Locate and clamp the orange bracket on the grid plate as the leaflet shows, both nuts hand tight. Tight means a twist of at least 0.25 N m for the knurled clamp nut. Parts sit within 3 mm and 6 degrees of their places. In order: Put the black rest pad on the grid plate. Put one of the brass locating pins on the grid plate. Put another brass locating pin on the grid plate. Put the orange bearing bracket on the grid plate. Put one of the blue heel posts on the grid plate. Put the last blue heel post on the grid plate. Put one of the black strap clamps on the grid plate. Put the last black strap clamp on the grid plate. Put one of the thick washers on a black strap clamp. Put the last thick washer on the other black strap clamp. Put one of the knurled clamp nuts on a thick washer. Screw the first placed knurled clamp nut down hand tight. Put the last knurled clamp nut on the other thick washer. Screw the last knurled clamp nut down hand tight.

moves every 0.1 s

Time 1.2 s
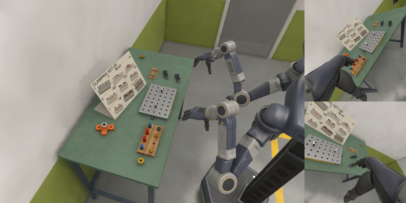C548 R581724518500600500425500566096t515488623i521606624m504606625r487607622l472604602e629726456 L555716404500600500575500434096t515512623i521394624m504394625r487393622l472396602e574722335

R502499500 L502499500
B503500502
B509502508
B518503516
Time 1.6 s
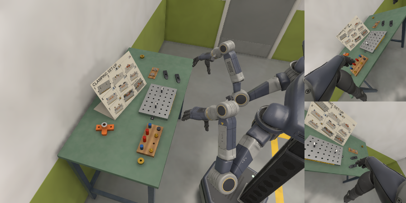C548 R578723518500600500424500565096t515488623i521606624m504606625r487607622l472604602e627726456 L554715403500600500576500435096t515512623i521394624m504394625r487393622l472396602e573722335

B527505524
B535507531
B542509537
B547510542
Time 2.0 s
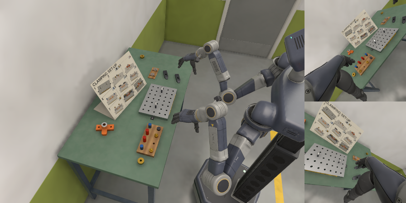C548 R552724516500600500418500557096t515488623i521606624m504606625r487607622l472604602e609726459 L539716400500600500582500443096t515512623i521394624m504394625r487393622l472396602e567722333

B550510546
B553511548
B554512548
B554512548
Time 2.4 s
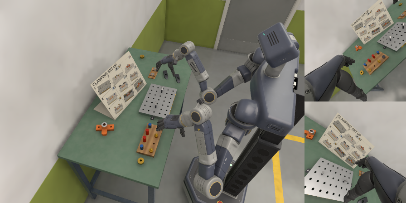C548 R516724508500600500410500544096t515488623i521606624m504606625r487607622l472604602e581726460 L520716391500600500590500456096t515512623i521394624m504394625r487393622l472396602e557722330

B551511546
B548509543
R503499500 B543508538
B536507533
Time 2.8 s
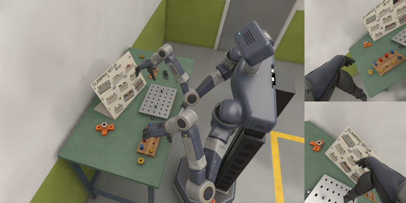C548 R486724497501600500405500533096t515488623i521606624m504606625r487607622l472604602e556726458 L505716382500600500595500467096t515512623i521394624m504394625r487393622l472396602e549722325

B529506526
B521504519
B512502511
hold
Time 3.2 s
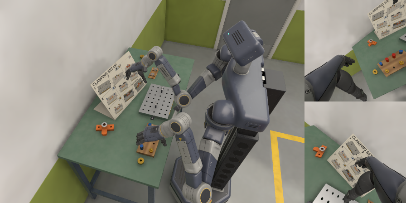C548 R474724491501600500404500528096t515488623i521606624m504606625r487607622l472604602e545726455 L499716377501600500596500472096t515512623i521394624m504394625r487393622l472396602e546722323

hold
hold
hold
hold
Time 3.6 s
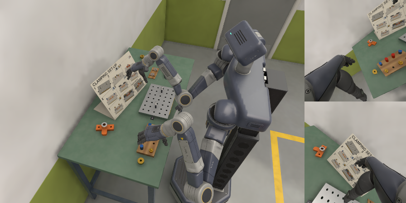C548 R476723492500600500404500528096t515488623i521606624m504606625r487607622l472604602e545726455 L500715377500600500596500472096t515512623i521394624m504394625r487393622l472396602e546722323

hold
hold
hold
hold
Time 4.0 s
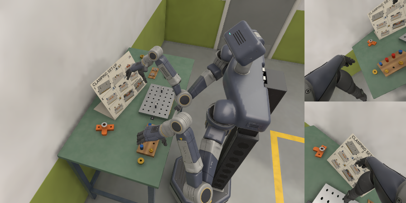C548 R475724492500600500404500528096t515488623i521606624m504606625r487607622l472604602e545726455 L500716377500600500596500472096t515512623i521394624m504394625r487393622l472396602e546722323

R502500502
R501500506500502500500
R502500513500504500500e498503509
R503500521500507501500e497506515
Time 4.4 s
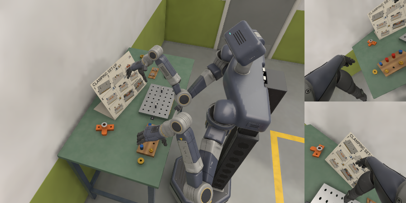C548 R475724495500600500405500532096t515488623i521606624m504606625r487607622l472604602e544727457 L500716377500600500596500472096t515512623i521394624m504394625r487393622l472396602e546722323

R505501528500509501500e497508518
R507501534500511501500e496509522
R509502539501513502500e498510527
R511503544501515502500e500512531
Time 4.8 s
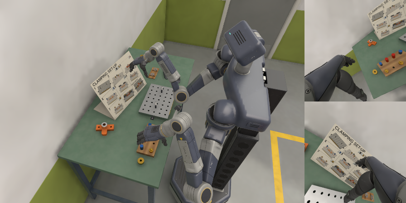C548 R478725511498600501413498549096t515488623i521606624m504606625r487607622l472604602e543731467 L500716377500600500596500472096t515512623i521394624m504394625r487393622l472396602e546722323

R514504548501517502500e501513534
R518506551500518501500e503514537
R523508553500519501500e507514539
R527510553500520501500e512515540
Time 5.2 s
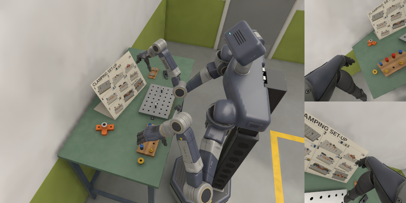C548 R486728533497600502430496571096t515488623i521606624m504606625r487607622l472604602e544737483 L500716377500600500596500472096t515512623i521394624m504394625r487393622l472396602e546722323

R531511553500520502500e516516540
R534513552500521502500e520516539
R538516550500521501500e524515537
R541518546499521501500e527515534
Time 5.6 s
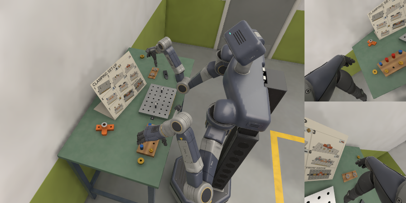C548 R501734556496600503456495590096t515488623i521606624m504606625r487607622l472604602e553744500 L500716377500600500596500472096t515512623i521394624m504394625r487393622l472396602e546722323

R544520542498521501500e529514530
R546521538498521500500e531513526
R546521533498520501500e533512522
R546522527498519501500e534512517
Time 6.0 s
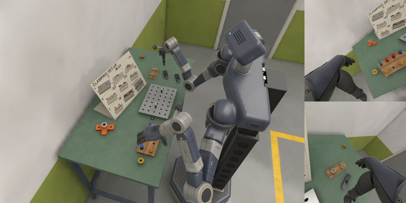C548 R521744571495600501486498599096t515488623i521606624m504606625r487607622l472604602e567750512 L500716378500600500596500472096t515512623i521394624m504394625r487393622l472396602e546722323

R545522522497519501500e533511512
R544522518496518501500e531509508
R541522514496517501500e529508505
R538520510497515501500e527508502
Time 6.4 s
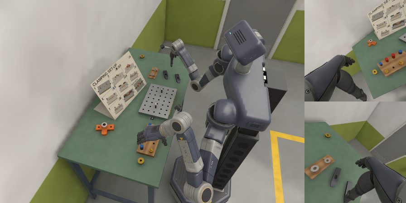C548 R539754578493600497513504599096t515488623i521606624m504606625r487607622l472604602e581754515 L500716378500600500596500472096t515512623i521394624m504394625r487393622l472396602e546722323

R535518506497514501500e524507500
R530517503497512501500e520506498
R526515502497511501500e517505497
R522512501497509501500e514504498
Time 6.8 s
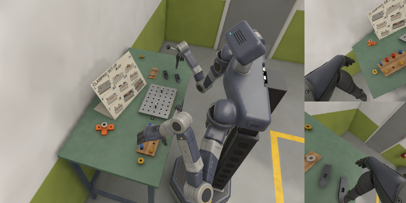C548 R552761580491599494530508595096t515488623i521606624m504606625r487607622l472604602e591757515 L500716378500600500596500472096t515512623i521394624m504394625r487393622l472396602e546722323

R517509499498507501500e511503498
R513507499499505501500e508502498
R509504499499504501500
hold
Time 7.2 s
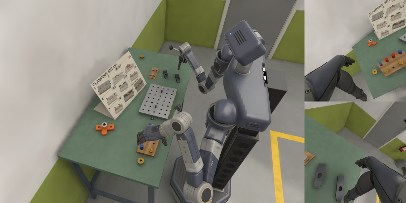C548 R556764579489599493537511592096t515488623i521606624m504606625r487607622l472604602e594758513 L500716378500600500596500472096t515512623i521394624m504394625r487393622l472396602e546722323

R502500500
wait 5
R501499500
hold
hold
hold
L501500500
L501502499500500499500
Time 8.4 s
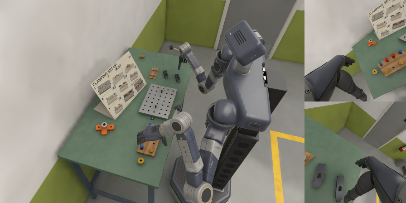C548 R556764580489599493537511592096t515488623i521606624m504606625r487607622l472604602e594758513 L500716378500600500596500472096t515512623i521394624m504394625r487393622l472396602e546722323

L502505498500499498500
L503507497501499497500e508503498
L503510497501499497500e511504498
L504513496501498496500e512506499
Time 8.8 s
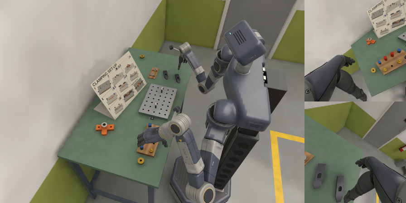C548 R556764580489599493537511592096t515488623i521606624m504606625r487607622l472604602e594758513 L501719377504600501596496473096t515512623i521394624m504394625r487393622l472396602e549723322

L505515496502498495500e513507499
L506517495502497494500e515508499
L507520495502497493500e517509500
L508522496503497493500e520509501
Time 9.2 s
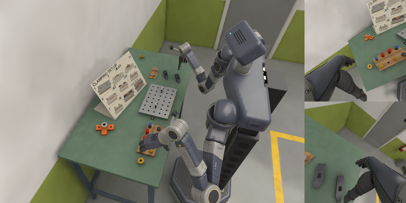C548 R556764580489599493537511592096t515488623i521606624m504606625r487607622l472604602e594758513 L503727375514599504597488477096t515512623i521394624m504394625r487393622l472396602e556727322

L510523497504497492500e522511500
L512525497505497492500e523511503
L513527498505497491500e524512504
L514528501506497491500e525512506
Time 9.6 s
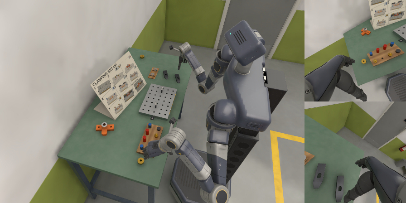C548 R556764580489599493537511592096t515488623i521606624m504606625r487607622l472604602e594758513 L508738374526596512595477480096t515512623i521394624m504394625r487393622l472396602e566732323

L515529503507496491500e527513508
L516529506508496491500e527514510
L517529509509497491500e527514513
L518528513510497492500e527514515
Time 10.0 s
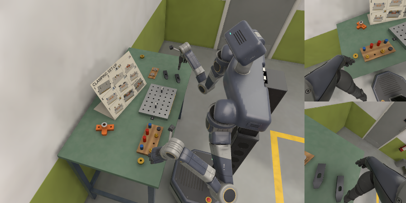C548 R556764580489599493537511592096t515488623i521606624m504606625r487607622l472604602e594758513 L515751377538589525592466481096t515512623i521394624m504394625r487393622l472396602e578738328

L518527516511496492500e527514518
L518525520512497492500e525515520
L516522525513497494500e523514523
L514519529513497495500
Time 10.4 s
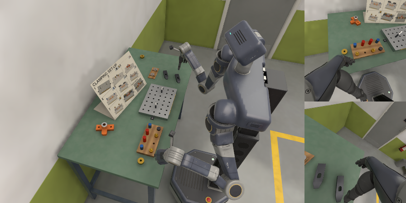C548 R556764580489599493537511592096t515488623i521606624m504606625r487607622l472604602e594758513 L523762387546578543589459479096t515512623i521394624m504394625r487393622l472396602e590745337

L512515532514497496500
L509511536515497497500e516515530
L506507539516498498500e513515532
L502502541516498500500e509514532
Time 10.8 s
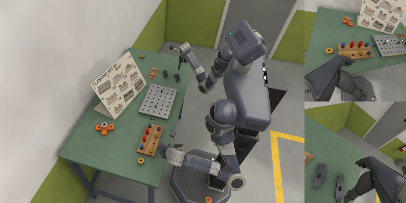C548 R556764580489599493537511592096t515488623i521606624m504606625r487607622l472604602e594758513 L527767404548563561587460473096t515512623i521394624m504394625r487393622l472396602e597751350

L497497542515498502500e506513533
L493492541515498503500e502513533
L490487541515498505500e498512533
L487482540515498506500e494512532
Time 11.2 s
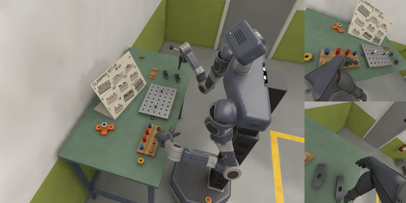C548 R556764580489599493537511592096t515488623i521606624m504606625r487607622l472604602e594758513 L524763423544549575590471467096t515512623i521394624m504394625r487393622l472396602e598757365

L483477538514498508500e490511530
L480473535513498510500e485510528
L479470532511499511500e482508525
R501499499 L478468528510499512500e478507521
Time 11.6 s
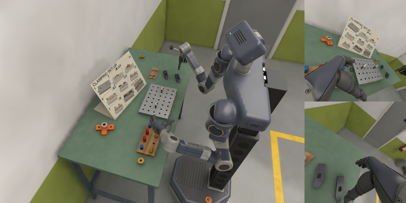C548 R556764580489599493537511592096t515488623i521606624m504606625r487607622l472604602e594758513 L515752440536539584593490465096t515512623i521394624m504394625r487393622l472396602e591761377

L477466524509499512500e476506517
L478465521508499513500e474505514
L479466518506499514500
L480468514504498515500
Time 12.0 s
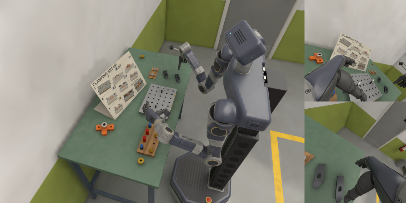C548 R556764580489599493537511592096t515488623i521606624m504606625r487607622l472604602e595758513 L504737450528536589593513466096t515512623i521394624m504394625r487393622l472396602e579763383

L482469512502499515500e471502501
L483472509500499514500e469500496
L482474506499499515500e468498491
L485479505498499514500e471497489
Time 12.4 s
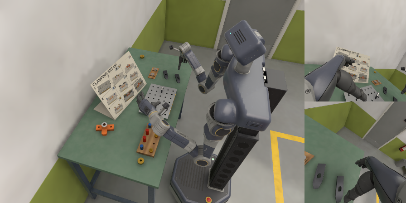C548 R556764580489599493537511592096t515488623i521606624m504606625r487607622l472604602e595758513 L495725455518541590588534467096t515512623i521394624m504394625r487393622l472396602e566763382

L487485503496499513500e475496486
L489490501495499512500e476495483
L490494499494499512500e479493480
L490498498493499511500e481492477
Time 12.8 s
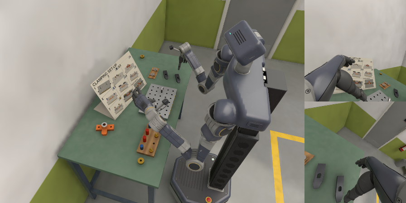C548 R556764580489599493537511592096t515488623i521606624m504606625r487607622l472604602e594758513 L489720456509550586581547464096t515512623i521394624m504394625r487393622l472396602e556761375

L490503496492498509500e483491476
L491508494491498508500e486491475
L492511492491499507500e489490474
L493514490490499506500e492489474
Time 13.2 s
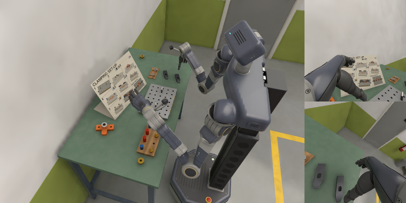C548 R556764580489599493537511592096t515488623i521606624m504606625r487607622l472604602e594758513 L484724453500562579575552459096t515512623i521394624m504394625r487393622l472396602e549757364

L494517489490499505500e494488474
L494519488490499505500e497488475
L495521486491498504500e499488476
L496521485491498502500e500489476
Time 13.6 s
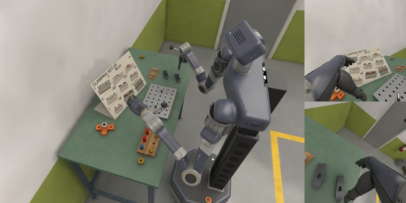C548 R556764580489599493537511592096t515488623i521606624m504606625r487607622l472604602e595758513 L481733448494572569573551453096t515512623i521394624m504394625r487393622l472396602e548752353

L497522484491499501500e500488478
L498522484492499501500e502488480
L499521484492499501500e503489482
L499519484493499500500e503490484
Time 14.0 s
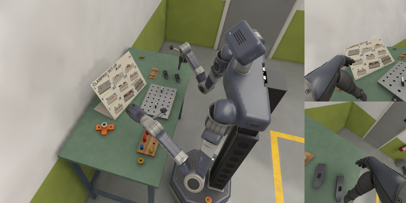C548 R556764580489599493537511592096t515488623i521606624m504606625r487607622l472604602e594758513 L480743441491581559573545449096t515512623i521394624m504394625r487393622l472396602e550747344

L500518485494499500500e504491485
L501517486494499500500e504491487
L502515487495499499500e503492489
L502513489496499499500e503494491
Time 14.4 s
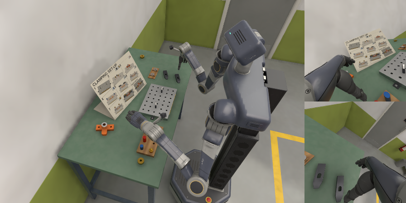C548 R556764580489599493537511592096t515488623i521606624m504606625r487607622l472604602e595758513 L479751434491585551574540446096t515512623i521394624m504394625r487393622l472396602e552744338

L501511491496499500500e502495493
L501508493497499500500e502495494
L502505494
L502503496499500500500
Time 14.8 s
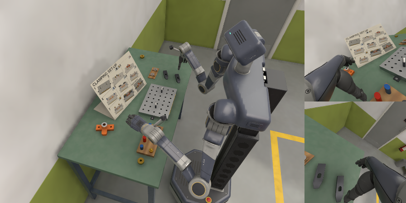C548 R556764580489599493537511592096t515488623i521606624m504606625r487607622l472604602e595758513 L480755431491587548575538446096t515512623i521394624m504394625r487393622l472396602e554742335

L501501498499500500500
hold
hold
L501499500
hold
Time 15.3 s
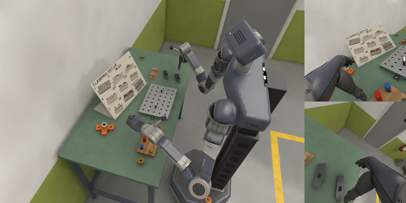C548 R556764580489599493537511592096t515488623i521606624m504606625r487607622l472604602e595758513 L480755431491588547575537445096t515512623i521394624m504394625r487393622l472396602e554742335

hold
Li501500500r500507501l500501500
Li502500500m501500500r500533498l502518507
Lm502500500r502561474l505549500
Li502500500r502555453l507562474
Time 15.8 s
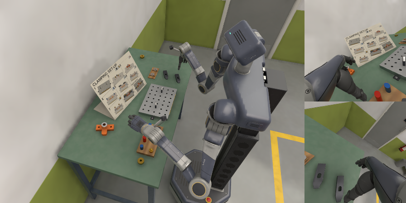C548 R556764580489599493537511592096t515488623i521606624m504606625r487607622l472604602e595758513 L480755431491588547575537445096t515512623i523394624m505394625r486444609l473432608e554742335

Lr504531452l505544455
Lr502506471l503515461
Lr500501488l501500480
Lr500500495
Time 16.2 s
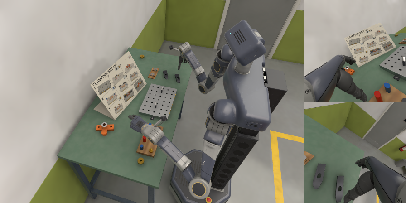C548 R556764580489599493537511592096t515488623i521606624m504606625r487607622l472604602e595758513 L480755431491588547575537445096t515512623i524395624m506394625r490460568l478461562e554742335

R501496500501501498500 L506501502499501500500t500493501i500510501m500508500l501500496
R501488500503503495500 L515505506497502499500t500488501i500515501m500512500l500500498
R501483500504504493500 L527510513492504498500t500487501i500513500m500512500
R501483499504504493500 L539515520485509498500t500487500i500511500m500512500
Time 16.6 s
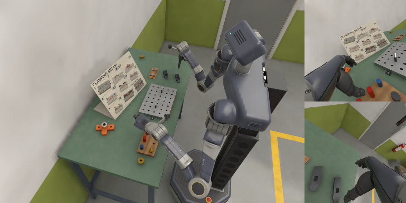C548 R557759580496600498542503591096t515488623i521606624m504606625r487607622l472604602e593757516 L488759435495592539572531438077t515500624i524410625m506406625r490460566l479461560e554743336

R501487500503503495500 L545519523479512498500t500487500i500512500m500512500
R501493500 L545523522476514498500t500487500i500513500m500512500
R501498500500500499500 L539524519477513499500t500488500i500512500m500512500
R501500499 L528524514483510501500t500489500i500505500m500512500
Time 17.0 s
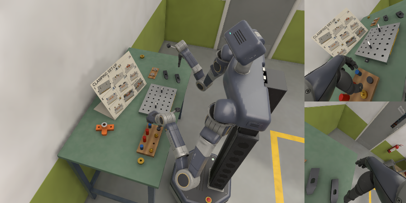C548 R557756580500600500544500590096t515488623i521606624m504606625r487607622l472604602e591755518 L506769443501600507559505419046t515484624i524425625m506421625r490460566l479461560e540742343

L517520508489506501500t500497500i500504500m500505500
L509514503495503500500t500498500m500504500
L503507500e497499501
L501502499t501490498i499505499m500506498r500499498l500500499
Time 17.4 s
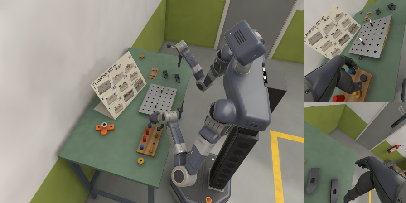C548 R557756580500600500543500590096t515488623i521606624m504606625r487607622l472604602e591755518 L509775444500600500556500417039t515481624i524427625m506427625r490460566l479461560e536742347

L501500499500500500500t500499500i500501500m500501500r500500499l501500500
Lt500490498i500505499m500505499r500500498l501500499
Lt499503501i500498501m500498501r500500501l500500501
hold
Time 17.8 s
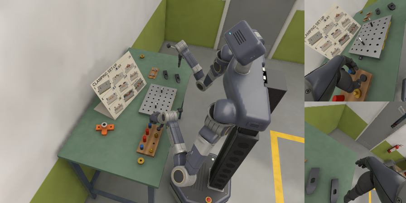C548 R557756580500600500543500590096t515488623i521606624m504606625r487607622l472604602e591756518 L509775444500600500556500417031t515475624i524430625m506430625r490460565l479461559e536742346

hold
Li500499500
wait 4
L503508498
L504517498500500501500
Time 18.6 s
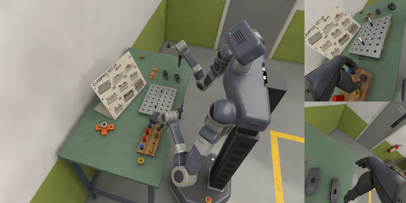C548 R557756580500600500543500590096t515488623i521606624m504606625r487607622l472604602e591756518 L510776443500600500556500417036t514479624i523428626m506428625r490460566l478461560e537743346

L502520499
L501519499
L501515499
L501510499
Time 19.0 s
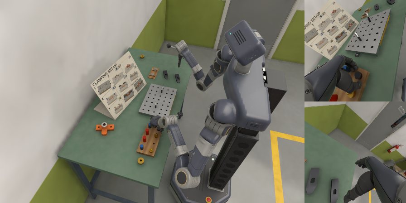C548 R557756580500600500543500590096t515488623i521606624m504606625r487607622l472604602e591756518 L510785443500600500556500417036t514479624i523428626m506428625r490460566l478461560e541744345

L501505500
hold
hold
Lt501495500i500505500m500504500
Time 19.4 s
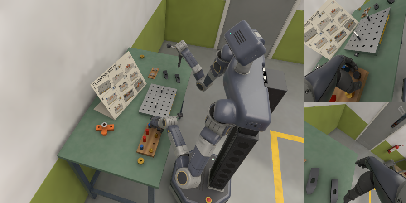C548 R557756580500600500543500590096t515488623i521606624m504606625r487607622l472604602e591756518 L510786443500600500556500417036t514479624i523428626m506428625r490460566l478461560e541745345

Lt501494500i500506500m500505500
L500501499i500506500
Lt500494500i500506500m500505500
Lt500494500i500506500m500505500
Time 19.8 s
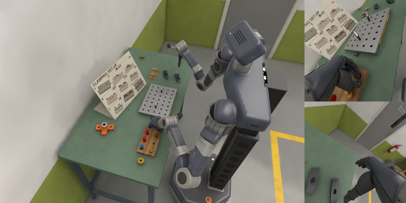C548 R557756580500600500543500590096t515488623i521606624m504606625r487607622l472604602e591756518 L510786443500600500556500417025t515475625i524435626m506434625r490460566l478461560e541745345

Lt500494500i500506500m500505500
Lt500493499i500501499m501505500
Lt500497499m500505500
Lt500493498i500505499m500501499l501500499
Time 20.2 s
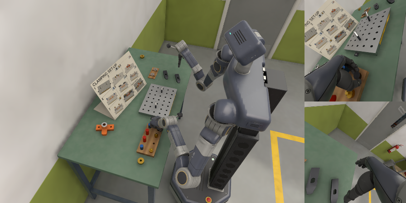C548 R557756580500600500543500590096t515488623i521606624m504606625r487607622l472604602e591756518 L510786444500600500556500417021t515473625i524436625m506438626r490460566l478461560e541745345

Lt501488497i499509499m500504498r500500498l501500498
Lt502482495i499511497m500506496r500500497l501500497
Lt502481495i498510497m500507497r500500497
L501500499r500500497l501500497
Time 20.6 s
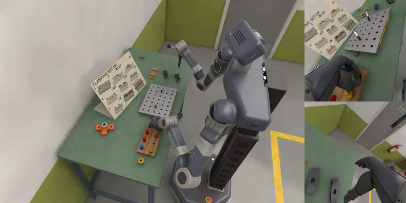C548 R557756580500600500543500590096t515488623i521606624m504606625r487607622l472604602e591756518 L510786444500600500556500417018t515472625i524438626m506438625r490460563l479461557e541745345

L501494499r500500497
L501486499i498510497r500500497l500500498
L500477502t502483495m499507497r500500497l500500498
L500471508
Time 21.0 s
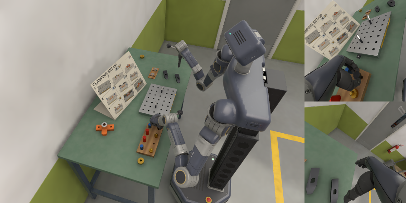C548 R557756580500600500543500590096t515488623i521606624m504606625r487607622l472604602e591756518 L510779444500600500556500417018t515471625i524438626m506438625r490460560l479460554e539744346

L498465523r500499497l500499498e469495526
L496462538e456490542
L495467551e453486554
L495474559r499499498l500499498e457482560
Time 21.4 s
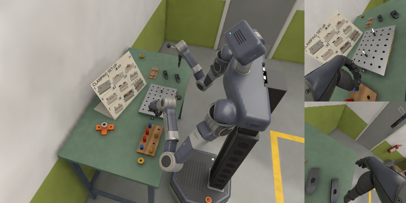C548 R557756580500600500543500590096t515488623i521606624m504606625r487607622l472604602e591755518 L507764462500600500556500417006t516464623i523444624m506441624r490459558l479460553e522740363

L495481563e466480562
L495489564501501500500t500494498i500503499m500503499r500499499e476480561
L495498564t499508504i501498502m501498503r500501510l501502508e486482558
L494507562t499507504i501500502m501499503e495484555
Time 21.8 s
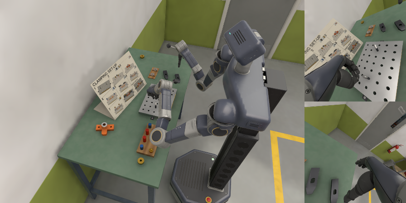C548 R557756580500600500543500590096t515488623i521606624m504606625r487607622l472604602e591756518 L505761491501600499555499417000t516460623i523446625m506444624r490460561l479460555e511731390

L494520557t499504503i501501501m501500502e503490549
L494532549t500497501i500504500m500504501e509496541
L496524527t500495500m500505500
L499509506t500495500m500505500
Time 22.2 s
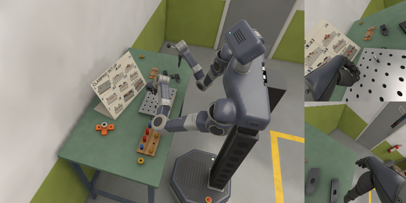C548 R557757580500600500543500590096t515488623i521606624m504606625r487607622l472604602e591755518 L503770509501600499555499417000t515460625i524448625m506447625r490460566l479461559e513728408

L500502497t500493498i499503499m500503499r500500499
Lt501488495i498507497m499505497r500500497l500500498
Lt501490496i499506498l501500497
Lt500497499i500503499m500501499r500500497
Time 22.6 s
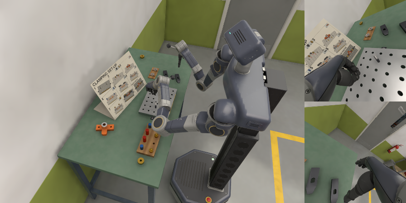C548 R557756580500600500543500590096t515488623i521606624m504606625r487607622l472604602e591755518 L502770508500600500555500417000t515457624i524450625m506449624r490460564l479461557e513728407

L501498499i500502500r500500498l500500498
L501490499t500504501i500496501m501494501r500500499l500499500
L501485499t500514501i501486501m500485501r500500502l500500502
L501490498t500520500i500482499m500482500r500499503l500500503
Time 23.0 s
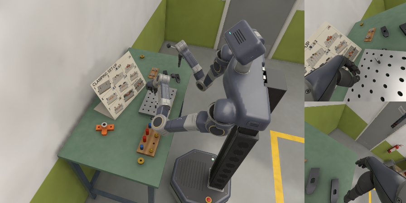C548 R557756580500600500543500590096t515488623i521606624m504606625r487607622l472604602e591755518 L503766508500600500555500417010t515465625i524442626m507439625r490460564l479461557e513727408

Lt500517500i500484500m500485500r500500502l500500502
L500499499i499489499r500500502l500500502
hold
hold
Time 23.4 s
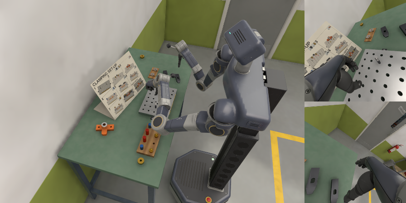C548 R557756580500600500543500590096t515488623i521606624m504606625r487607622l472604602e591755518 L503766508500600500555500417035t515479625i524428625m507428625r490460566l479461560e512727408

Li500499500
hold
Lt500504501i499494502m499505497
Lt500515501i497483502m498517486
Lt500526500i494474500m499528466
Lt500528498i493476498m500522458
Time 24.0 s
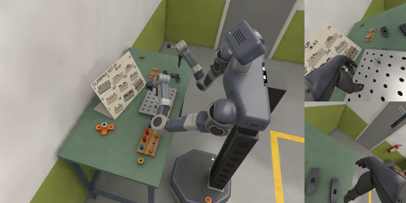C548 R557756580500600500543500590096t515488623i521606624m504606625r487607622l472604602e591755518 L503766508500600500555500417049t515493626i521411627m505447609r490460566l479461560e512727408

Lt500520497i494484496m501509469
Li497493498m501500484
Lm501500493
hold
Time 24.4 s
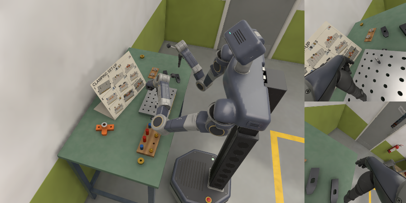C548 R557756580500600500543500590096t515488623i521606624m504606625r487607622l472604602e591755518 L503766508500600500555500417071t515512623i515396624m506456576r490460566l479461560e512727408

L501498497500499500500t500495501i500505501
L503493489501496498500t500488501i500515501
L505490478503493496500t500486501i500516501
L508493463506487493500t500487500i500513500
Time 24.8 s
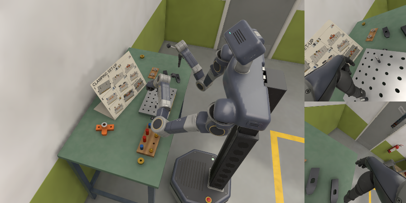C548 R557756580500600500543500590096t515488623i521606624m504606625r487607622l472604602e591755518 L504764504503600502560500420054t515501624i515409625m507457575r490460566l479461560e512729404

L511498451508482491500t500488500i500513500e510527456
L513504444509480491500t500487500i500513500e520533449
L513509443510480491500t500487500i500512500
L513512447510481492500t500489500i500505500
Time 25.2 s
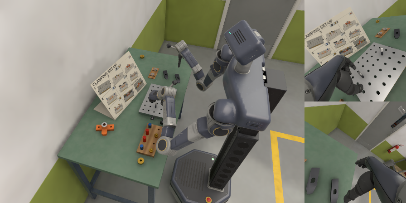C548 R557756580500600500543500590096t515488623i521606624m504606625r487607622l472604602e591755518 L509765482513597519580501440031t515486624i515424625m507457575r490460566l479461560e522744382

L513515451509482493500t500501500i500501500e558536457
L511517459508485494500t500498499i500506499m500500499r500500499l500500499e561529465
L509517468507488496500t500498500i500502500m499500500r500501500l500501500e551518471
L508518473505490498500r500501500e533504468
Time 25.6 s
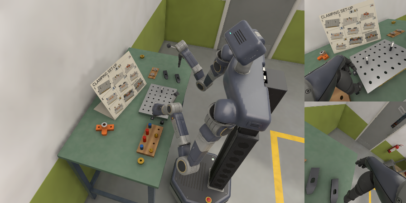C548 R557756580500600500543500590096t515488623i521606624m504606625r487607622l472604602e591755518 L513772465515592536592500461024t515482624i515429625m506457574r490460566l479461559e547756365

L506520477504491498500i500501500r500500501e515493465
L504523482503494498500t501492499i501508499m500500498r500499498l500499498e505489469
L504521488502497499500t500498500i500502500m501500500r500499500l500499500
L503514494501498499500i499497500
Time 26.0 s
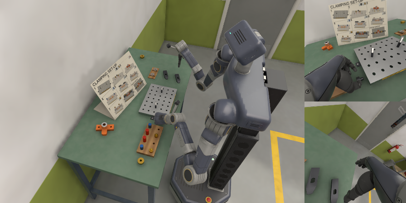C548 R557756580500600500543500590096t515488623i521606624m504606625r487607622l472604602e591755518 L515781457513590542595500470016t515476624i516433625m506457573r490460565l478461559e552753352

L502507498r500500501
hold
Lt500501500
hold
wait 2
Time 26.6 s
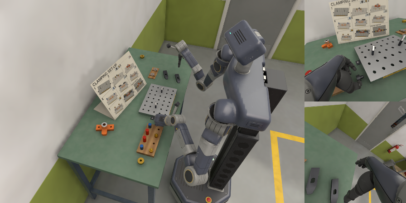C548 R557756580500600500543500590096t515488623i521606624m504606625r487607622l472604602e591755518 L515783457513590542596500471021t515478624i515427625m507457574r490460566l478461560e552753352

L501506500
L501512501
L501514500
L501513499
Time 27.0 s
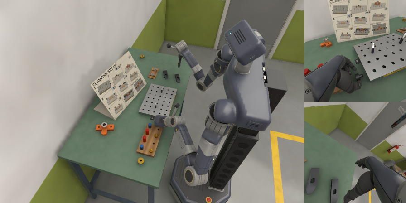C548 R557756580500600500543500590096t515488623i521606624m504606625r487607622l472604602e591755518 L516787457513590542596500471021t515479624i515427625m507457574r490460566l478461560e553753352

L500511499
L500507499
L501503499
hold
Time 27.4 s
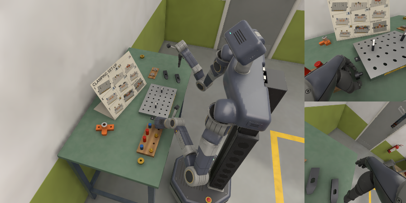C548 R557756580500600500543500590096t515488623i521606624m504606625r487607622l472604602e591755518 L515790457513590542596500471021t515479624i515427625m507457574r490460566l478461560e553753351

hold
Lt500496500i500503500
Lt500495500i500504500
hold
Lt500496500i500504500
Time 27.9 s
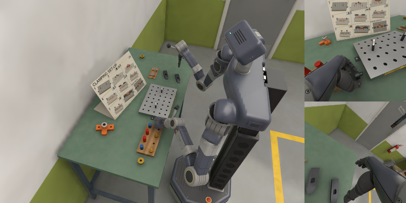C548 R557756580500600500543500590096t515488623i521606624m504606625r487607622l472604602e591755518 L515790457513590542596500471016t515474624i515430625m507457574r490460566l478461560e553753351

Lt500496500i500504500
Li500504500
Lt500496500i500504500
Lt500498500i500501500
Lt500492498i501507498m499500498r500500498l501500498
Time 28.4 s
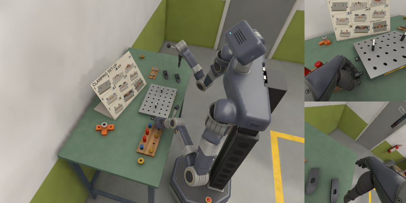C548 R557756580500600500543500590096t515488623i521606624m504606625r487607622l472604602e591755518 L515790457513590542596500471011t515472625i515434625m507457574r490460566l478461560e553753351

Lt501487496i502513496m500500497r500500497
L501499499t501485495i502514496m500500497l501500497
L501494500500501501500t501484496i502515496m500500497r500500497
L500486501499501501500t501485496m500500497r500500497l501500498
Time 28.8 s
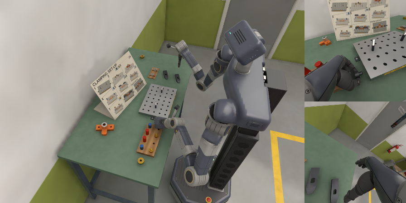C548 R557756580500600500543500590096t515488623i521606624m504606625r487607622l472604602e591755518 L515789457513590542596500470009t515470624i515435625m507457571r490460563l479461557e553753351

L499475504497503501500m500500497l500500498
L499467508495506502500m500500497r500500497l500500498
L499469512492508504500
L498475515489510505500m500500497r500499497l500499498e485509539
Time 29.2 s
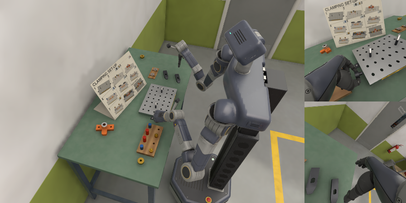C548 R557756580500600500543500590096t515488623i521606624m504606625r487607622l472604602e591755518 L514777460513593534593501463009t515470624i515435625m507456567r490460560l479461554e549755360

L498479516488511505500e475502538
L497480520486513507500t502485495m500500497r500499498l500499498
L496479527484517511500
L496481531483519513500
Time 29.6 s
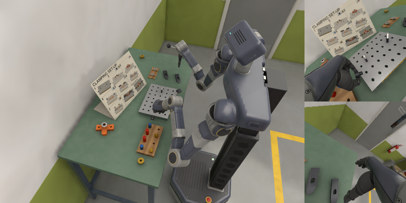C548 R557756580500600500543500590096t515488623i521606624m504606625r487607622l472604602e591755518 L513769469506599510583500444009t515470624i515435625m507456564r490459557l478459552e530750377

L497485531483520514500m500499499r499499499l500499499
L498489531484520516500
L498492530486520517500e476468538
L498495528487520518500
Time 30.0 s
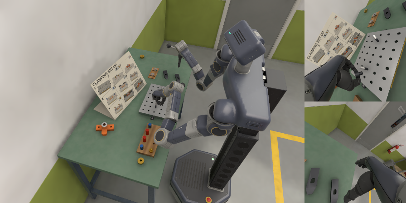C548 R557756580500600500543500590096t515488623i521606624m504606625r487607622l472604602e591756518 L510764482482597486562500422009t515470624i515435625m507456563r490458557l478458551e515735395

L497498527488520520500
L498501527490520521500
L498503526491520521500
L498506525493520521500
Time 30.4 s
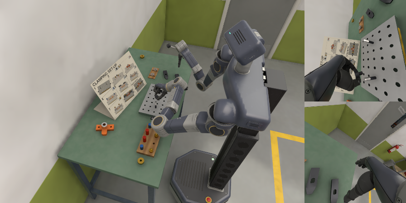C548 R557756580500600500543500590096t515488623i521606624m504606625r487607622l472604602e591756518 L507764494448583480536500407009t515470624i515435625m507456563r490458556l478458551e512727408

L497510525494520522500
L497516524496519522500e502493513
L497522523498519522500e503497510
L498526519499516518500e505503506
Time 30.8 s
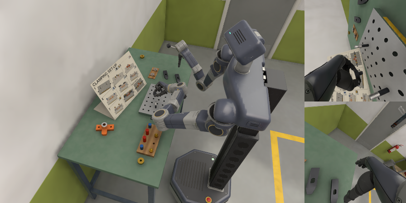C548 R557756580500600500543500590096t515488623i521606624m504606625r487607622l472604602e591755518 L504770506420560494507500400009t516470624i515435625m507456563r490458556l478458551e513724414

L499530512500511512500e507508504
L500525505501507506500
L500515501501503502500
L500506499
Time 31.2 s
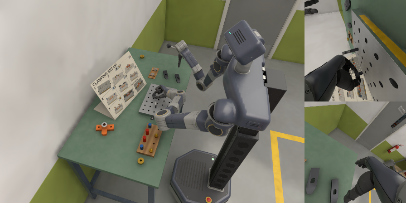C548 R557756580500600500543500590096t515488623i521606624m504606625r487607622l472604602e591756518 L503780511413549504496500400009t516470624i515435625m507456563r490458556l478458551e516727415

L501502498
hold
hold
hold
Lt500486496r500499499
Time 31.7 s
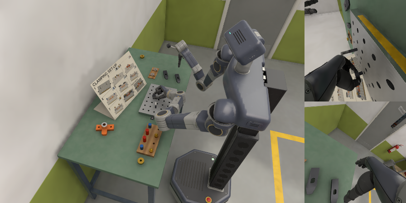C548 R557756580500600500543500590096t515488623i521606624m504606625r487607622l472604602e591755518 L503780511413550504496500400009t516470624i515435625m507456563r490458556l478458551e516727415

hold
L500500499500500502500
L499502498500500505500
L499503498501500505500
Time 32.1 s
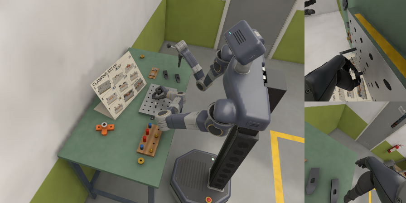C548 R557756580500600500543500590096t515488623i521606624m504606625r487607622l472604602e591755518 L503781510411546504496500400010t515470624i515435625m507456563r490457556l478458551e516727416

L500503498
L501504499
L501506499
L501507499
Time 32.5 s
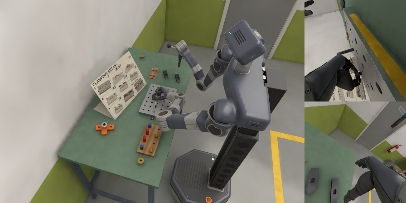C548 R557756580500600500543500590096t515488623i521606624m504606625r487607622l472604602e591755518 L503783510411545504496500400010t515470624i515435625m507456563r490457556l478458551e517729416

L501508499
L500505499
L500502498
hold
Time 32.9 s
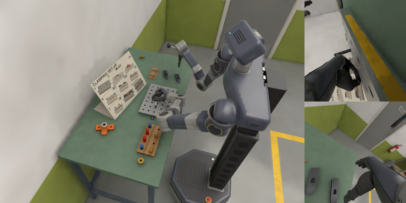C548 R557756580500600500543500590096t515488623i521606624m504606625r487607622l472604602e591755518 L503786510411545504496501400010t515470624i515435625m507456563r490457556l478458551e518730416

hold
L501499499
hold
Lt501490497i502511497
Lt500497499i500503499
Lt500501500i500499500
Lt500502500i500498500
Lt500503500i500497500
Lt500505500i500496500m500500501r500500501
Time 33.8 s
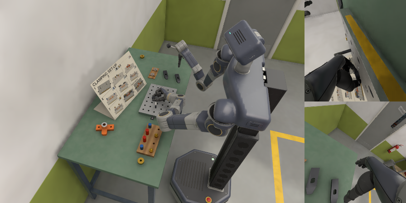C548 R557756580500600500543500590096t515488623i521606624m504606625r487607622l472604602e591755518 L503785510411545504496501400014t515472624i515432625m507456563r490457556l478458551e518730416

Lt500506500i500495500m500501505r500501502l500500503
Li500497500m500502507r500502506l501502505
Lm500501507r500501504l500501503
Lm500500506l501502505
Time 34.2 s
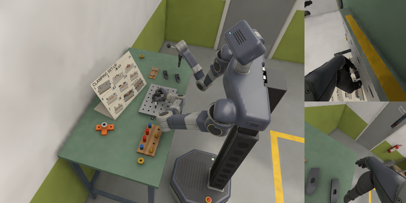C548 R557756580500600500543500590096t515488623i521606624m504606625r487607622l472604602e591755518 L503785510411545504496501400020t515478624i515428625m507457570r490459561l478460555e518730416

L500497499r500502503
L500490499500500499500r500502504
L500484498500500495500m499499501l500500502
L499484498499500487500r500500502e488488493
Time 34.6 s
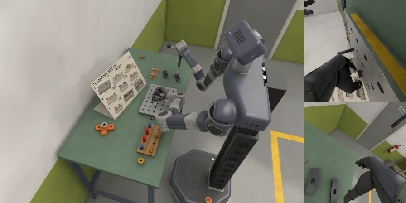C548 R557756580500600500543500590096t515488623i521606624m504606625r487607622l472604602e591755518 L503782510412548504496500400021t515478624i515428625m507457573r490461564l479461559e517728415

L498485499499500480500m500500501r500499501e486485490
L498484499499500475500m500500501r500499501e485485488
L498484499499500473500e485483488
L497484499499500472500
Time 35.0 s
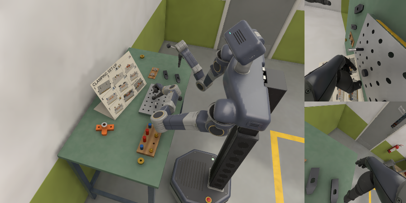C548 R557756580500600500543500590096t515488623i521606624m504606625r487607622l472604602e591756518 L502777510434575503496500400021t515478624i515427625m506457574r490460566l478461560e510722410

L497484499499500471500
L497484499499500471500
L497484499499500471500
L497486499499500473500
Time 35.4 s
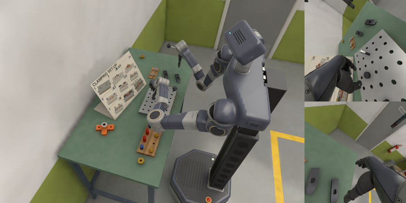C548 R557756580500600500543500590096t515488623i521606624m504606625r487607622l472604602e591755518 L502771510472596501496500400021t515478624i515427625m506457574r490460566l478461560e506716406

L497488499499500476500
L499489499500500482500
L501492499500500489500
L501496499500500495500
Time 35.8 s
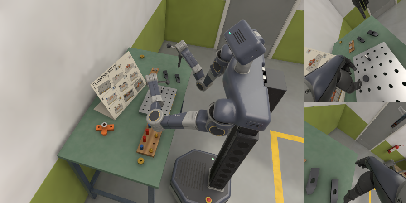C548 R557756580500600500543500590096t515488623i521606624m504606625r487607622l472604602e591755518 L502767510499600500496500400021t515478624i515427625m506457574r490460566l478461560e506716407

L501498499500500498500
hold
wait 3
L501500498
hold
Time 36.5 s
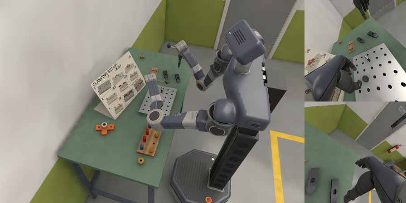C548 R557756580500600500543500590096t515488623i521606624m504606625r487607622l472604602e591755518 L502767510500600500496500400021t515478624i515427625m506457574r490460566l478461560e507716407

hold
L500499498
Lt500502500i500498500m500500501
Lt500509502i501489502m499500513
Lt500521501i502479501m498484536
Lt500528499i505473499m498453547
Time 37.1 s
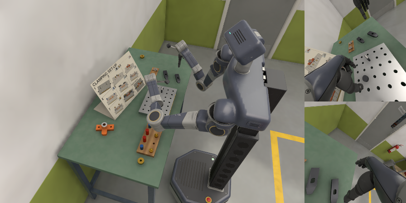C548 R557756580500600500543500590096t515488623i521606624m504606625r487607622l472604602e591755518 L502766510500600500496500400046t515492626i516411627m505451600r490460566l478461560e506716407

Lt500525497i506479497m499441535
Li507488497m502459514
Li504496499m502477502
Lm502491500
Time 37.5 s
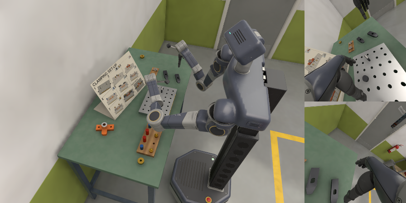C548 R557756580500600500543500590096t515488623i521606624m504606625r487607622l472604602e591755518 L502766510500600500496500400096t515512623i523397625m506397626r490460566l478461560e506716407

hold
hold
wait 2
L502497492500498500500t500486502i500508501m500508500
L502494485500496500500t500483502i500512501m500512500
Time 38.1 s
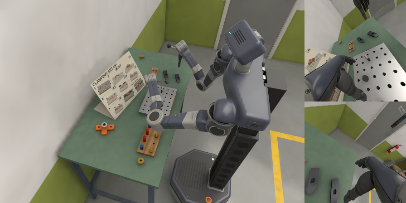C548 R557756580500600500543500590096t515488623i521606624m504606625r487607622l472604602e591755518 L502766509500600500497500400096t515510623i523396625m506396626r490460566l478461560e506716406

L502494479500494500500t500484501i500513501m500511500e494498480
L502496475500493500500t500489500i500511500m500512500
L502498470500492500500t500489500i500511500m500512500
L502500466500491500500t500486500i500510500m500512500
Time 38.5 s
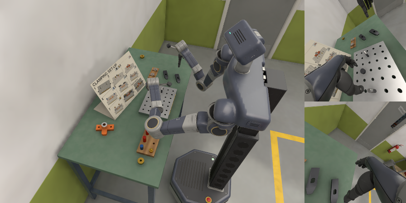C548 R557756580500600500543500590096t515488623i521606624m504606625r487607622l472604602e591755518 L503764499500600500507500400063t515491625i523413626m506412626r490460566l478461560e504717394

L502501463500490500500t500488500i500511500m500512500e499505466
L502503462499489500500i500511500m500512500
L503504461499489500500t500498500i500505500m500506500
L503504461500489500500t500502500m500501500
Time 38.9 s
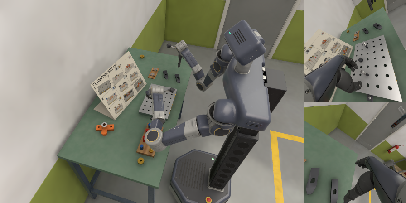C548 R557756580500600500543500590096t515488623i521606624m504606625r487607622l472604602e591755518 L503766483500600500524500403039t515480625i523425626m506426626r490460566l478461560e505720379

L503505462500489500500t500496499i500503499m500502499l501500499
L503505462499490500500t500498500i500503500m500502500l501500500e511508467
L502506461499490500500t500495499i500504499m500504499l500500499e513506467
L502507462499489500500t500501500i500499500m500500501l500500501e516508467
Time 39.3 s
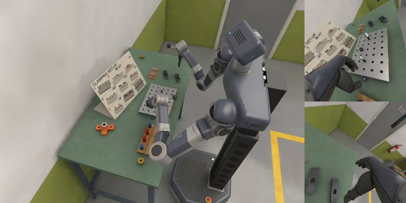C548 R557756580500600500543500590096t515488623i521606624m504606625r487607622l472604602e591755518 L504768466499600500539501408035t515478624i523428625m506428625r490460566l479461559e511725363

L503507462500489500500i501500500m500500501e520510468
L502507462500489500500i500499500m500499500
L502508462499490499500
L503510463499490499500
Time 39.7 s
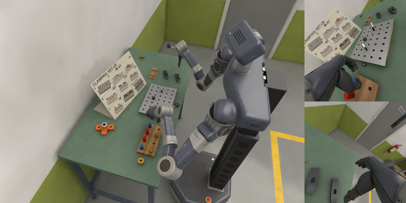C548 R557756580500600500543500590096t515488623i521606624m504606625r487607622l472604602e591755518 L505772449500600500554500416036t515479624i524428625m506428625r490460566l479461560e521729349

L503511465499490500500
L503511467500491500500e526502475
L502511470500492500500
L501512474499493500500
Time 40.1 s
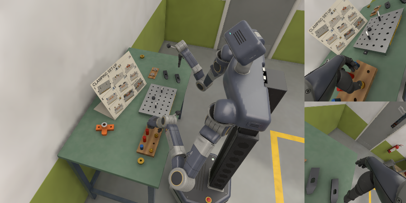C548 R557756580500600500543500590096t515488623i521606624m504606625r487607622l472604602e591756518 L506777435500600501565501424036t515479624i523427625m506427625r490460566l479461560e533731337

L501513483499495500500
L501514493
L501513497500499500500
L501511498
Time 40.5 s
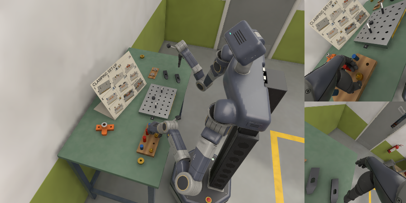C548 R557756580500600500543500590096t515488623i521606624m504606625r487607622l472604602e591755518 L506782430500600500569500428036t515479624i523427625m506427625r490460566l479461560e539733334

L501509498
L501507499
hold
hold
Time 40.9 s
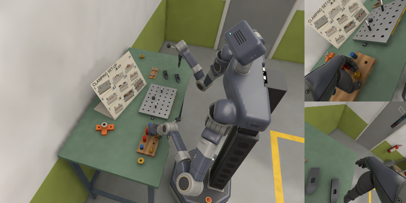C548 R557756580500600500543500590096t515488623i521606624m504606625r487607622l472604602e591755518 L506786430500600500569500428036t515479624i523427625m506427625r490460566l479461560e540733334

hold
hold
hold
L501499500
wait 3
L501500500t500495500i500503500m500505500
hold
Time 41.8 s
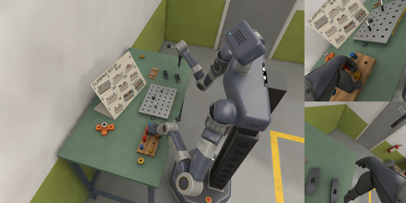C548 R557756580500600500543500590096t515488623i521606624m504606625r487607622l472604602e591755518 L506786430500600500569500428032t515477624i523429625m506430625r490460566l479461560e540734334

L500500500i500503500
Lt500496500i500503500m500505500
Li500503500m500505500
Lt500496500i500503500m500505500
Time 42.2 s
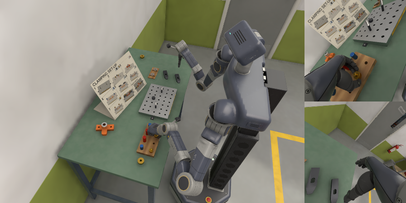C548 R557756580500600500543500590096t515488623i521606624m504606625r487607622l472604602e591755518 L506786430500600500569500428024t515473624i523433625m506436625r490460566l479461560e540734334

Lt500501500i500503500m500505500
Li500503500m499500500
Li500503501m500499500
Li500503501
Li500504500
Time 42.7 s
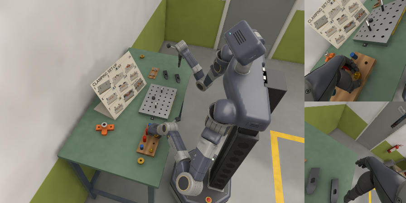C548 R557756580500600500543500590096t515488623i521606624m504606625r487607622l472604602e591755518 L506786431500600500569500428023t515474624i523436626m506436625r490460566l479461560e540734334

Li500507500
Lt500496499i500503499m500502499l500500499
Lt501491498i499504498m500504498r500500498l500500498
Li499503498r500500497l501500497
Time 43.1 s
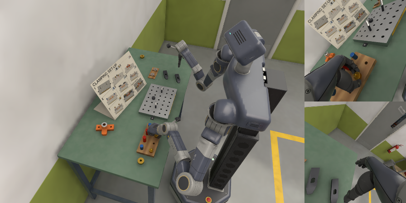C548 R557756580500600500543500590096t515488623i521606624m504606625r487607622l472604602e591755518 L506786431500600500569500428021t515474624i524438626m506437625r490460565l478461559e540734334

Lr500500497
L501496499t501491498i499505498m500503499r500500497l501499497
L501489500t501490498i499506498m500504499r500500497
L501481501t501489498i499507498l500500498
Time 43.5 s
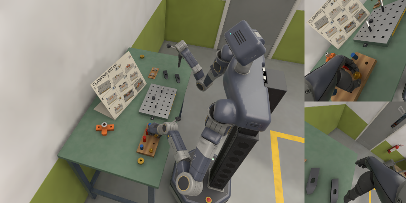C548 R557756580500600500543500590096t515488623i521606624m504606625r487607622l472604602e591755518 L506784430500600500569500428019t515473624i523438625m506438624r490460561l479460556e540733334

L501474504r500500497l500500498
L503468515t501488497m499505498l500500498
L504464531500501500500t502486497i499508498m499506498r500499497l500499498e464500532
L505467547t502485496i499509498l500499498e454500549
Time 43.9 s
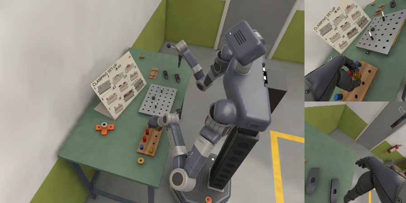C548 R557756580500600500543500590096t515488623i521606624m504606625r487607622l472604602e591755518 L506770437500600500569500427019t515472624i524438625m506438625r490460558l479460553e530732341

L506475557500502500500i499509497m500506498l500499498e455500562
L508484562500502500500r500499499e462499568
L509490564500502500500l500499499e469495569
L509496565500502501500e478493568
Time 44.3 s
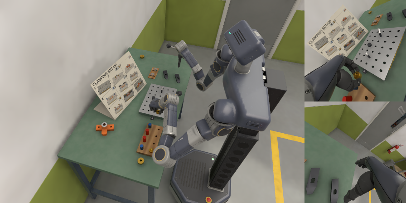C548 R557756580500600500543500590096t515488623i521606624m504606625r487607622l472604602e591755518 L509763464501600499567499426018t515472624i524438625m506439625r490459557l478459551e513731369

L508501565501502501500r499499499e487492565
L508505565501502501500e494491561
L508509564501502501500e501491559
L507514562501502500500e507492555
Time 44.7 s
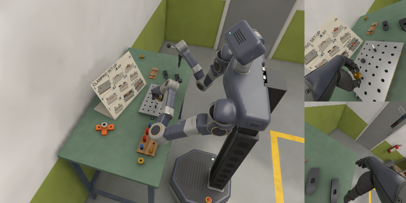C548 R557756580500600500543500590096t515488623i521606624m504606625r487607622l472604602e591755518 L512765493500600499565499424018t515472624i524438625m506439625r490458556l478458551e510727398

L506520560501502500500e512493552
L505524550501502501500e515496543
L504527535e515501529
L502523519502501501500e511503516
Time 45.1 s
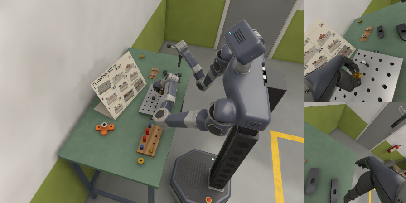C548 R557756580500600500543500590096t515488623i521606624m504606625r487607622l472604602e591755518 L514775515501600498563498423018t515472624i524438625m506439625r490458556l478458551e516725417

L500515507
L499507500
L500503499
hold
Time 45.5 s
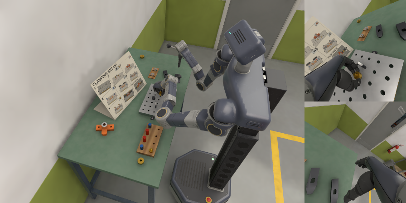C548 R557756580500600500543500590096t515488623i521606624m504606625r487607622l472604602e591755518 L514780518500600500563500422018t515472624i524438625m506439625r490458556l478458551e518726419

hold
hold
hold
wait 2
L500499498
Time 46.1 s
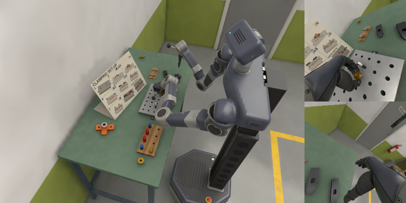C548 R557756580500600500543500590096t515488623i521606624m504606625r487607622l472604602e591755518 L514780518500600500563500422018t515472624i524438625m506439625r490458556l478458551e518726418

L499500497
L499501497
L500503498
L501505499
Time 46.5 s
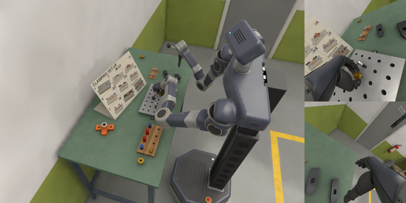C548 R557756580500600500543500590096t515488623i521606624m504606625r487607622l472604602e591755518 L514781517500600500563500422018t515472624i524438625m506439625r490458556l478458551e517727418

L501507499
L501508499
L501507499
L501504498
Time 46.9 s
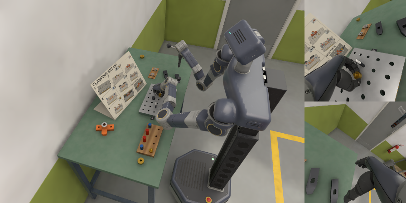C548 R557756580500600500543500590096t515488623i521606624m504606625r487607622l472604602e591755518 L514784517500600500563500422018t515472624i524438625m506439625r490458556l478458551e519728418

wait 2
Lt501493498i499505499m500503499
Lt500501500i500501500m500501500
Lt500502500i500499500m500498500
Lt500503500i500497500m500497500
Lt500503500i500496500m500496500
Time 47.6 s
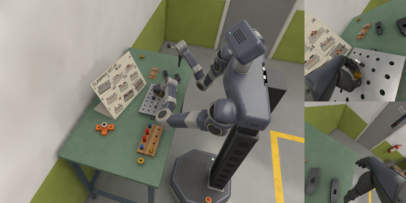C548 R557756580500600500543500590096t515488623i521606624m504606625r487607622l472604602e591755518 L514784517500600500563500422022t515474624i525436626m506437625r490458556l478458551e519728418

Lt500506500i500490500m500492500r500501502l500501501
L500499499t500504500i499490499m500493500r501503503l501502505
Li499490499r500501506l500501503
Lm500498500r500501504l501501505
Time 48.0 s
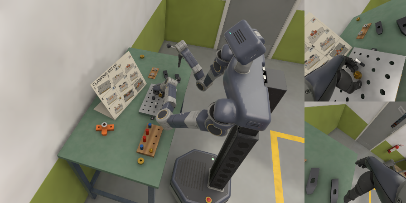C548 R557756580500600500543500590096t515488623i521606624m504606625r487607622l472604602e591755518 L514785517500600500563500422036t515479624i524426625m506429625r490460560l478460555e519728418

Li500501500m500499500r500500503l501501504
L501493498r500500502
L500483497r500500502l500501502
L498473488r500500502
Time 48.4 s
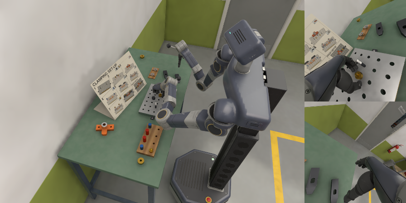C548 R557756580500600500543500590096t515488623i521606624m504606625r487607622l472604602e591755518 L514781517500600500563500422036t515479624i524427625m506428625r490460563l479461558e518727417

L495468473500501500500r500500502l500500501e484494478
L491469459r500500502e481496464
L489474447500501500500e483501453
L489481440e489506446
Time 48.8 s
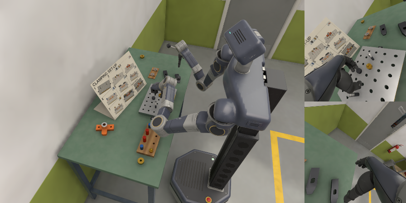C548 R557756580500600500543500590096t515488623i521606624m504606625r487607622l472604602e591755518 L510768501499600501562501421036t515479624i524427625m506428625r490460566l478461559e511727402

L489486438499502500500e495507443
L490490437e500506441
L490493437e506505439
L491496437499501499500e513505438
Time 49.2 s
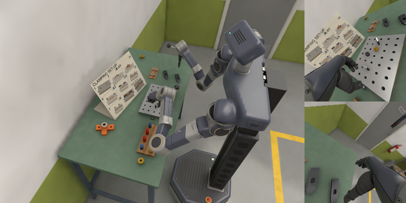C548 R557756580500600500543500590096t515488623i521606624m504606625r487607622l472604602e591755518 L505764474499600501560501420036t515479624i524427625m506428625r490460566l478461559e511730376

L491498436499502499500e519504437
L492500436499502499500e526502437
L493502436500502499500e533498438
L494504436e540495441
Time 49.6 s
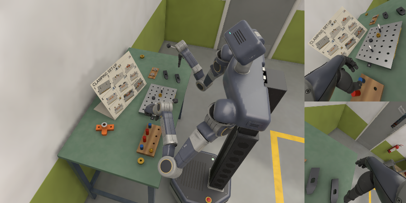C548 R557756580500600500543500590096t515488623i521606624m504606625r487607622l472604602e591755518 L501763447500600501558501419036t515479624i524427625m506428625r490460566l478461559e522731348

L494507436499501500500e545492446
L494510438499502500500e549489451
L495514439e551487458
L496520444500501500500e549488467
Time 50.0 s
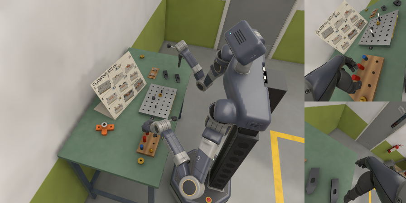C548 R557756580500600500543500590096t515488623i521606624m504606625r487607622l472604602e591755518 L498768419500600500556501417036t515479624i524427625m506428625r490460566l478461559e544727326

L497528451500501500500
L498531465
L500529482
L501524494
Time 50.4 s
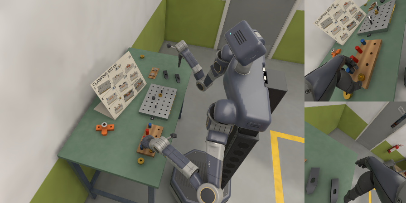C548 R557756580500600500543500590096t515488623i521606624m504606625r487607622l472604602e591755518 L497781404500600501556501417036t515479624i524427625m506428625r490460566l478461559e559725320

L501518499
L501510500
L501504500
hold
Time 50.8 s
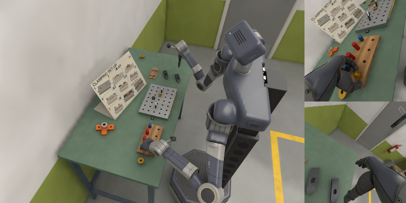C548 R557756580500600500543500590096t515488623i521606624m504606625r487607622l472604602e591755518 L497786404500600500556501417036t515479624i524427625m506428625r490460566l478461559e560727321

L501500500
hold
Lt500495500i500504500m500504500
hold
Lm500504500
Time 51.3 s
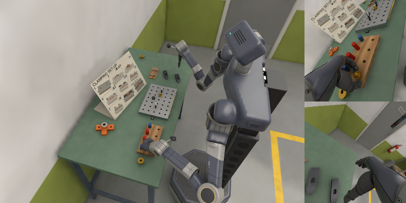C548 R557756580500600500543500590096t515488623i521606624m504606625r487607622l472604602e591755518 L497786404500600500556500417030t515476624i524431625m506431625r490460566l478461559e560727321

Lt500496500i500503500m500504500
L501500501t500496500i500503500m500504500
Lt500496500i500503500m500504500
Lt500495500i500503500m500504500
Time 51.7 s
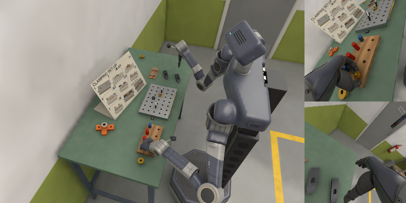C548 R557756580500600500543500590096t515488623i521606624m504606625r487607622l472604602e591755518 L497786404500600500556500417023t515473625i524434625m506436625r490460566l478461559e559727321

Lt500495500i500503501m500504501
Lt501499500i500503501m500504501
Li500504501m500499500
Lt501496499i500502499m500502499
Lt501489498i499503499m500504498r500499499l500500499
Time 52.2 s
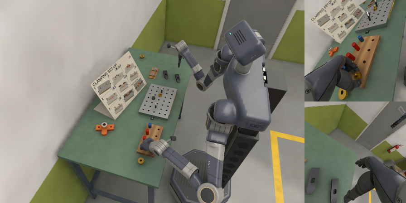C548 R557756580500600500543500590096t515488623i521606624m504606625r487607622l472604602e591755518 L497786404500600500556500417021t515473625i524437626m506438626r490460566l478461559e559727321

Lt501483496i499506498m500508497r500500497l501500497
Lt502480495i499508498m500508497
L501497500t502482495r500500497
L501490500i498509497m500509496r500500497l501499498
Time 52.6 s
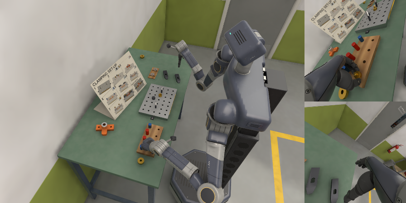C548 R557756580500600500543500590096t515488623i521606624m504606625r487607622l472604602e591755518 L497785404500600500556500417018t515471625i524436626m506439626r490460562l479461556e559727321

L501482501l501499498
L501477503500500500500r500500497l500500498
L501470511r500500497l500500498
L501462523
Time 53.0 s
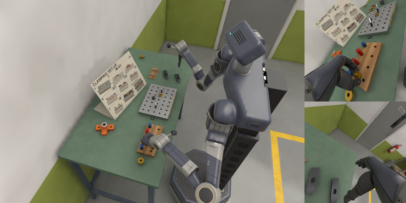C548 R557756580500600500543500590096t515488623i521606624m504606625r487607622l472604602e591755518 L498773408500600500556500417018t515471625i524437626m507439625r490460559l479460554e556725321

L502461536500499500500m499508497r500499498l500499498
L503465547e448499523
L504471555500499500500e441500534
L506477558500498500500t501482495r499499499l500499499e441500543
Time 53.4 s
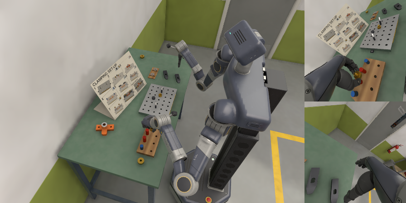C548 R557756580500600500543500590096t515488623i521606624m504606625r487607622l472604602e591755518 L498759429500600500557500418018t515471625i524437626m506439625r490459558l479459552e535724330

L507482559500498500500e445500551
L508486560500498500500e451498557
L509490561r500499499e458496561
L509494562501499501500e467495563
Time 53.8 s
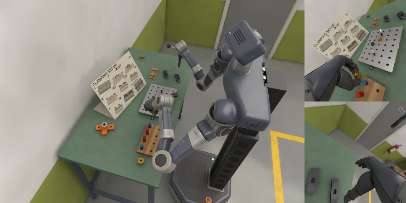C548 R557756580500600500543500590096t515488623i521606624m504606625r487607622l472604602e591755518 L501754456501600499559499419018t515471625i524437626m506439625r490458557l478458551e513723355

L510499562501498501500e475495564
L511503561e484496563
L511509559500499500500e492498560
L511516557501499500500e499500556
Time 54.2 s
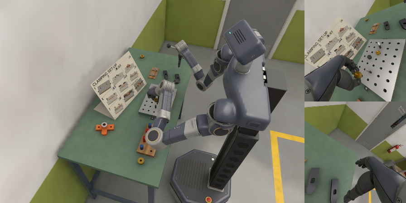C548 R557756580500600500543500590096t515488623i521606624m504606625r487607622l472604602e591755518 L505757482501600499561499421018t515471625i524437626m506439625r490458556l478458551e505721383

L510527550501499500500e505505547
L509538539e510511536
L506543525501499501500e512515522
L503539510e510515508
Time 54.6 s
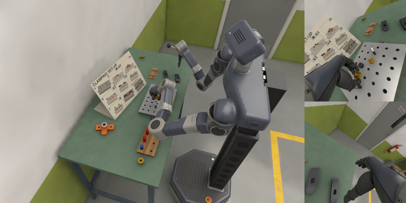C548 R557756580500600500543500590096t515488623i521606624m504606625r487607622l472604602e591755518 L509773498500600499563499422018t515471625i524437626m506439625r490458556l478458551e509725400

L501529501
L500517498
L501508498
hold
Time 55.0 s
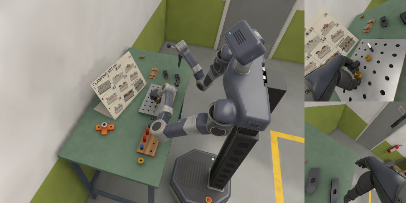C548 R557756580500600500543500590096t515488623i521606624m504606625r487607622l472604602e591755518 L509780498500600500563500422018t515471625i524437626m506439625r490458556l478458551e511728400

hold
hold
L500499498
hold
hold
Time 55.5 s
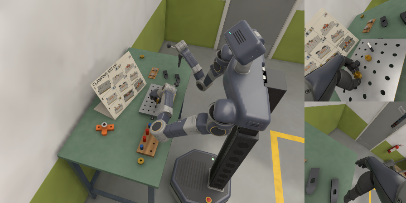C548 R557756580500600500543500590096t515488623i521606624m504606625r487607622l472604602e591755518 L509780498500600500563500422018t515471625i524437626m506439625r490458556l478458551e511729399

hold
L500500499t500483495r500499499
L499500498
L499500497
L499500497
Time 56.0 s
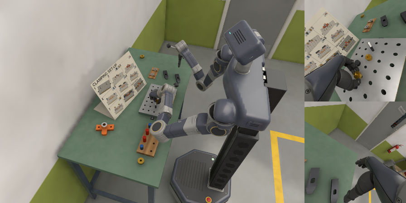C548 R557756580500600500543500590096t515488623i521606624m504606625r487607622l472604602e591755518 L508780498500600500563500422018t514471625i524437626m506439625r490457556l478458551e511729399

L500502498
L500503499
L501505499
L501507499
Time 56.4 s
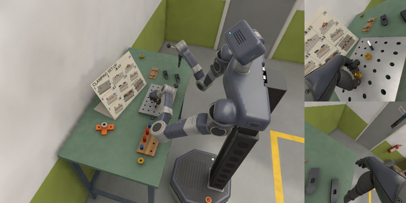C548 R557756580500600500543500590096t515488623i521606624m504606625r487607622l472604602e591755518 L508782498500600500562500422018t514471625i524437626m506439625r490457556l478458551e511729399

L500508499
L500507499
hold
L500501498
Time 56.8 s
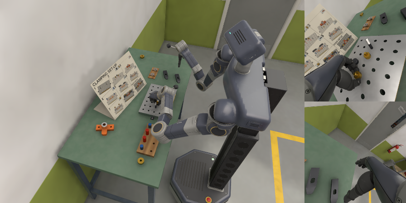C548 R557756580500600500543500590096t515488623i521606624m504606625r487607622l472604602e591755518 L508784498500600500562500422018t514471625i524437625m506439625r490457556l478458551e512731399

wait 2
Lt501491498i500504499m500504499
Lt501500500i500501500m500501500
Lt500502500i500498500m500499500
Lt500503500i499497500m500497500
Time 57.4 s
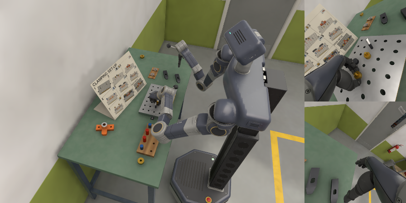C548 R557756580500600500543500590096t515488623i521606624m504606625r487607622l472604602e591755518 L508784498500600500562500422021t515473625i524435626m506438626r490457556l478458551e512731398

Lt499503500i499496500m500496500
Lt499507500i500493500m500491500r500501502l500501501
Lt500509500m500491500r500503503l500502504
Lm500492500r500502506l500501503
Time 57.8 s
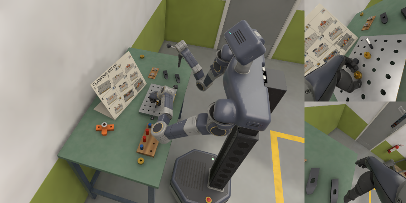C548 R557756580500600500543500590096t515488623i521606624m504606625r487607622l472604602e591755518 L508784498500600500563500422034t514478625i524429626m506429625r490459558l478460554e512731398

Lt501506500m500495500r500501504l501501505
Lt500504499
L501494499t500502499r500500502l501501504
L501483499m500499500r500500502
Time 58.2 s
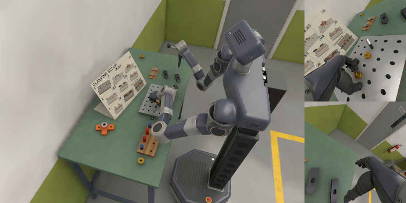C548 R557756580500600500543500590096t515488623i521606624m504606625r487607622l472604602e591755518 L508783498500600500563500422041t515483624i524428626m506426625r490460562l479461558e512731398

L500468497t500497501m500501500r500500502e491486501
L497454493500498500500m500502500r500500502l500500501e488480499
L490450484500496500500t500497501r500500502e487480491
L479455471500494500500t500498500r500500502e488483479
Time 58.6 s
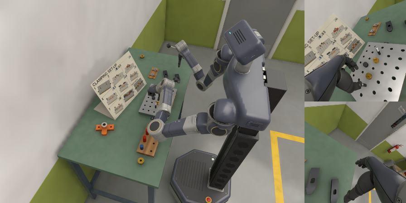C548 R557756580500600500543500590096t515488623i521606624m504606625r487607622l472604602e591755518 L504764493500600500566500425037t515480625i524428626m506427625r490460565l479461559e507723397

L468466461499492500500e490488470
L460477456499489500500e494493465
L455488456500488499500e498497465
L452495458500488500500e500497468
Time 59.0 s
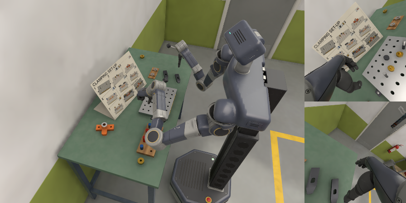C548 R557756580500600500543500590096t515488623i521606624m504606625r487607622l472604602e591755518 L486756475501600500577500436036t515479625i524428626m506427625r490460566l479461559e505720382

L450501461500487500500
R501499499 L447505464500487500500
L446508468500487500500
L445511471500487501500e500497493
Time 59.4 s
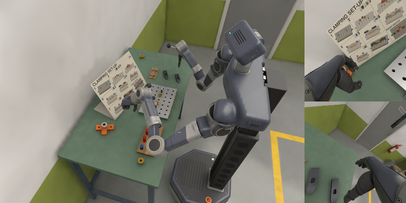C548 R557756580500600500543500590096t515488623i521606624m504606625r487607622l472604602e591755518 L462758460501600500588499453036t515479625i524428626m506427625r490460566l479461559e506721372

L444513474500488501500e498495499
L442515477500488501500e496495507
L442518482500488501500
L443520486500488501500
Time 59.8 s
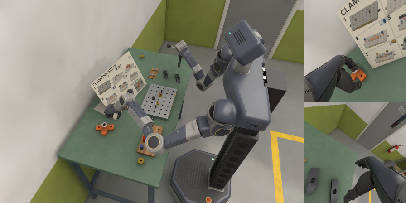C548 R557756580500600500543500590096t515488623i521606624m504606625r487607622l472604602e591755518 L436766451501600500595499470036t515479625i524428626m506428625r490460566l479461559e505719375

L450520490500490501500
L461519494500492501500
L476515498500495501500
L489509500
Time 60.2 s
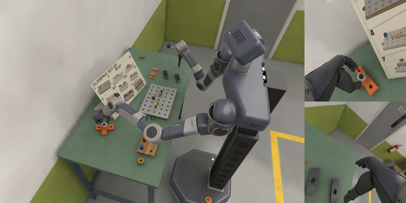C548 R557756580500600500543500590096t515488623i521606624m504606625r487607622l472604602e591755518 L421774448501600500598499480036t515479625i524428626m506428625r490460566l479461559e503716387

L497505501
hold
hold
hold
hold
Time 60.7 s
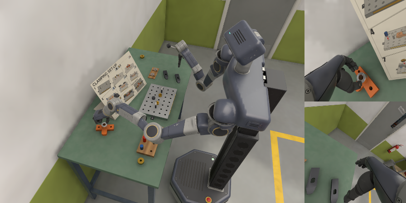C548 R557756580500600500543500590096t515488623i521606624m504606625r487607622l472604602e591755518 L421775449500600500598500480036t515479625i524428626m506428625r490460566l479461559e503717388

hold
L502508498500499500500t500507500i500493500m500493500
L503516498
L503519498500499501500
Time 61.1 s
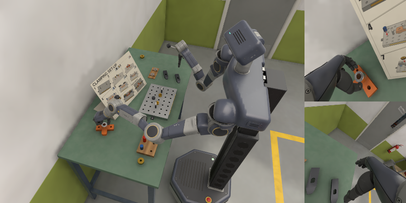C548 R557756580500600500543500590096t515488623i521606624m504606625r487607622l472604602e591755518 L421779449500600500598500481048t515484625i524422626m506421626r490460566l479461559e504718389

L502518498
L501514499
L501509499
hold
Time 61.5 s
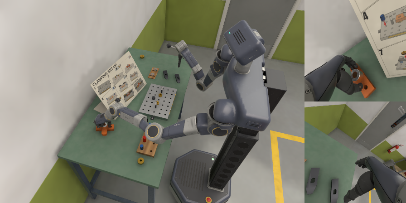C548 R557756580500600500543500590096t515488623i521606624m504606625r487607622l472604602e591755518 L421785448500600500598500481050t515486625i524421626m506421625r490460566l479461559e505721390

L501500499
L501499499
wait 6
Lt500493500i500505500m500505500
L502499498
Li500506500m500505500
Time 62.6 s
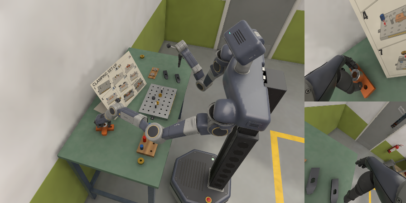C548 R557756580500600500543500590096t515488623i521606624m504606625r487607622l472604602e591755518 L421785448500600500598500481041t515481625i524425626m506424625r490460566l479461559e505721390

Lt500495500i500506500m500505500
Lt500496500i500506500m500505500
Lt500496500i500506500m500505500
Lt500500499i500501500m500505500
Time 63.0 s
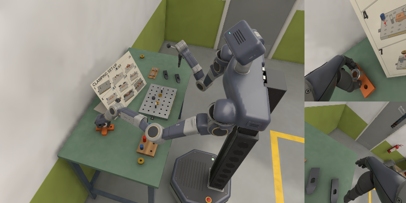C548 R557756580500600500543500590096t515488623i521606624m504606625r487607622l472604602e591755518 L421785448499600500598500481032t515477625i524430626m506430626r490460566l479461559e505721390

Lt500494499i499504499m500502499
Lt501484497i499508498m500506498r500500498l500500498
Lt502476494i499512497m500509496r500500497l501500497
L502494499t502481495i499510497m500507497e497495500
L502486500500501500500t502483495r500500497l501499497
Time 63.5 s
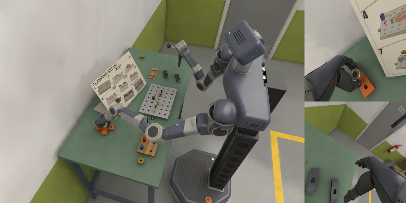C548 R557756580500600500543500590096t515488623i521606624m504606625r487607622l472604602e591755518 L422785448500600500598500481030t515475625i524430626m507431625r490460563l479461557e505720390

L506474501500504500500t502482495m499508497r500500497
L515462502500506500500t502479494i498512497m499509497l500500498
L527456505501511500500t503477493i498513497m499510497r500500497l500500498
L540457510501517500500t503476493i498514497l500500498e500495470
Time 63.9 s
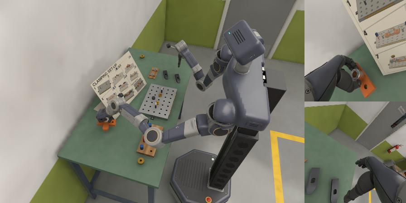C548 R557756580500600500543500590096t515488623i521606624m504606625r487607622l472604602e591755518 L427771450499600500596501471029t515475624i524430625m506431625r490460560l479460554e504718381

L550463514500522500500r500499497l500499498e501496474
L555470518499526499500m500510496l500499498e502498480
L558477522500528499500e502501487
L558482525500529499500i498514496r499499499l500499499e502501493
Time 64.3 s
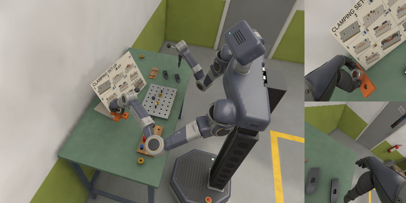C548 R557756580500600500543500590096t515488623i521606624m504606625r487607622l472604602e591756518 L450758458499600500579501439029t515475624i524430626m505432625r490459557l479459552e505718371

L558487527500531499500
L557489530500532499500
L556492532500532499500r500499499e497499513
L554494535500532500500e495496519
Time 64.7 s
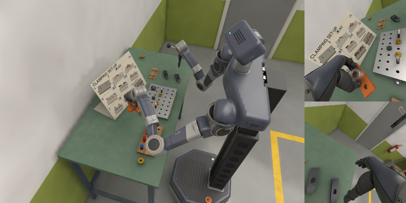C548 R557756580500600500543500590096t515488623i521606624m504606625r487607622l472604602e591755518 L475753471500600500543500410029t515475624i524431626m505432625r490458557l478459551e505718373

L551497536500532500500e495496526
L549500537501533499500e497499532
L546503539501532499500e499500538
L543506541500532500500e502500545
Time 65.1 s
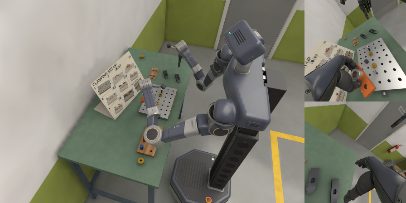C548 R557756580500600500543500590096t515488623i521606624m504606625r487607622l472604602e591755518 L496754487500600500495500400029t515475624i524431626m505432625r490458556l478458551e503717386

L540510542500531500500e505498551
L536515543501531500500e510498555
L527522535501524500500e513501546
L514528519501513500500
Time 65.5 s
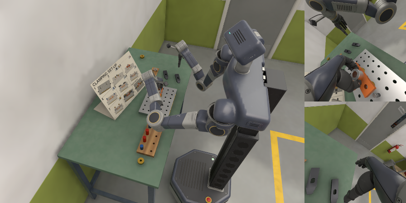C548 R557756580500600500543500590096t515488623i521606624m504606625r487607622l472604602e591756518 L511761506500600499453500412029t515475624i524431626m505432625r490458556l478458551e507717408

L504525504
L500515498
L500506497
hold
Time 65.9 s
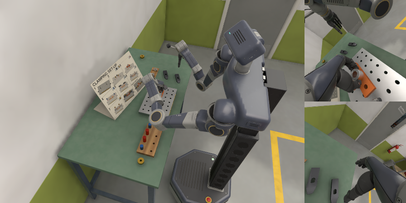C548 R557756580500600500543500590096t515488623i521606624m504606625r487607622l472604602e591756518 L512770507500600500450500414029t515475624i524431626m505432625r490458556l478458551e510720410

L501499500
hold
hold
L501498498
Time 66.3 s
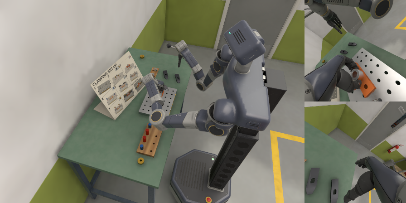C548 R557756580500600500543500590096t515488623i521606624m504606625r487607622l472604602e591756518 L512770508500600500450500414029t515475624i524431626m505432625r490458556l478458551e510720411

hold
hold
hold
L500500499501500502500
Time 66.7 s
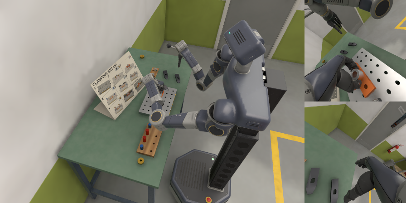C548 R557756580500600500543500590096t515488623i521606624m504606625r487607622l472604602e591756518 L512770507500600500450500414029t515475624i524431626m505432625r490458556l478458551e510720410

L500501498503500504500
L500502498
L500503498
L501505499
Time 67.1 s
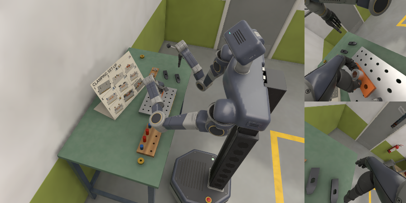C548 R557756580500600500543500590096t515488623i521606624m504606625r487607622l472604602e591756518 L511772507497600503450501414029t515475624i524431626m505432625r490458556l478458551e510722409

L501506499
L501507499
L501506498
L501502498t502476492m501509497r500499500
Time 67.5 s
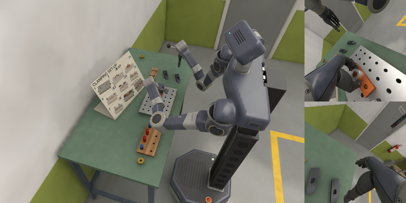C548 R557756580500600500543500590096t515488623i521606624m504606625r487607622l472604602e591756518 L511775507497600503450501414029t515475624i524431626m505432625r490458556l478458551e511723409

hold
hold
L501500499t501488497i499507498m500505498
L501499499t500500501i500501500m499500500r500501500
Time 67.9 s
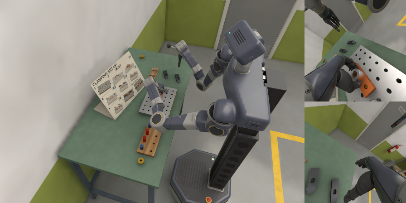C548 R557756580500600500543500590096t515488623i521606624m504606625r487607622l472604602e591756518 L511775508497600503450501414030t515476624i524430626m506431625r490457556l478458551e511723409

Lt500501500i500498500m499499500
L501499498t500502500i500497500m500497500
Lt500503500i500496500m500496500
Lt500507500i500493500m500492500r500501502l500501501
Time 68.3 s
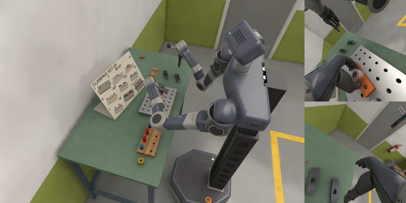C548 R557756580500600500543500590096t515488623i521606624m504606625r487607622l472604602e591756518 L511775507497600503450501414037t515479625i524426626m506427625r490458556l478459551e511723409

Lt500508500i500493500m500492500r500501504l500501504
Ll500501503
Lr500501506l501501505
Lt501501500l501501504
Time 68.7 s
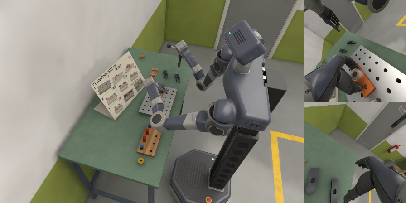C548 R557756580500600500543500590096t515488623i521606624m504606625r487607622l472604602e591756518 L511775507497600503450501414051t514486625i524420626m506420625r490460562l478460556e511723409

L501493499500499500500r500500504l501501504
L501483499r500500502l500500502
L499471494500497500500r500500502e491487494
L497462486500494500500l500500501e487484485
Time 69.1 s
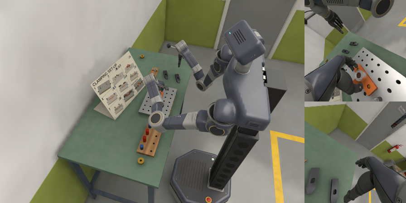C548 R557756580500600500543500590096t515488623i521606624m504606625r487607622l472604602e591756518 L511766506497600502453501412051t515486625i524420626m506420625r490460566l479461559e509721408

L494465472500487500500e487491469
L489479455499478499500e490502451
L486493445499471498500e496509440
L486502442500469498500e504513439
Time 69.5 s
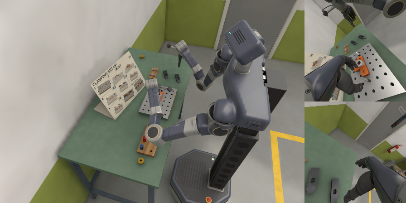C548 R557756580500600500543500590096t515488623i521606624m504606625r487607622l472604602e591755518 L505759486497600501487501401051t515486625i524420626m506420625r490460566l479461560e505720388

L486507443500470499500
L486511443499470499500
L486515444499470498500
L486519445499470498500e531521455
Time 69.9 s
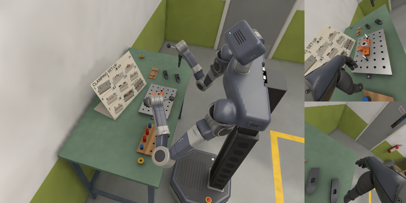C548 R557756580500600500543500590096t515488623i521606624m504606625r487607622l472604602e591755518 L499764462499600501532501405051t515486625i524420626m506420625r490460566l479461560e513729363

L488520452499474499500e530518464
L491520464500481500500
L495517478499489500500
L498511490499495499500
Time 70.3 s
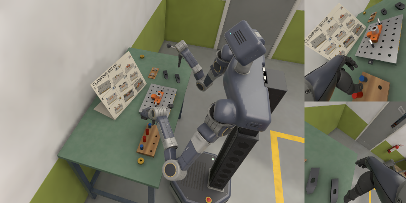C548 R557756580500600500543500590096t515488623i521606624m504606625r487607622l472604602e591755518 L496772448500600501554501416051t515486625i524420626m506420625r490460566l479461560e525736351

L500507496
L500503499
hold
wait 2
L501500499
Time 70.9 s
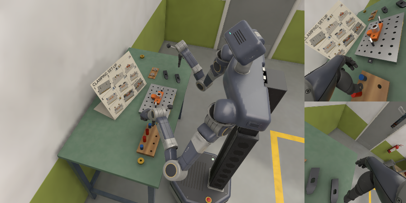C548 R557756580500600500543500590096t515488623i521606624m504606625r487607622l472604602e591755518 L495773448500600500555500416051t515486625i524420626m506420625r490460566l479461560e526737351

hold
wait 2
L502508499500500501500t500495500i500505500m501505500
L502516499
L502519499t500495500i500506500m500505500
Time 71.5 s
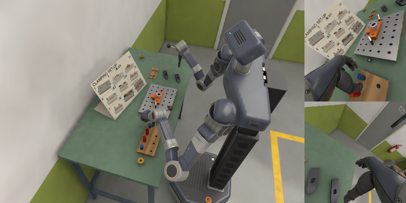C548 R557756580500600500543500590096t515488623i521606624m504606625r487607622l472604602e591755518 L496777448500600500555500416044t515483625i524424626m507424625r490460566l479461560e528739351

L501518498500499500500t500495500i500505500m500505500
L501514499t500496500
L500509499t500496499i499503499m500502499
L501505499t500489498i499506499m500505499r500500498l500500498
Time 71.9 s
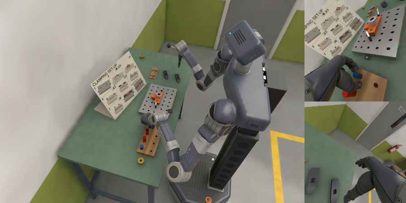C548 R557756580500600500543500590096t515488623i521606624m504606625r487607622l472604602e591755518 L496783448500600500556500417034t516478624i524429625m506429625r490460566l479461560e531741351

Lt500498500i500502500m500501500r499500500l501500500
Lt500494499i500503500m500503500r500500498l500500499
Lt499505501i500497501m500498501r500500501l500500501
Lt500499500i500503500m500503500
L500499500t500498501i500505500m500504501
hold
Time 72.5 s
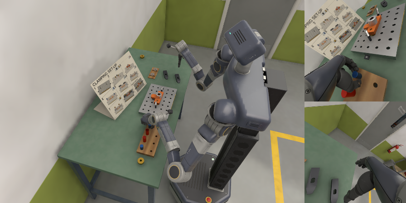C548 R557756580500600500543500590096t515488623i521606624m504606625r487607622l472604602e591755518 L496783448500600500556500417025t515473624i523434625m506433625r490460566l479461560e531741351

Lt500496500i500505500m500505500
Lt500495500i500505500m500506500
Li500505500m500506500
Lt500501500i500500499m500505500
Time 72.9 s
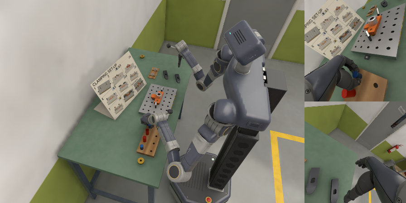C548 R557756580500600500543500590096t515488623i521606624m504606625r487607622l472604602e591755518 L495783448500600500556500417016t515470625i524439626m506439626r490460566l479461560e531741351

Lt500495499i500503499m500502499
Lt501488496i499505498m500503497r500500498l500500498
Lt501486496m500503497r500500497l501500497
L501498499m499505498
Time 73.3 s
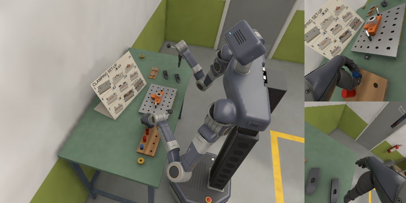C548 R557756580500600500543500590096t515488623i521606624m504606625r487607622l472604602e591755518 L496783448500600500556500417015t515469624i524439625m507438625r490460564l479461557e531741351

L501493499i499507498m499506498r500500497l501499497
L500486499r500500497e492493499
L501480500l500500498
L502476502t501488496r500500497l500500498
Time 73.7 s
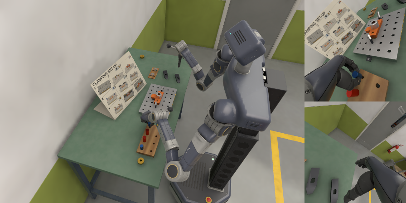C548 R557756580500600500543500590096t515488623i521606624m504606625r487607622l472604602e591755518 L496777448500600500556500417014t515469624i524440625m506439625r490460561l479460555e529739351

L505470513m500506497l500500498
L508465526t501487496r500499497l500499498
L512469540m500507497l500499498e467486539
L515475550i498507498e468484549
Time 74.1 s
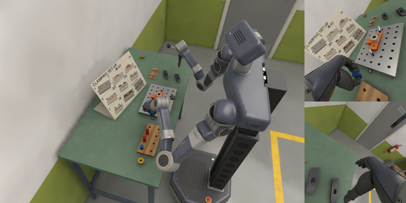C548 R557756580500600500543500590096t515488623i521606624m504606625r487607622l472604602e591755518 L499764462500600500556500417014t515469624i524440625m506439625r490459558l478459552e518735361

L516480555t501486496r500499499e473485555
L517483555l500499499e480485557
L518485556i499508498r499499499e486484558
L518487556t501484495i499509497r499499499e492483558
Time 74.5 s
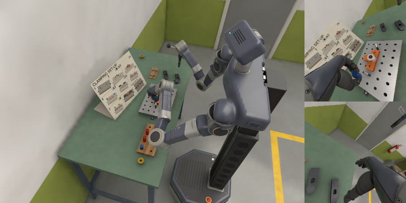C548 R557756580500600500543500590096t515488623i521606624m504606625r487607622l472604602e591755518 L506756487500600499556499417014t515469624i524440626m506439625r490458557l478458551e509727387

L517490556e499484557
L517493556m500508497r500499499e505485555
L517497557e510485554
L517501557e515484552
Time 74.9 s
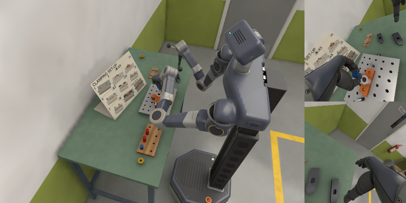C548 R557756580500600500543500590096t515488623i521606624m504606625r487607622l472604602e591755518 L514754512500600499556499417014t515469624i524440625m506439625r490457556l478458551e510720412

L516508555
L515516552
L513529542
L509538531
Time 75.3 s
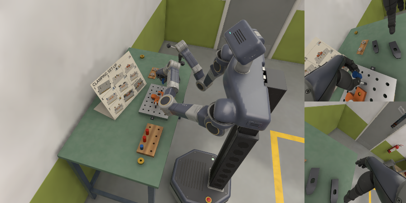C548 R557756580500600500543500590096t515488623i521606624m504606625r487607622l472604602e591755518 L520764534500600499556499417014t515469624i524440625m506439625r490457556l478458551e522716432

L504540516
L500533504
L498522498
L499511497
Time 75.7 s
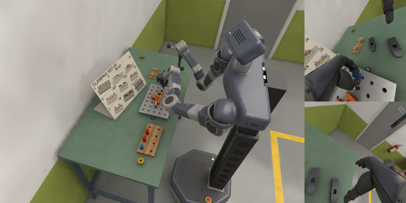C548 R557756580500600500543500590096t515488623i521606624m504606625r487607622l472604602e591755518 L520776537500600500556500417014t515469624i524440625m506439625r490457556l478458551e528720436

hold
L500501498
Le498497500
Lt503484496
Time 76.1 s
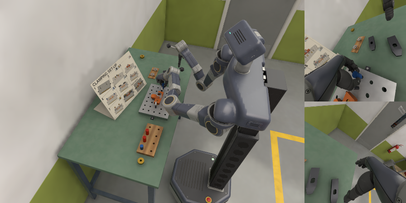C548 R557756580500600500543500590096t515488623i521606624m504606625r487607622l472604602e591755518 L520777536500600500556500417014t515469624i524440625m506439625r490457556l478458551e527720435

hold
L501499499
hold
hold
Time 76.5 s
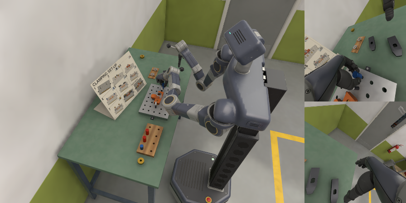C548 R557756580500600500543500590096t515488623i521606624m504606625r487607622l472604602e591756518 L520777537500600500556500417014t516469625i524440625m506440625r490457556l478458551e527720436

L500501498502500498500
L500502498503500497500
L500503498
L500504499
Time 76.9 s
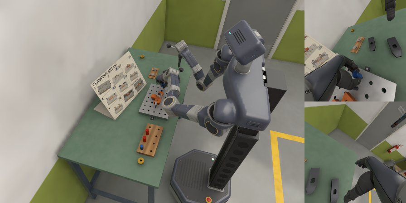C548 R557756580500600500543500590096t515488623i521606624m504606625r487607622l472604602e591756518 L520778537502600502556501417014t516469625i524440625m506440625r490457556l478458551e527721434

L501506498
L502507498
L501508498
L501507499
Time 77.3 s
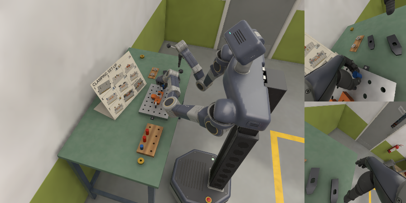C548 R557756580500600500543500590096t515488623i521606624m504606625r487607622l472604602e591756518 L520782536502600502556501417014t516469625i524440625m506440625r490457556l478458551e528723434

L501504499
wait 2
Lt501488496i498506498m500505498
Lt500496499i499502499m500502499
Lt500501500i500499500m500499500
Lt500502500i501498500m500498500
Lt500503500i500497500m500497500
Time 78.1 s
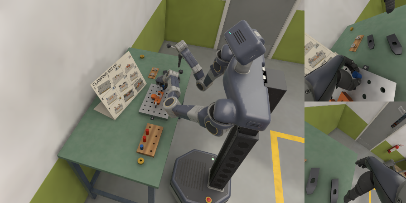C548 R557756580500600500543500590096t515488623i521606624m504606625r487607622l472604602e591756518 L520782536502600502556501417018t516471625i524438625m507438625r490457556l478458551e528723434

Lt500504500i500496500m500496500
Lt500507500i500492500m500491500r500500503l501502502
Lt500505500i500493500m500493500r500501504l500501503
Lr500502507l501502506
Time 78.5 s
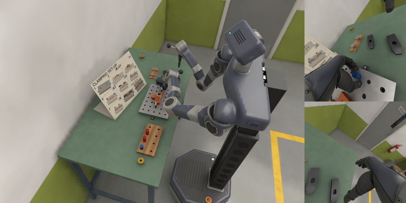C548 R557756580500600500543500590096t515488623i521606624m504606625r487607622l472604602e591756518 L520783536502600502556501417032t516477625i524430625m507430625r490458559l478459553e528723434

Lr500501504l500500504
L500496499r500500504l500500502
L500486499r500500502l500500502
L500475497r500500502
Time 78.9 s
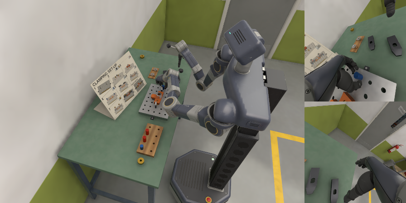C548 R557756580500600500543500590096t515488623i521606624m504606625r487607622l472604602e591756518 L520779537502600502556501417033t515478625i524430625m507429625r490459564l478460557e527722434

L498464488r500500502
L494458476500499499500r500500502l500500501e477491481
L488464459500497499500r500501501e472497468
L484476444499496500500r500501501e472507456
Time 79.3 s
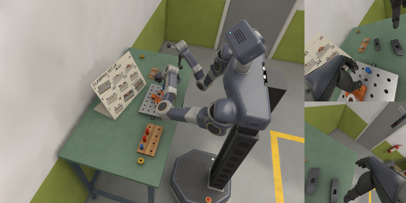C548 R557756580500600500543500590096t515488623i521606624m504606625r487607622l472604602e591755518 L516763524503600503558501419033t515478625i524429625m507429625r490460566l478460559e518720425

L483487437499495500500l501501501e477513449
L482491436499495500500e483514447
L482495435499495500500e489514446
L483498435499495500500e494514444
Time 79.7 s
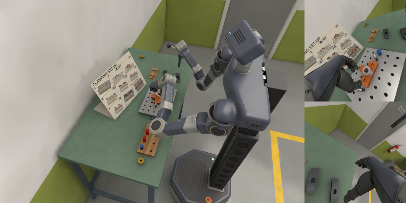C548 R557756580500600500543500590096t515488623i521606624m504606625r487607622l472604602e591755518 L508760496502600503564501423033t515478625i524429625m507429625r490460566l479461559e510726401

L483500435498495500500e499513444
L482502435498495500500e505513443
L482503435499495500500e512513442
L482504436499495500500e518512442
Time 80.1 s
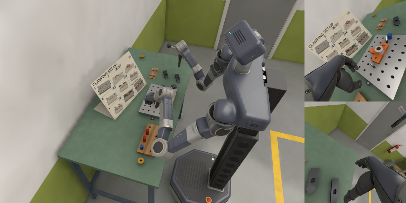C548 R557756580500600500543500590096t515488623i521606624m504606625r487607622l472604602e591755518 L500760468501600503570501429033t515478625i524429625m507429625r490460566l479461559e513732376

L482506436499495500500e523510443
L483508436499496500500e529508445
L483510436499496500500e534506448
L483511436499495500500e538503452
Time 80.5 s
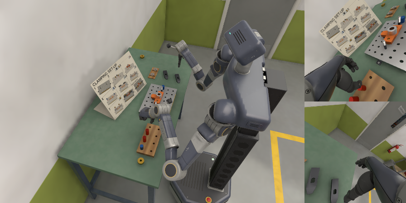C548 R557756580500600500543500590096t515488623i521606624m504606625r487607622l472604602e591755518 L492764440500600502575501433033t515478625i524429625m507429625r490460566l479461559e526737351

L483513437499495500500e541501458
L483515439499495500500e542499464
L484520443499495500500e540499471
L486525450499496500500e535499479
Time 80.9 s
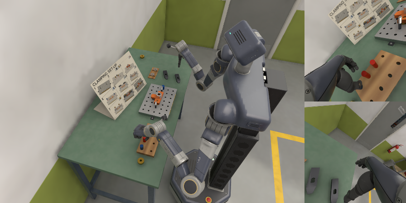C548 R557756580500600500543500590096t515488623i521606624m504606625r487607622l472604602e591755518 L485772415500600501579501439033t515478625i524429625m507429625r490460566l479461559e544737334

L491528467
L496527484500499500500
L499522495
L501515499
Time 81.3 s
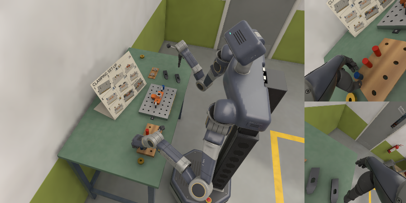C548 R557756580500600500543500590096t515488623i521606624m504606625r487607622l472604602e591755518 L483783408500600501580500440033t515478625i524429625m507429625r490460566l479461559e553739332

L501507500
hold
L501499500
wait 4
L500500500
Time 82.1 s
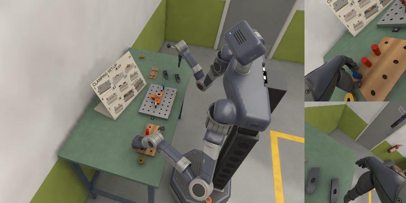C548 R557756580500600500543500590096t515488623i521606624m504606625r487607622l472604602e591755518 L483784408500600501580500440033t515478625i524429625m507429625r490460566l479461559e554739332

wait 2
L501499500
hold
L502499500
L503498499
L503497499
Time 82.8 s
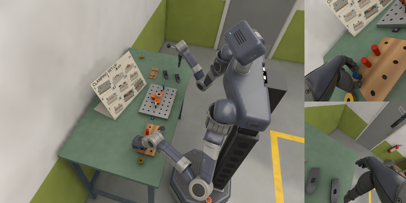C548 R557756580500600500543500590096t515488623i521606624m504606625r487607622l472604602e591755518 L483784409500600501580500440033t515478625i524429625m507429625r490460566l479461559e554739332

hold
hold
hold
Lt500494500i500505500m500505500
hold
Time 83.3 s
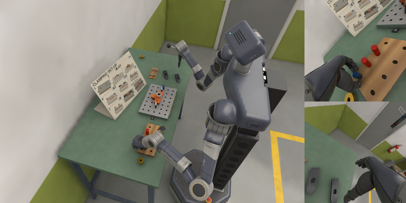C548 R557756580500600500543500590096t515488623i521606624m504606625r487607622l472604602e591755518 L483783409500600501580500440028t516475625i524432625m507432625r490460566l479461559e554739332

Lt499494500i500505500m500505500
Lt499495500i500505500m500505500
Lt500495500i500505500m500505500
Lt500497500i500505500m500505500
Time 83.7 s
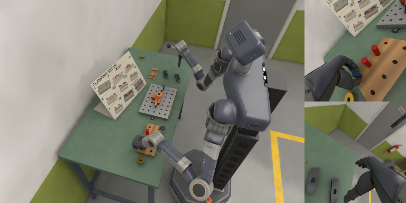C548 R557756580500600500543500590096t515488623i521606624m504606625r487607622l472604602e591755518 L483783408500600501580500440017t515470625i524438626m507438625r490460566l479461559e554739332

Lt500500499i500505500m500505500
L501500500t500495498i499502499m500501499
Lt501488497i499503499m500503499r500499498l500500499
Lt502481495i499505498m499504497r500500497l500500497
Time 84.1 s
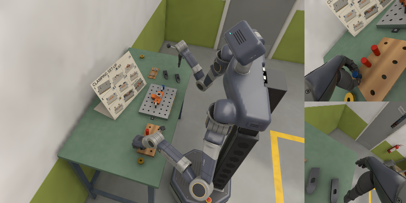C548 R557756580500600500543500590096t515488623i521606624m504606625r487607622l472604602e591755518 L483783409500600501580500440015t515469624i524439625m507439625r490460565l479461559e554739332

L501496499t502482495i499507498m499507497l501500497
L501490500i498508497r500500497
L501483501m500508497r500500497l501499497
L501478501r500500497
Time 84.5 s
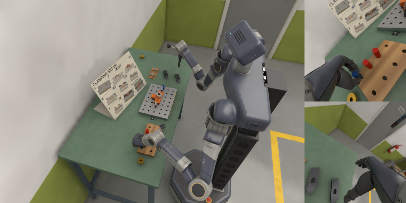C548 R557756580500600500543500590096t515488623i521606624m504606625r487607622l472604602e591755518 L483778409500600501580500440014t515468624i524439625m506439625r490460562l479461555e553738332

L503471506r500500497l500500498
L506462515r500500497l500500498e475489502
L508460527e464489509
L511467541e456493521
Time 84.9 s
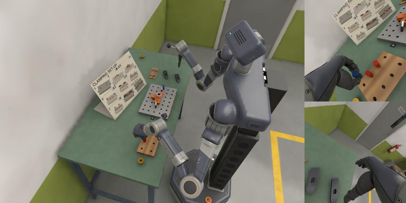C548 R557756580500600500543500590096t515488623i521606624m504606625r487607622l472604602e591755518 L486763418500600501580500440014t515468624i524439625m506439625r490460559l479460553e543734333

L515479551t501484495r500499498l500499499e455497532
L516491556e458500541
L517500557499499500500e462502546
L517507557r499499499l500499499e468503549
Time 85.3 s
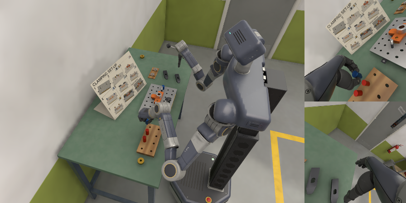C548 R557756580500600500543500590096t515488623i521606624m504606625r487607622l472604602e591755518 L492760442500600500581499441014t515468624i524439625m506439625r491459557l479459552e524734350

L517512557e475503550
L517516556e482504550
L516519553r500498499e488504548
L515522550e493504546
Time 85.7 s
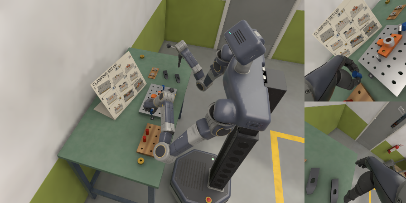C548 R557756580500600500543500590096t515488623i521606624m504606625r487607622l472604602e591755518 L499767467501600499581499441014t515468624i524439625m506439625r490458556l478459551e515735372

L513523543e498504538
L510522531e502504527
L506517518
L503511507
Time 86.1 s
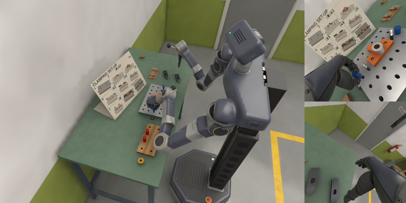C548 R557756580500600500543500590096t515488623i521606624m504606625r487607622l472604602e591755518 L503776479500600499581499441014t515468624i524439625m506439625r490457556l478459551e515737385

L501505500
hold
L500500499
hold
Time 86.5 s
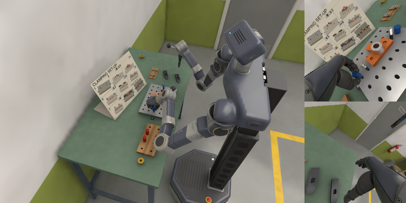C548 R557756580500600500543500590096t515488623i521606624m504606625r487607622l472604602e591755518 L502777479500600500581500441014t515468624i524439625m506439625r490457556l478459551e516737385

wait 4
L501499498
hold
hold
L502501497502500502500
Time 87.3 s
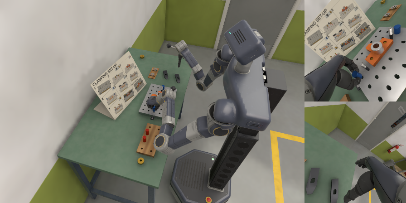C548 R557756580500600500543500590096t515488623i521606624m504606625r487607622l472604602e591755518 L502777479500600500581500441014t515468624i524439625m506439625r490457556l478459551e516737385

L503502496503500503500
L502502497502500502500
L501503499501500501500
L501506499
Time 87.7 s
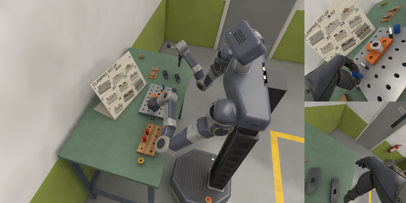C548 R557756580500600500543500590096t515488623i521606624m504606625r487607622l472604602e591755518 L503779479497600503581504441014t515468624i524439625m506439625r490457556l478459551e518739383

L501508499
L501508499
L501507499
L501504498
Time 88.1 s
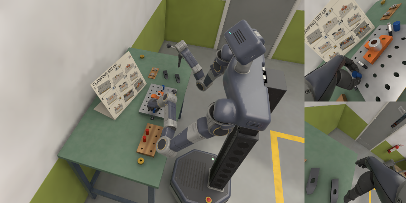C548 R557756580500600500543500590096t515488623i521606624m504606625r487607622l472604602e591755518 L503782479497600503581504441014t515468624i524439625m506439625r490457556l478459551e519741383

hold
hold
hold
Ri501500500r500492501l500499501
Ri502500500m501500500r500462496l502480507
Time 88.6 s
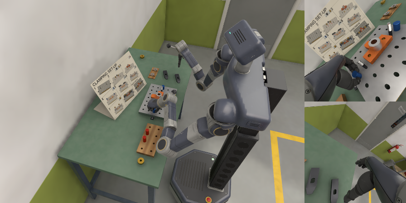C548 R557756580500600500543500590096t515488623i521606624m504606625r487605622l472604602e591755518 L503782479497600503581504441014t515468624i524439625m506439625r490457556l478459551e519741383

Ri502500500m502500500r502437471l505448498
Rm502500500r502446450l507438471 Lt501485495m500508496
Rr502473451l505459452
Rr501495473l502486464
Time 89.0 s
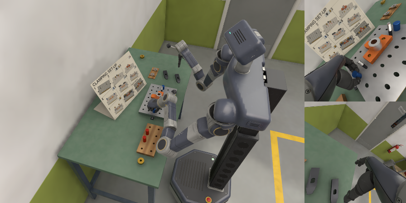C548 R557756580500600500543500590096t515488623i523606624m506606625r490540576l479539578e591755518 L503782479497600503581504441014t515468624i524438625m507438625r490457556l478459551e519741383

Rl500501485
Rr500501497l501500498
R500503496500504500500t500508501i501489501m500492500r500501498l501500496 Lt500493498i500504499m500504498
R498510493500510500500t500512501i501485501m500488500 Lt500501500i500501500m500501500
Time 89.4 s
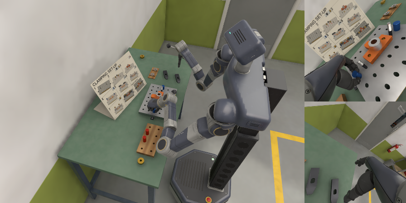C548 R557757580500600500546500589096t515489624i523603625m506605625r490540567l479539563e591755518 L503782479497600503581504441014t515468624i524438625m507438625r490457556l478459551e519741383

R496515491500517500500t500512501i500487500m500488500e489502492 Lt500502500i500498500m500499500
R495517491501523500500t500512500i500489500m500488500e474502483 Lt500503500i499497500m500497500
R495518491501527500500t500513500i500488500m500488500e463501475 Lt500503500i499496500m500496500
R495520491500529500500t500513500i500487500m500488500e459496474 Lt500507500i500493500m500492500r500501502l500501501
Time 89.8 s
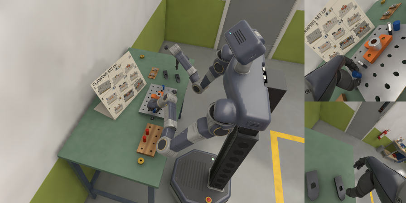C548 R555765576500600500572500570066t515506624i524585625m506588625r490540566l479539560e581756510 L503782478497600502581504441021t515471624i523435626m507435625r490457556l478459551e519741383

R496521491500531500500t500511500i500495500m500488500e459491477 Li500493500r500503503l501503503
R497522491500532500500t500504500i500496500m500495500e461488482 Li500496500m500496500r500502506l501502505
R497522491500531500500t500503500m500496500e465486488 L501496499r500501504l500501503
R497519492500525500500t500499500i500499500e474486494 L500485498500499500500l500500502e493493501
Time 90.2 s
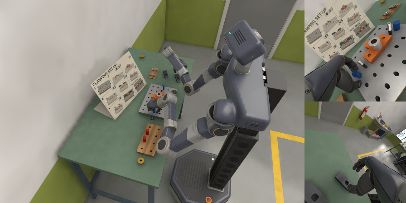C548 R553775573500600500596500529048t515515624i524577625m506578625r490540566l479539560e565752502 L503782478497600503581504441033t515476624i523429626m507429625r490459561l479461555e519741383

R498515495500518500500t500508499i499495499m500494499r500500499l500501498e482489498 L497474494500498500500r500500502l500500502
R500511497500511500500t500501500i500499500m500499500r500500501l500500499e489493499 L491465483500495500500
R500506498500505500500t500501500r500500501e493496498 L485462469500492500500r500500502
R501502499r500500501l500500501e495497498 L480467456500488500500r500500502l501500502
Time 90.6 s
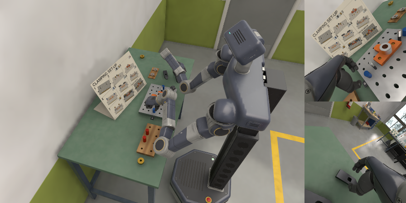C548 R552780572500600500599500510042t515518624i524575625m506575625r490540566l479539559e559748501 L499768471497600503585504447033t515477624i523429626m507429625r490459563l478461557e515737379

Ri500501500e496497498 L478475446499486499500r500500502
L479482441499484499500r500500502
Re496497497 L481487439499484500500l500500501
L484491437499484499500
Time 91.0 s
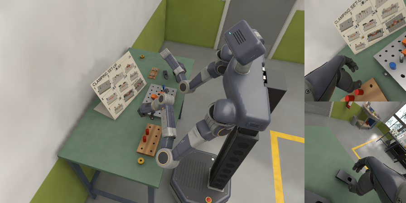C548 R552780572500600500599500510044t515517624i524576625m506576625r490540566l479539560e558747500 L490759447497600502595503468033t515477624i523429626m507429625r490459565l479461559e519737364

L487493436499484499500e523503461
L489495436500484499500e526502462
R501500499 L491496435500484500500e530503464
L494497435499485500500e534504468
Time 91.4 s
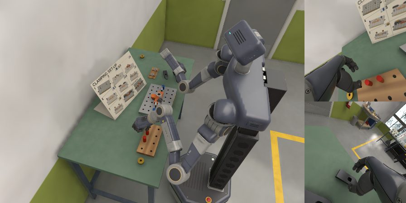C548 R552780572500600500599500510044t515517624i524576625m506576625r490540566l479539560e558747500 L484757419498600501600502491033t515477624i523429626m507429625r490459566l479461559e532739347

L496498436499486499500e537502471
L497499436499486499500e539501474
L499499435499486499500e540500477
L500499435500487499500e541500481
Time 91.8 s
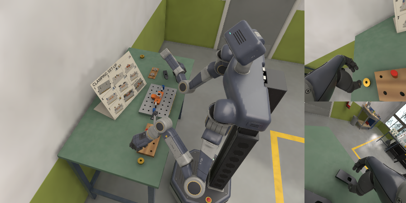C548 R552780571500600500599500510044t515517624i524576625m506576625r490540566l479539560e558747500 L483757390499600500599501513033t515477624i523429626m507429625r490459566l479461559e550740335

L501500436500488500500e541499484
L502500436499488500500e539498488
L503500436499489499500e536496490
L503500436500491499500e533495493
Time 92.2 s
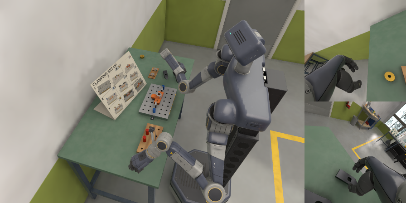C548 R552780571500600500599500510044t515517624i524576625m506576625r490540566l479539560e558747500 L483757362500600500595500530033t515477624i523429626m507429625r490459566l479461559e568739329

L503500437500492500500e529495494
L502499439500493500500e522493494
L501498446499495500500e514498498
L500498460e506504504
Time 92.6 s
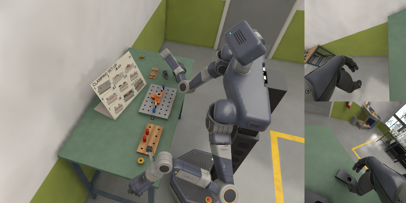C548 R552780571500600500599500510044t515517624i524576625m506576625r490540566l479539560e558747500 L484757336500600500592500539033t515477624i523429626m507429625r490459566l479461559e578737327

L500499475500499500500e501506505
L500499489
hold
hold
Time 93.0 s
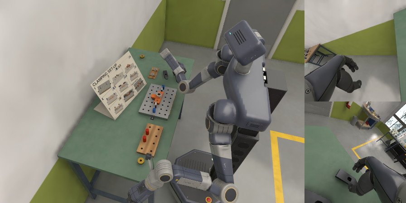C548 R552780571500600500599500510044t515517624i524576625m506576625r490540566l479539560e558747500 L483757329500600501592499540033t515477624i523429626m507429625r490459566l479461559e578738328

hold
hold
L501499501
L501499502
hold
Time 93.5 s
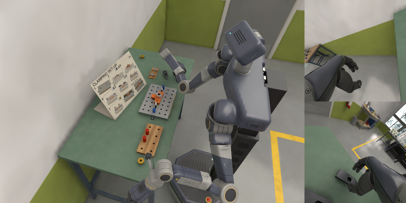C548 R552780571500600500599500510044t515517624i524576625m506576625r490540566l479539560e558747500 L483756329500600500592500540033t515477624i523429626m507429625r490459566l479461559e578738328

hold
R501508501e497498498
R501517502e495497496
R501520502 L501500501
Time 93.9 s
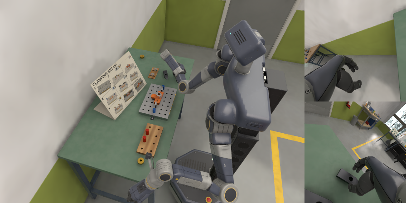C548 R552784572500600500599500510044t515517624i524576625m506576625r490540566l479539560e557747499 L484756329500600500592500540033t515477624i523429626m507429625r490459566l479461559e578738329

R501518501
R501514500
R501510500
hold
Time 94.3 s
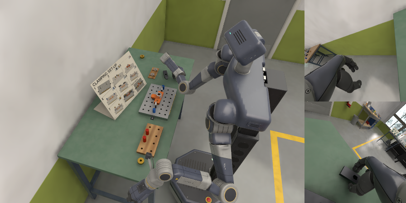C548 R552790572500600500599500510044t515517624i524576625m506576625r490540566l479539560e558748498 L483757330500600500592500540033t515477624i523429626m507429625r490459566l479461559e578738329

hold
hold
R501500500t500505500i500495500m500495500
hold
Rt500505500i500495500m500495500
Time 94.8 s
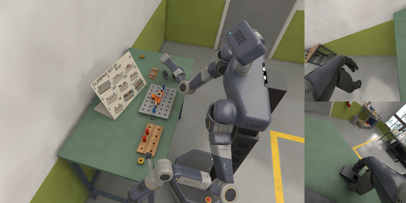C548 R552791572500600500599500510037t515521624i524572625m506573625r490540566l479539560e558748498 L483757330500600500592500540033t515477624i523429626m507429625r490459566l479461559e578738329

Rt500504500i500495500m500495500
Rt500504500i500495500m500495500
Rt500504500i500498500m500495500
R501500501t500501500m500499500
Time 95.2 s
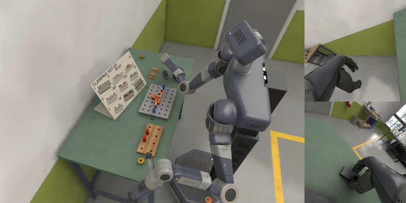C548 R552791572500600500599500510030t515524625i524569626m506568626r490540566l479539560e558748498 L483757330500600500592500540033t515477624i523429626m507429625r490459566l479461559e578738329

Rt501509498i499496499m500496498r500500498l500500499
Rt501518495i499491498m500492497r500500497l501500497
Rt502524492i499488496m500488495
R501495500t502523493i499488497r500500497l501501497
R501487499500498500500t502523493i499487497m499487496r500500497l501500497 L502499500
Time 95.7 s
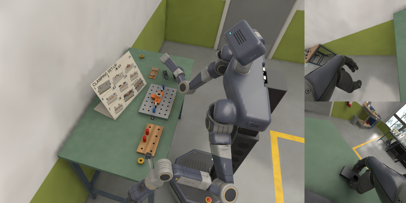C548 R552790572500600500599500510027t515526624i524567625m507568625r490540563l479539557e558748498 L483757330500600500592500540033t515477624i523429626m507429625r490459566l479461559e578738329

R498476494500494500500
R493465486500488500500m499488496r500500497l500500498e492498481
R488463478500481500500e489496468
R484468470500474500500r500501497l500500498e495499458
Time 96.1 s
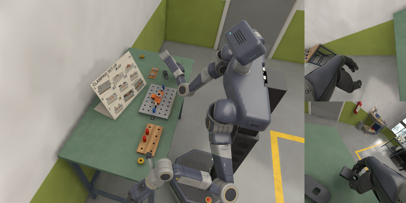C548 R549777567500600500596500528027t515525624i524567626m506567626r490540560l479540554e555747490 L484756330500600500592500540033t515477624i523429626m507429625r490459566l479461559e578738329

R483475466500469500500e502501454
R483480466500468500500r500501498l500501498e507501454
R483484466500469499500e516505463
R482487467500469499500i498488496r500501498e524511474
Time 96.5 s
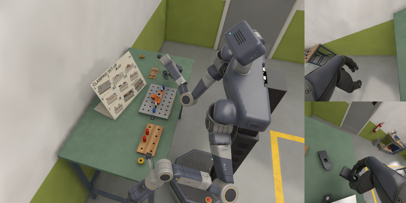C548 R540768551500600500572500569027t515525624i524567626m506567626r490541557l478540552e559749471 L484757329500600500592500540033t515477624i523429626m507429625r490459566l479461559e578738329

R482490467499468500500e528513482
R482491467499468500500r499501499l500501499e529513486
R482492467500469500500
R482493466500469500500
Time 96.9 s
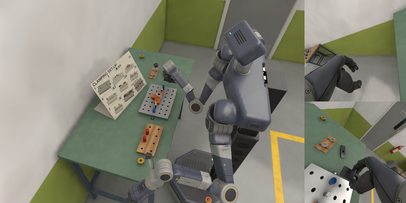C548 R532765537500600501532499595027t515525624i524567625m506567626r490542556l478541551e573754465 L484757330500600500592500540033t515477624i523429626m507429625r490459566l479461559e578738329

R482494466499468500500
R482495467499468500500
R482496467499469501500
R482496467499469501500
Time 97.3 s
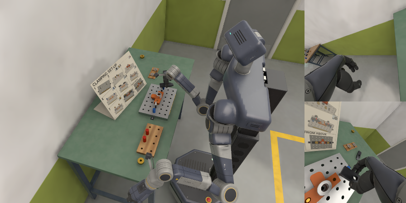C548 R524763521500600500484500599027t515525624i524567625m506567626r490542556l478542551e583758466 L484757330500600500592500540033t515477624i523429626m507429625r490459566l479461559e578738329

R482497467500468500500
R482498467500468500500
R483499467499469500500
R483500467499469500500e506502501
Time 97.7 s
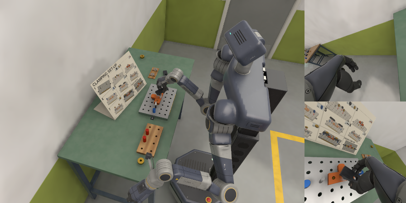C548 R515762506501600500439500579027t515525624i524567625m506567626r490542556l478542551e589760468 L484757330500600500592500540033t515477624i523429626m507429625r490459566l479461559e578738329

R483502467499469501500
R482503467499469501500
R484504471500472501500
R488506477500478501500
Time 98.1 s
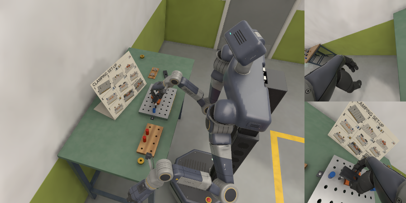C548 R507764492500600500410500544027t515525624i524567625m506567626r490542556l478542551e590761469 L484757329500600500592500540033t515477624i523429626m507429625r490459566l479461559e578738329

R493507485499485500500
R497506493499492500500
R499504498
hold
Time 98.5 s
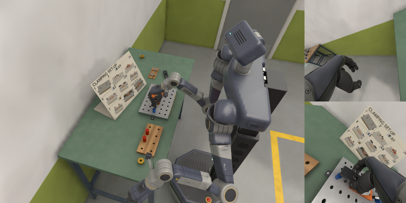C548 R505767487500600500405500530027t515525624i524567625m506567626r490542556l478542551e591761470 L484757330500600500592500540033t515477624i523429626m507429625r490459566l479461559e578738329

hold
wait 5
R502499502
hold
hold
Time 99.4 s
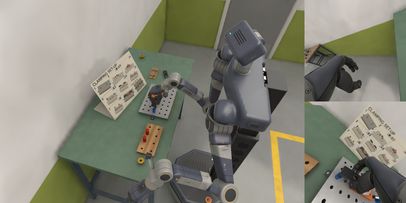C548 R505767488500600500405500530027t515525624i524567625m506567626r490542556l478542551e591761471 L484757330500600500592500540033t515477624i523429626m507429625r490459566l479461559e578738329

hold
R502499500499498501500
R503500500499497502500
R503501501
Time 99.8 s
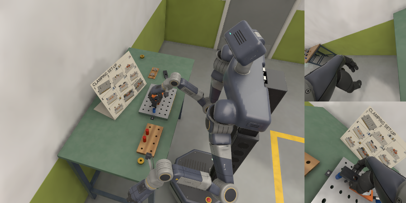C548 R505768488499600499404499528027t515525624i524567625m506567626r490542556l478542551e593762472 L484757329500600500592500540033t515477624i523429626m507429625r490459566l479461559e578738329

R502503500
R502507500
R502510500
R501510500
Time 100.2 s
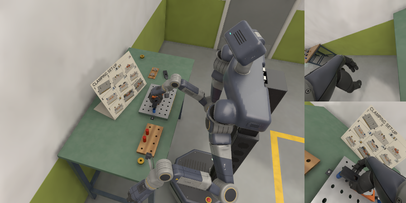C548 R505771487498600499404499528027t515525624i524567625m506567626r490542556l478542551e596762474 L484757330500600500592500540033t515477624i523429626m507429625r490459566l479461559e578738329

R501510501
R501511501499500501500
R502510500
R502505500
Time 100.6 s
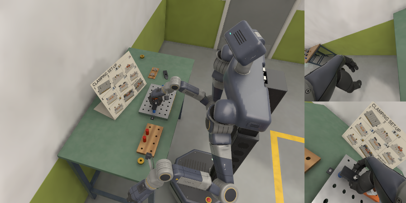C548 R505776487498600498404498528027t515526624i524567625m506567626r490542556l478542551e599763477 L484757330500600500592500540033t515477624i523429626m507429625r490459566l479461559e578738329

hold
hold
hold
R501499501t501512497i499494498m500494497
Rt501500500i500499500m500499500
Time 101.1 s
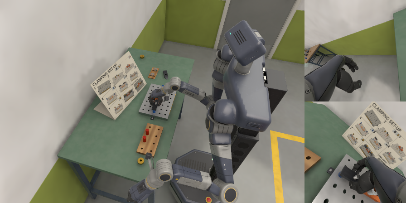C548 R505776487498600498404498528027t515525624i524567625m506567625r490542556l478542551e599763478 L484757330500600500592500540033t515477624i523429626m507429625r490459566l479461559e578738329

Rt500499500i500502500m500502500
Rt500498500i500503500m500503500
Rt500497500i500504500m500504500
Rt500493500i500507500m500508500r500499502l500499501
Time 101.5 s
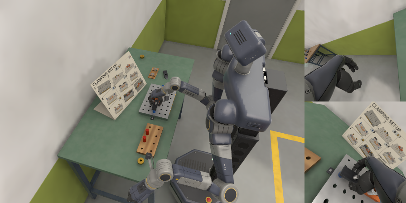C548 R505776487498600498404498528035t515522624i524571625m506571626r490542556l478542551e599763478 L484757329500600500592500540033t515477624i523429626m507429625r490459566l479461559e578738329

Rt500494500m500506500r501497503l501497503
Rt500496500r500499506l501498505
Rt500499500r500499504
Rr500499504l500500502
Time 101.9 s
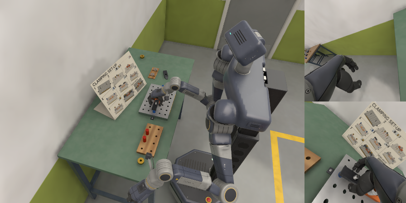C548 R505776488498600498404498528044t515517624i524576625m506576626r490540562l479539556e599763477 L484757330500600500592500540033t515477624i523429626m507429625r490459566l479461559e578738329

R502494501r500500502l500500502
R502484503r500500502
R504478514501498500500r500500502
R508478531501496500500r500500502l501500502
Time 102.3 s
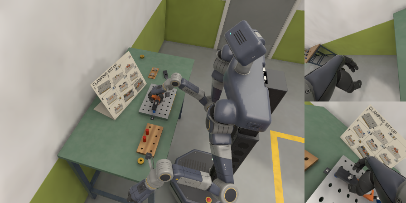C548 R506769492498600499403498526044t515517624i524576625m506576626r490539564l478539557e596763475 L484757329500600500592500540033t515477624i523429626m507429625r490459566l479461559e578738329

R512483546500495500500
R514490556500493499500r500501501
R515496560500492499500l500500501
R515500561500493500500
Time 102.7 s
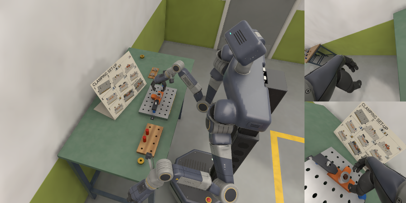C548 R512766516499600499401499516044t515517624i524576625m506576626r490540566l479539559e586761474 L484757330500600500592500540033t515477624i523429626m507429625r490459566l479461559e578738329

R515503561501493500500e463491510
R515505560501492500500e460488517
R516506560501492500500
R516507561501493500500
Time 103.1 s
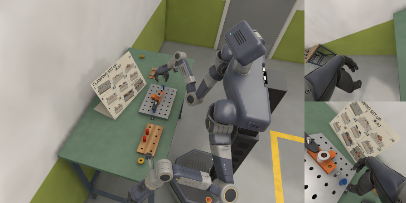C548 R518768542499600499400499505044t515517624i524576625m506576626r490540566l479539559e569756482 L483757329500600501592500540033t515477624i523429626m507429625r490459566l479461559e578739329

R516509561501493500500
R516510560501493499500
R515512559501493499500
R515514557501493500500e491480547
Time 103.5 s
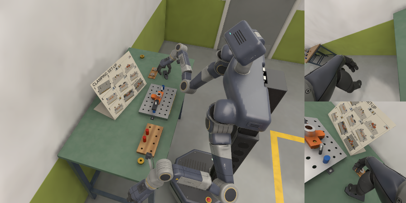C548 R524773568500600499400500493044t515517624i524576625m506576626r490540566l479539559e560749502 L484757330500600500592500540033t515477624i523429626m507429625r490459566l479461559e578739329

R514514550501494500500e496481541
R510514538501496500500
R507513524501497500500
R504509511
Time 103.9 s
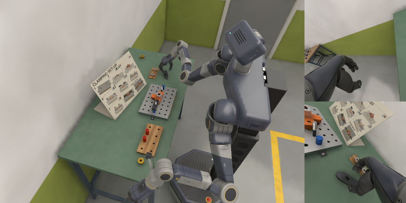C548 R528779583500600499401500487044t515517624i524576625m506576626r490540566l479539559e560742517 L484756330500600500592500540033t515477624i523429626m507429625r490459566l479461559e578738329

R501505502
hold
hold
hold
hold
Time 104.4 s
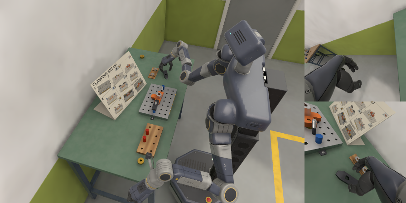C548 R528780583500600500401500487044t515517624i524576625m506576626r490540566l479539559e561742517 L484757330500600500592500540033t515477624i523429626m507429625r490459566l479461559e578738329

hold
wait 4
R501508499
R501516499500501501500
R501520500
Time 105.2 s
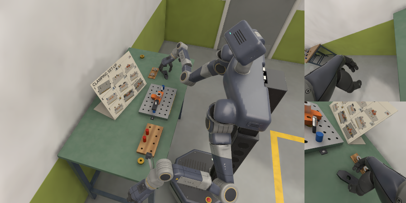C548 R528784583500600500401500487044t515517624i524576625m506576626r490540566l479539559e562744516 L484757330500600500592500540033t515477624i523429626m507429625r490459566l479461559e578738329

R501518500
R501514500
R501509500
R501504500
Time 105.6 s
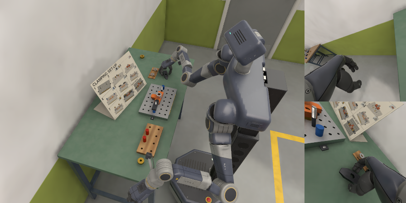C548 R528790583499600500401499488044t515517624i524576625m506576626r490540566l479539559e563745516 L484756330500600500592500540033t515477624i523429626m507429625r490459566l479461559e578738329

R501501500
hold
hold
Rt500505500i500495500m500495500
hold
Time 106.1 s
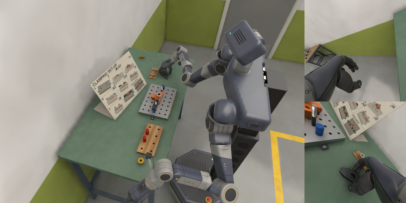C548 R528791583499600500401499488040t515519624i524574625m506574626r490540566l479539559e563745516 L484757330500600500592500540033t515477624i523429626m507429625r490459566l479461559e578738329

Rt500505500i500495500m500495500
R501500500t500505500i500495500m500494500
Ri500495500
Rt500505500i500495500m500494500
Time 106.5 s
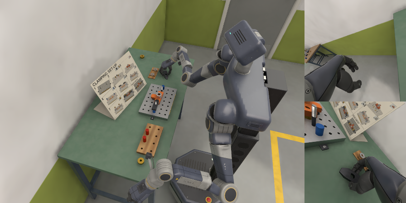C548 R528791583499600500401499488030t515523625i524568626m506568626r490540566l479539559e563745516 L484757330500600500592500540033t515477624i523429626m507429625r490459566l479461559e578738329

Rt500505500i500501500m500500499
Rt500506498i500497499m500497498
Rt501515496i499493498m500493497r500500498l500500498
Rt502522493i498488497m500488496r500500497l501500497
R501495499t502523493i498487497m500487496
R501487498t502523493r500500497l501501497
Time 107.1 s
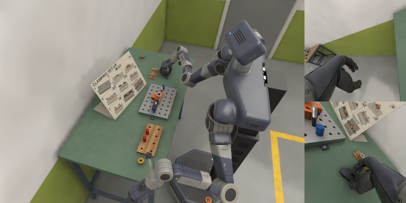C548 R528790583500600500401500488027t515525624i523567625m506567625r490540563l479539557e563745516 L484757330500600500592500540033t515477624i523429626m507429625r490459566l479461559e578738329

R499476492500502500500r500500497
R496466479501505500500t502524493l500500498
R494463464501508500500r500500497l500500498e492509467
R492466452500510500500e496512458
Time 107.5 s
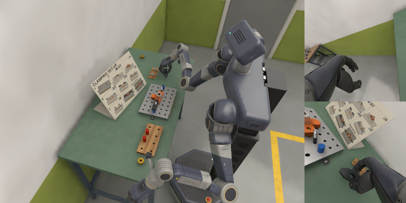C548 R526776572499600501400500497027t515525624i523566626m506567625r490540560l479540554e561747507 L484756330500600500592500540033t515477624i523429626m507429625r490459566l479461559e578738329

R491471444499512500500r500501497l500501498e504515453
R491475440499513500500e513516451
R491480439499514499500e521516453
R490485440499514499500r500501499l500501499e529516458
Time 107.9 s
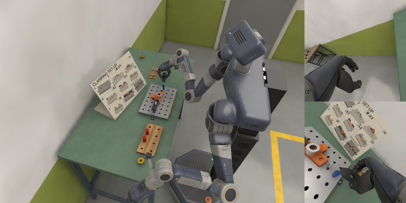C548 R521766545500600501401500517027t515525624i523566626m506567625r490541557l479541552e566754486 L484757330500600500592500540033t515477624i523429626m507429625r490459566l479461559e578738329

R491491446500512500500e533514467
R493498456500509500500
R496503471499506500500r499501499
R498506487499503500500
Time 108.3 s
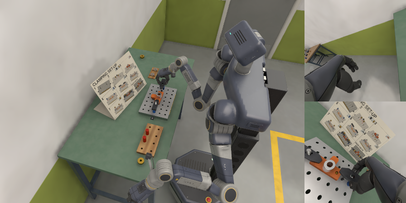C548 R518766528500600501404500529027t515525624i523566626m506567625r490542557l478542551e581760476 L484757329500600500592500540033t515477624i523429626m507429625r490459566l479461559e578738329

R500506497
hold
hold
hold
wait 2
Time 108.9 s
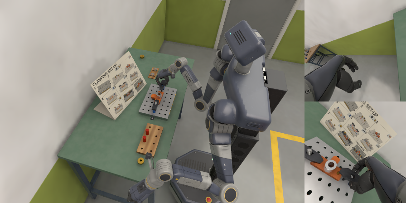C548 R518767528501600500404500529027t515525624i523566626m506567625r490542556l478542551e583760476 L484757330500600500592500540033t515477624i523429626m507429625r490459566l479461559e578738329

hold
hold
hold
R502499501
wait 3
R501500501500501502500
R500500501500501504500
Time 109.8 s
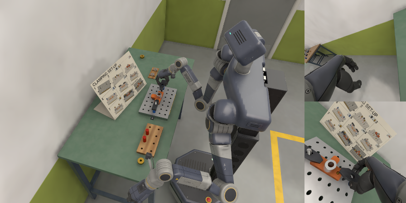C548 R518768528500600500405499530027t515525624i523566626m506567625r490542556l478542551e584761476 L484757330500600500592500540033t515477624i523429626m507429625r490459566l479461559e578738329

R500501500
R501503500
R501507501
R501510501
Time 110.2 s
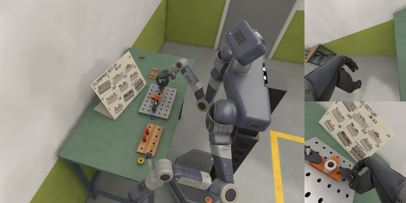C548 R518770529497600500405497530027t515525624i523566626m506567625r490542556l478542551e587762476 L484757330500600500592500540033t515477624i523429626m507429625r490459566l479461559e578738329

R502510500
R502510500
R501510500
R501510500
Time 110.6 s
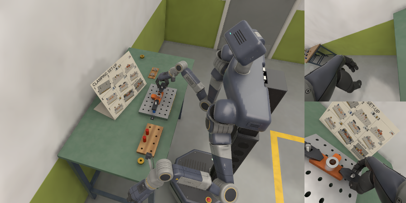C548 R518775528497600500405497530027t515525624i523566626m506567625r490542556l478542551e593763477 L484757330500600500592500540033t515477624i523429626m507429625r490459566l479461559e578738329

R501506501
hold
hold
R501500500t502518495i499491497m499491496
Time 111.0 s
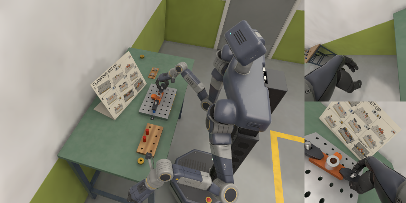C548 R518776529497600500405497530027t515525624i523566626m506567625r490542556l478542551e594763478 L484757330500600500592500540033t515477624i523429626m507429625r490459566l479461559e578738329

Rt501506499i500497499m500497499
Rt500499500i500501500m500501500
Rt500498500i500502500m500502500
Rt500497500i500503500m500503500
Rt500496500i500504500m500504500
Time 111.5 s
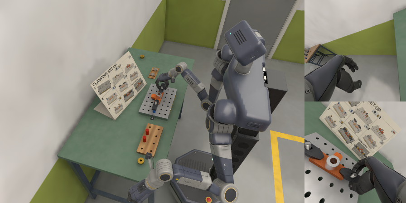C548 R518776528497600500405497530033t515522624i524570626m506570626r490542556l478542551e594763478 L484757330500600500592500540033t515477624i523429626m507429625r490459566l479461559e578738329

Rt500493500i500508500m500508500r500499502l500499502
Rt500496500i500506500m500506500r500498506l501498506
Rr500500505l500499504
Rr500500503
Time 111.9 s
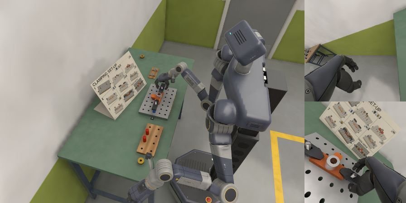C548 R518776528497600500405497530044t515517624i524576626m506576626r490541562l478540556e594763478 L484757330500600500592500540033t515477624i523429626m507429625r490459566l479461559e578738329

R501498501500499500500r500500502l500500502
R501491501500498500500r500500502
R500484500500496500500r500500502
R498483499500488500500r500500502l500500502
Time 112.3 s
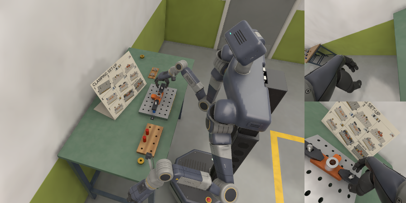C548 R517772528497600500403497524044t515517624i524576626m506576626r490541564l478540558e590762477 L484757330500600500592500540033t515477624i523429626m507429625r490459566l479461559e578738329

R495485499500480500500r500500502
R493486499500475499500
R492487499500472499500r500499501l501499501
R492488499500471500500e461485513
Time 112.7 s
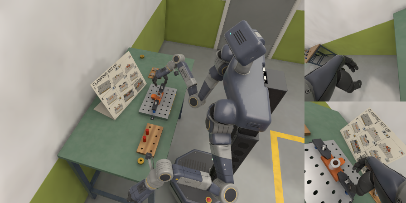C548 R514766527498600500401498486044t515517624i524576626m506576626r490541566l478539560e573758479 L483757330500600500592500540033t515477624i523429626m507429625r490459566l479461559e578738329

R492489499500471500500
R491489498500471500500
R491489498500473500500e480487524
R492491499500478500500e500497533
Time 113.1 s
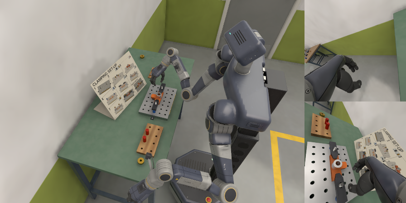C548 R509761526498600499416498446044t515517624i524576626m506576626r490540566l479539560e561751488 L483757330500600500592500540033t515477624i523429626m507429625r490459566l479461559e578738329

R495494500500484500500e514504538
R497497499500487500500e515504534
R497496498500488500500e511500530
R494494498500485500500e507495532
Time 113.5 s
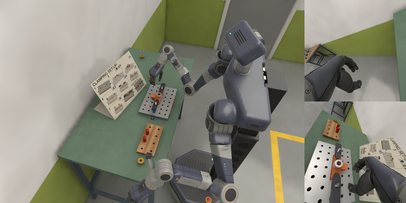C548 R507759526499600500429500430044t515517624i524576626m506576626r490540566l479539560e566752503 L484756330500600500592500540033t515477624i523429626m507429625r490459566l479461559e578739329

R490493498500480500500e503489537
R490493498500481500500e499486533
R491493498500486500500e495487521
R493495498500492500500e495491511
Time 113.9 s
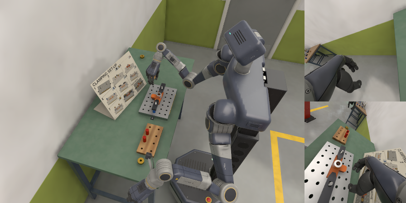C548 R502757525500600500449500414044t515517624i524576626m506576626r490540566l479539560e566747516 L484757330500600500592500540033t515477624i523429626m507429625r490459566l479461559e578738329

R497497498499497501500
hold
R501499500500500500500
R501500501
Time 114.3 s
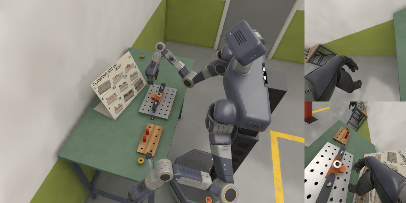C548 R502756525500600500450500414044t515517624i524576626m506576626r490540566l479539560e566746517 L484757330500600500592500540033t515477624i523429626m507429625r490459566l479461559e578739329

hold
B501497500
B504488500
B508475500
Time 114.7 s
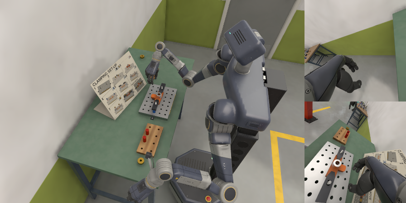C548 R502756527500600500450500414044t515517624i524576626m506576626r490540566l479539560e566746519 L484757332500600501592499540033t515477624i523429626m507429625r490459566l479461559e578739331

B512463499
B516453499
B518446499
B519443499
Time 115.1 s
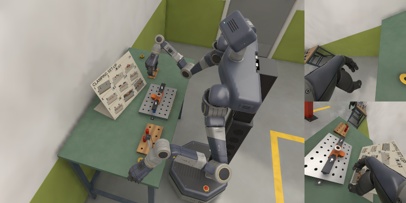C548 R501757552500600500449500414044t515517624i524576626m506576626r490540566l479539560e565746540 L482756357500600500592500540033t515477624i523429626m507429625r490459566l479461559e577738351

B518443499
R502498497 B517446500
B515453500
B513463499
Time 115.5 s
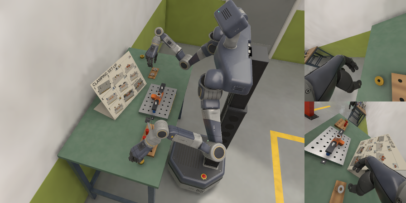C548 R501756576500600499449499414044t515517624i524576626m506576626r490540566l479539560e565746565 L482756381500600500592500540033t515477624i523429626m507429625r490459566l479461559e576739376

B509474499
B504486500
hold
hold
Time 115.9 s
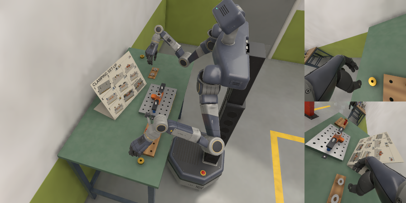C548 R501756581500600500449500414044t515517624i524576626m506576626r490540566l479539560e565746572 L482756386500600500592500540033t515477624i523429626m507429625r490459566l479461559e576739384

hold
hold
hold
hold
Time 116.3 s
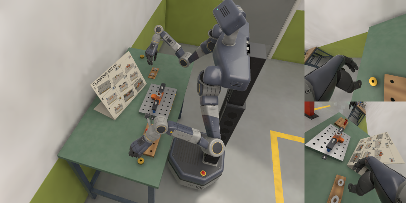C548 R500756580500600500449500414044t515517624i524576626m506576626r490540566l479539560e564746572 L481757385500600500592500540033t515477624i523429626m507429625r490459566l479461559e576739384

hold
hold
hold
R501501500t500501500
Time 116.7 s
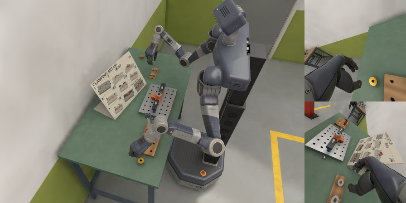C548 R501756580500600500449500414044t515517624i524576626m506576626r490540566l479539560e564746572 L482757385500600500592500540033t515477624i523429626m507429625r490459566l479461559e576739384

R501510501e506502502
R501521501e511505503
R501532501500499500500e513509498
R501538500
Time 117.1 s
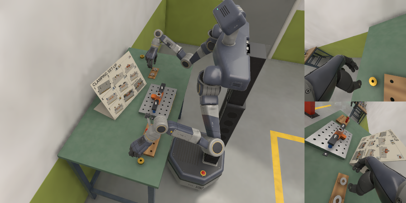C548 R500767580500600500450500413044t515518624i524576626m506576626r490540566l479539560e568748572 L482757385500600500592500540033t515477624i523429626m507429625r490459566l479461559e576739384

R501534500
R501526500
R501516501
R501508501
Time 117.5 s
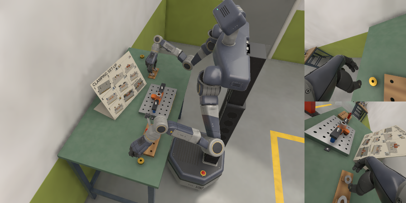C548 R500777580500600500450500413044t515518624i524576626m506576626r490540566l479539560e571751570 L482757385500600500592500540033t515477624i523429626m507429625r490459566l479461559e576739384

R501503500
hold
hold
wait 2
R501508501
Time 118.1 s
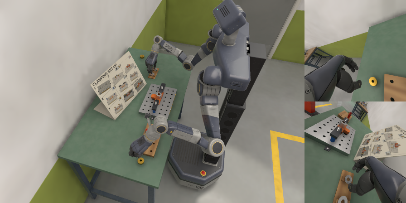C548 R500778580500600500450500413044t515518624i524576626m506576626r490540566l479539560e572751570 L482757385500600500592500540033t515477624i523429626m507429625r490459566l479461559e576739384

R500517501
R500520501
R501518500500499501500
R501514500
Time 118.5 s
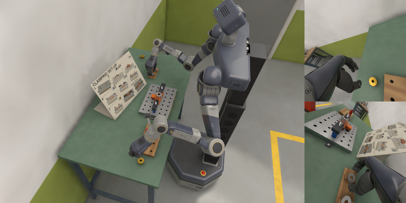C548 R500786581500600500451500413044t515518624i524576626m506576626r490540566l479539560e573753569 L481757385500600500592500540033t515477624i523429626m507429625r490459566l479461559e576739384

R501509500
R501504500
hold
hold
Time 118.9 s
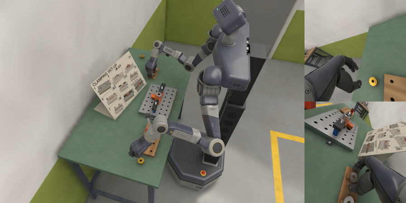C548 R500788580500600500451500413044t515518624i524576626m506576626r490540566l479539560e574753568 L482757385500600500592500540033t515477624i523429626m507429625r490459566l479461559e576739384

hold
Rt500505500i500494500m500494500
hold
R501499501i500494500m500494500
Rt500504500i500494500m500494500
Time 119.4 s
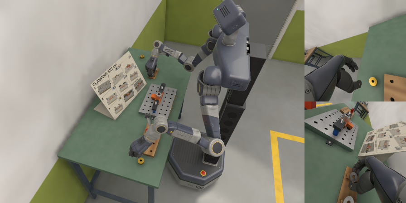C548 R500788581500600500451500413033t515522624i524570626m506570626r490540566l479539560e573753568 L482757385500600500592500540033t515477624i523429626m507429625r490459566l479461559e576739384

Rt500504500i500494500m500494500
Rt500504500i500494500m500494500
Rt500499500i500494500m500499500
Rt500503499i500498499m500498499
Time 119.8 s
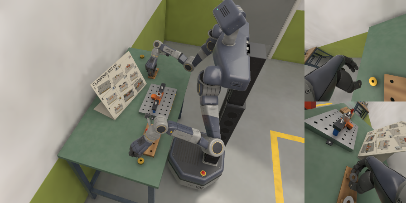C548 R500788581500600500451500413027t515523625i524564626m506566626r490540566l479539560e573753568 L482757385500600500592500540033t515477624i523429626m507429625r490459566l479461559e576739384

Rt501508498i499498499m500496498r500500498l500501498
Rr500500497l501500497
R501495499500501500500t500506499m500498499
R502488498t500507499m500497499r500500497l501500497
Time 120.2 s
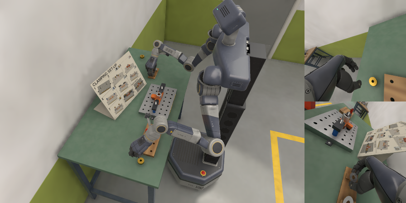C548 R500787580500600500450500413026t515524624i524565626m506566625r490540563l479539557e573753568 L481757385500600500592500540033t515477624i523429626m507429625r490459566l479461559e576739384

R504479492500504500500i500497499r500500497
R507471483500508500500l500500498
R511469469500512500500r500501498l500501498
R514471455499518500500r500501498
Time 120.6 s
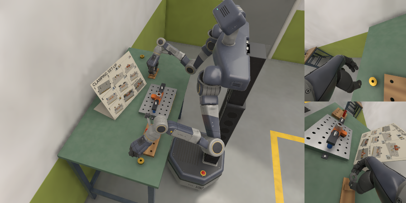C548 R503775570500600500438500422026t515525624i524565625m506566625r490540560l479540554e576756564 L482757385500600500592500540033t515477624i523429626m507429625r490459566l479461559e576739384

R514476446499522499500t501508498m500496498r500501498l500501498
R512481443500523499500t501509498i499496499m500495498r500501498l500501498
R510485442500524500500r500501498
R508488441499525500500
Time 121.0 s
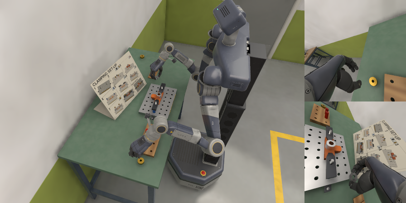C548 R508767545500600500414500449025t515525624i524565625m507565625r490541558l478541552e587762551 L482757385500600500592500540033t515477624i523429626m507429625r490459566l479461559e576739384

R506490440499525500500
R504492439500525500500r500501499l500501499
R502494439499525500500
R500496439499525500500
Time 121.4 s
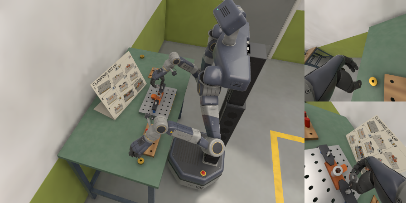C548 R509764518501600500401501484025t515525624i524565625m507565625r490542557l478542551e590763545 L482757385500600500592500540033t515477624i523429626m507429625r490459566l479461559e576739384

R497498440500525500500
R495501442500525500500
R494503449499522501500
R494506460499517501500
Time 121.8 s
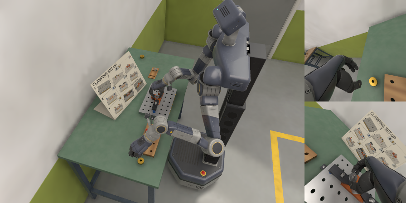C548 R506765493500600500402500518025t515525624i524565625m507565625r490542556l478542551e575759540 L481757385500600500592500540033t515477624i523429626m507429625r490459566l479461559e576739384

R496507475499510500500
R499506489499505500500
R501504498
hold
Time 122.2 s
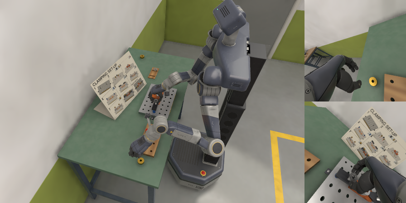C548 R505768489500600499403500525025t515525624i524565625m507565625r490542556l478542551e571758536 L482757385500600500592500540033t515477624i523429626m507429625r490459566l479461559e576739384

R501501501
hold
hold
hold
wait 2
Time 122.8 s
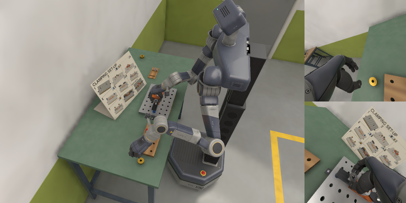C548 R505768489500600499403500525025t515525624i524565625m507565625r490542556l478542551e571758536 L482757385500600500592500540033t515477624i523429626m507429625r490459566l479461559e576739384

R501501501
R501502501
R501503501
R502504501
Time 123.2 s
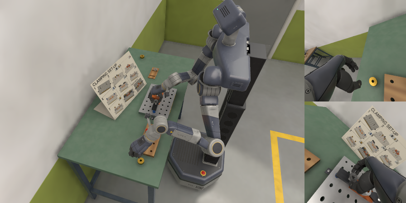C548 R505769489500600499403500525025t515525624i524565625m507565625r490542556l478542551e572758536 L481757385500600500592500540033t515477624i523429626m507429625r490459566l479461559e576739384

R502506501
R501508501
R501508501
R501507501
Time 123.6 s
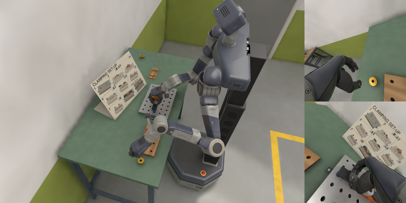C548 R505773489500600499403500525025t515525624i524565625m507565625r490542556l478542551e574759537 L481757385500600500592500540033t515477624i523429626m507429625r490459566l479461559e576739384

R501504500
hold
hold
hold
Rt500504499i500498499m500498499
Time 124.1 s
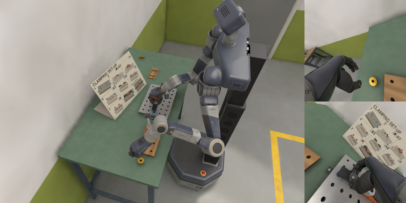C548 R505774489500600499403500525025t515525624i524565625m507565625r490542556l478542551e575759537 L481757385500600500592500540033t515477624i523429626m507429625r490459566l479461559e576739384

Rt500499500i500499500m500499500
Rt500498500i500502500m500502500
Rt500498500i500503500m500503500
Rt500497500i500504500m500504500
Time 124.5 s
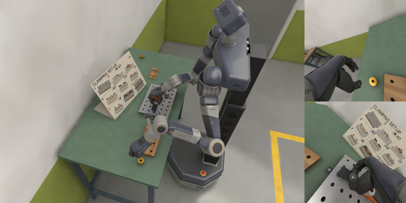C548 R505774489500600499403500525030t515523624i524567625m507568625r490542556l478542551e575759537 L481757385500600500592500540033t515477624i523429626m507429625r490459566l479461559e576739384

Rt500493500i500509500m500508500r500499502l500499501
Rt500496500m500507500r500499504l501498505
Rl500499503
Rr500499506l501498504
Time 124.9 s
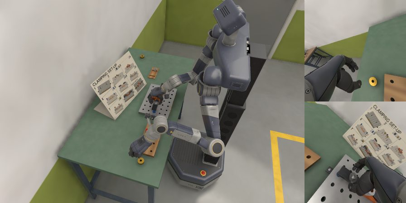C548 R505774489500600499403500525042t515518624i524575625m507575625r490541560l478540555e575759537 L481757385500600500592500540033t515477624i523429626m507429625r490459566l479461559e576739384

Rl501498503
R501494503500501500500r500499505
R501484506500503500500r500500502l500500502
R501479518500507500500r500500502
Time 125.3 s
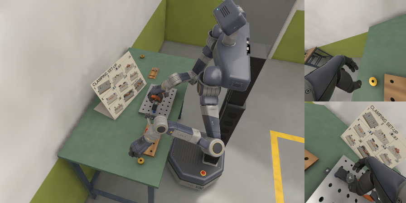C548 R505769491500600499404500528042t515518624i524575625m507576625r491540565l479539558e573758537 L482757385500600500592500540033t515477624i523429626m507429625r490459566l479461559e576739384

R502483538500513500500l500500501
R502489555500519500500l500500501
R502494563500522500500
R502498565501523500500
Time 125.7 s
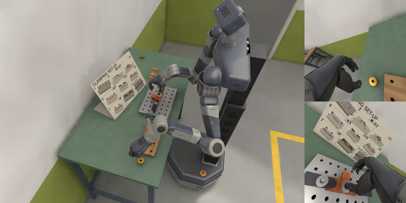C548 R506765515500600499416500554043t515518624i524575625m507576625r491540566l479539559e576760540 L482757385500600500592500540033t515477624i523429626m507429625r490459566l479461559e576739384

R502501566501523500500
R502503566501523500500e509502511
R501503565501524500500
R502504565501524500500
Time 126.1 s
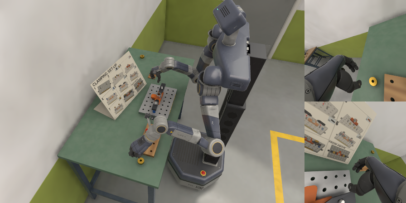C548 R506766543500600500441500580042t515518624i524575625m507576625r491540566l479539559e581761544 L482757385500600500592500540033t515477624i523429626m507429625r490459566l479461559e576739384

R502506566500523500500
R502507565500523500500
R501507565501523500500
R501509565501523500500
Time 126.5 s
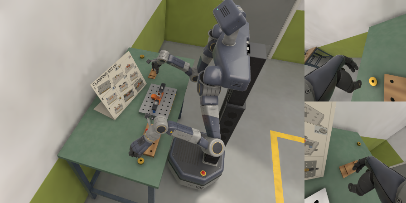C548 R506770572500600499472501596042t515518624i524575625m507576625r491540566l479539559e580761547 L482757385500600500592500540033t515477624i523429626m507429625r490459566l479461559e576739384

R502511564501523500500
R502512556501520500500
R501513544501516501500
R501512529501510501500
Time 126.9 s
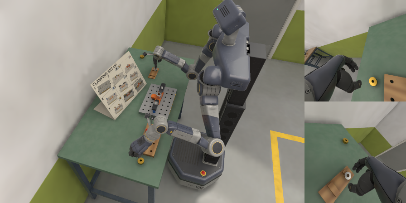C548 R506775594500600500500500600042t515518624i524575625m507576625r491540566l479539559e576759551 L481757385500600500592500540033t515477624i523429626m507429625r490459566l479461559e576739384

R501509514501505500500
R501505505
hold
R501500500500500501500
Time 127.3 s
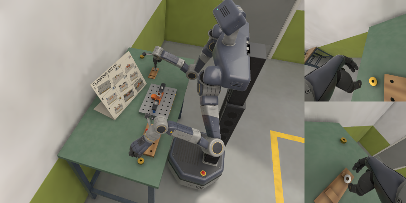C548 R506777596500600500502500600042t515518624i524575625m507576625r491540566l479539559e576758552 L482757385500600500592500540033t515477624i523429626m507429625r490459566l479461559e576739384

hold
hold
hold
R500508500
R499517501
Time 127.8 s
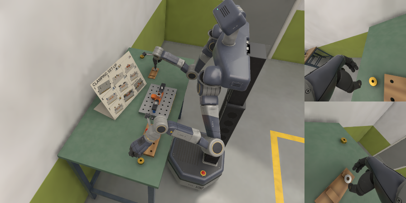C548 R506779596500600500502500600042t515518624i524575625m507576625r491540566l479539559e576759552 L482757385500600500592500540033t515477624i523429626m507429625r490459566l479461559e576739384

R499521501
R500519500
R501514500
R502510500
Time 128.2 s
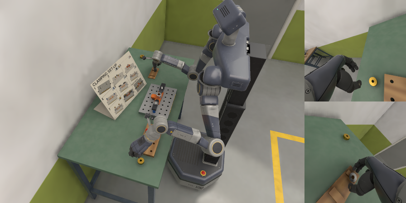C548 R506787596500600500502500600042t515518624i524575625m507576625r491540566l479539559e578760551 L481757385500600500592500540033t515477624i523429626m507429625r490459566l479461559e576739384

hold
R501501501
hold
hold
Rt500504500i500496500m500496500
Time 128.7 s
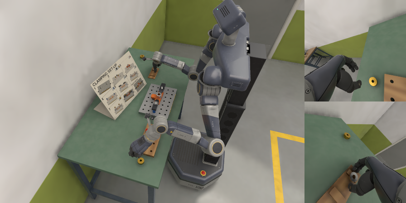C548 R506788596500600500502500600042t515518624i524575625m507576625r491540566l479539559e579760550 L481757385500600500592500540033t515477624i523429626m507429625r490459566l479461559e576739384

Rt500505500i500495500m500495500
Ri500495500m500495500
R500499500t500504500i500495500m500495500
Rt500503500i500495500m500495500
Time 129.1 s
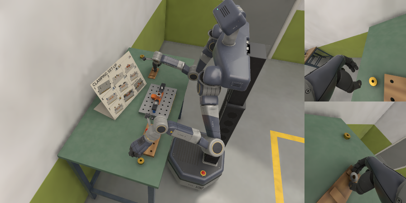C548 R505788596500600500502500600030t515524624i524569625m507569625r491540566l479539559e579760550 L482757385500600500592500540033t515477624i523429626m507429625r490459566l479461559e576739384

Rt500503500i500495500m500495500
Rt500504500i500495500m500495500
Rt500503499i500499499m500499499r500500499
Rt500507498i499497499m500497498r500500497l500501498
Rt500508498l501500497
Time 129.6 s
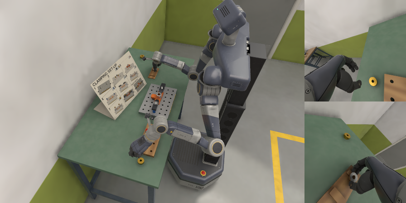C548 R505788596500600500502500600027t515525624i524566625m507567625r491540565l479539559e578760550 L482757385500600500592500540033t515477624i523429626m507429625r490459566l479461559e576739384

R501499500i499496499m499495498r500500497l501501497
R502492499499498499500r500500497l501501498
R502483496499496500500t500504499i500497499m500496499l500500498
R504474485500492500500i500498500r499500497l500500498
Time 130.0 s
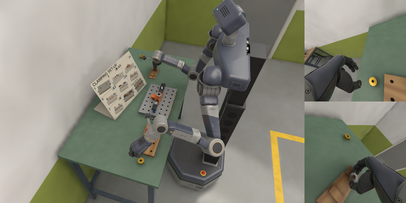C548 R506785595500600500499500600026t515526624i524566625m506567625r491540562l479540555e578760551 L481757385500600500592500540033t515477624i523429626m507429625r490459566l479461559e576739384

R507470470500485500500l500500498
R509471456500478500500t500506499r500501498
R510474446500473500500l500501499
R511479441500470500500t500507499m500496499r500501498l500501499
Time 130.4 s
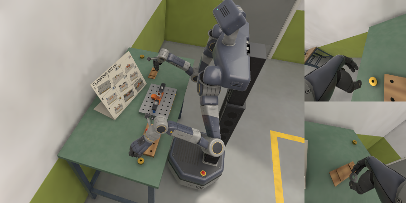C548 R509772577500600500469500595026t515525624i524566625m506567625r490541559l479540553e584762547 L482757385500600500592500540033t515477624i523429626m507429625r490459566l479461559e576739384

R512483440499468500500t500508499i499497499l500501498
R511487440499468499500m500495499r499501498
R511489440499468499500l500501499
R511493439499468500500r500501499l500501499
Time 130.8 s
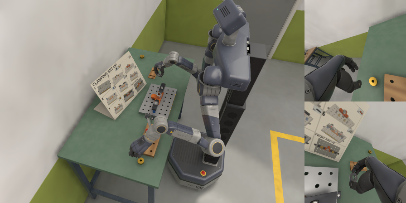C548 R513766550500600500428500569026t515526624i523565625m507567626r490542557l478541552e592763544 L482757385500600500592500540033t515477624i523429626m507429625r490459566l479461559e576739384

R511496442499470500500
R510501452499475500500
R507505464499481500500
R504507480499489500500t500507498r500501499
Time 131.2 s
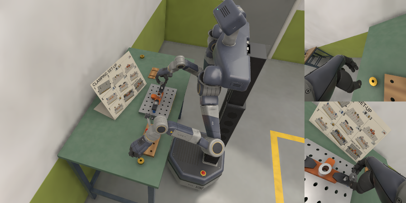C548 R517766529500600500407500537026t515526624i523565625m507567626r490542557l478542551e597764543 L482757385500600500592500540033t515477624i523429626m507429625r490459566l479461559e576738384

R502507493500496500500t500506499i500498500r500501500l501499501
Rr500500501
Rl501499502
Rm500496499r500499501
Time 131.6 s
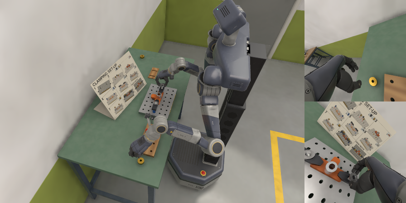C548 R517768527501600500406501534026t515525624i524565625m507567626r490542557l479541552e599764543 L481757385500600500592500540033t515477624i523429626m507429625r490459566l479461559e576738384

hold
hold
R501502500
R500503500
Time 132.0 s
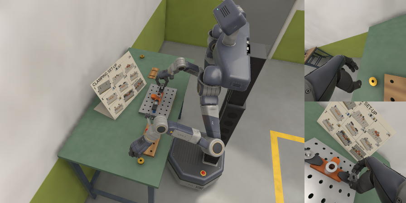C548 R517768527501600500406501534026t515525624i524565626m507567626r490542558l479541553e599764543 L481757385500600500592500540033t515477624i523429626m507429625r490459566l479461559e576739384

R501504500
R501504500
R501506501
R501508501
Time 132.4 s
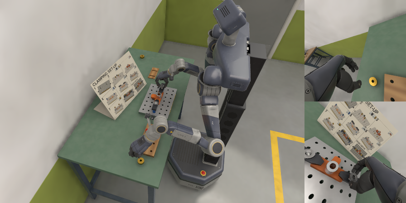C548 R517770527501600500406501534026t515525624i524565626m507567626r490542558l479541553e601764543 L482757385500600500592500540033t515477624i523429626m507429625r490459566l479461559e576739384

R501509501
R502508500
R502504500
hold
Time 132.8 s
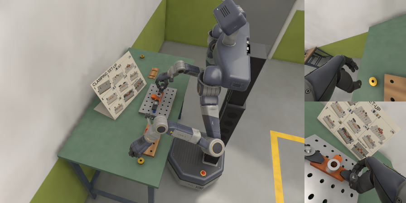C548 R517774527501600500406500534026t515525624i524565625m507567626r490542558l479541553e604764542 L482757385500600500592500540033t515477624i523429626m507429625r490459566l479461559e576738384

hold
Rt500503499i500499499m500498499 L502509503t500509500i500492500m500492500e500513512
R501500501t500499500i500499500m500499500 L503521505t500510500i500491500m500491500e500528529
Rt500498500i500502500m500502500 L503533507e500540548
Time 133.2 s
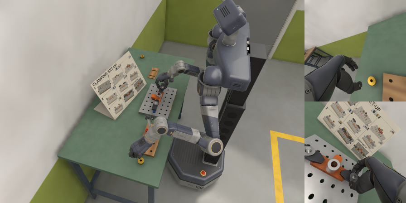C548 R517774527501600500406500534027t515525624i524566625m507567626r490542558l479541553e604764542 L482761386500600501592500540045t515483624i523423626m507423625r490459566l479461559e576744390

Rt500497500i500503500m500503500 L503539507e500542560
Rt500497500i500505500m500504500 L503536506499499500500e499532555
Rt500493500i500509500m500508500r500500502l500500502 L503527505e500520541
Rt500495500r500499504l500498503 L502516503e499511526
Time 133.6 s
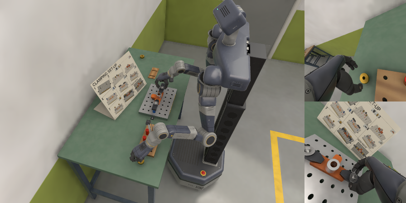C548 R517774527501600500406501534036t515521624i524571625m507572626r490542558l479541553e604764542 L483776389500600500592500540052t515487624i523420626m507420625r490459566l479461559e576758412

R501497500t500497500r500499504l501498503 L502508501e499505515
R501488502m500501499r500500503l500498503 L501503500e498503509
R499480507500501500500r499500503l500500502 Le498502506
R495477525499503500500r500500502l500500502
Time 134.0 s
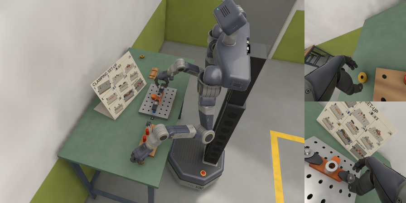C548 R517769528500600500406500535044t515517624i524576625m507576625r490541563l479539557e600764543 L483779388500600500591500540052t515487624i523420626m507420625r490459566l479461559e575760417

R490479543500505500500r500500502 L501499501e498502505
R487484554500507500500r500500502l500500502
R486488559500507500500
R486491562500507501500r500499501
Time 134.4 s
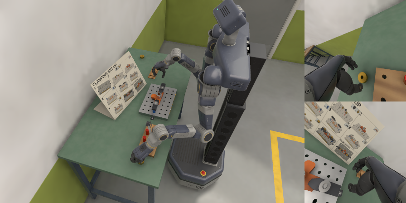C548 R511762550501600499410501543044t515517624i524576625m507576625r490541565l478539559e591763545 L483779389500600500591500540052t515487624i523420626m507420625r490459566l479461559e574761418

R485493562500507501500e479496516
R485494562500507500500e478494519
R486494562501507500500
R486495561501507501500
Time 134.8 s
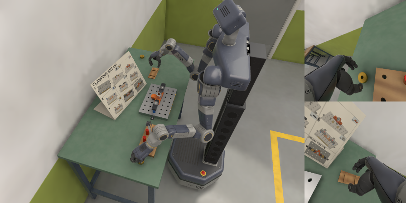C548 R504759577501600499415501552044t515517624i524576625m507576625r490540566l478539560e582760552 L483779389500600500591500540052t515487624i523420626m507420625r490459566l479461559e574760418

R485496561501507501500
R485497561500506501500
R485497562500505500500
R485497562501505500500
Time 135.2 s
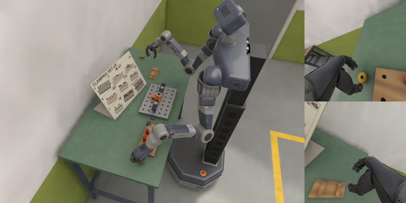C548 R497758604501600499420501560044t515517624i524576625m507576625r490540566l478539560e572754562 L483779389500600500591500540052t515487624i523420626m507420625r490459566l479461559e574760418

R485497561501505501500
R486498558501504501500
R487498553501503501500
R490498540
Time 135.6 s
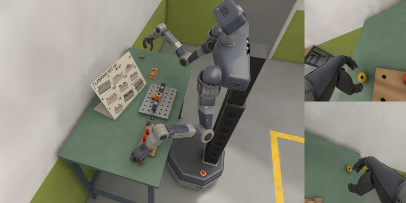C548 R490757630500600499423501564044t515517624i524576625m507576625r490540566l478539560e564745574 L483779389500600500591500540052t515487624i523420626m507420625r490459566l479461559e574760418

R494498526501501501500
R497499512
hold
hold
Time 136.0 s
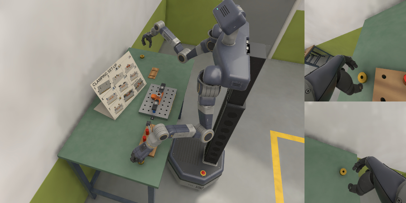C548 R489757637500600499424500565044t515517624i524576625m507576625r490540566l478539560e562741577 L483779389500600500591500540052t515487624i523420626m507420625r490459566l479461559e574761418

hold
L501500500
hold
hold
R501499499
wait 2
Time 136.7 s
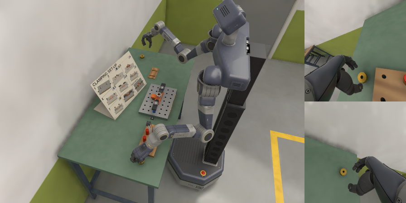C548 R488757637500600499424500565044t515517624i524576625m507576625r490540566l478539560e562741577 L483779389500600500591500540052t515487624i523420626m507420625r490459566l479461559e574761419

hold
L501508500e499503510
L501516500e498506520
L501520501e498505522
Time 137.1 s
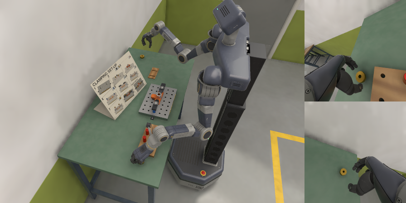C548 R488757637500600499424500565044t515517624i524576625m507576625r490540566l478539560e562741577 L483784389500600500591500540052t515487624i523420626m507420625r490459566l479461559e574762423

L501519500500500501500e499504519
L501514499e499503513
R501499499 L501509499e499501508
L501505500
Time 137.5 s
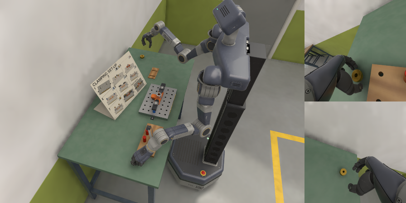C548 R488757637500600499424500565044t515517624i524576625m507576625r490540566l478539560e562741577 L483789389499600500591500540052t515487624i523420626m507420625r490459566l479461559e574763429

hold
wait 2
Lt500494500i500505500m500505500
L501499499
Li500505500m500505500
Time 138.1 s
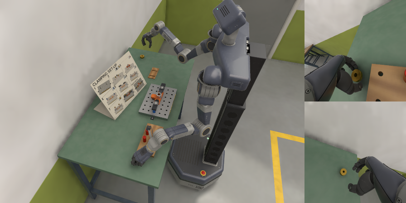C548 R488757637500600499424500565044t515517624i524576625m507576625r490540566l478539560e562741577 L483789389499600500591501540044t515483624i523424626m507424625r490459566l479461559e574763430

L502499499t500496500i500505500m500505500
Lt500496500i500505500m500505500
Lt500496500i500506500m500505500
Lt500496500i500501500m500505500
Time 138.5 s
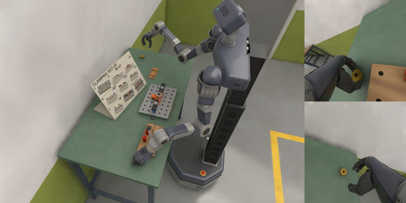C548 R488757637500600499424500565044t515517624i524576625m507576625r490540566l478539560e562741577 L483789389499600500591501540035t515479624i524428626m507429625r490459566l479461559e574763430

Lt501496499i500502499m499501499
Lt501488497i499506498m499504498r500500498l500499498
Lt502481495i499510498m499508497r500500497l501500497
L500495501t502481495i499510498l501500497e497500500
L500488502i499511498m500509498r500500497l501499497e495500498
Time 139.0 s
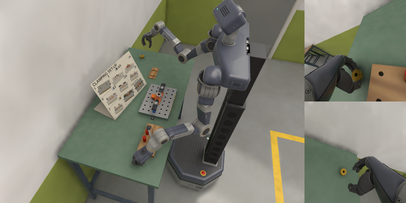C548 R488757637500600499424500565044t515517624i524576625m507576625r490540566l478539560e562741577 L483788389499600500591500540032t515477624i524429625m506430625r490460563l479461556e573763430

L499480509t502481495i499512497r500500497l501500498e493500496
L496472519l500500498e492499493
L494469532r500500497l500500498
L494470545
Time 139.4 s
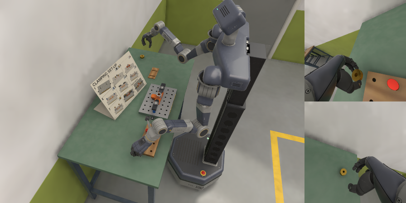C548 R488757637500600499424500565044t515517624i524576625m507576625r490540566l478539560e562741577 L480776400499600500591501541032t515477624i524430625m506430625r490460559l479460554e571763428

L496475554r500499497l500499498
L498479558
L501483559
L505486559500500499500t501481495m500508497r499499499l500499499
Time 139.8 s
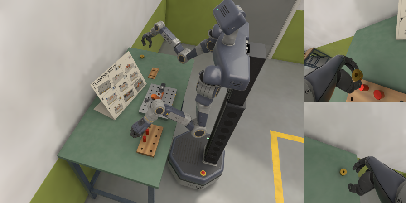C548 R488757637500600499424500565044t515517624i524576625m507576625r490540566l478539560e562741577 L480768425499600500591501541032t515477624i524430625m506430625r490459557l479460552e568763428

L508488559
L511489558e481496491
L515491558r500499499l500499499e477495492
L518492557e473495496
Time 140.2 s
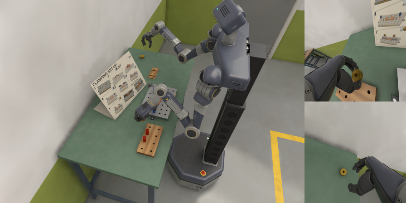C548 R488757637500600499424500565044t515517624i524576625m507576625r490540566l478539560e562741577 L485764452500600499591501541032t514477624i524430625m506430625r490458556l478458551e560761426

L519494551e472495501
L518496541e476496504
L517498533e480497507
L516498530e491501518
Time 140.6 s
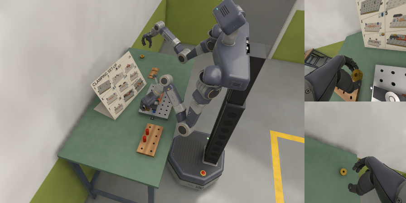C548 R488757637500600499424500565044t515517624i524576625m507576625r490540566l478539560e562741577 L493762469499600499591501541032t514477624i524430625m506430625r490457556l478458551e550760427

L515499526e507506529
L515500521e516507530
L514500518e517505526
L514500518t503481495e516503524
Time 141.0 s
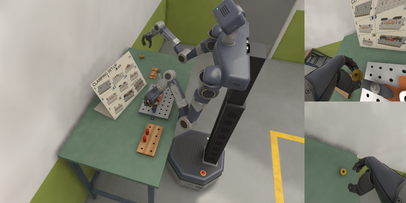C548 R488757637499600499424500565044t515517624i524576625m507576625r490540566l478539560e562741577 L498762479500600500591500541032t514477624i524430625m506430625r490457556l478458551e555762440

L514501519e515503521
L517504520e515502517
L518506520e515501513
L513507513e510501507
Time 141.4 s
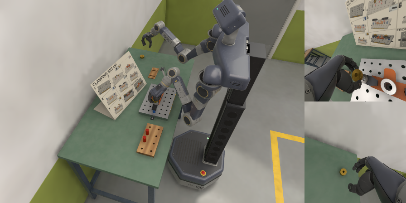C548 R488757637500600499424500565044t515517624i524576625m507576625r490540566l478539560e562741577 L505765488500600499591500541032t515477624i524430625m506431625r490457556l478458551e562763447

L506505505
L502502501
hold
L501500499
hold
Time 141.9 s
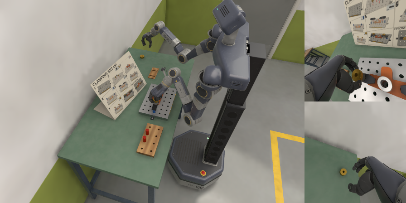C548 R488757637500600499424500565044t515517624i524576625m507576625r490540566l478539560e562741577 L506766488500600500591500541032t515477624i524430625m506431625r490457556l478458551e563763447

R501499499
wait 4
L501499498
hold
hold
hold
L500500499
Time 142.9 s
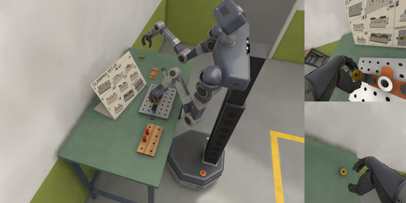C548 R488757637500600499424500565044t515517624i524576625m507576625r490540566l478539560e562741577 L506766488500600500591500541032t515477624i524430625m506431625r490457556l478458551e563763447

L499501499
L500503499
L501504499
L501504499
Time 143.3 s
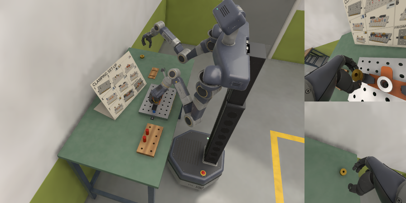C548 R488757637500600499424500565044t515517624i524576625m507576625r490540566l478539560e562741577 L506768488500600500591500541032t515477624i524430625m506431625r490457556l478458551e564763447

L501504499
L501503498
L501501498500503500500
L500501498500518500500
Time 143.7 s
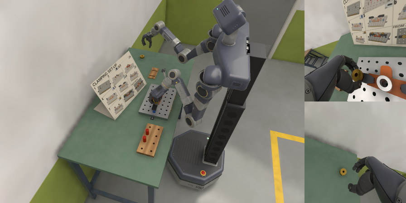C548 R488757637499600499424500565044t515517624i524576625m507576625r490540566l478539560e562741577 L506768488500600500593500536031t515477624i524430625m506431624r490457556l478458551e565763445

L500501498500535499500
L500501498500542500500
L500501499500543500500
L501501499500544500500
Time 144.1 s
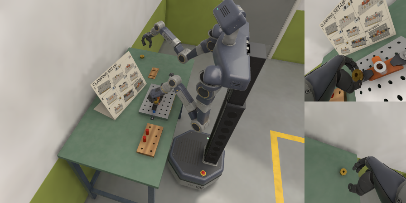C548 R488757637499600499424500565044t515517624i524576625m507576625r490540566l478539560e562741577 L505768488500600499597499475031t516477624i524430625m506431624r490457556l478458551e573764437

L501501499501544500500
L501501499501544500500
L501500499501541501500t500481495i497512497m501507498
L501500499501525501500
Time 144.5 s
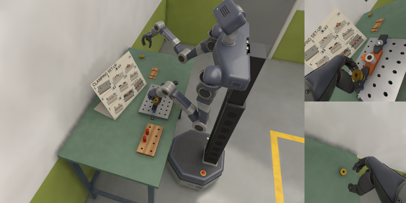C548 R488757637500600499424500565044t515517624i524576625m507576625r490540566l478539560e562741577 L505768489499600500565501424032t516477624i524430625m506431624r490457556l478458551e575764438

L501501499500509500500
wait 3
Lt500490498i499506499m500504499
Lt501500500i500500501m500501500
Lt500501500i500498500m500499500
Lt500503500i500497500m500497500
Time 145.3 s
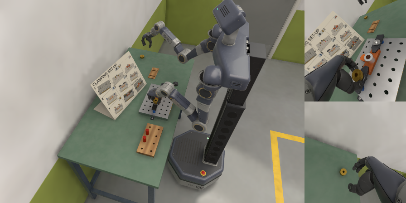C548 R488757637500600499424500565044t515517624i524576625m507576625r490540566l478539560e562741577 L505769488500600500563500422035t515479624i523428626m507430625r490457556l478458551e574764439

Lt500503500i500496499m500496500
Lt500508500i500493500m500491500r500501502l500501501
L501499499m500492500r500503503l501503503
Lt500505500r500502506l500501504
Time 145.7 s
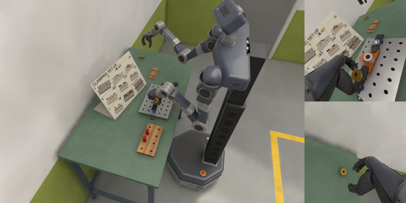C548 R488757637500600499424500565044t515517624i524576625m507576625r490540566l478539560e562741577 L505769488500600500563500422050t515486624i523421625m507421625r490460558l478460553e574764438

Lr500501504l501502504
Lr500500503l501501506
L498498502i501499500r500500502
L495496508r500500502
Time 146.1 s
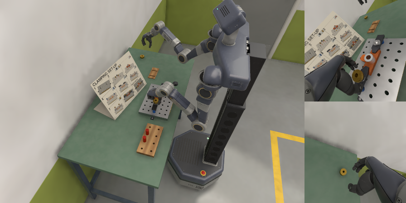C548 R488757637499600499424500565044t515517624i524576625m507576625r490540566l478539560e562741577 L505768489500600500563500422052t515487624i524420625m507420625r490460563l479461559e573764439

L491497508r500500502
L487498502r500500502
L485499499t499496500r500500502
L484499503t498492500r500500502
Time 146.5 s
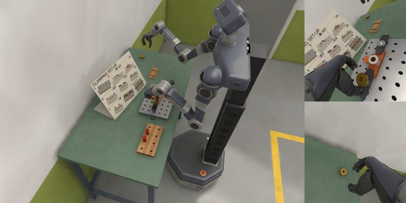C548 R488757637499600499424500565044t515517624i524576625m507576625r490540566l478539560e562741577 L499768491500600500563500422060t515495624i524420625m507420625r490460565l479461559e568764442

L486499509t498489500
L490499515t500487500
L498499518501501500500t504486500
L506499517t507488500
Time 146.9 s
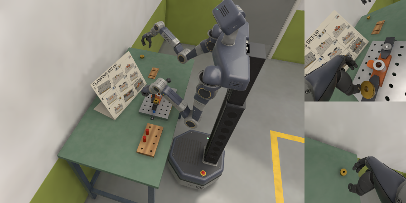C548 R488757637500600499424500565044t515517624i524576625m507576625r490540566l478539560e562741577 L495768497500600500562500422048t509483624i524420625m507420625r490460566l479461559e563763445

L512500514t508493500
L516500508t508499501
L518501501t507504501
L517501494t504506501
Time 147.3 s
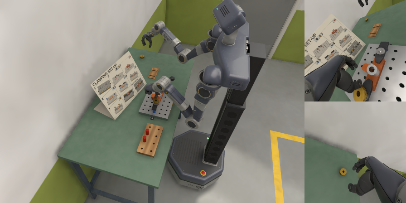C548 R489757637499600499424500565044t515517624i524576625m507576625r490540566l478539560e562741577 L501768500500600500562500422041t518476624i524420625m507420625r490460566l479461559e565763444

L514501489t503509501
L510501484t500512501
L504501481t497513501
L497501481t493513501
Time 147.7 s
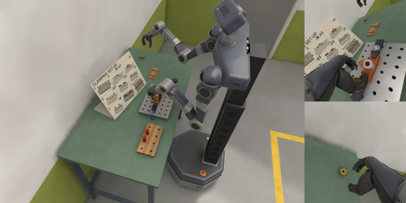C548 R489757637499600499424500565044t515517624i524576625m507576625r490540566l478539560e562741577 L505768494500600500562500422050t523485625i524420625m507420625r490460566l479461559e570764441

L490500484t491510500
L485500488t490505500
L483500495t490499499
L484500503t492495499
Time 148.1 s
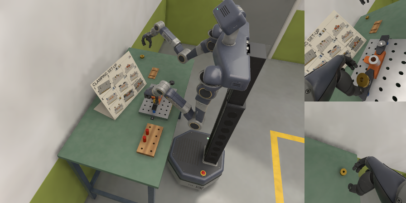C548 R488757637500600499424500565044t515517624i524576625m507576625r490540566l478539560e562741577 L499768491500600500562500422061t513496624i524420625m507420625r490460566l479461559e568764442

L487499509t496493499
L492499513t500491500
L499500515t503492500
L505500516t506491501
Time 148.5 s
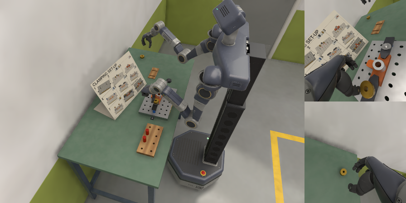C548 R488757637500600499424500565044t515517624i524576625m507576625r490540566l478539560e562741577 L496768496500600500562500422054t505489623i524420625m507420625r490460566l479461559e563763445

L511500514t509492501
L516500509t512496501
L520500502t513501501
L520501495t511506501
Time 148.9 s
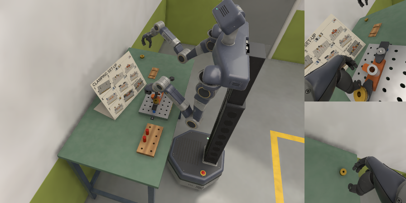C548 R488757637500600499424500565044t515517624i524576625m507576625r490540566l478539560e562741577 L501768500500600501562501421041t516476623i524420625m507420625r490460566l479461559e565763444

L516501488t507510502
L510501483t503512501
L504501481t499512501
L497501481t495511500
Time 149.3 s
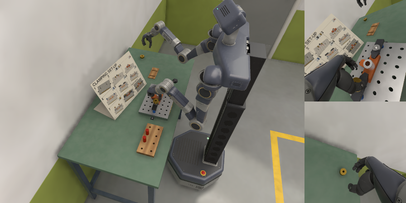C548 R489757637499600499424500565044t515517624i524576625m507576625r490540566l478539560e562741577 L505768494500600501562500422051t524486624i524420625m507420625r490460566l479461559e570764440

L491501484t494509500
L486500489t492505500
L484500496t491500500
L484500502t490495500
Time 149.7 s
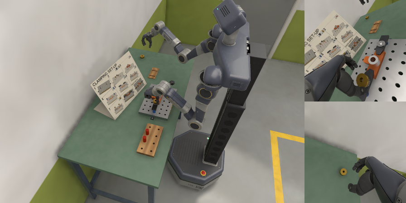C548 R488757637500600499424500565044t515517624i524576625m507576625r490540566l478539560e562741577 L499768491500600500562500422064t518499624i524420625m507420625r490460566l479461559e568764442

L486500508t492490500
L490499513t495487500
L498499516t500486500
L505499516t504487500
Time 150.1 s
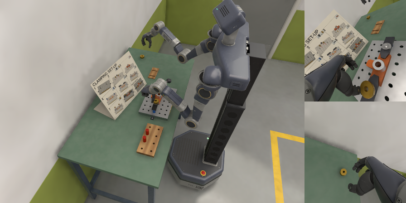C548 R488757637500600499424500565044t515517624i524576625m507576625r490540566l478539560e562741577 L495768496500600500562500422054t505489623i524420625m507420625r490460566l479461559e563763445

L511500514t508490501
L516500509t510494501
L519500502t511500501
L519501495t509505501
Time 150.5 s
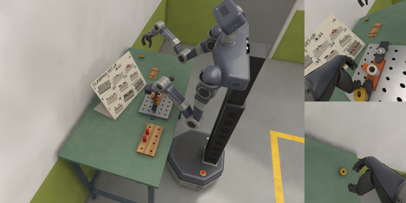C548 R488757637500600499424500565044t515517624i524576625m507576625r490540566l478539560e562741577 L501768500500600501562501421041t515475623i524420625m507420625r490460566l479461559e565763444

L516501488t507508501
L511501483t503512501
L504501481t499513501
L497501480t495513501
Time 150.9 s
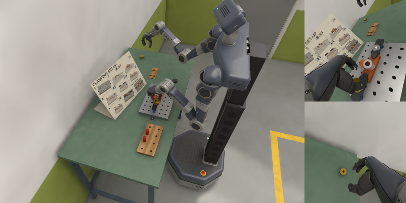C548 R489757637499600499424500565044t515517624i524576625m507576625r490540566l478539560e562741577 L505768495500600501562500422049t524484624i524420625m507420625r490460566l479461559e571764440

L491501483t493511501
L485501488t491507500
L483500496t490501500
L483500502t490496500
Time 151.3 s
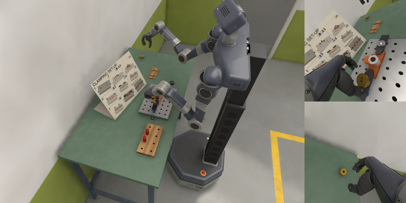C548 R488757637500600499424500565044t515517624i524576625m507576625r490540566l478539560e562741577 L499769491500600500562500422063t516498624i524420625m507420625r490460566l479461559e568764442

L487500508t492491500
L492499513t497488500
L498499516t501487500
L504499516t505488500
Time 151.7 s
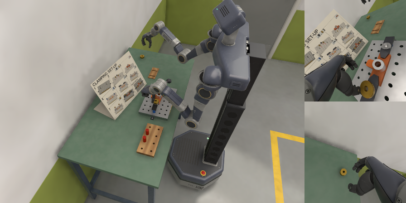C548 R488757637500600499424500565044t515517624i524576625m507576625r490540566l478539560e562741577 L495769496500600500562500422054t505489624i524420625m507420625r490460566l479461559e564763444

L511499514t508490500
L517500509t511495500
L519501502t511500501
L519501495t510505501
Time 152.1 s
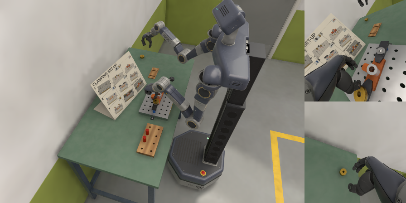C548 R488757637500600499424500565044t515517624i524576625m507576625r490540566l478539560e562741577 L501768500500600500562501421041t515476623i524420625m507420625r490460566l479461559e566764443

L516501488t507509502
L510501483t503512502
L504501481t499514501
L497501481t495513501
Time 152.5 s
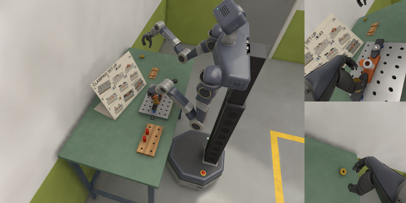C548 R489757637499600499424500565044t515517624i524576625m507576625r490540566l478539560e562741577 L505769494500600501562500422050t524485624i524420625m507420625r490460566l479461559e571764440

L495501485t493510500
L496500491t491506500
Lt491500499
Lt493498500
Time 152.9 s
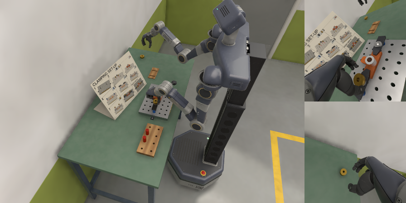C548 R488757637500600499424500565044t515517624i524576625m507576625r490540566l478539560e562741577 L503769492500600500562500422059t515493624i524420625m507420625r490460566l479461559e571764440

L501500499t495496500
Lt497495500
Lt498494500
Lt499493500
Lt500492500
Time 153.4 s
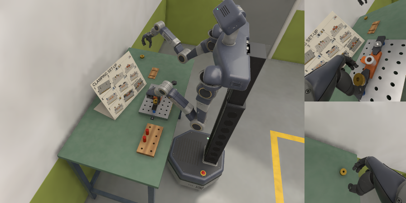C548 R488757637499600499424500565044t515517624i524576625m507576625r490540566l478539560e562741577 L503769491500600500562500422057t513492624i524420625m507420625r490460566l479461559e571764440

L502501496t500492499
L506503492t500491499
L507503491t500492499
L505502494t501496500
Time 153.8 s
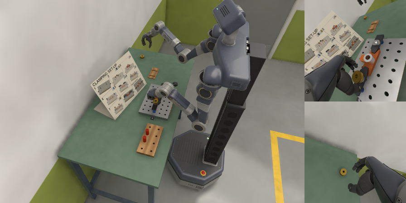C548 R488757637500600499424500565044t515517624i524576625m507576625r490540566l478539560e562741577 L505770489500600500562500422049t513484624i524420625m507420625r490460566l479461559e574764438

Lt501502501
Lt501504501
hold
Lt501502500
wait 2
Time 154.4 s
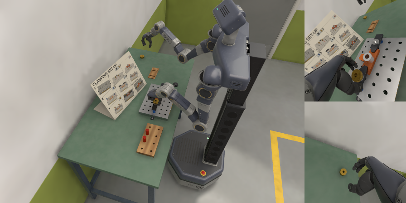C548 R488757637500600499424500565044t515517624i524576625m507576625r490540566l478539560e562741577 L506770489500600500562500422052t515487624i524420625m507420625r490460566l479461559e575764438

L501500499500481500500
L500500499500462500500
L501499499500457500500
L501499499500456500500
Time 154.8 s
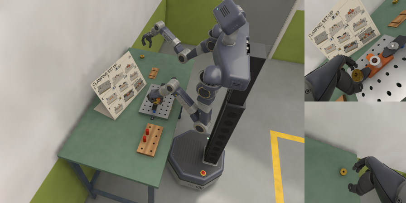C548 R488757637499600499424500565044t515517624i524576625m507576625r490540566l478539560e562741577 L506770488501600500593500463052t515487624i524420625m507420625r490460566l479461559e577763435

L500499499500456500500
L500500499500456500500
L500500499500456500500
L501499499499459500500
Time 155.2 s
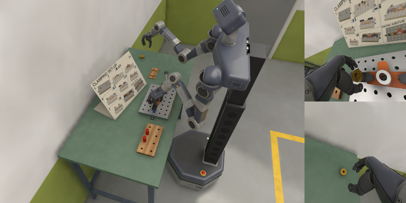C548 R488757637500600499424500565044t515517624i524576625m507576625r490540566l478539560e562741577 L505770488500600501596500528052t515487624i524420625m507420625r490460566l479461559e569764441

L501499499499474500500
hold
hold
hold
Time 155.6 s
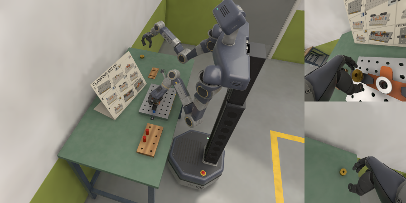C548 R488757637499600499424500565044t515517624i524576625m507576625r490540566l478539560e562741577 L505770488500600500590500543052t515487624i524420625m507420625r490460566l479461559e565763445

Lt500495500i500505500m500504501
hold
Lt500495500i500505500m500505500
Lt500496500i500505500m500506500
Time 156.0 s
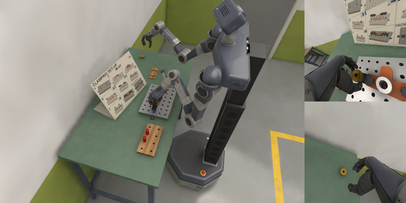C548 R488757637500600499424500565044t515517624i524576625m507576625r490540566l478539560e562741577 L505770488500600500591500543042t515482624i524425625m507425625r490460566l479461559e564763445

Lt500496500i500505500m500506500
Lt500496500i500505500m500505500
Lt500499500i500505500m500506500
Lt500501500i500503500m500506500
Lt500492498i499504499m499504498r500500499
Lt502475494i498511497m499510496r500500497l500499498
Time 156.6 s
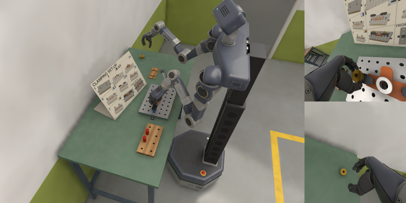C548 R488757637500600499424500565044t515517624i524576625m507576625r490540566l478539560e562741577 L505770488500600500591500543034t515481624i524431626m507432626r490460566l479461559e564763445

Lt503463487i498516495m499515493l500500497
Li498516495r500500497
L501500499500510500500t504464487i497519494m500517493r500500497l501499498
L500500499501528500500r500500497l501499498
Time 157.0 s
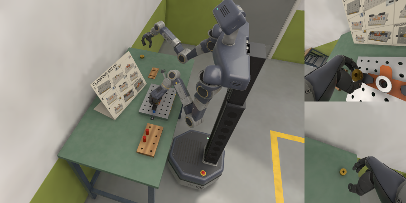C548 R488757637499600499424500565044t515517624i524576625m507576625r490540566l478539560e562741577 L505770488500600500593500537031t515477624i524431625m506432625r490460562l479461556e566763444

L500500499501540500500t504462485i497520493m500519492r500500497l501499498
L501500499501544500500t504460484i497521493r500500497l500500498
L501500500501545500500l500500498
L501500500500545501500r500499497l500500498
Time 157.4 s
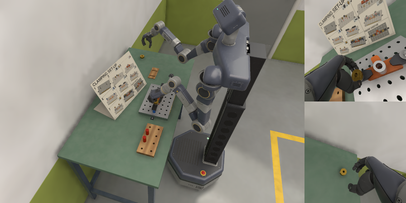C548 R488757637500600499424500565044t515517624i524576625m507576625r490540566l478539560e562741577 L505770489501600501597499474030t515477624i524431625m506432625r490460559l479460554e575764436

L501500500500545501500
L501500500501545500500
L502500500501545500500r499499499l500499499
L502500500501545500500
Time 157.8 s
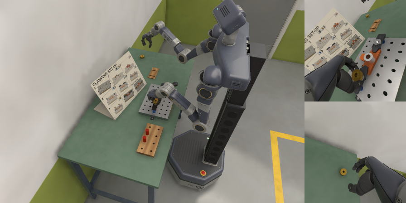C548 R488757637500600499424500565044t515517624i524576625m507576625r490540566l478539560e562741577 L505770489501600500559500419030t515477624i524431625m506432625r490459557l479460552e574764439

L502500500501542500500
L502499500501536501500r500498499l500499499
L502499499500532501500
L502500499500530500500e475496513
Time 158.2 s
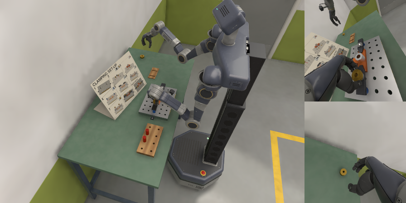C548 R488757637500600499424500565044t515517624i524576625m507576625r490540566l478539560e562741577 L505770489500600501507501400030t516477624i524431625m506432625r490457556l478458551e562763444

L502500499500527500500
L503499500501522500500
L503499500501519500500e481496496
L503499500500519500500t500461484e477496482
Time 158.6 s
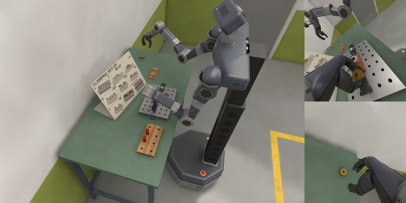C548 R488757637500600499424500565044t515517624i524576625m507576625r490540566l478539560e562741577 L505770489501600501472501404030t519477624i523431625m506433625r490457556l478458551e554762446

L503499499500521500500e473493474
L503499499500523500500t497460484e471490473
L503500498500518499500e477491480
Lt494461484
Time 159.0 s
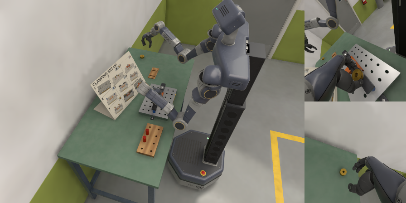C548 R488757637500600499424500565044t515517624i524576625m507576625r490540566l478539560e562741577 L505770489501600500446501416030t521477624i523431625m506433625r490457556l478458551e543758436

hold
L503500498500501500500
Lt493461484i499521493
Lt496479495i500511498m500509497
L503499498t501500500i499500500m500501500e497499496
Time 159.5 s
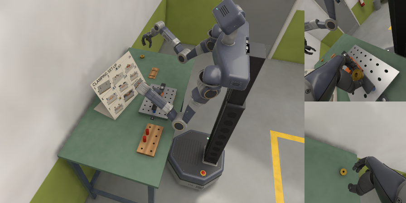C548 R488757637500600499424500565044t515517624i524576625m507576625r490540566l478539560e562741577 L505770489501600501444501417030t521477624i524431626m505432625r490457556l478458551e543758436

Lt500502500i499498500m500499500e496498495
Lt500502500i499497500m500498500
L501500499t500503500i500496500m500497500
Lt499507500i500492500m500492500r500501502l500501501
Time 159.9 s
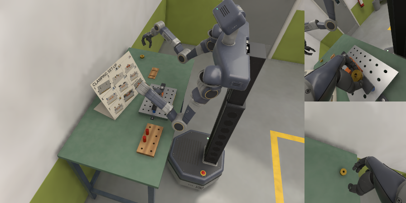C548 R488757637500600499424500565044t515517624i524576625m507576625r490540566l478539560e562741577 L506770489501600501444501417038t521481624i522427626m505429626r490457556l478458551e542758434

Lt497508500i501492500m501488499r500503503l501503503
Lt496506500m501492500r500502506l500501504
Lt496502500r500501504l500501503
Ll501501505
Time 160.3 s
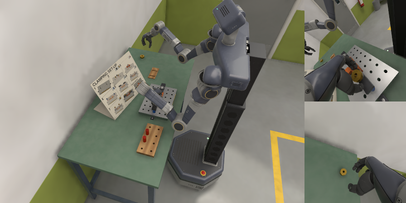C548 R488757637500600499424500565044t515517624i524576625m507576625r490540566l478539560e562741577 L506770489501600500444501417052t516487625i523420626m506419625r490459561l478460555e542758434

L501500499500489500500r500500502
L501500499500470500500r500500502l501500504e525509497
L501500499500456500500t499500500r500500502l500500502
L501499499500452500500r500500502
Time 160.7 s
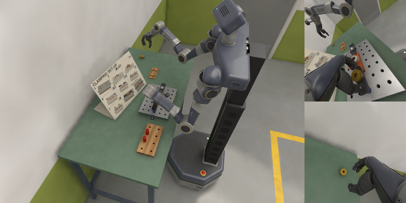C548 R488757637500600499424500565044t515517624i524576625m507576625r490540566l478539560e562741577 L506770489501600501489501401052t515487625i523420626m506419626r490459564l479461559e552761434

L501499500500452500500r500500502
L500500500499452500500r500500502
L500500499499452500500
L500500499499452501500
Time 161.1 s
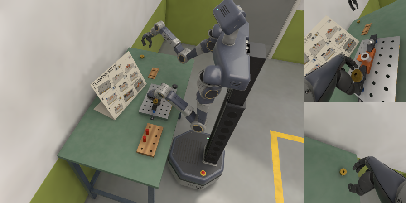C548 R488757637500600499424500565044t515517624i524576625m507576625r490540566l478539560e562741577 L505770489501600501559500419052t515487624i523420626m506419626r490460566l479461559e571764437

L500499499500463501500
L501499499500483501500
hold
hold
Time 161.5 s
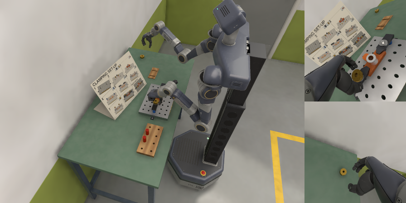C548 R488757637500600499424500565044t515517624i524576625m507576625r490540566l478539560e562741577 L505770489500600501577500436052t515487624i523420626m506419626r490460566l479461559e578763437

hold
hold
hold
L502500499
hold
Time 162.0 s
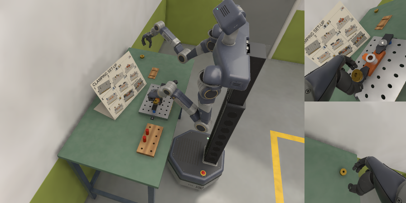C548 R488757637499600499424500565044t515517624i524576625m507576625r490540566l478539560e562741577 L506770489500600500576500435052t515487624i523420626m506419626r490460566l479461559e578763437

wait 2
Lt500495500i500505500m500505500
hold
Lt500495500i500505500m500505500
Lt500496500i500505500m500505500
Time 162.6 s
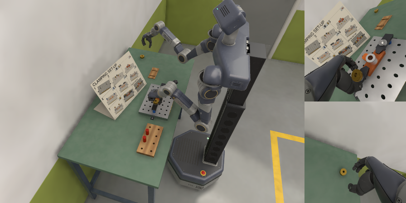C548 R488757637500600499424500565044t515517624i524576625m507576625r490540566l478539560e562741577 L506770489500600500576500435043t515483625i523425626m506424626r490460566l479461559e578763437

Lt500496500i500505500m500505500
Lt500496500i500505500m500506500
Lt500496500i500506500m500506500
Lt500495500i500501500m500501500
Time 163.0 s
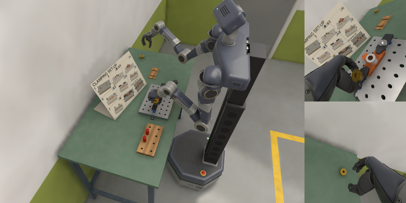C548 R488757637500600499424500565044t515517624i524576625m507576625r490540566l478539560e562741577 L505770489500600501576500435034t515479625i524430626m506429626r490460566l479461559e578763437

L501500499t500492498i500505499m500504498
Lt502476493i499512496m499511495r500500498l500499498
Lt504464486i498519494m499519492r500500497l501500497
Lt504461484i497520493m499520492l501499497
L501499499500505500500t504461484i497521493m499521492r500500497l501499497
L500499499500515500500r500500497
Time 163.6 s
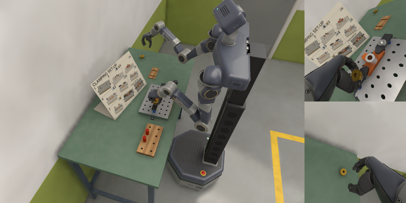C548 R488757637500600499424500565044t515517624i524576625m507576625r490540566l478539560e562741577 L506771489500600500574500433030t516476624i524431625m505430625r490460562l479460556e578763437

L500499499500522500500l500500498
L501499499501525500500m501519492r500500497l500500498
L502499500501525500500
L502499500500525500500t495462484m501517493r500499497l500499498
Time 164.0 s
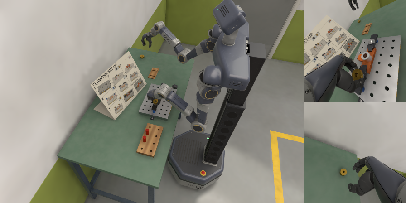C548 R488757637500600499424500565044t515517624i524576625m507576625r490540566l478539560e562741577 L505771488500600501548500412029t525476624i523431625m505434625r490460559l479460553e571764437

L503499500500520500500t491462484i498522493l500499498
L504499500500511500500
Lt488462484m501515494r499499499l500499499
Lt487462484
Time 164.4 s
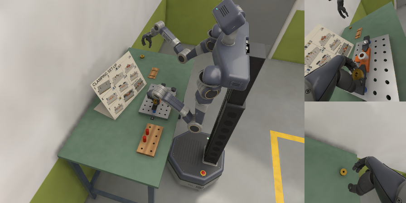C548 R488757637500600499424500565044t515517624i524576625m507576625r490540566l478539560e562741577 L505771488500600500532500405028t526475624i522430625m505434625r490459557l478459552e567764437

hold
R498504501t500496500i500504500m500504500 Lt493480494i500512497m501508496
R491512505 Lt501500500i500501500m500501500r501500500
R484523508 Lt501501500i500499500m500499500
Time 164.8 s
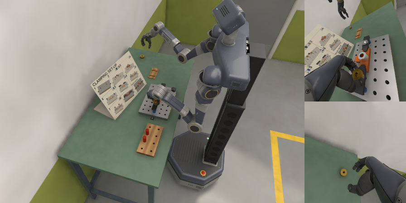C548 R486760638500600499424500565049t515515624i524579625m507579625r490540566l478539560e561741577 L505770489500600500531500405030t526476624i523430626m505433625r490458557l478458551e567764437

R479534511501501500500 Lt500503500i500497500m500498500
R480538510 Lt500503500i500497500m500497500
R485533507 Lt497508500i500492500m500492500r500501502l500501502
R492523504 Lt493509500i500492499m501488499r499501504l500501503
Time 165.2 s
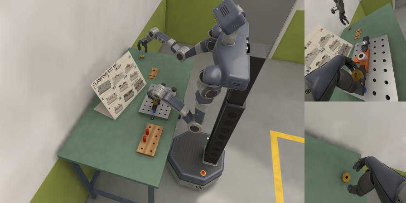C548 R478775643500600499425501566051t515514624i524580625m507580625r490540566l478539560e558737578 L506770489500600500530500405039t526481624i523425626m505428626r491458557l478458552e567764437

R497513501 Lt492507500i501495499l501502505
R500506499 L500494499500499500500t493503500i501498500m501496500r500501506l500501503
L500485498l500500503
L495479491500495500500t497500500r500500504l500500502
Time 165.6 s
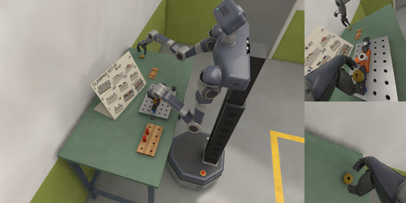C548 R477779643500600500425500566051t515514624i524580625m507580625r490540566l478539560e558737578 L505767489501600500531500405053t517487624i523419625m506419625r490460564l478460556e564763437

L487477479500487500500r500500502
R501499499 L480479466500481500500l500500501
R501499499 L475485456500476500500r500500501l500500501
L474490451500474500500
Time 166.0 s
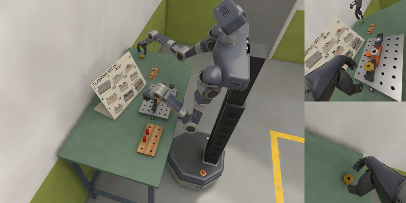C548 R477779643500600500425500566051t515514624i524580625m507580625r490540566l478539560e558737578 L497759475501600500555500417052t515487624i523420625m506420625r490460566l478460558e559763435

L475493449500474500500l501501502
L476496448500476500500l501501501
L478498447499477500500
L480498449499480501500
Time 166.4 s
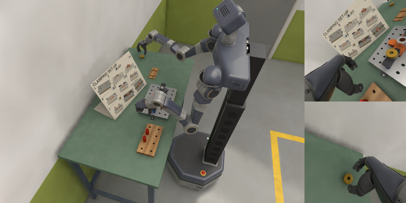C548 R477779643500600500425500566051t515514624i524580625m507580625r490540566l478539560e558737578 L486757453501600501582500443052t515487624i523420625m506420625r490460566l479461559e557762434

L481498453499485501500
L485499461500490500500
L489499473500495500500
L494499484
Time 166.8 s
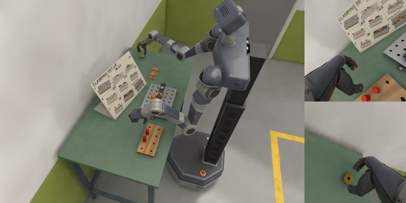C548 R477779643500600500425500566051t515514624i524580625m507580625r490540566l478539560e558737578 L479757436500600501590500457052t515487624i523420625m506420625r490460566l479461559e552761431

hold
hold
hold
hold
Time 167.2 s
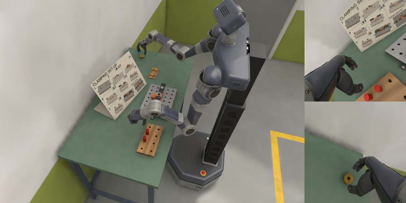C548 R477779643500600500425500566051t515514624i524580625m507580625r490540566l478539560e558737578 L478756434500600501590500457052t515487624i523420625m506420625r490460566l479461559e552761430

hold
L500499500
hold
hold
hold
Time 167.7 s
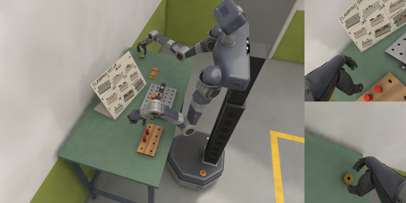C548 R477779643500600500425500566051t515514624i524580625m507580625r490540566l478539560e558737578 L478756435500600501590500457052t515487624i523420625m506420625r490460566l479461559e552761430

R500507499
R500516499 L501500499500499500500
R500520499
R501518500
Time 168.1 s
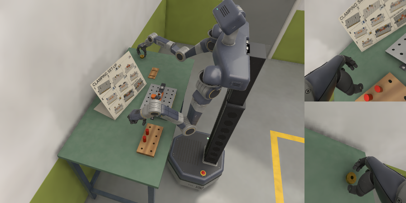C548 R477786643500600500425500566051t515514624i524580625m507580625r490540566l478539560e558737578 L478756435500600500591500458052t515487624i523420625m506420625r490460566l479461559e552761430

R501514500 L501499500
R501509500
R501503499
hold
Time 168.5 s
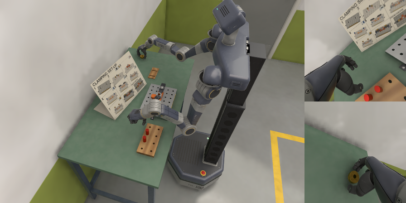C548 R477789643500600500425500566051t515514624i524580625m507580625r490540566l478539560e558738578 L478756435500600500591500458052t515487624i523420625m506420625r490460566l479461559e552761430

hold
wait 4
Rt500506500i500495500m500495500
R502499500
Rt500506500i500495500
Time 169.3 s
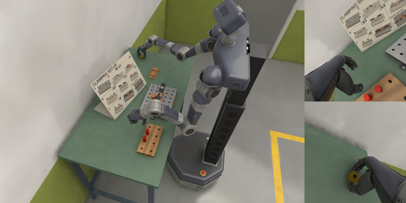C548 R477789643500600500425500566042t515518625i524576625m507576625r490540566l478539560e558738578 L478756435500600500591500458052t515487624i523420625m506420625r490460566l479461559e552761430

Rt500504500i500495500m500495500
Rt500504500i500495500
Rt500504500i500495500m500495500
Rt500504500i500498500m500495500
Rt500501500m499500500
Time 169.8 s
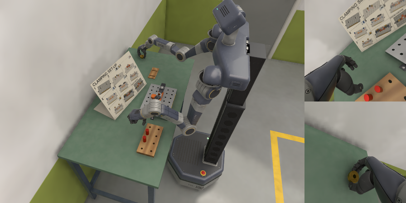C548 R477789643500600500425500566035t515521625i524571626m506571625r490540566l478539560e558738578 L478756435500600500591500458052t515487624i523420625m506420625r490460566l479461559e552761430

R501499499t501509498i499495499m499497499r500500499l501500499
Rt501517496i499492498m499494498r500500497l501500497
Rt502521494i499489497m500491497
Rr500500497l501500497
R501494499t502520495i499488498m500491497r500500497l501501497
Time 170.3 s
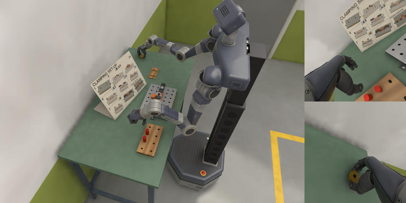C548 R477789643500600500425500566032t515524624i524571625m506570625r490540562l479539556e558738578 L478756435500600500591500458052t515487624i523420625m506420625r490460566l479461559e552761430

R501486498500499500500
R503476492500496500500i498488497r500500497l500500498
R507466482500492500500r500500497l500500498
R512463469500487500500
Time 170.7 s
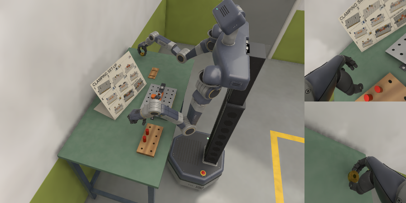C548 R478778638500600500419500559032t515524624i524570625m506570625r490540559l479539553e560740576 L478756435500600500591500458052t515487624i523420625m506420625r490460566l479461559e552761430

R516466456500480500500
R519472447499475499500r500501498l500501499
R520477443499473499500
R521482441499472500500e517515490
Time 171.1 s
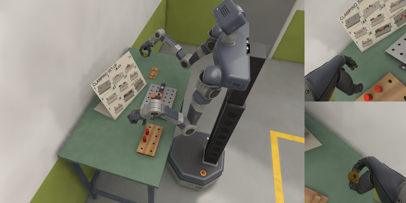C548 R486767615500600501403500526032t515524624i524570625m506570625r491541557l479540552e567749570 L478756435500600500591500458052t515487624i523420625m506420625r490460566l479461559e552761430

R521486440499471500500r499501499l500501499
R522489441499471499500
R521490440499471499500
R521492439499471499500r500502499
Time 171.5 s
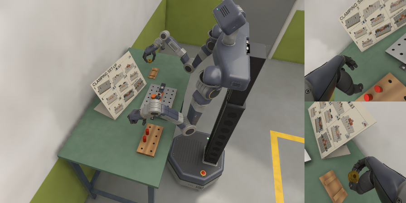C548 R495762589500600501401500483032t515524624i524570625m506570625r490541556l478541551e574754565 L478756435500600500591500458052t515487624i523420625m506420625r490460566l479461559e552761430

R521494438499471500500
R522495439499471500500
R522496439499471499500
R522498439499471499500
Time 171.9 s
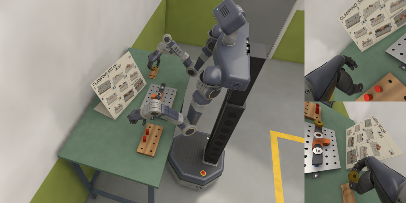C548 R505760563500600501418500443032t515524624i524570625m506570625r490543556l478541551e578758559 L478756435500600500591500458052t515487624i523420625m506420625r490460566l479461559e552761430

R522500438499471499500
R522501439499471499500
R521503440499472500500
R519505447499475500500
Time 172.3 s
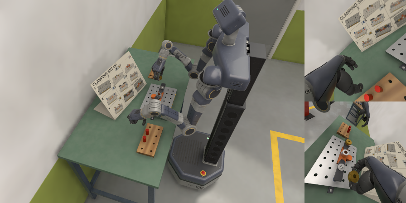C548 R513762537500600501448500414032t515524624i524570625m506570625r490543556l478541551e581760554 L478756434500600501591500458052t515487624i523420625m506420625r490460566l479461559e552761430

R516508458499480499500
R511508473499487499500
R506507487499493500500
R502504496
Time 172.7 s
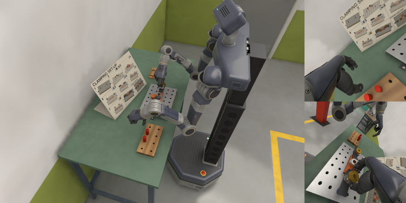C548 R517765527500600500464500407032t515524624i524570625m506570625r490543556l478541551e582761552 L478756434500600501591500458052t515487624i523420625m506420625r490460566l479461559e552761430

hold
R501500500
hold
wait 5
R502500501
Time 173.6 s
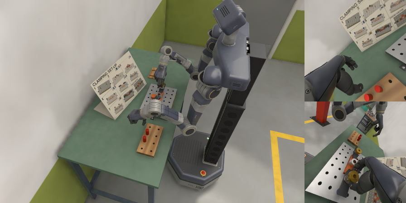C548 R517765527500600500464500407032t515524624i524570625m506570625r490543556l478541551e583761552 L478756434500600501591500458052t515487624i523420625m506420625r490460566l479461559e552761430

hold
R501499501
hold
R501499500
R502501501
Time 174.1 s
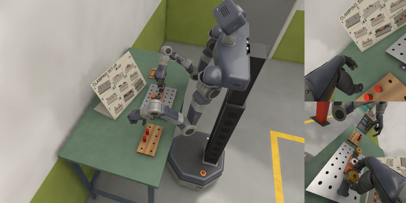C548 R517766527500600500464500407032t515524624i524570625m506570625r490543556l478541551e583761552 L478756434500600501591500458052t515487624i523420625m506420625r490460566l479461559e552761430

R503502501
R503503501
R502504501
R501504500
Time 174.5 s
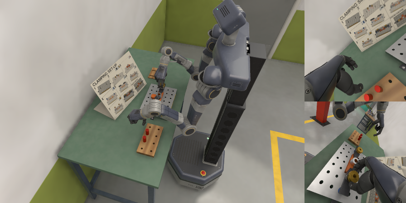C548 R518768527500600500463500407032t515524624i524570625m506570625r490543556l478541551e584761551 L478756434500600501591500458052t515487624i523420625m506420625r490460566l479461559e552761430

R501504500
R501503500
R501501501500503500500
R502500501500518500500
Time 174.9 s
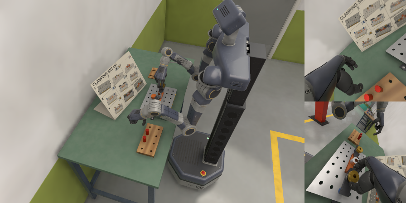C548 R517769527500600500459500409032t514524624i524570625m506570625r490543556l478541551e585761551 L478756434500600501591500458052t515487624i523420625m506420625r490460566l479461559e552761430

R502500501500534500500
R502500501500542500500
R502500501500544500500
R502500501501544500500
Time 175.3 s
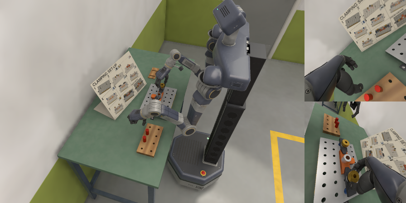C548 R518769527500600499413500450032t514524624i524571625m506570625r490543556l478541551e598764544 L478756434500600501591500458052t515487624i523420625m506420625r490460566l479461559e552761430

R502500501501543500500
R502501501500543500500
R502500501500541500500
R502500501500526500500
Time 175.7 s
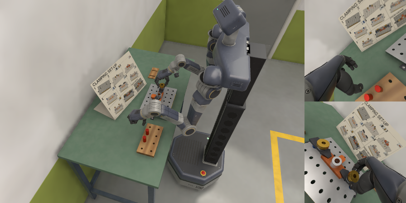C548 R518769527500600499400500508032t514524624i524571625m506570625r490543556l478541551e604764542 L478756434500600501591500458052t515487624i523420625m506420625r490460566l479461559e551761430

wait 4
Rt502510498i499493499m500495499
Rt499500500i500499500m500499500
Rt500499500i500502500m500501500
Rt500497500i500503500m500503500
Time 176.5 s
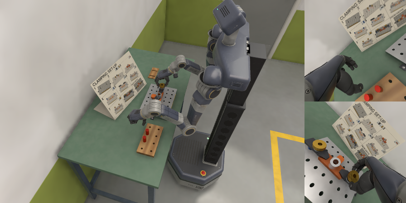C548 R518769527500600499401500511035t514522624i524573626m506572625r490543556l478541551e604764542 L478756434500600501591500458052t515487624i523420625m506420625r490460566l479461559e552761430

Rt500497500i500504500m500504500
Rt500492500i500507500m500508500r500499502l500499502
Rt500492500r500497503l501497503
Rt501494500r500498506l500498505
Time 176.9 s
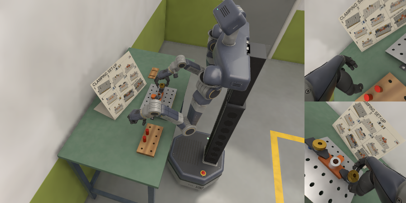C548 R518769527500600499401501511050t514515624i524580626m506580625r490541558l479539553e604764542 L478756434500600501591500458052t515487624i523420625m506420625r490460566l479461559e552761430

Ri499501500r500499504
Rl500500502
R496498500r500500502l501500502
R489496500r500500502
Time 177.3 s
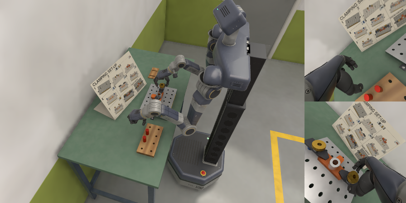C548 R516768527501600499401501511052t515513624i523580626m506580625r490540562l479539557e603764542 L478756434500600501591500458052t515487624i523420625m506420625r490460566l479461559e551761430

R486495497r500500502l501500502
R489497492r500500502l500500502
R489498489500500501500t501505500r500500502
R486499492t502509500r500500502
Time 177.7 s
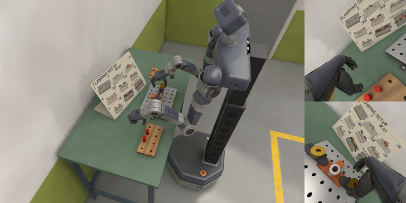C548 R511768524501600500401501511060t515505624i523580626m506580625r490540565l478539559e595764544 L478756435500600501591500458052t515487624i523420625m506420625r490460566l479461559e551761430

R483499498t501511500
R483499505t499513500
R486499511t496514499
R491499517t494510499
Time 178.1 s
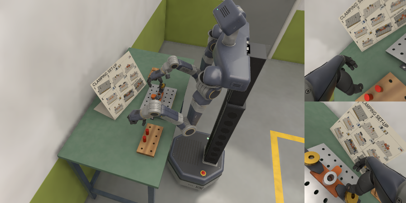C548 R504768525500600500401500511048t521517624i523580626m506580625r490540566l478539559e589763545 L478757434500600501591500458052t515487624i523420625m506420625r490460566l479461559e551761430

R498500519t492506499
R506500518t492501500
R512499513t495497500
R516500508t497494500
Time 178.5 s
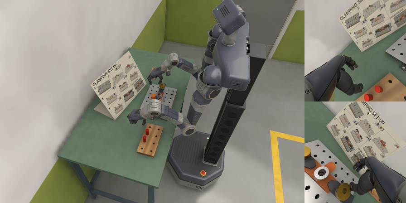C548 R507767532500600500401500511042t512523623i523580626m506580625r490540566l478539559e592763545 L478756435500600501591500458052t515487624i523420625m506420625r490460566l479461559e551761430

R517500502t499492500
R518501496t501489501
R516501490t503488501
R511500485t506488502
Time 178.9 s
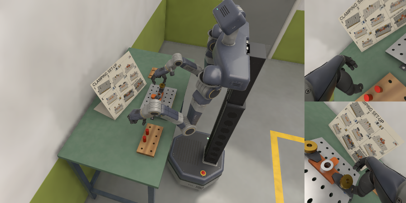C548 R513768531500600500401500511051t507514623i523580626m506580625r490540566l478539559e598764544 L478756435500600500591500458052t515487624i523420625m506420625r490460566l479461559e552761430

R504500481t509492501
R497500482t510496501
R491500485t510501501
R486500491t508505501
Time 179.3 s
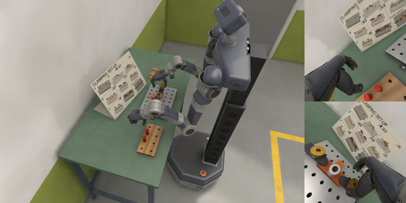C548 R511768524500600500401500510062t517504624i523580626m506580625r490540566l478539559e596764544 L478756434500600501591500458052t515487624i523420625m506420625r490460566l479461559e552761430

R484499497t505509500
R484499504t501509500
R487499510t497510500
R492499515t495509500
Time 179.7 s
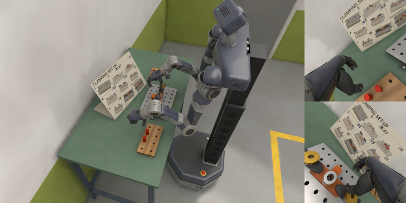C548 R505768525500600500401500511053t525512625i523580626m506580625r490540566l478539559e589763545 L478756434500600501591500458052t515487624i523420625m506420625r490460566l479461559e551761430

R498500518t493507500
R505500519t491503500
R512500516t489499500
R517501510t489494500
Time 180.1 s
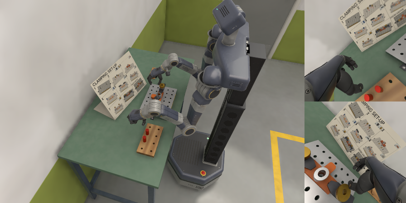C548 R506768532500600500401500511041t517525624i523580626m506580625r490540566l478539559e592763545 L478757434500600501591500458052t515487624i523420625m506420625r490460566l479461559e552761430

R519501503t491490500
R519501496t495487500
R517501490t500486501
R512501485t503487501
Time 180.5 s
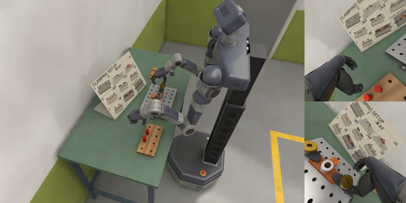C548 R513768530500600500401500511052t506513623i523580626m506580625r490540566l478539559e598764543 L478756435500600501591500458052t515487624i523420625m506420625r490460566l479461559e552761430

R505500482t507491501
R498500483t509496501
R491500486t509501500
R486499492t507505500
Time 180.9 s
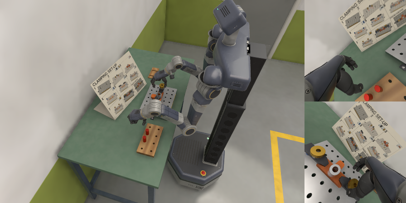C548 R511768524500600500401500511062t515503624i523580626m506580625r490540566l478539559e596764544 L478756434500600501591500458052t515487624i523420625m506420625r490460566l479461559e552761430

R485499498t504508500
R484499504t501510500
R487500510t498512500
R491500516t495512500
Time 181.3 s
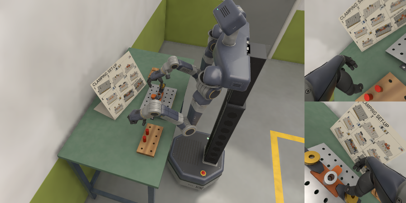C548 R505768525500600499401500511054t524511624i523580626m506580625r490540566l478539559e590763545 L478757434500600501591500458052t515487624i523420625m506420625r490460566l479461559e551761430

R498500519t493510500
R505500520t490504500
R512500516t490500500
R517500510t491495501
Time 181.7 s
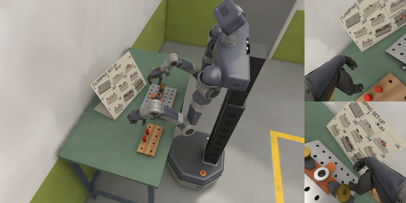C548 R506768532500600500401500511041t515524623i523580626m506580625r490540566l478539559e592763545 L478756435500600501591500458052t515487624i523420625m506420625r490460566l479461559e552761430

R519501503t493491501
R520501497t497488501
R517501490t501487501
R512501485t504488501
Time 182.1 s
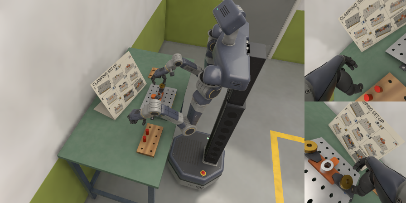C548 R513768530500600500401500511052t506514624i523580626m506580625r490540566l478539559e599764543 L478756435500600500591500458052t515487624i523420625m506420625r490460566l479461559e552761430

R505500482t508491501
R498500483t510496501
R492500486t510501501
R487500491t509506500
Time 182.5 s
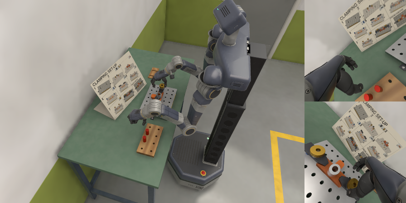C548 R511768524500600500401500511063t514503624i523580626m506580625r490540566l478539559e596764544 L478756434500600501591500458052t515487624i523420625m506420625r490460566l479461559e552761430

R484500497t506509500
R484499504t503512500
R486499510t499512500
R491500516t496512500
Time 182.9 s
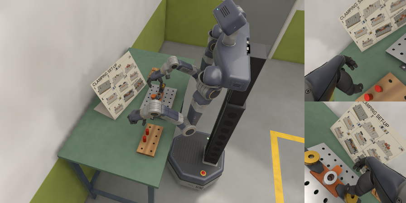C548 R504768525500600500401500511053t524513624i523580626m506580625r490540566l478539559e590763545 L478757434500600501591500458052t515487624i523420625m506420625r490460566l479461559e551761430

R498500519t494508499
R506500518t492504499
R512500515t490499500
R517500510t490495501
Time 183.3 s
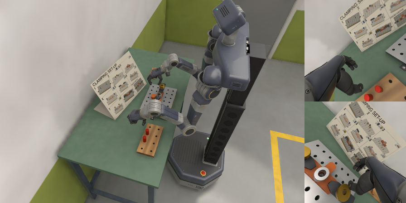C548 R506768532500600500401500511040t517525623i523580626m506580625r490540566l478539559e592763545 L478756434500600501591500458052t515487624i523420625m506420625r490460566l479461559e552761430

R519501504t492491501
R519501497t496486501
R517501490t500485501
R512501485t504486501
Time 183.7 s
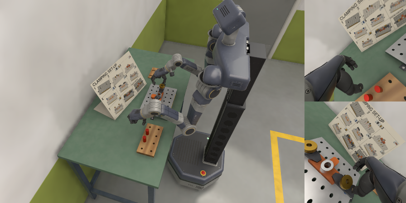C548 R513769530500600500401500511052t506514623i523580626m506580625r490540566l478539559e599764543 L478756435500600500591500458052t515487624i523420625m506420625r490460566l479461559e552761430

R507500486t508490501
R503500492t510496501
Rt509500501
Rt506503501
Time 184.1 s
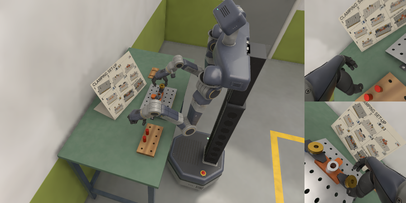C548 R513769527500600500401500511060t515506624i523580626m506580625r490540566l478539559e599764543 L478756434500600501591500458052t515487624i523420625m506420625r490460566l479461559e552761430

Rt504505501
R502499500t503506500
Rt502507500
Rt501508500
Rt501508500
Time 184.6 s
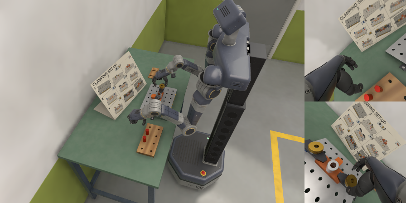C548 R514769527500600500401500511057t517508625i523580626m506580625r490540566l478539559e600764543 L478756434500600501591500458052t515487624i523420625m506420625r490460566l479461559e551761430

R498500497t501509500
R496500491t501510499
R491500489t501511499
R486500492t501511499
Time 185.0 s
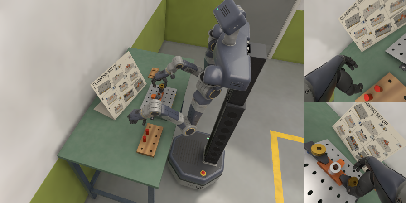C548 R512769524501600500401501510056t517509624i523580626m506580625r490540566l478539559e597764544 L478756434500600501591500458052t515487624i523420625m506420625r490460566l479461559e551761430

R483500498t500512499
R483500505t497512499e484498507
R486499512e489498507
R492499517t494505500
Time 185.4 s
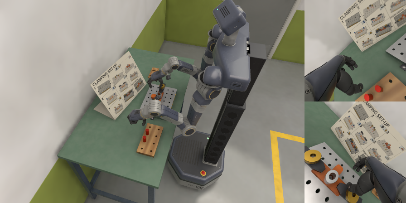C548 R505769525500600500401500511045t520520624i523580626m506580625r490540566l478539559e590763546 L478757434500600501591500458052t515487624i523420625m506420625r490460566l479461559e551761430

R494500515t493501500
R492503508t495497500
R494503496t497495500
R501500483t501493501
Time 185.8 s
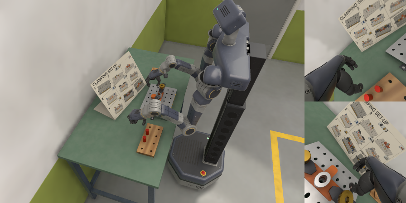C548 R502770528500600500401500511046t513520624i523580626m506580625r490540566l478539559e589762547 L478756435500600500591500458052t515487624i523420625m506420625r490460566l479461559e552761430

R511499478t502494501
R520499482
R525500490
R528500500
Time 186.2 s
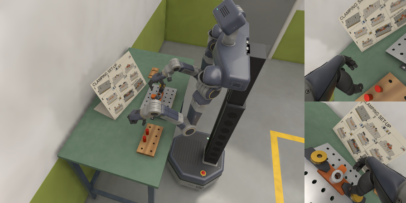C548 R509770520500600500401500511051t515514625i523580626m506580625r490540566l478539559e593763545 L478756434500600501591500458052t515487624i523420625m506420625r490460566l479461559e552761430

R525500511
R519500520
R512500518
R505499509
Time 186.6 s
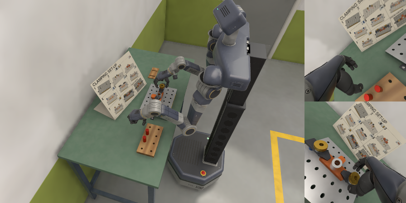C548 R517770526500600500401500511051t515514625i523580626m506580625r490540566l478539559e604764542 L478756434500600501591500458052t515487624i523420625m506420625r490460566l479461559e552761430

R502500502
hold
hold
R501499501
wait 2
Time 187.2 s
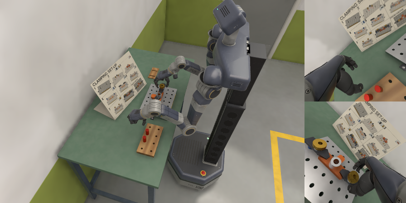C548 R517770527500600500401500511051t515514625i523580626m506580625r490540566l478539559e605764542 L478756434500600501591500458052t515487624i523420625m506420625r490460566l479461559e552761430

hold
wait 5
R501500500500481500500
R501500500500463500500
R501499501500457500500
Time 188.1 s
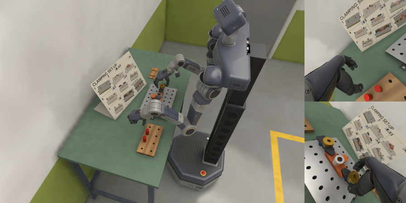C548 R517770527501600500401501483051t515514625i523580626m506580625r490540566l478539559e604764541 L478756434500600501591500458052t515487624i523420625m506420625r490460566l479461559e552761430

R501499500500456500500
R501500500500456500500
R501500500499456501500
R502499500499455500500
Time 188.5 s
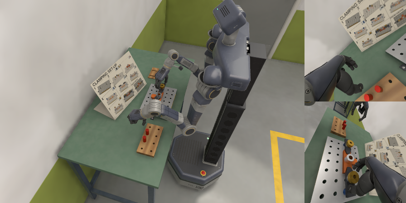C548 R517770527500600500433500426051t515514625i523580626m506580625r490540566l478539559e594763546 L478756434500600501591500458052t515487624i523420625m506420625r490460566l479461559e552761430

R502499501500456500500
R501499501500456500500
R501500500500456500500e465487522
R501500499500456500500e466483528
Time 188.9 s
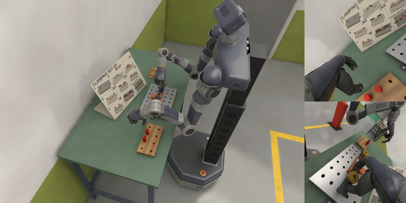C548 R517770527500600500494500400051t515514625i523580626m506580625r490540566l478539559e579759555 L478756434500600501591500458052t515487624i523420625m506420625r490460566l479461559e552761430

R501499500500460500500e469479534
R501499501500475500500
R502500502
R502500500
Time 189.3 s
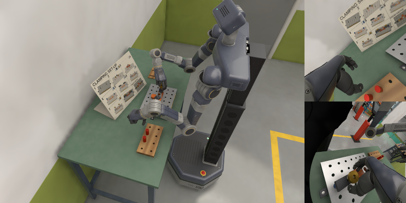C548 R517770527500600500533500406052t515514625i523580626m506580625r490540566l478539559e571753564 L478756435500600501591500458052t515487624i523420625m506420625r490460566l479461559e552761430

hold
Rt500505500i500496500m500496500
Ri500495500m500495500
Rt500505500i500495500m500495500
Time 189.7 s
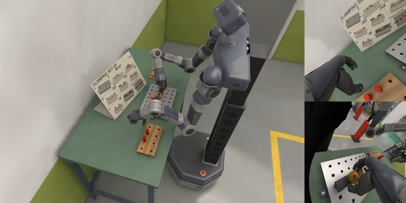C548 R518770527500600500533500405045t515517625i523577626m506577625r490540566l478539559e571753564 L478756434500600501591500458052t515487624i523420625m506420625r490460566l479461559e552761430

Rt500505500i500495500m500495500
Rt500504500i500495500m500495500
Rt500504500i500494500m500495500
Rt500499500i500494500m500495500
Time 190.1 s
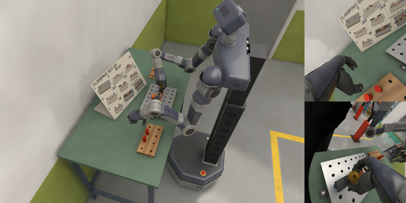C548 R518770527500600500533500405036t515520625i523571626m506571625r490540566l478539559e571753564 L478756434500600501591500458052t515487624i523420625m506420625r490460566l479461559e552761430

Ri500497500m500495500
Rt501510498i500496499m500497499
Rt502527493i499489497m500491496r500500498l501501498
Rt504540485i498482494m500485493r500500497
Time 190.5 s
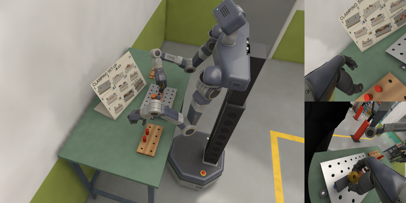C548 R518770527500600500533500405033t515521624i524569626m506569625r490540565l479539559e571753564 L478756434500600501591500458052t515487624i523420625m506420625r490460566l479461559e552761430

Rt505541483i498480493m499482492l501501497
R501499500500503500500t504534488i498482494m499484494r500500497e501499505
R502499500500518500500t504529491i498485495m499487495r500500497l500500498e513502510
R502499500500534500500t504531490i497484495m500486495l500500498e527508506
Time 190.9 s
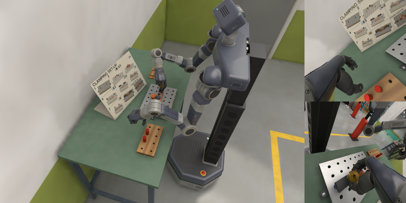C548 R517770527500600501521500402031t514523624i525569625m506569625r490541561l479540556e573754566 L478756434500600501591500458052t515487624i523420625m506420625r490460566l479461559e552761430

R502500499500541500500t504530490r500500497l500500498
R502500499500542500500t505531490l500501498
R501499499500542500500r500501497l500501498
R501499499500543500500t507535487i497482494m499483493l500501498
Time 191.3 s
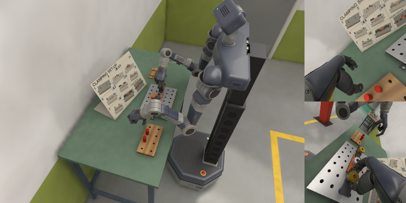C548 R518770527501600500460501408031t513523624i524568625m506569625r490541558l479541553e588760559 L478756435500600500591500458052t515487624i523420625m506420625r490460566l479461559e552761430

R501500499500543500500t508539485i497480494m499482493l500501498
R501500499500543500500t509541483i497479493m499481492r499501498
R500499499501543500500
R500499500501542500500t512541483i497481493m499480492r499501499
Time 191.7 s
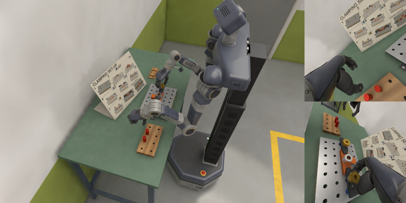C548 R518770526501600500413501451030t510523624i524566625m506570625r490542556l478542551e600764546 L478756434500600501591500458052t515487624i523420625m506420625r490460566l479461559e552761430

R500499502501538501500
R500499503500534500500t515541483i497483494m499479491r500501500
R500499504500532500500
R500499504501531500500t518540483
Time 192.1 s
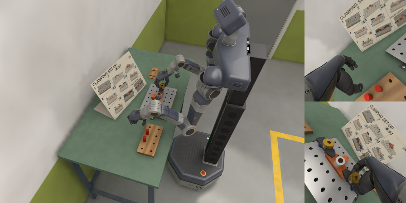C548 R517770525501600499400501500029t507524624i525564625m507571625r490543556l478542551e604764542 L478757434500600501591500458052t515487624i523420625m506420625r490460566l479461559e552760430

R501500504501532500500
R501500505501532500500t519540483m498476490
R501499506501533499500
R501499506500531499500t522540483
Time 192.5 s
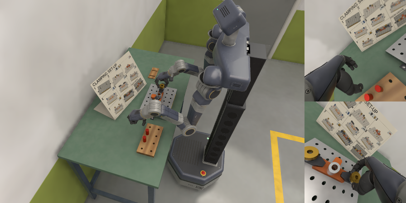C548 R517770525500600499409500542028t505525623i525563624m509572625r490543556l478542551e597763547 L478757434500600501591500458052t515487624i523420625m506420625r490460566l479461559e552761430

R502499506500521499500
R504499508501510499500t503537483i497485494m497475491
R509500507t493513494i498487495m497477491
Rt493512495i498486495
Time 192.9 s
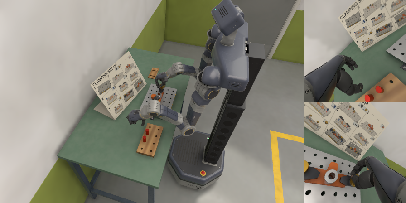C548 R515770525499600499418499557000t527551615i523558623m507566625r490543556l478542551e592763548 L477757434501600501591500458052t515487624i523420625m506420625r490460566l479461559e552761430

R510500505t496511495m498479491
R505499501t494501500i499494498m500487494r500499502l500499501
R501498499t491479507i500510502m501503499r500498506l501498505
R501496498500501498500t488464508i502521502m500514500r500499506
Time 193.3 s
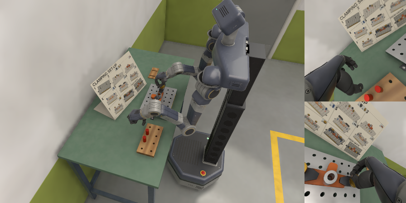C548 R514769525499600500419500558000t527550617i523559624m506565625r490541558l478541553e589762549 L478756435500600501591500458052t515487624i523420625m506420625r490460566l479461559e552761430

R503494499t487461507i501521501m500517500r500499504l501499506
R504496499t486460504i500514500r500500502
R502496501t490475499m500504500r500500502l500499503
R500496501t498496500r500500502l500500502
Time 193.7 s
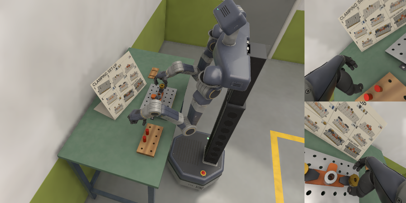C548 R515767525500600499419500559059t513506624i524580625m506581625r490541563l479539559e585761550 L478756434500600501591500458052t515487624i523420625m506420625r490460566l479461559e552761430

R501497501500498500500t502506500r500500502l500500501
R502498501500492500500t503509501r500500502
R503499501500484500500
R504499501500475500500r500499501
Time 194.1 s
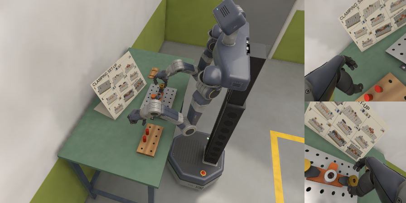C548 R515766525501600500412501548053t515512624i524580625m506581625r490541566l478539560e588762550 L478756434500600501591500458052t515487624i523420625m506420625r490460566l479461559e552761430

R505500502500470500500
R505500503500468501500
R504500503500468501500
R504500503500469500500
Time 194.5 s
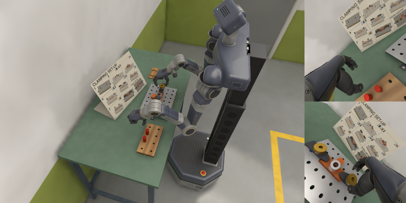C548 R516766526501600500400501503052t515513624i524580625m506580625r490540566l479539560e599763546 L478756434500600501591500458052t515487624i523420625m506420625r490460566l479461559e552761430

R504500502500471500500
R503500502500476501500
R503499502500482501500
R502499501500491500500
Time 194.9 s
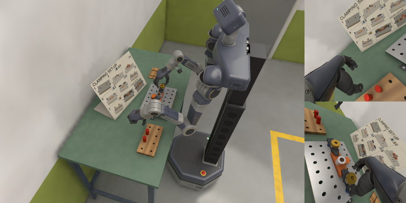C548 R517766527500600500406500467052t515513624i524580625m506580625r490540566l479539560e600764546 L478756434500600501591500458052t515487624i523420625m506420625r490460566l479461559e552761430

hold
hold
hold
hold
R502503500500499500500
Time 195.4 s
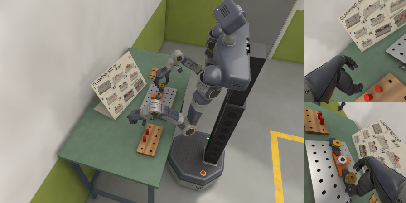C548 R517766527500600500406500465052t515513624i524580625m506580625r490540566l479539560e599763546 L478756434500600501591500458052t515487624i523420625m506420625r490460566l479461559e552761430

R503507501
R502508501
R501507500
R501505500
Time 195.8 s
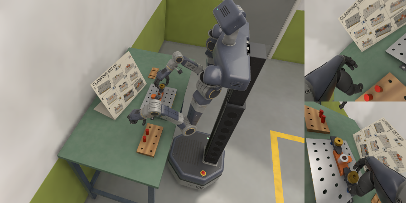C548 R518770527500600500407500464052t515513624i524580625m506580625r490540566l479539560e602764544 L478756434500600501591500458052t515487624i523420625m506420625r490460566l479461559e552761430

hold
R501501500
hold
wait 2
Rt500505500i500495500m500495500
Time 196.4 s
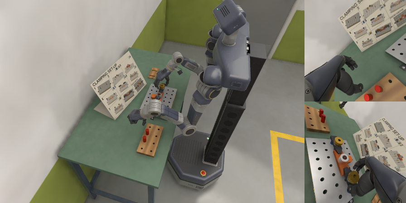C548 R518770527500600500407500464052t515513624i524580625m506580625r490540566l479539560e603764543 L478756434500600501591500458052t515487624i523420625m506420625r490460566l479461559e552761430

hold
R501500501i500495500m500495500
Rt500504500i500496500m500495500
Rt500504500i500496500m500495500
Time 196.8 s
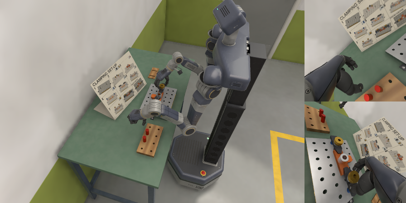C548 R518770527500600500407500464041t515518624i524574625m506574625r490540566l479539560e603764543 L478756434500600501591500458052t515487624i523420625m506420625r490460566l479461559e552761430

Rt500504500i500496500m500495500
Rt500504500i500496500m500495500
Rt500504500i500496500m500500499
Rt501507499i500497500m500496499
Rt502523494i499490498m500489496r500500498l500500498
Rt504536486i498483495m499482493r500500497l501500497
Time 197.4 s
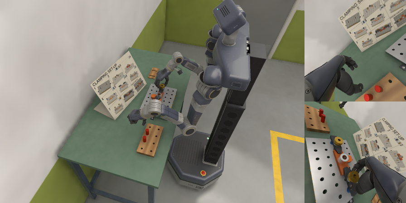C548 R518770527500600500407500464032t515523624i524570625m506570625r490540565l478539559e603764543 L478756434500600501591500458052t515487624i523420625m506420625r490460566l479461559e552761430

Rt504539484i498481494m499481492r500500497
R501499500499504500500t505539484i497479493m499479492r500500497l501501497
R501499500499513500500r500500497
R501499499500519500500r500500497l500500498
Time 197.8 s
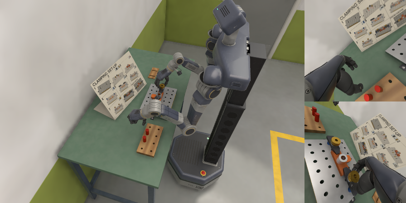C548 R518770527501600499403500476031t511524624i524569625m506570625r490540561l479540555e604764542 L478756434500600501591500458052t515487624i523420625m506420625r490460566l479461559e552761430

R501499500501521501500r500500497l500500498
R501499501500521501500
R501499502500521500500t514539484i498482494m499478491r500501497l500501498
R500499503500517500500t518539483l500501498
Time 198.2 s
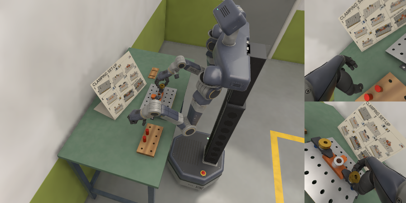C548 R518770526500600499400500505029t503525623i525566625m507571625r490540558l479540553e606764541 L478757434500600501591500458052t515487624i523420625m506420625r490460566l479461559e552761430

R501499503500509500500
R501499503500504500500t522540483m498477490r500501499l500501499
Rt523540483l500501499
hold
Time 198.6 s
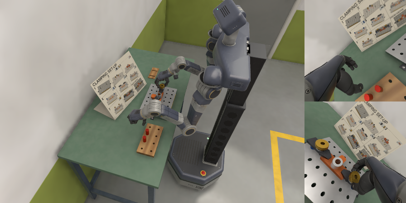C548 R518770526500600499400500509029t510525624i525566625m507571625r490541557l478542551e606764542 L478756434500600501591500458052t515487624i523420625m506420625r490460566l479461559e552761430

Rt512522495i497492498m499487496
R501499504t491500499i501500500m500499500l500499501
Rt491499499i500502500m500501500r500499500
Rt493498499i500503500m500502500
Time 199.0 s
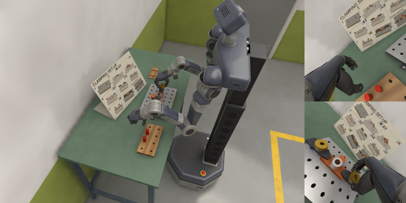C548 R517770526500600499400500510034t506522624i526568625m508573626r490541557l478541552e605764542 L478756434500600501591500458052t515487624i523420625m506420625r490460566l479461559e552760430

Rt496497499i500504500m500503500
Rt502492499i500508500m500507499r500500502l501500501
Rt507490500i500513500m499509499r500500504l500500503
Rt508493501i498510500m499505500r500499504l501499503
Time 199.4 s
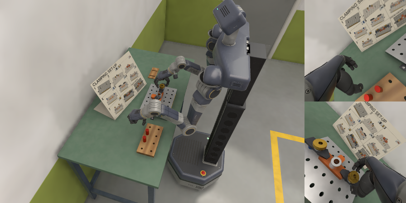C548 R517770527500600499401500511051t508514623i526579625m507581625r490540560l478541554e605764542 L478756435500600501591500458052t515487624i523420625m506420625r490460566l479461559e552761430

Rt507497501i498504500m499501500r500500506l500499502
Rt504500501l501498503
R501494501t503501501
R500485501r500500502l501499503
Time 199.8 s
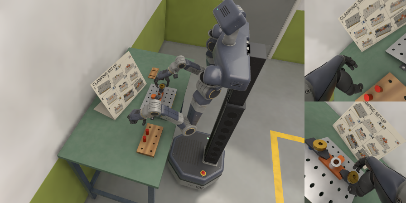C548 R517768527500600499401500510053t514513624i524581625m506580625r490540565l479539557e604764543 L478756434500600501591500458052t515487624i523420625m506420625r490460566l479461559e552761430

R495480509e471498524
R486479522e465496530
R483481536l500501501e471494526
R487484546
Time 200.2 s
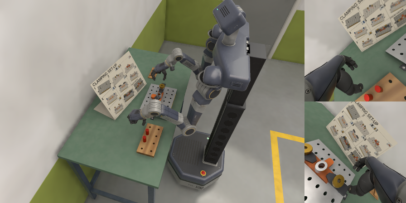C548 R511760538500600499401500510053t515513625i524581625m506580625r490540566l479539559e592762553 L478756434500600501591500458052t515487624i523420625m506420625r490460566l479461559e551761430

R494488551
R501491549
R504494540
R502496528
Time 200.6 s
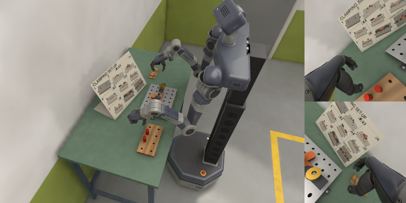C548 R511757557500600499401500510053t515513625i524581625m506580625r490540566l479539559e590761558 L478756435500600501591500458052t515487624i523420625m506420625r490460566l479461559e552761430

R501498517
R501499507
hold
hold
hold
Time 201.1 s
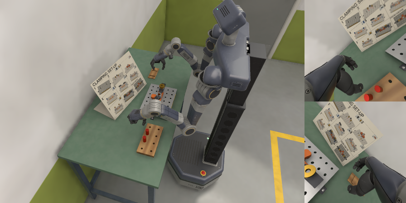C548 R511756560500600499401500510053t515513625i524581625m506580625r490540566l479539559e590761559 L478756434500600501591500458052t515487624i523420625m506420625r490460566l479461559e552761430

hold
R500500499
hold
hold
hold
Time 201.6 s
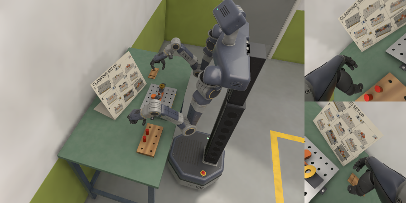C548 R511756560500600499401500510053t515513625i524581625m506580625r490540566l479539559e590761559 L478756434500600501591500458052t515487624i523420625m506420625r490460566l479461559e552761430

hold
hold
hold
hold
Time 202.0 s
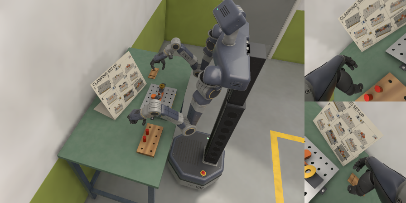C548 R511756560500600499401500510053t515513625i524581625m506580625r490540566l479539559e590761559 L478756435500600501591500458052t515487624i523420625m506420625r490460566l479461559e552761430

hold
hold
hold
hold
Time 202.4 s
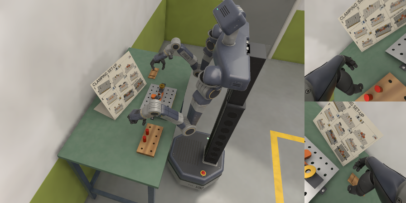C548 R511756560500600499401500510053t515513625i524581625m506580625r490540566l479539559e590761559 L478756434500600501591500458052t515487624i523420625m506420625r490460566l479461559e552761430

done
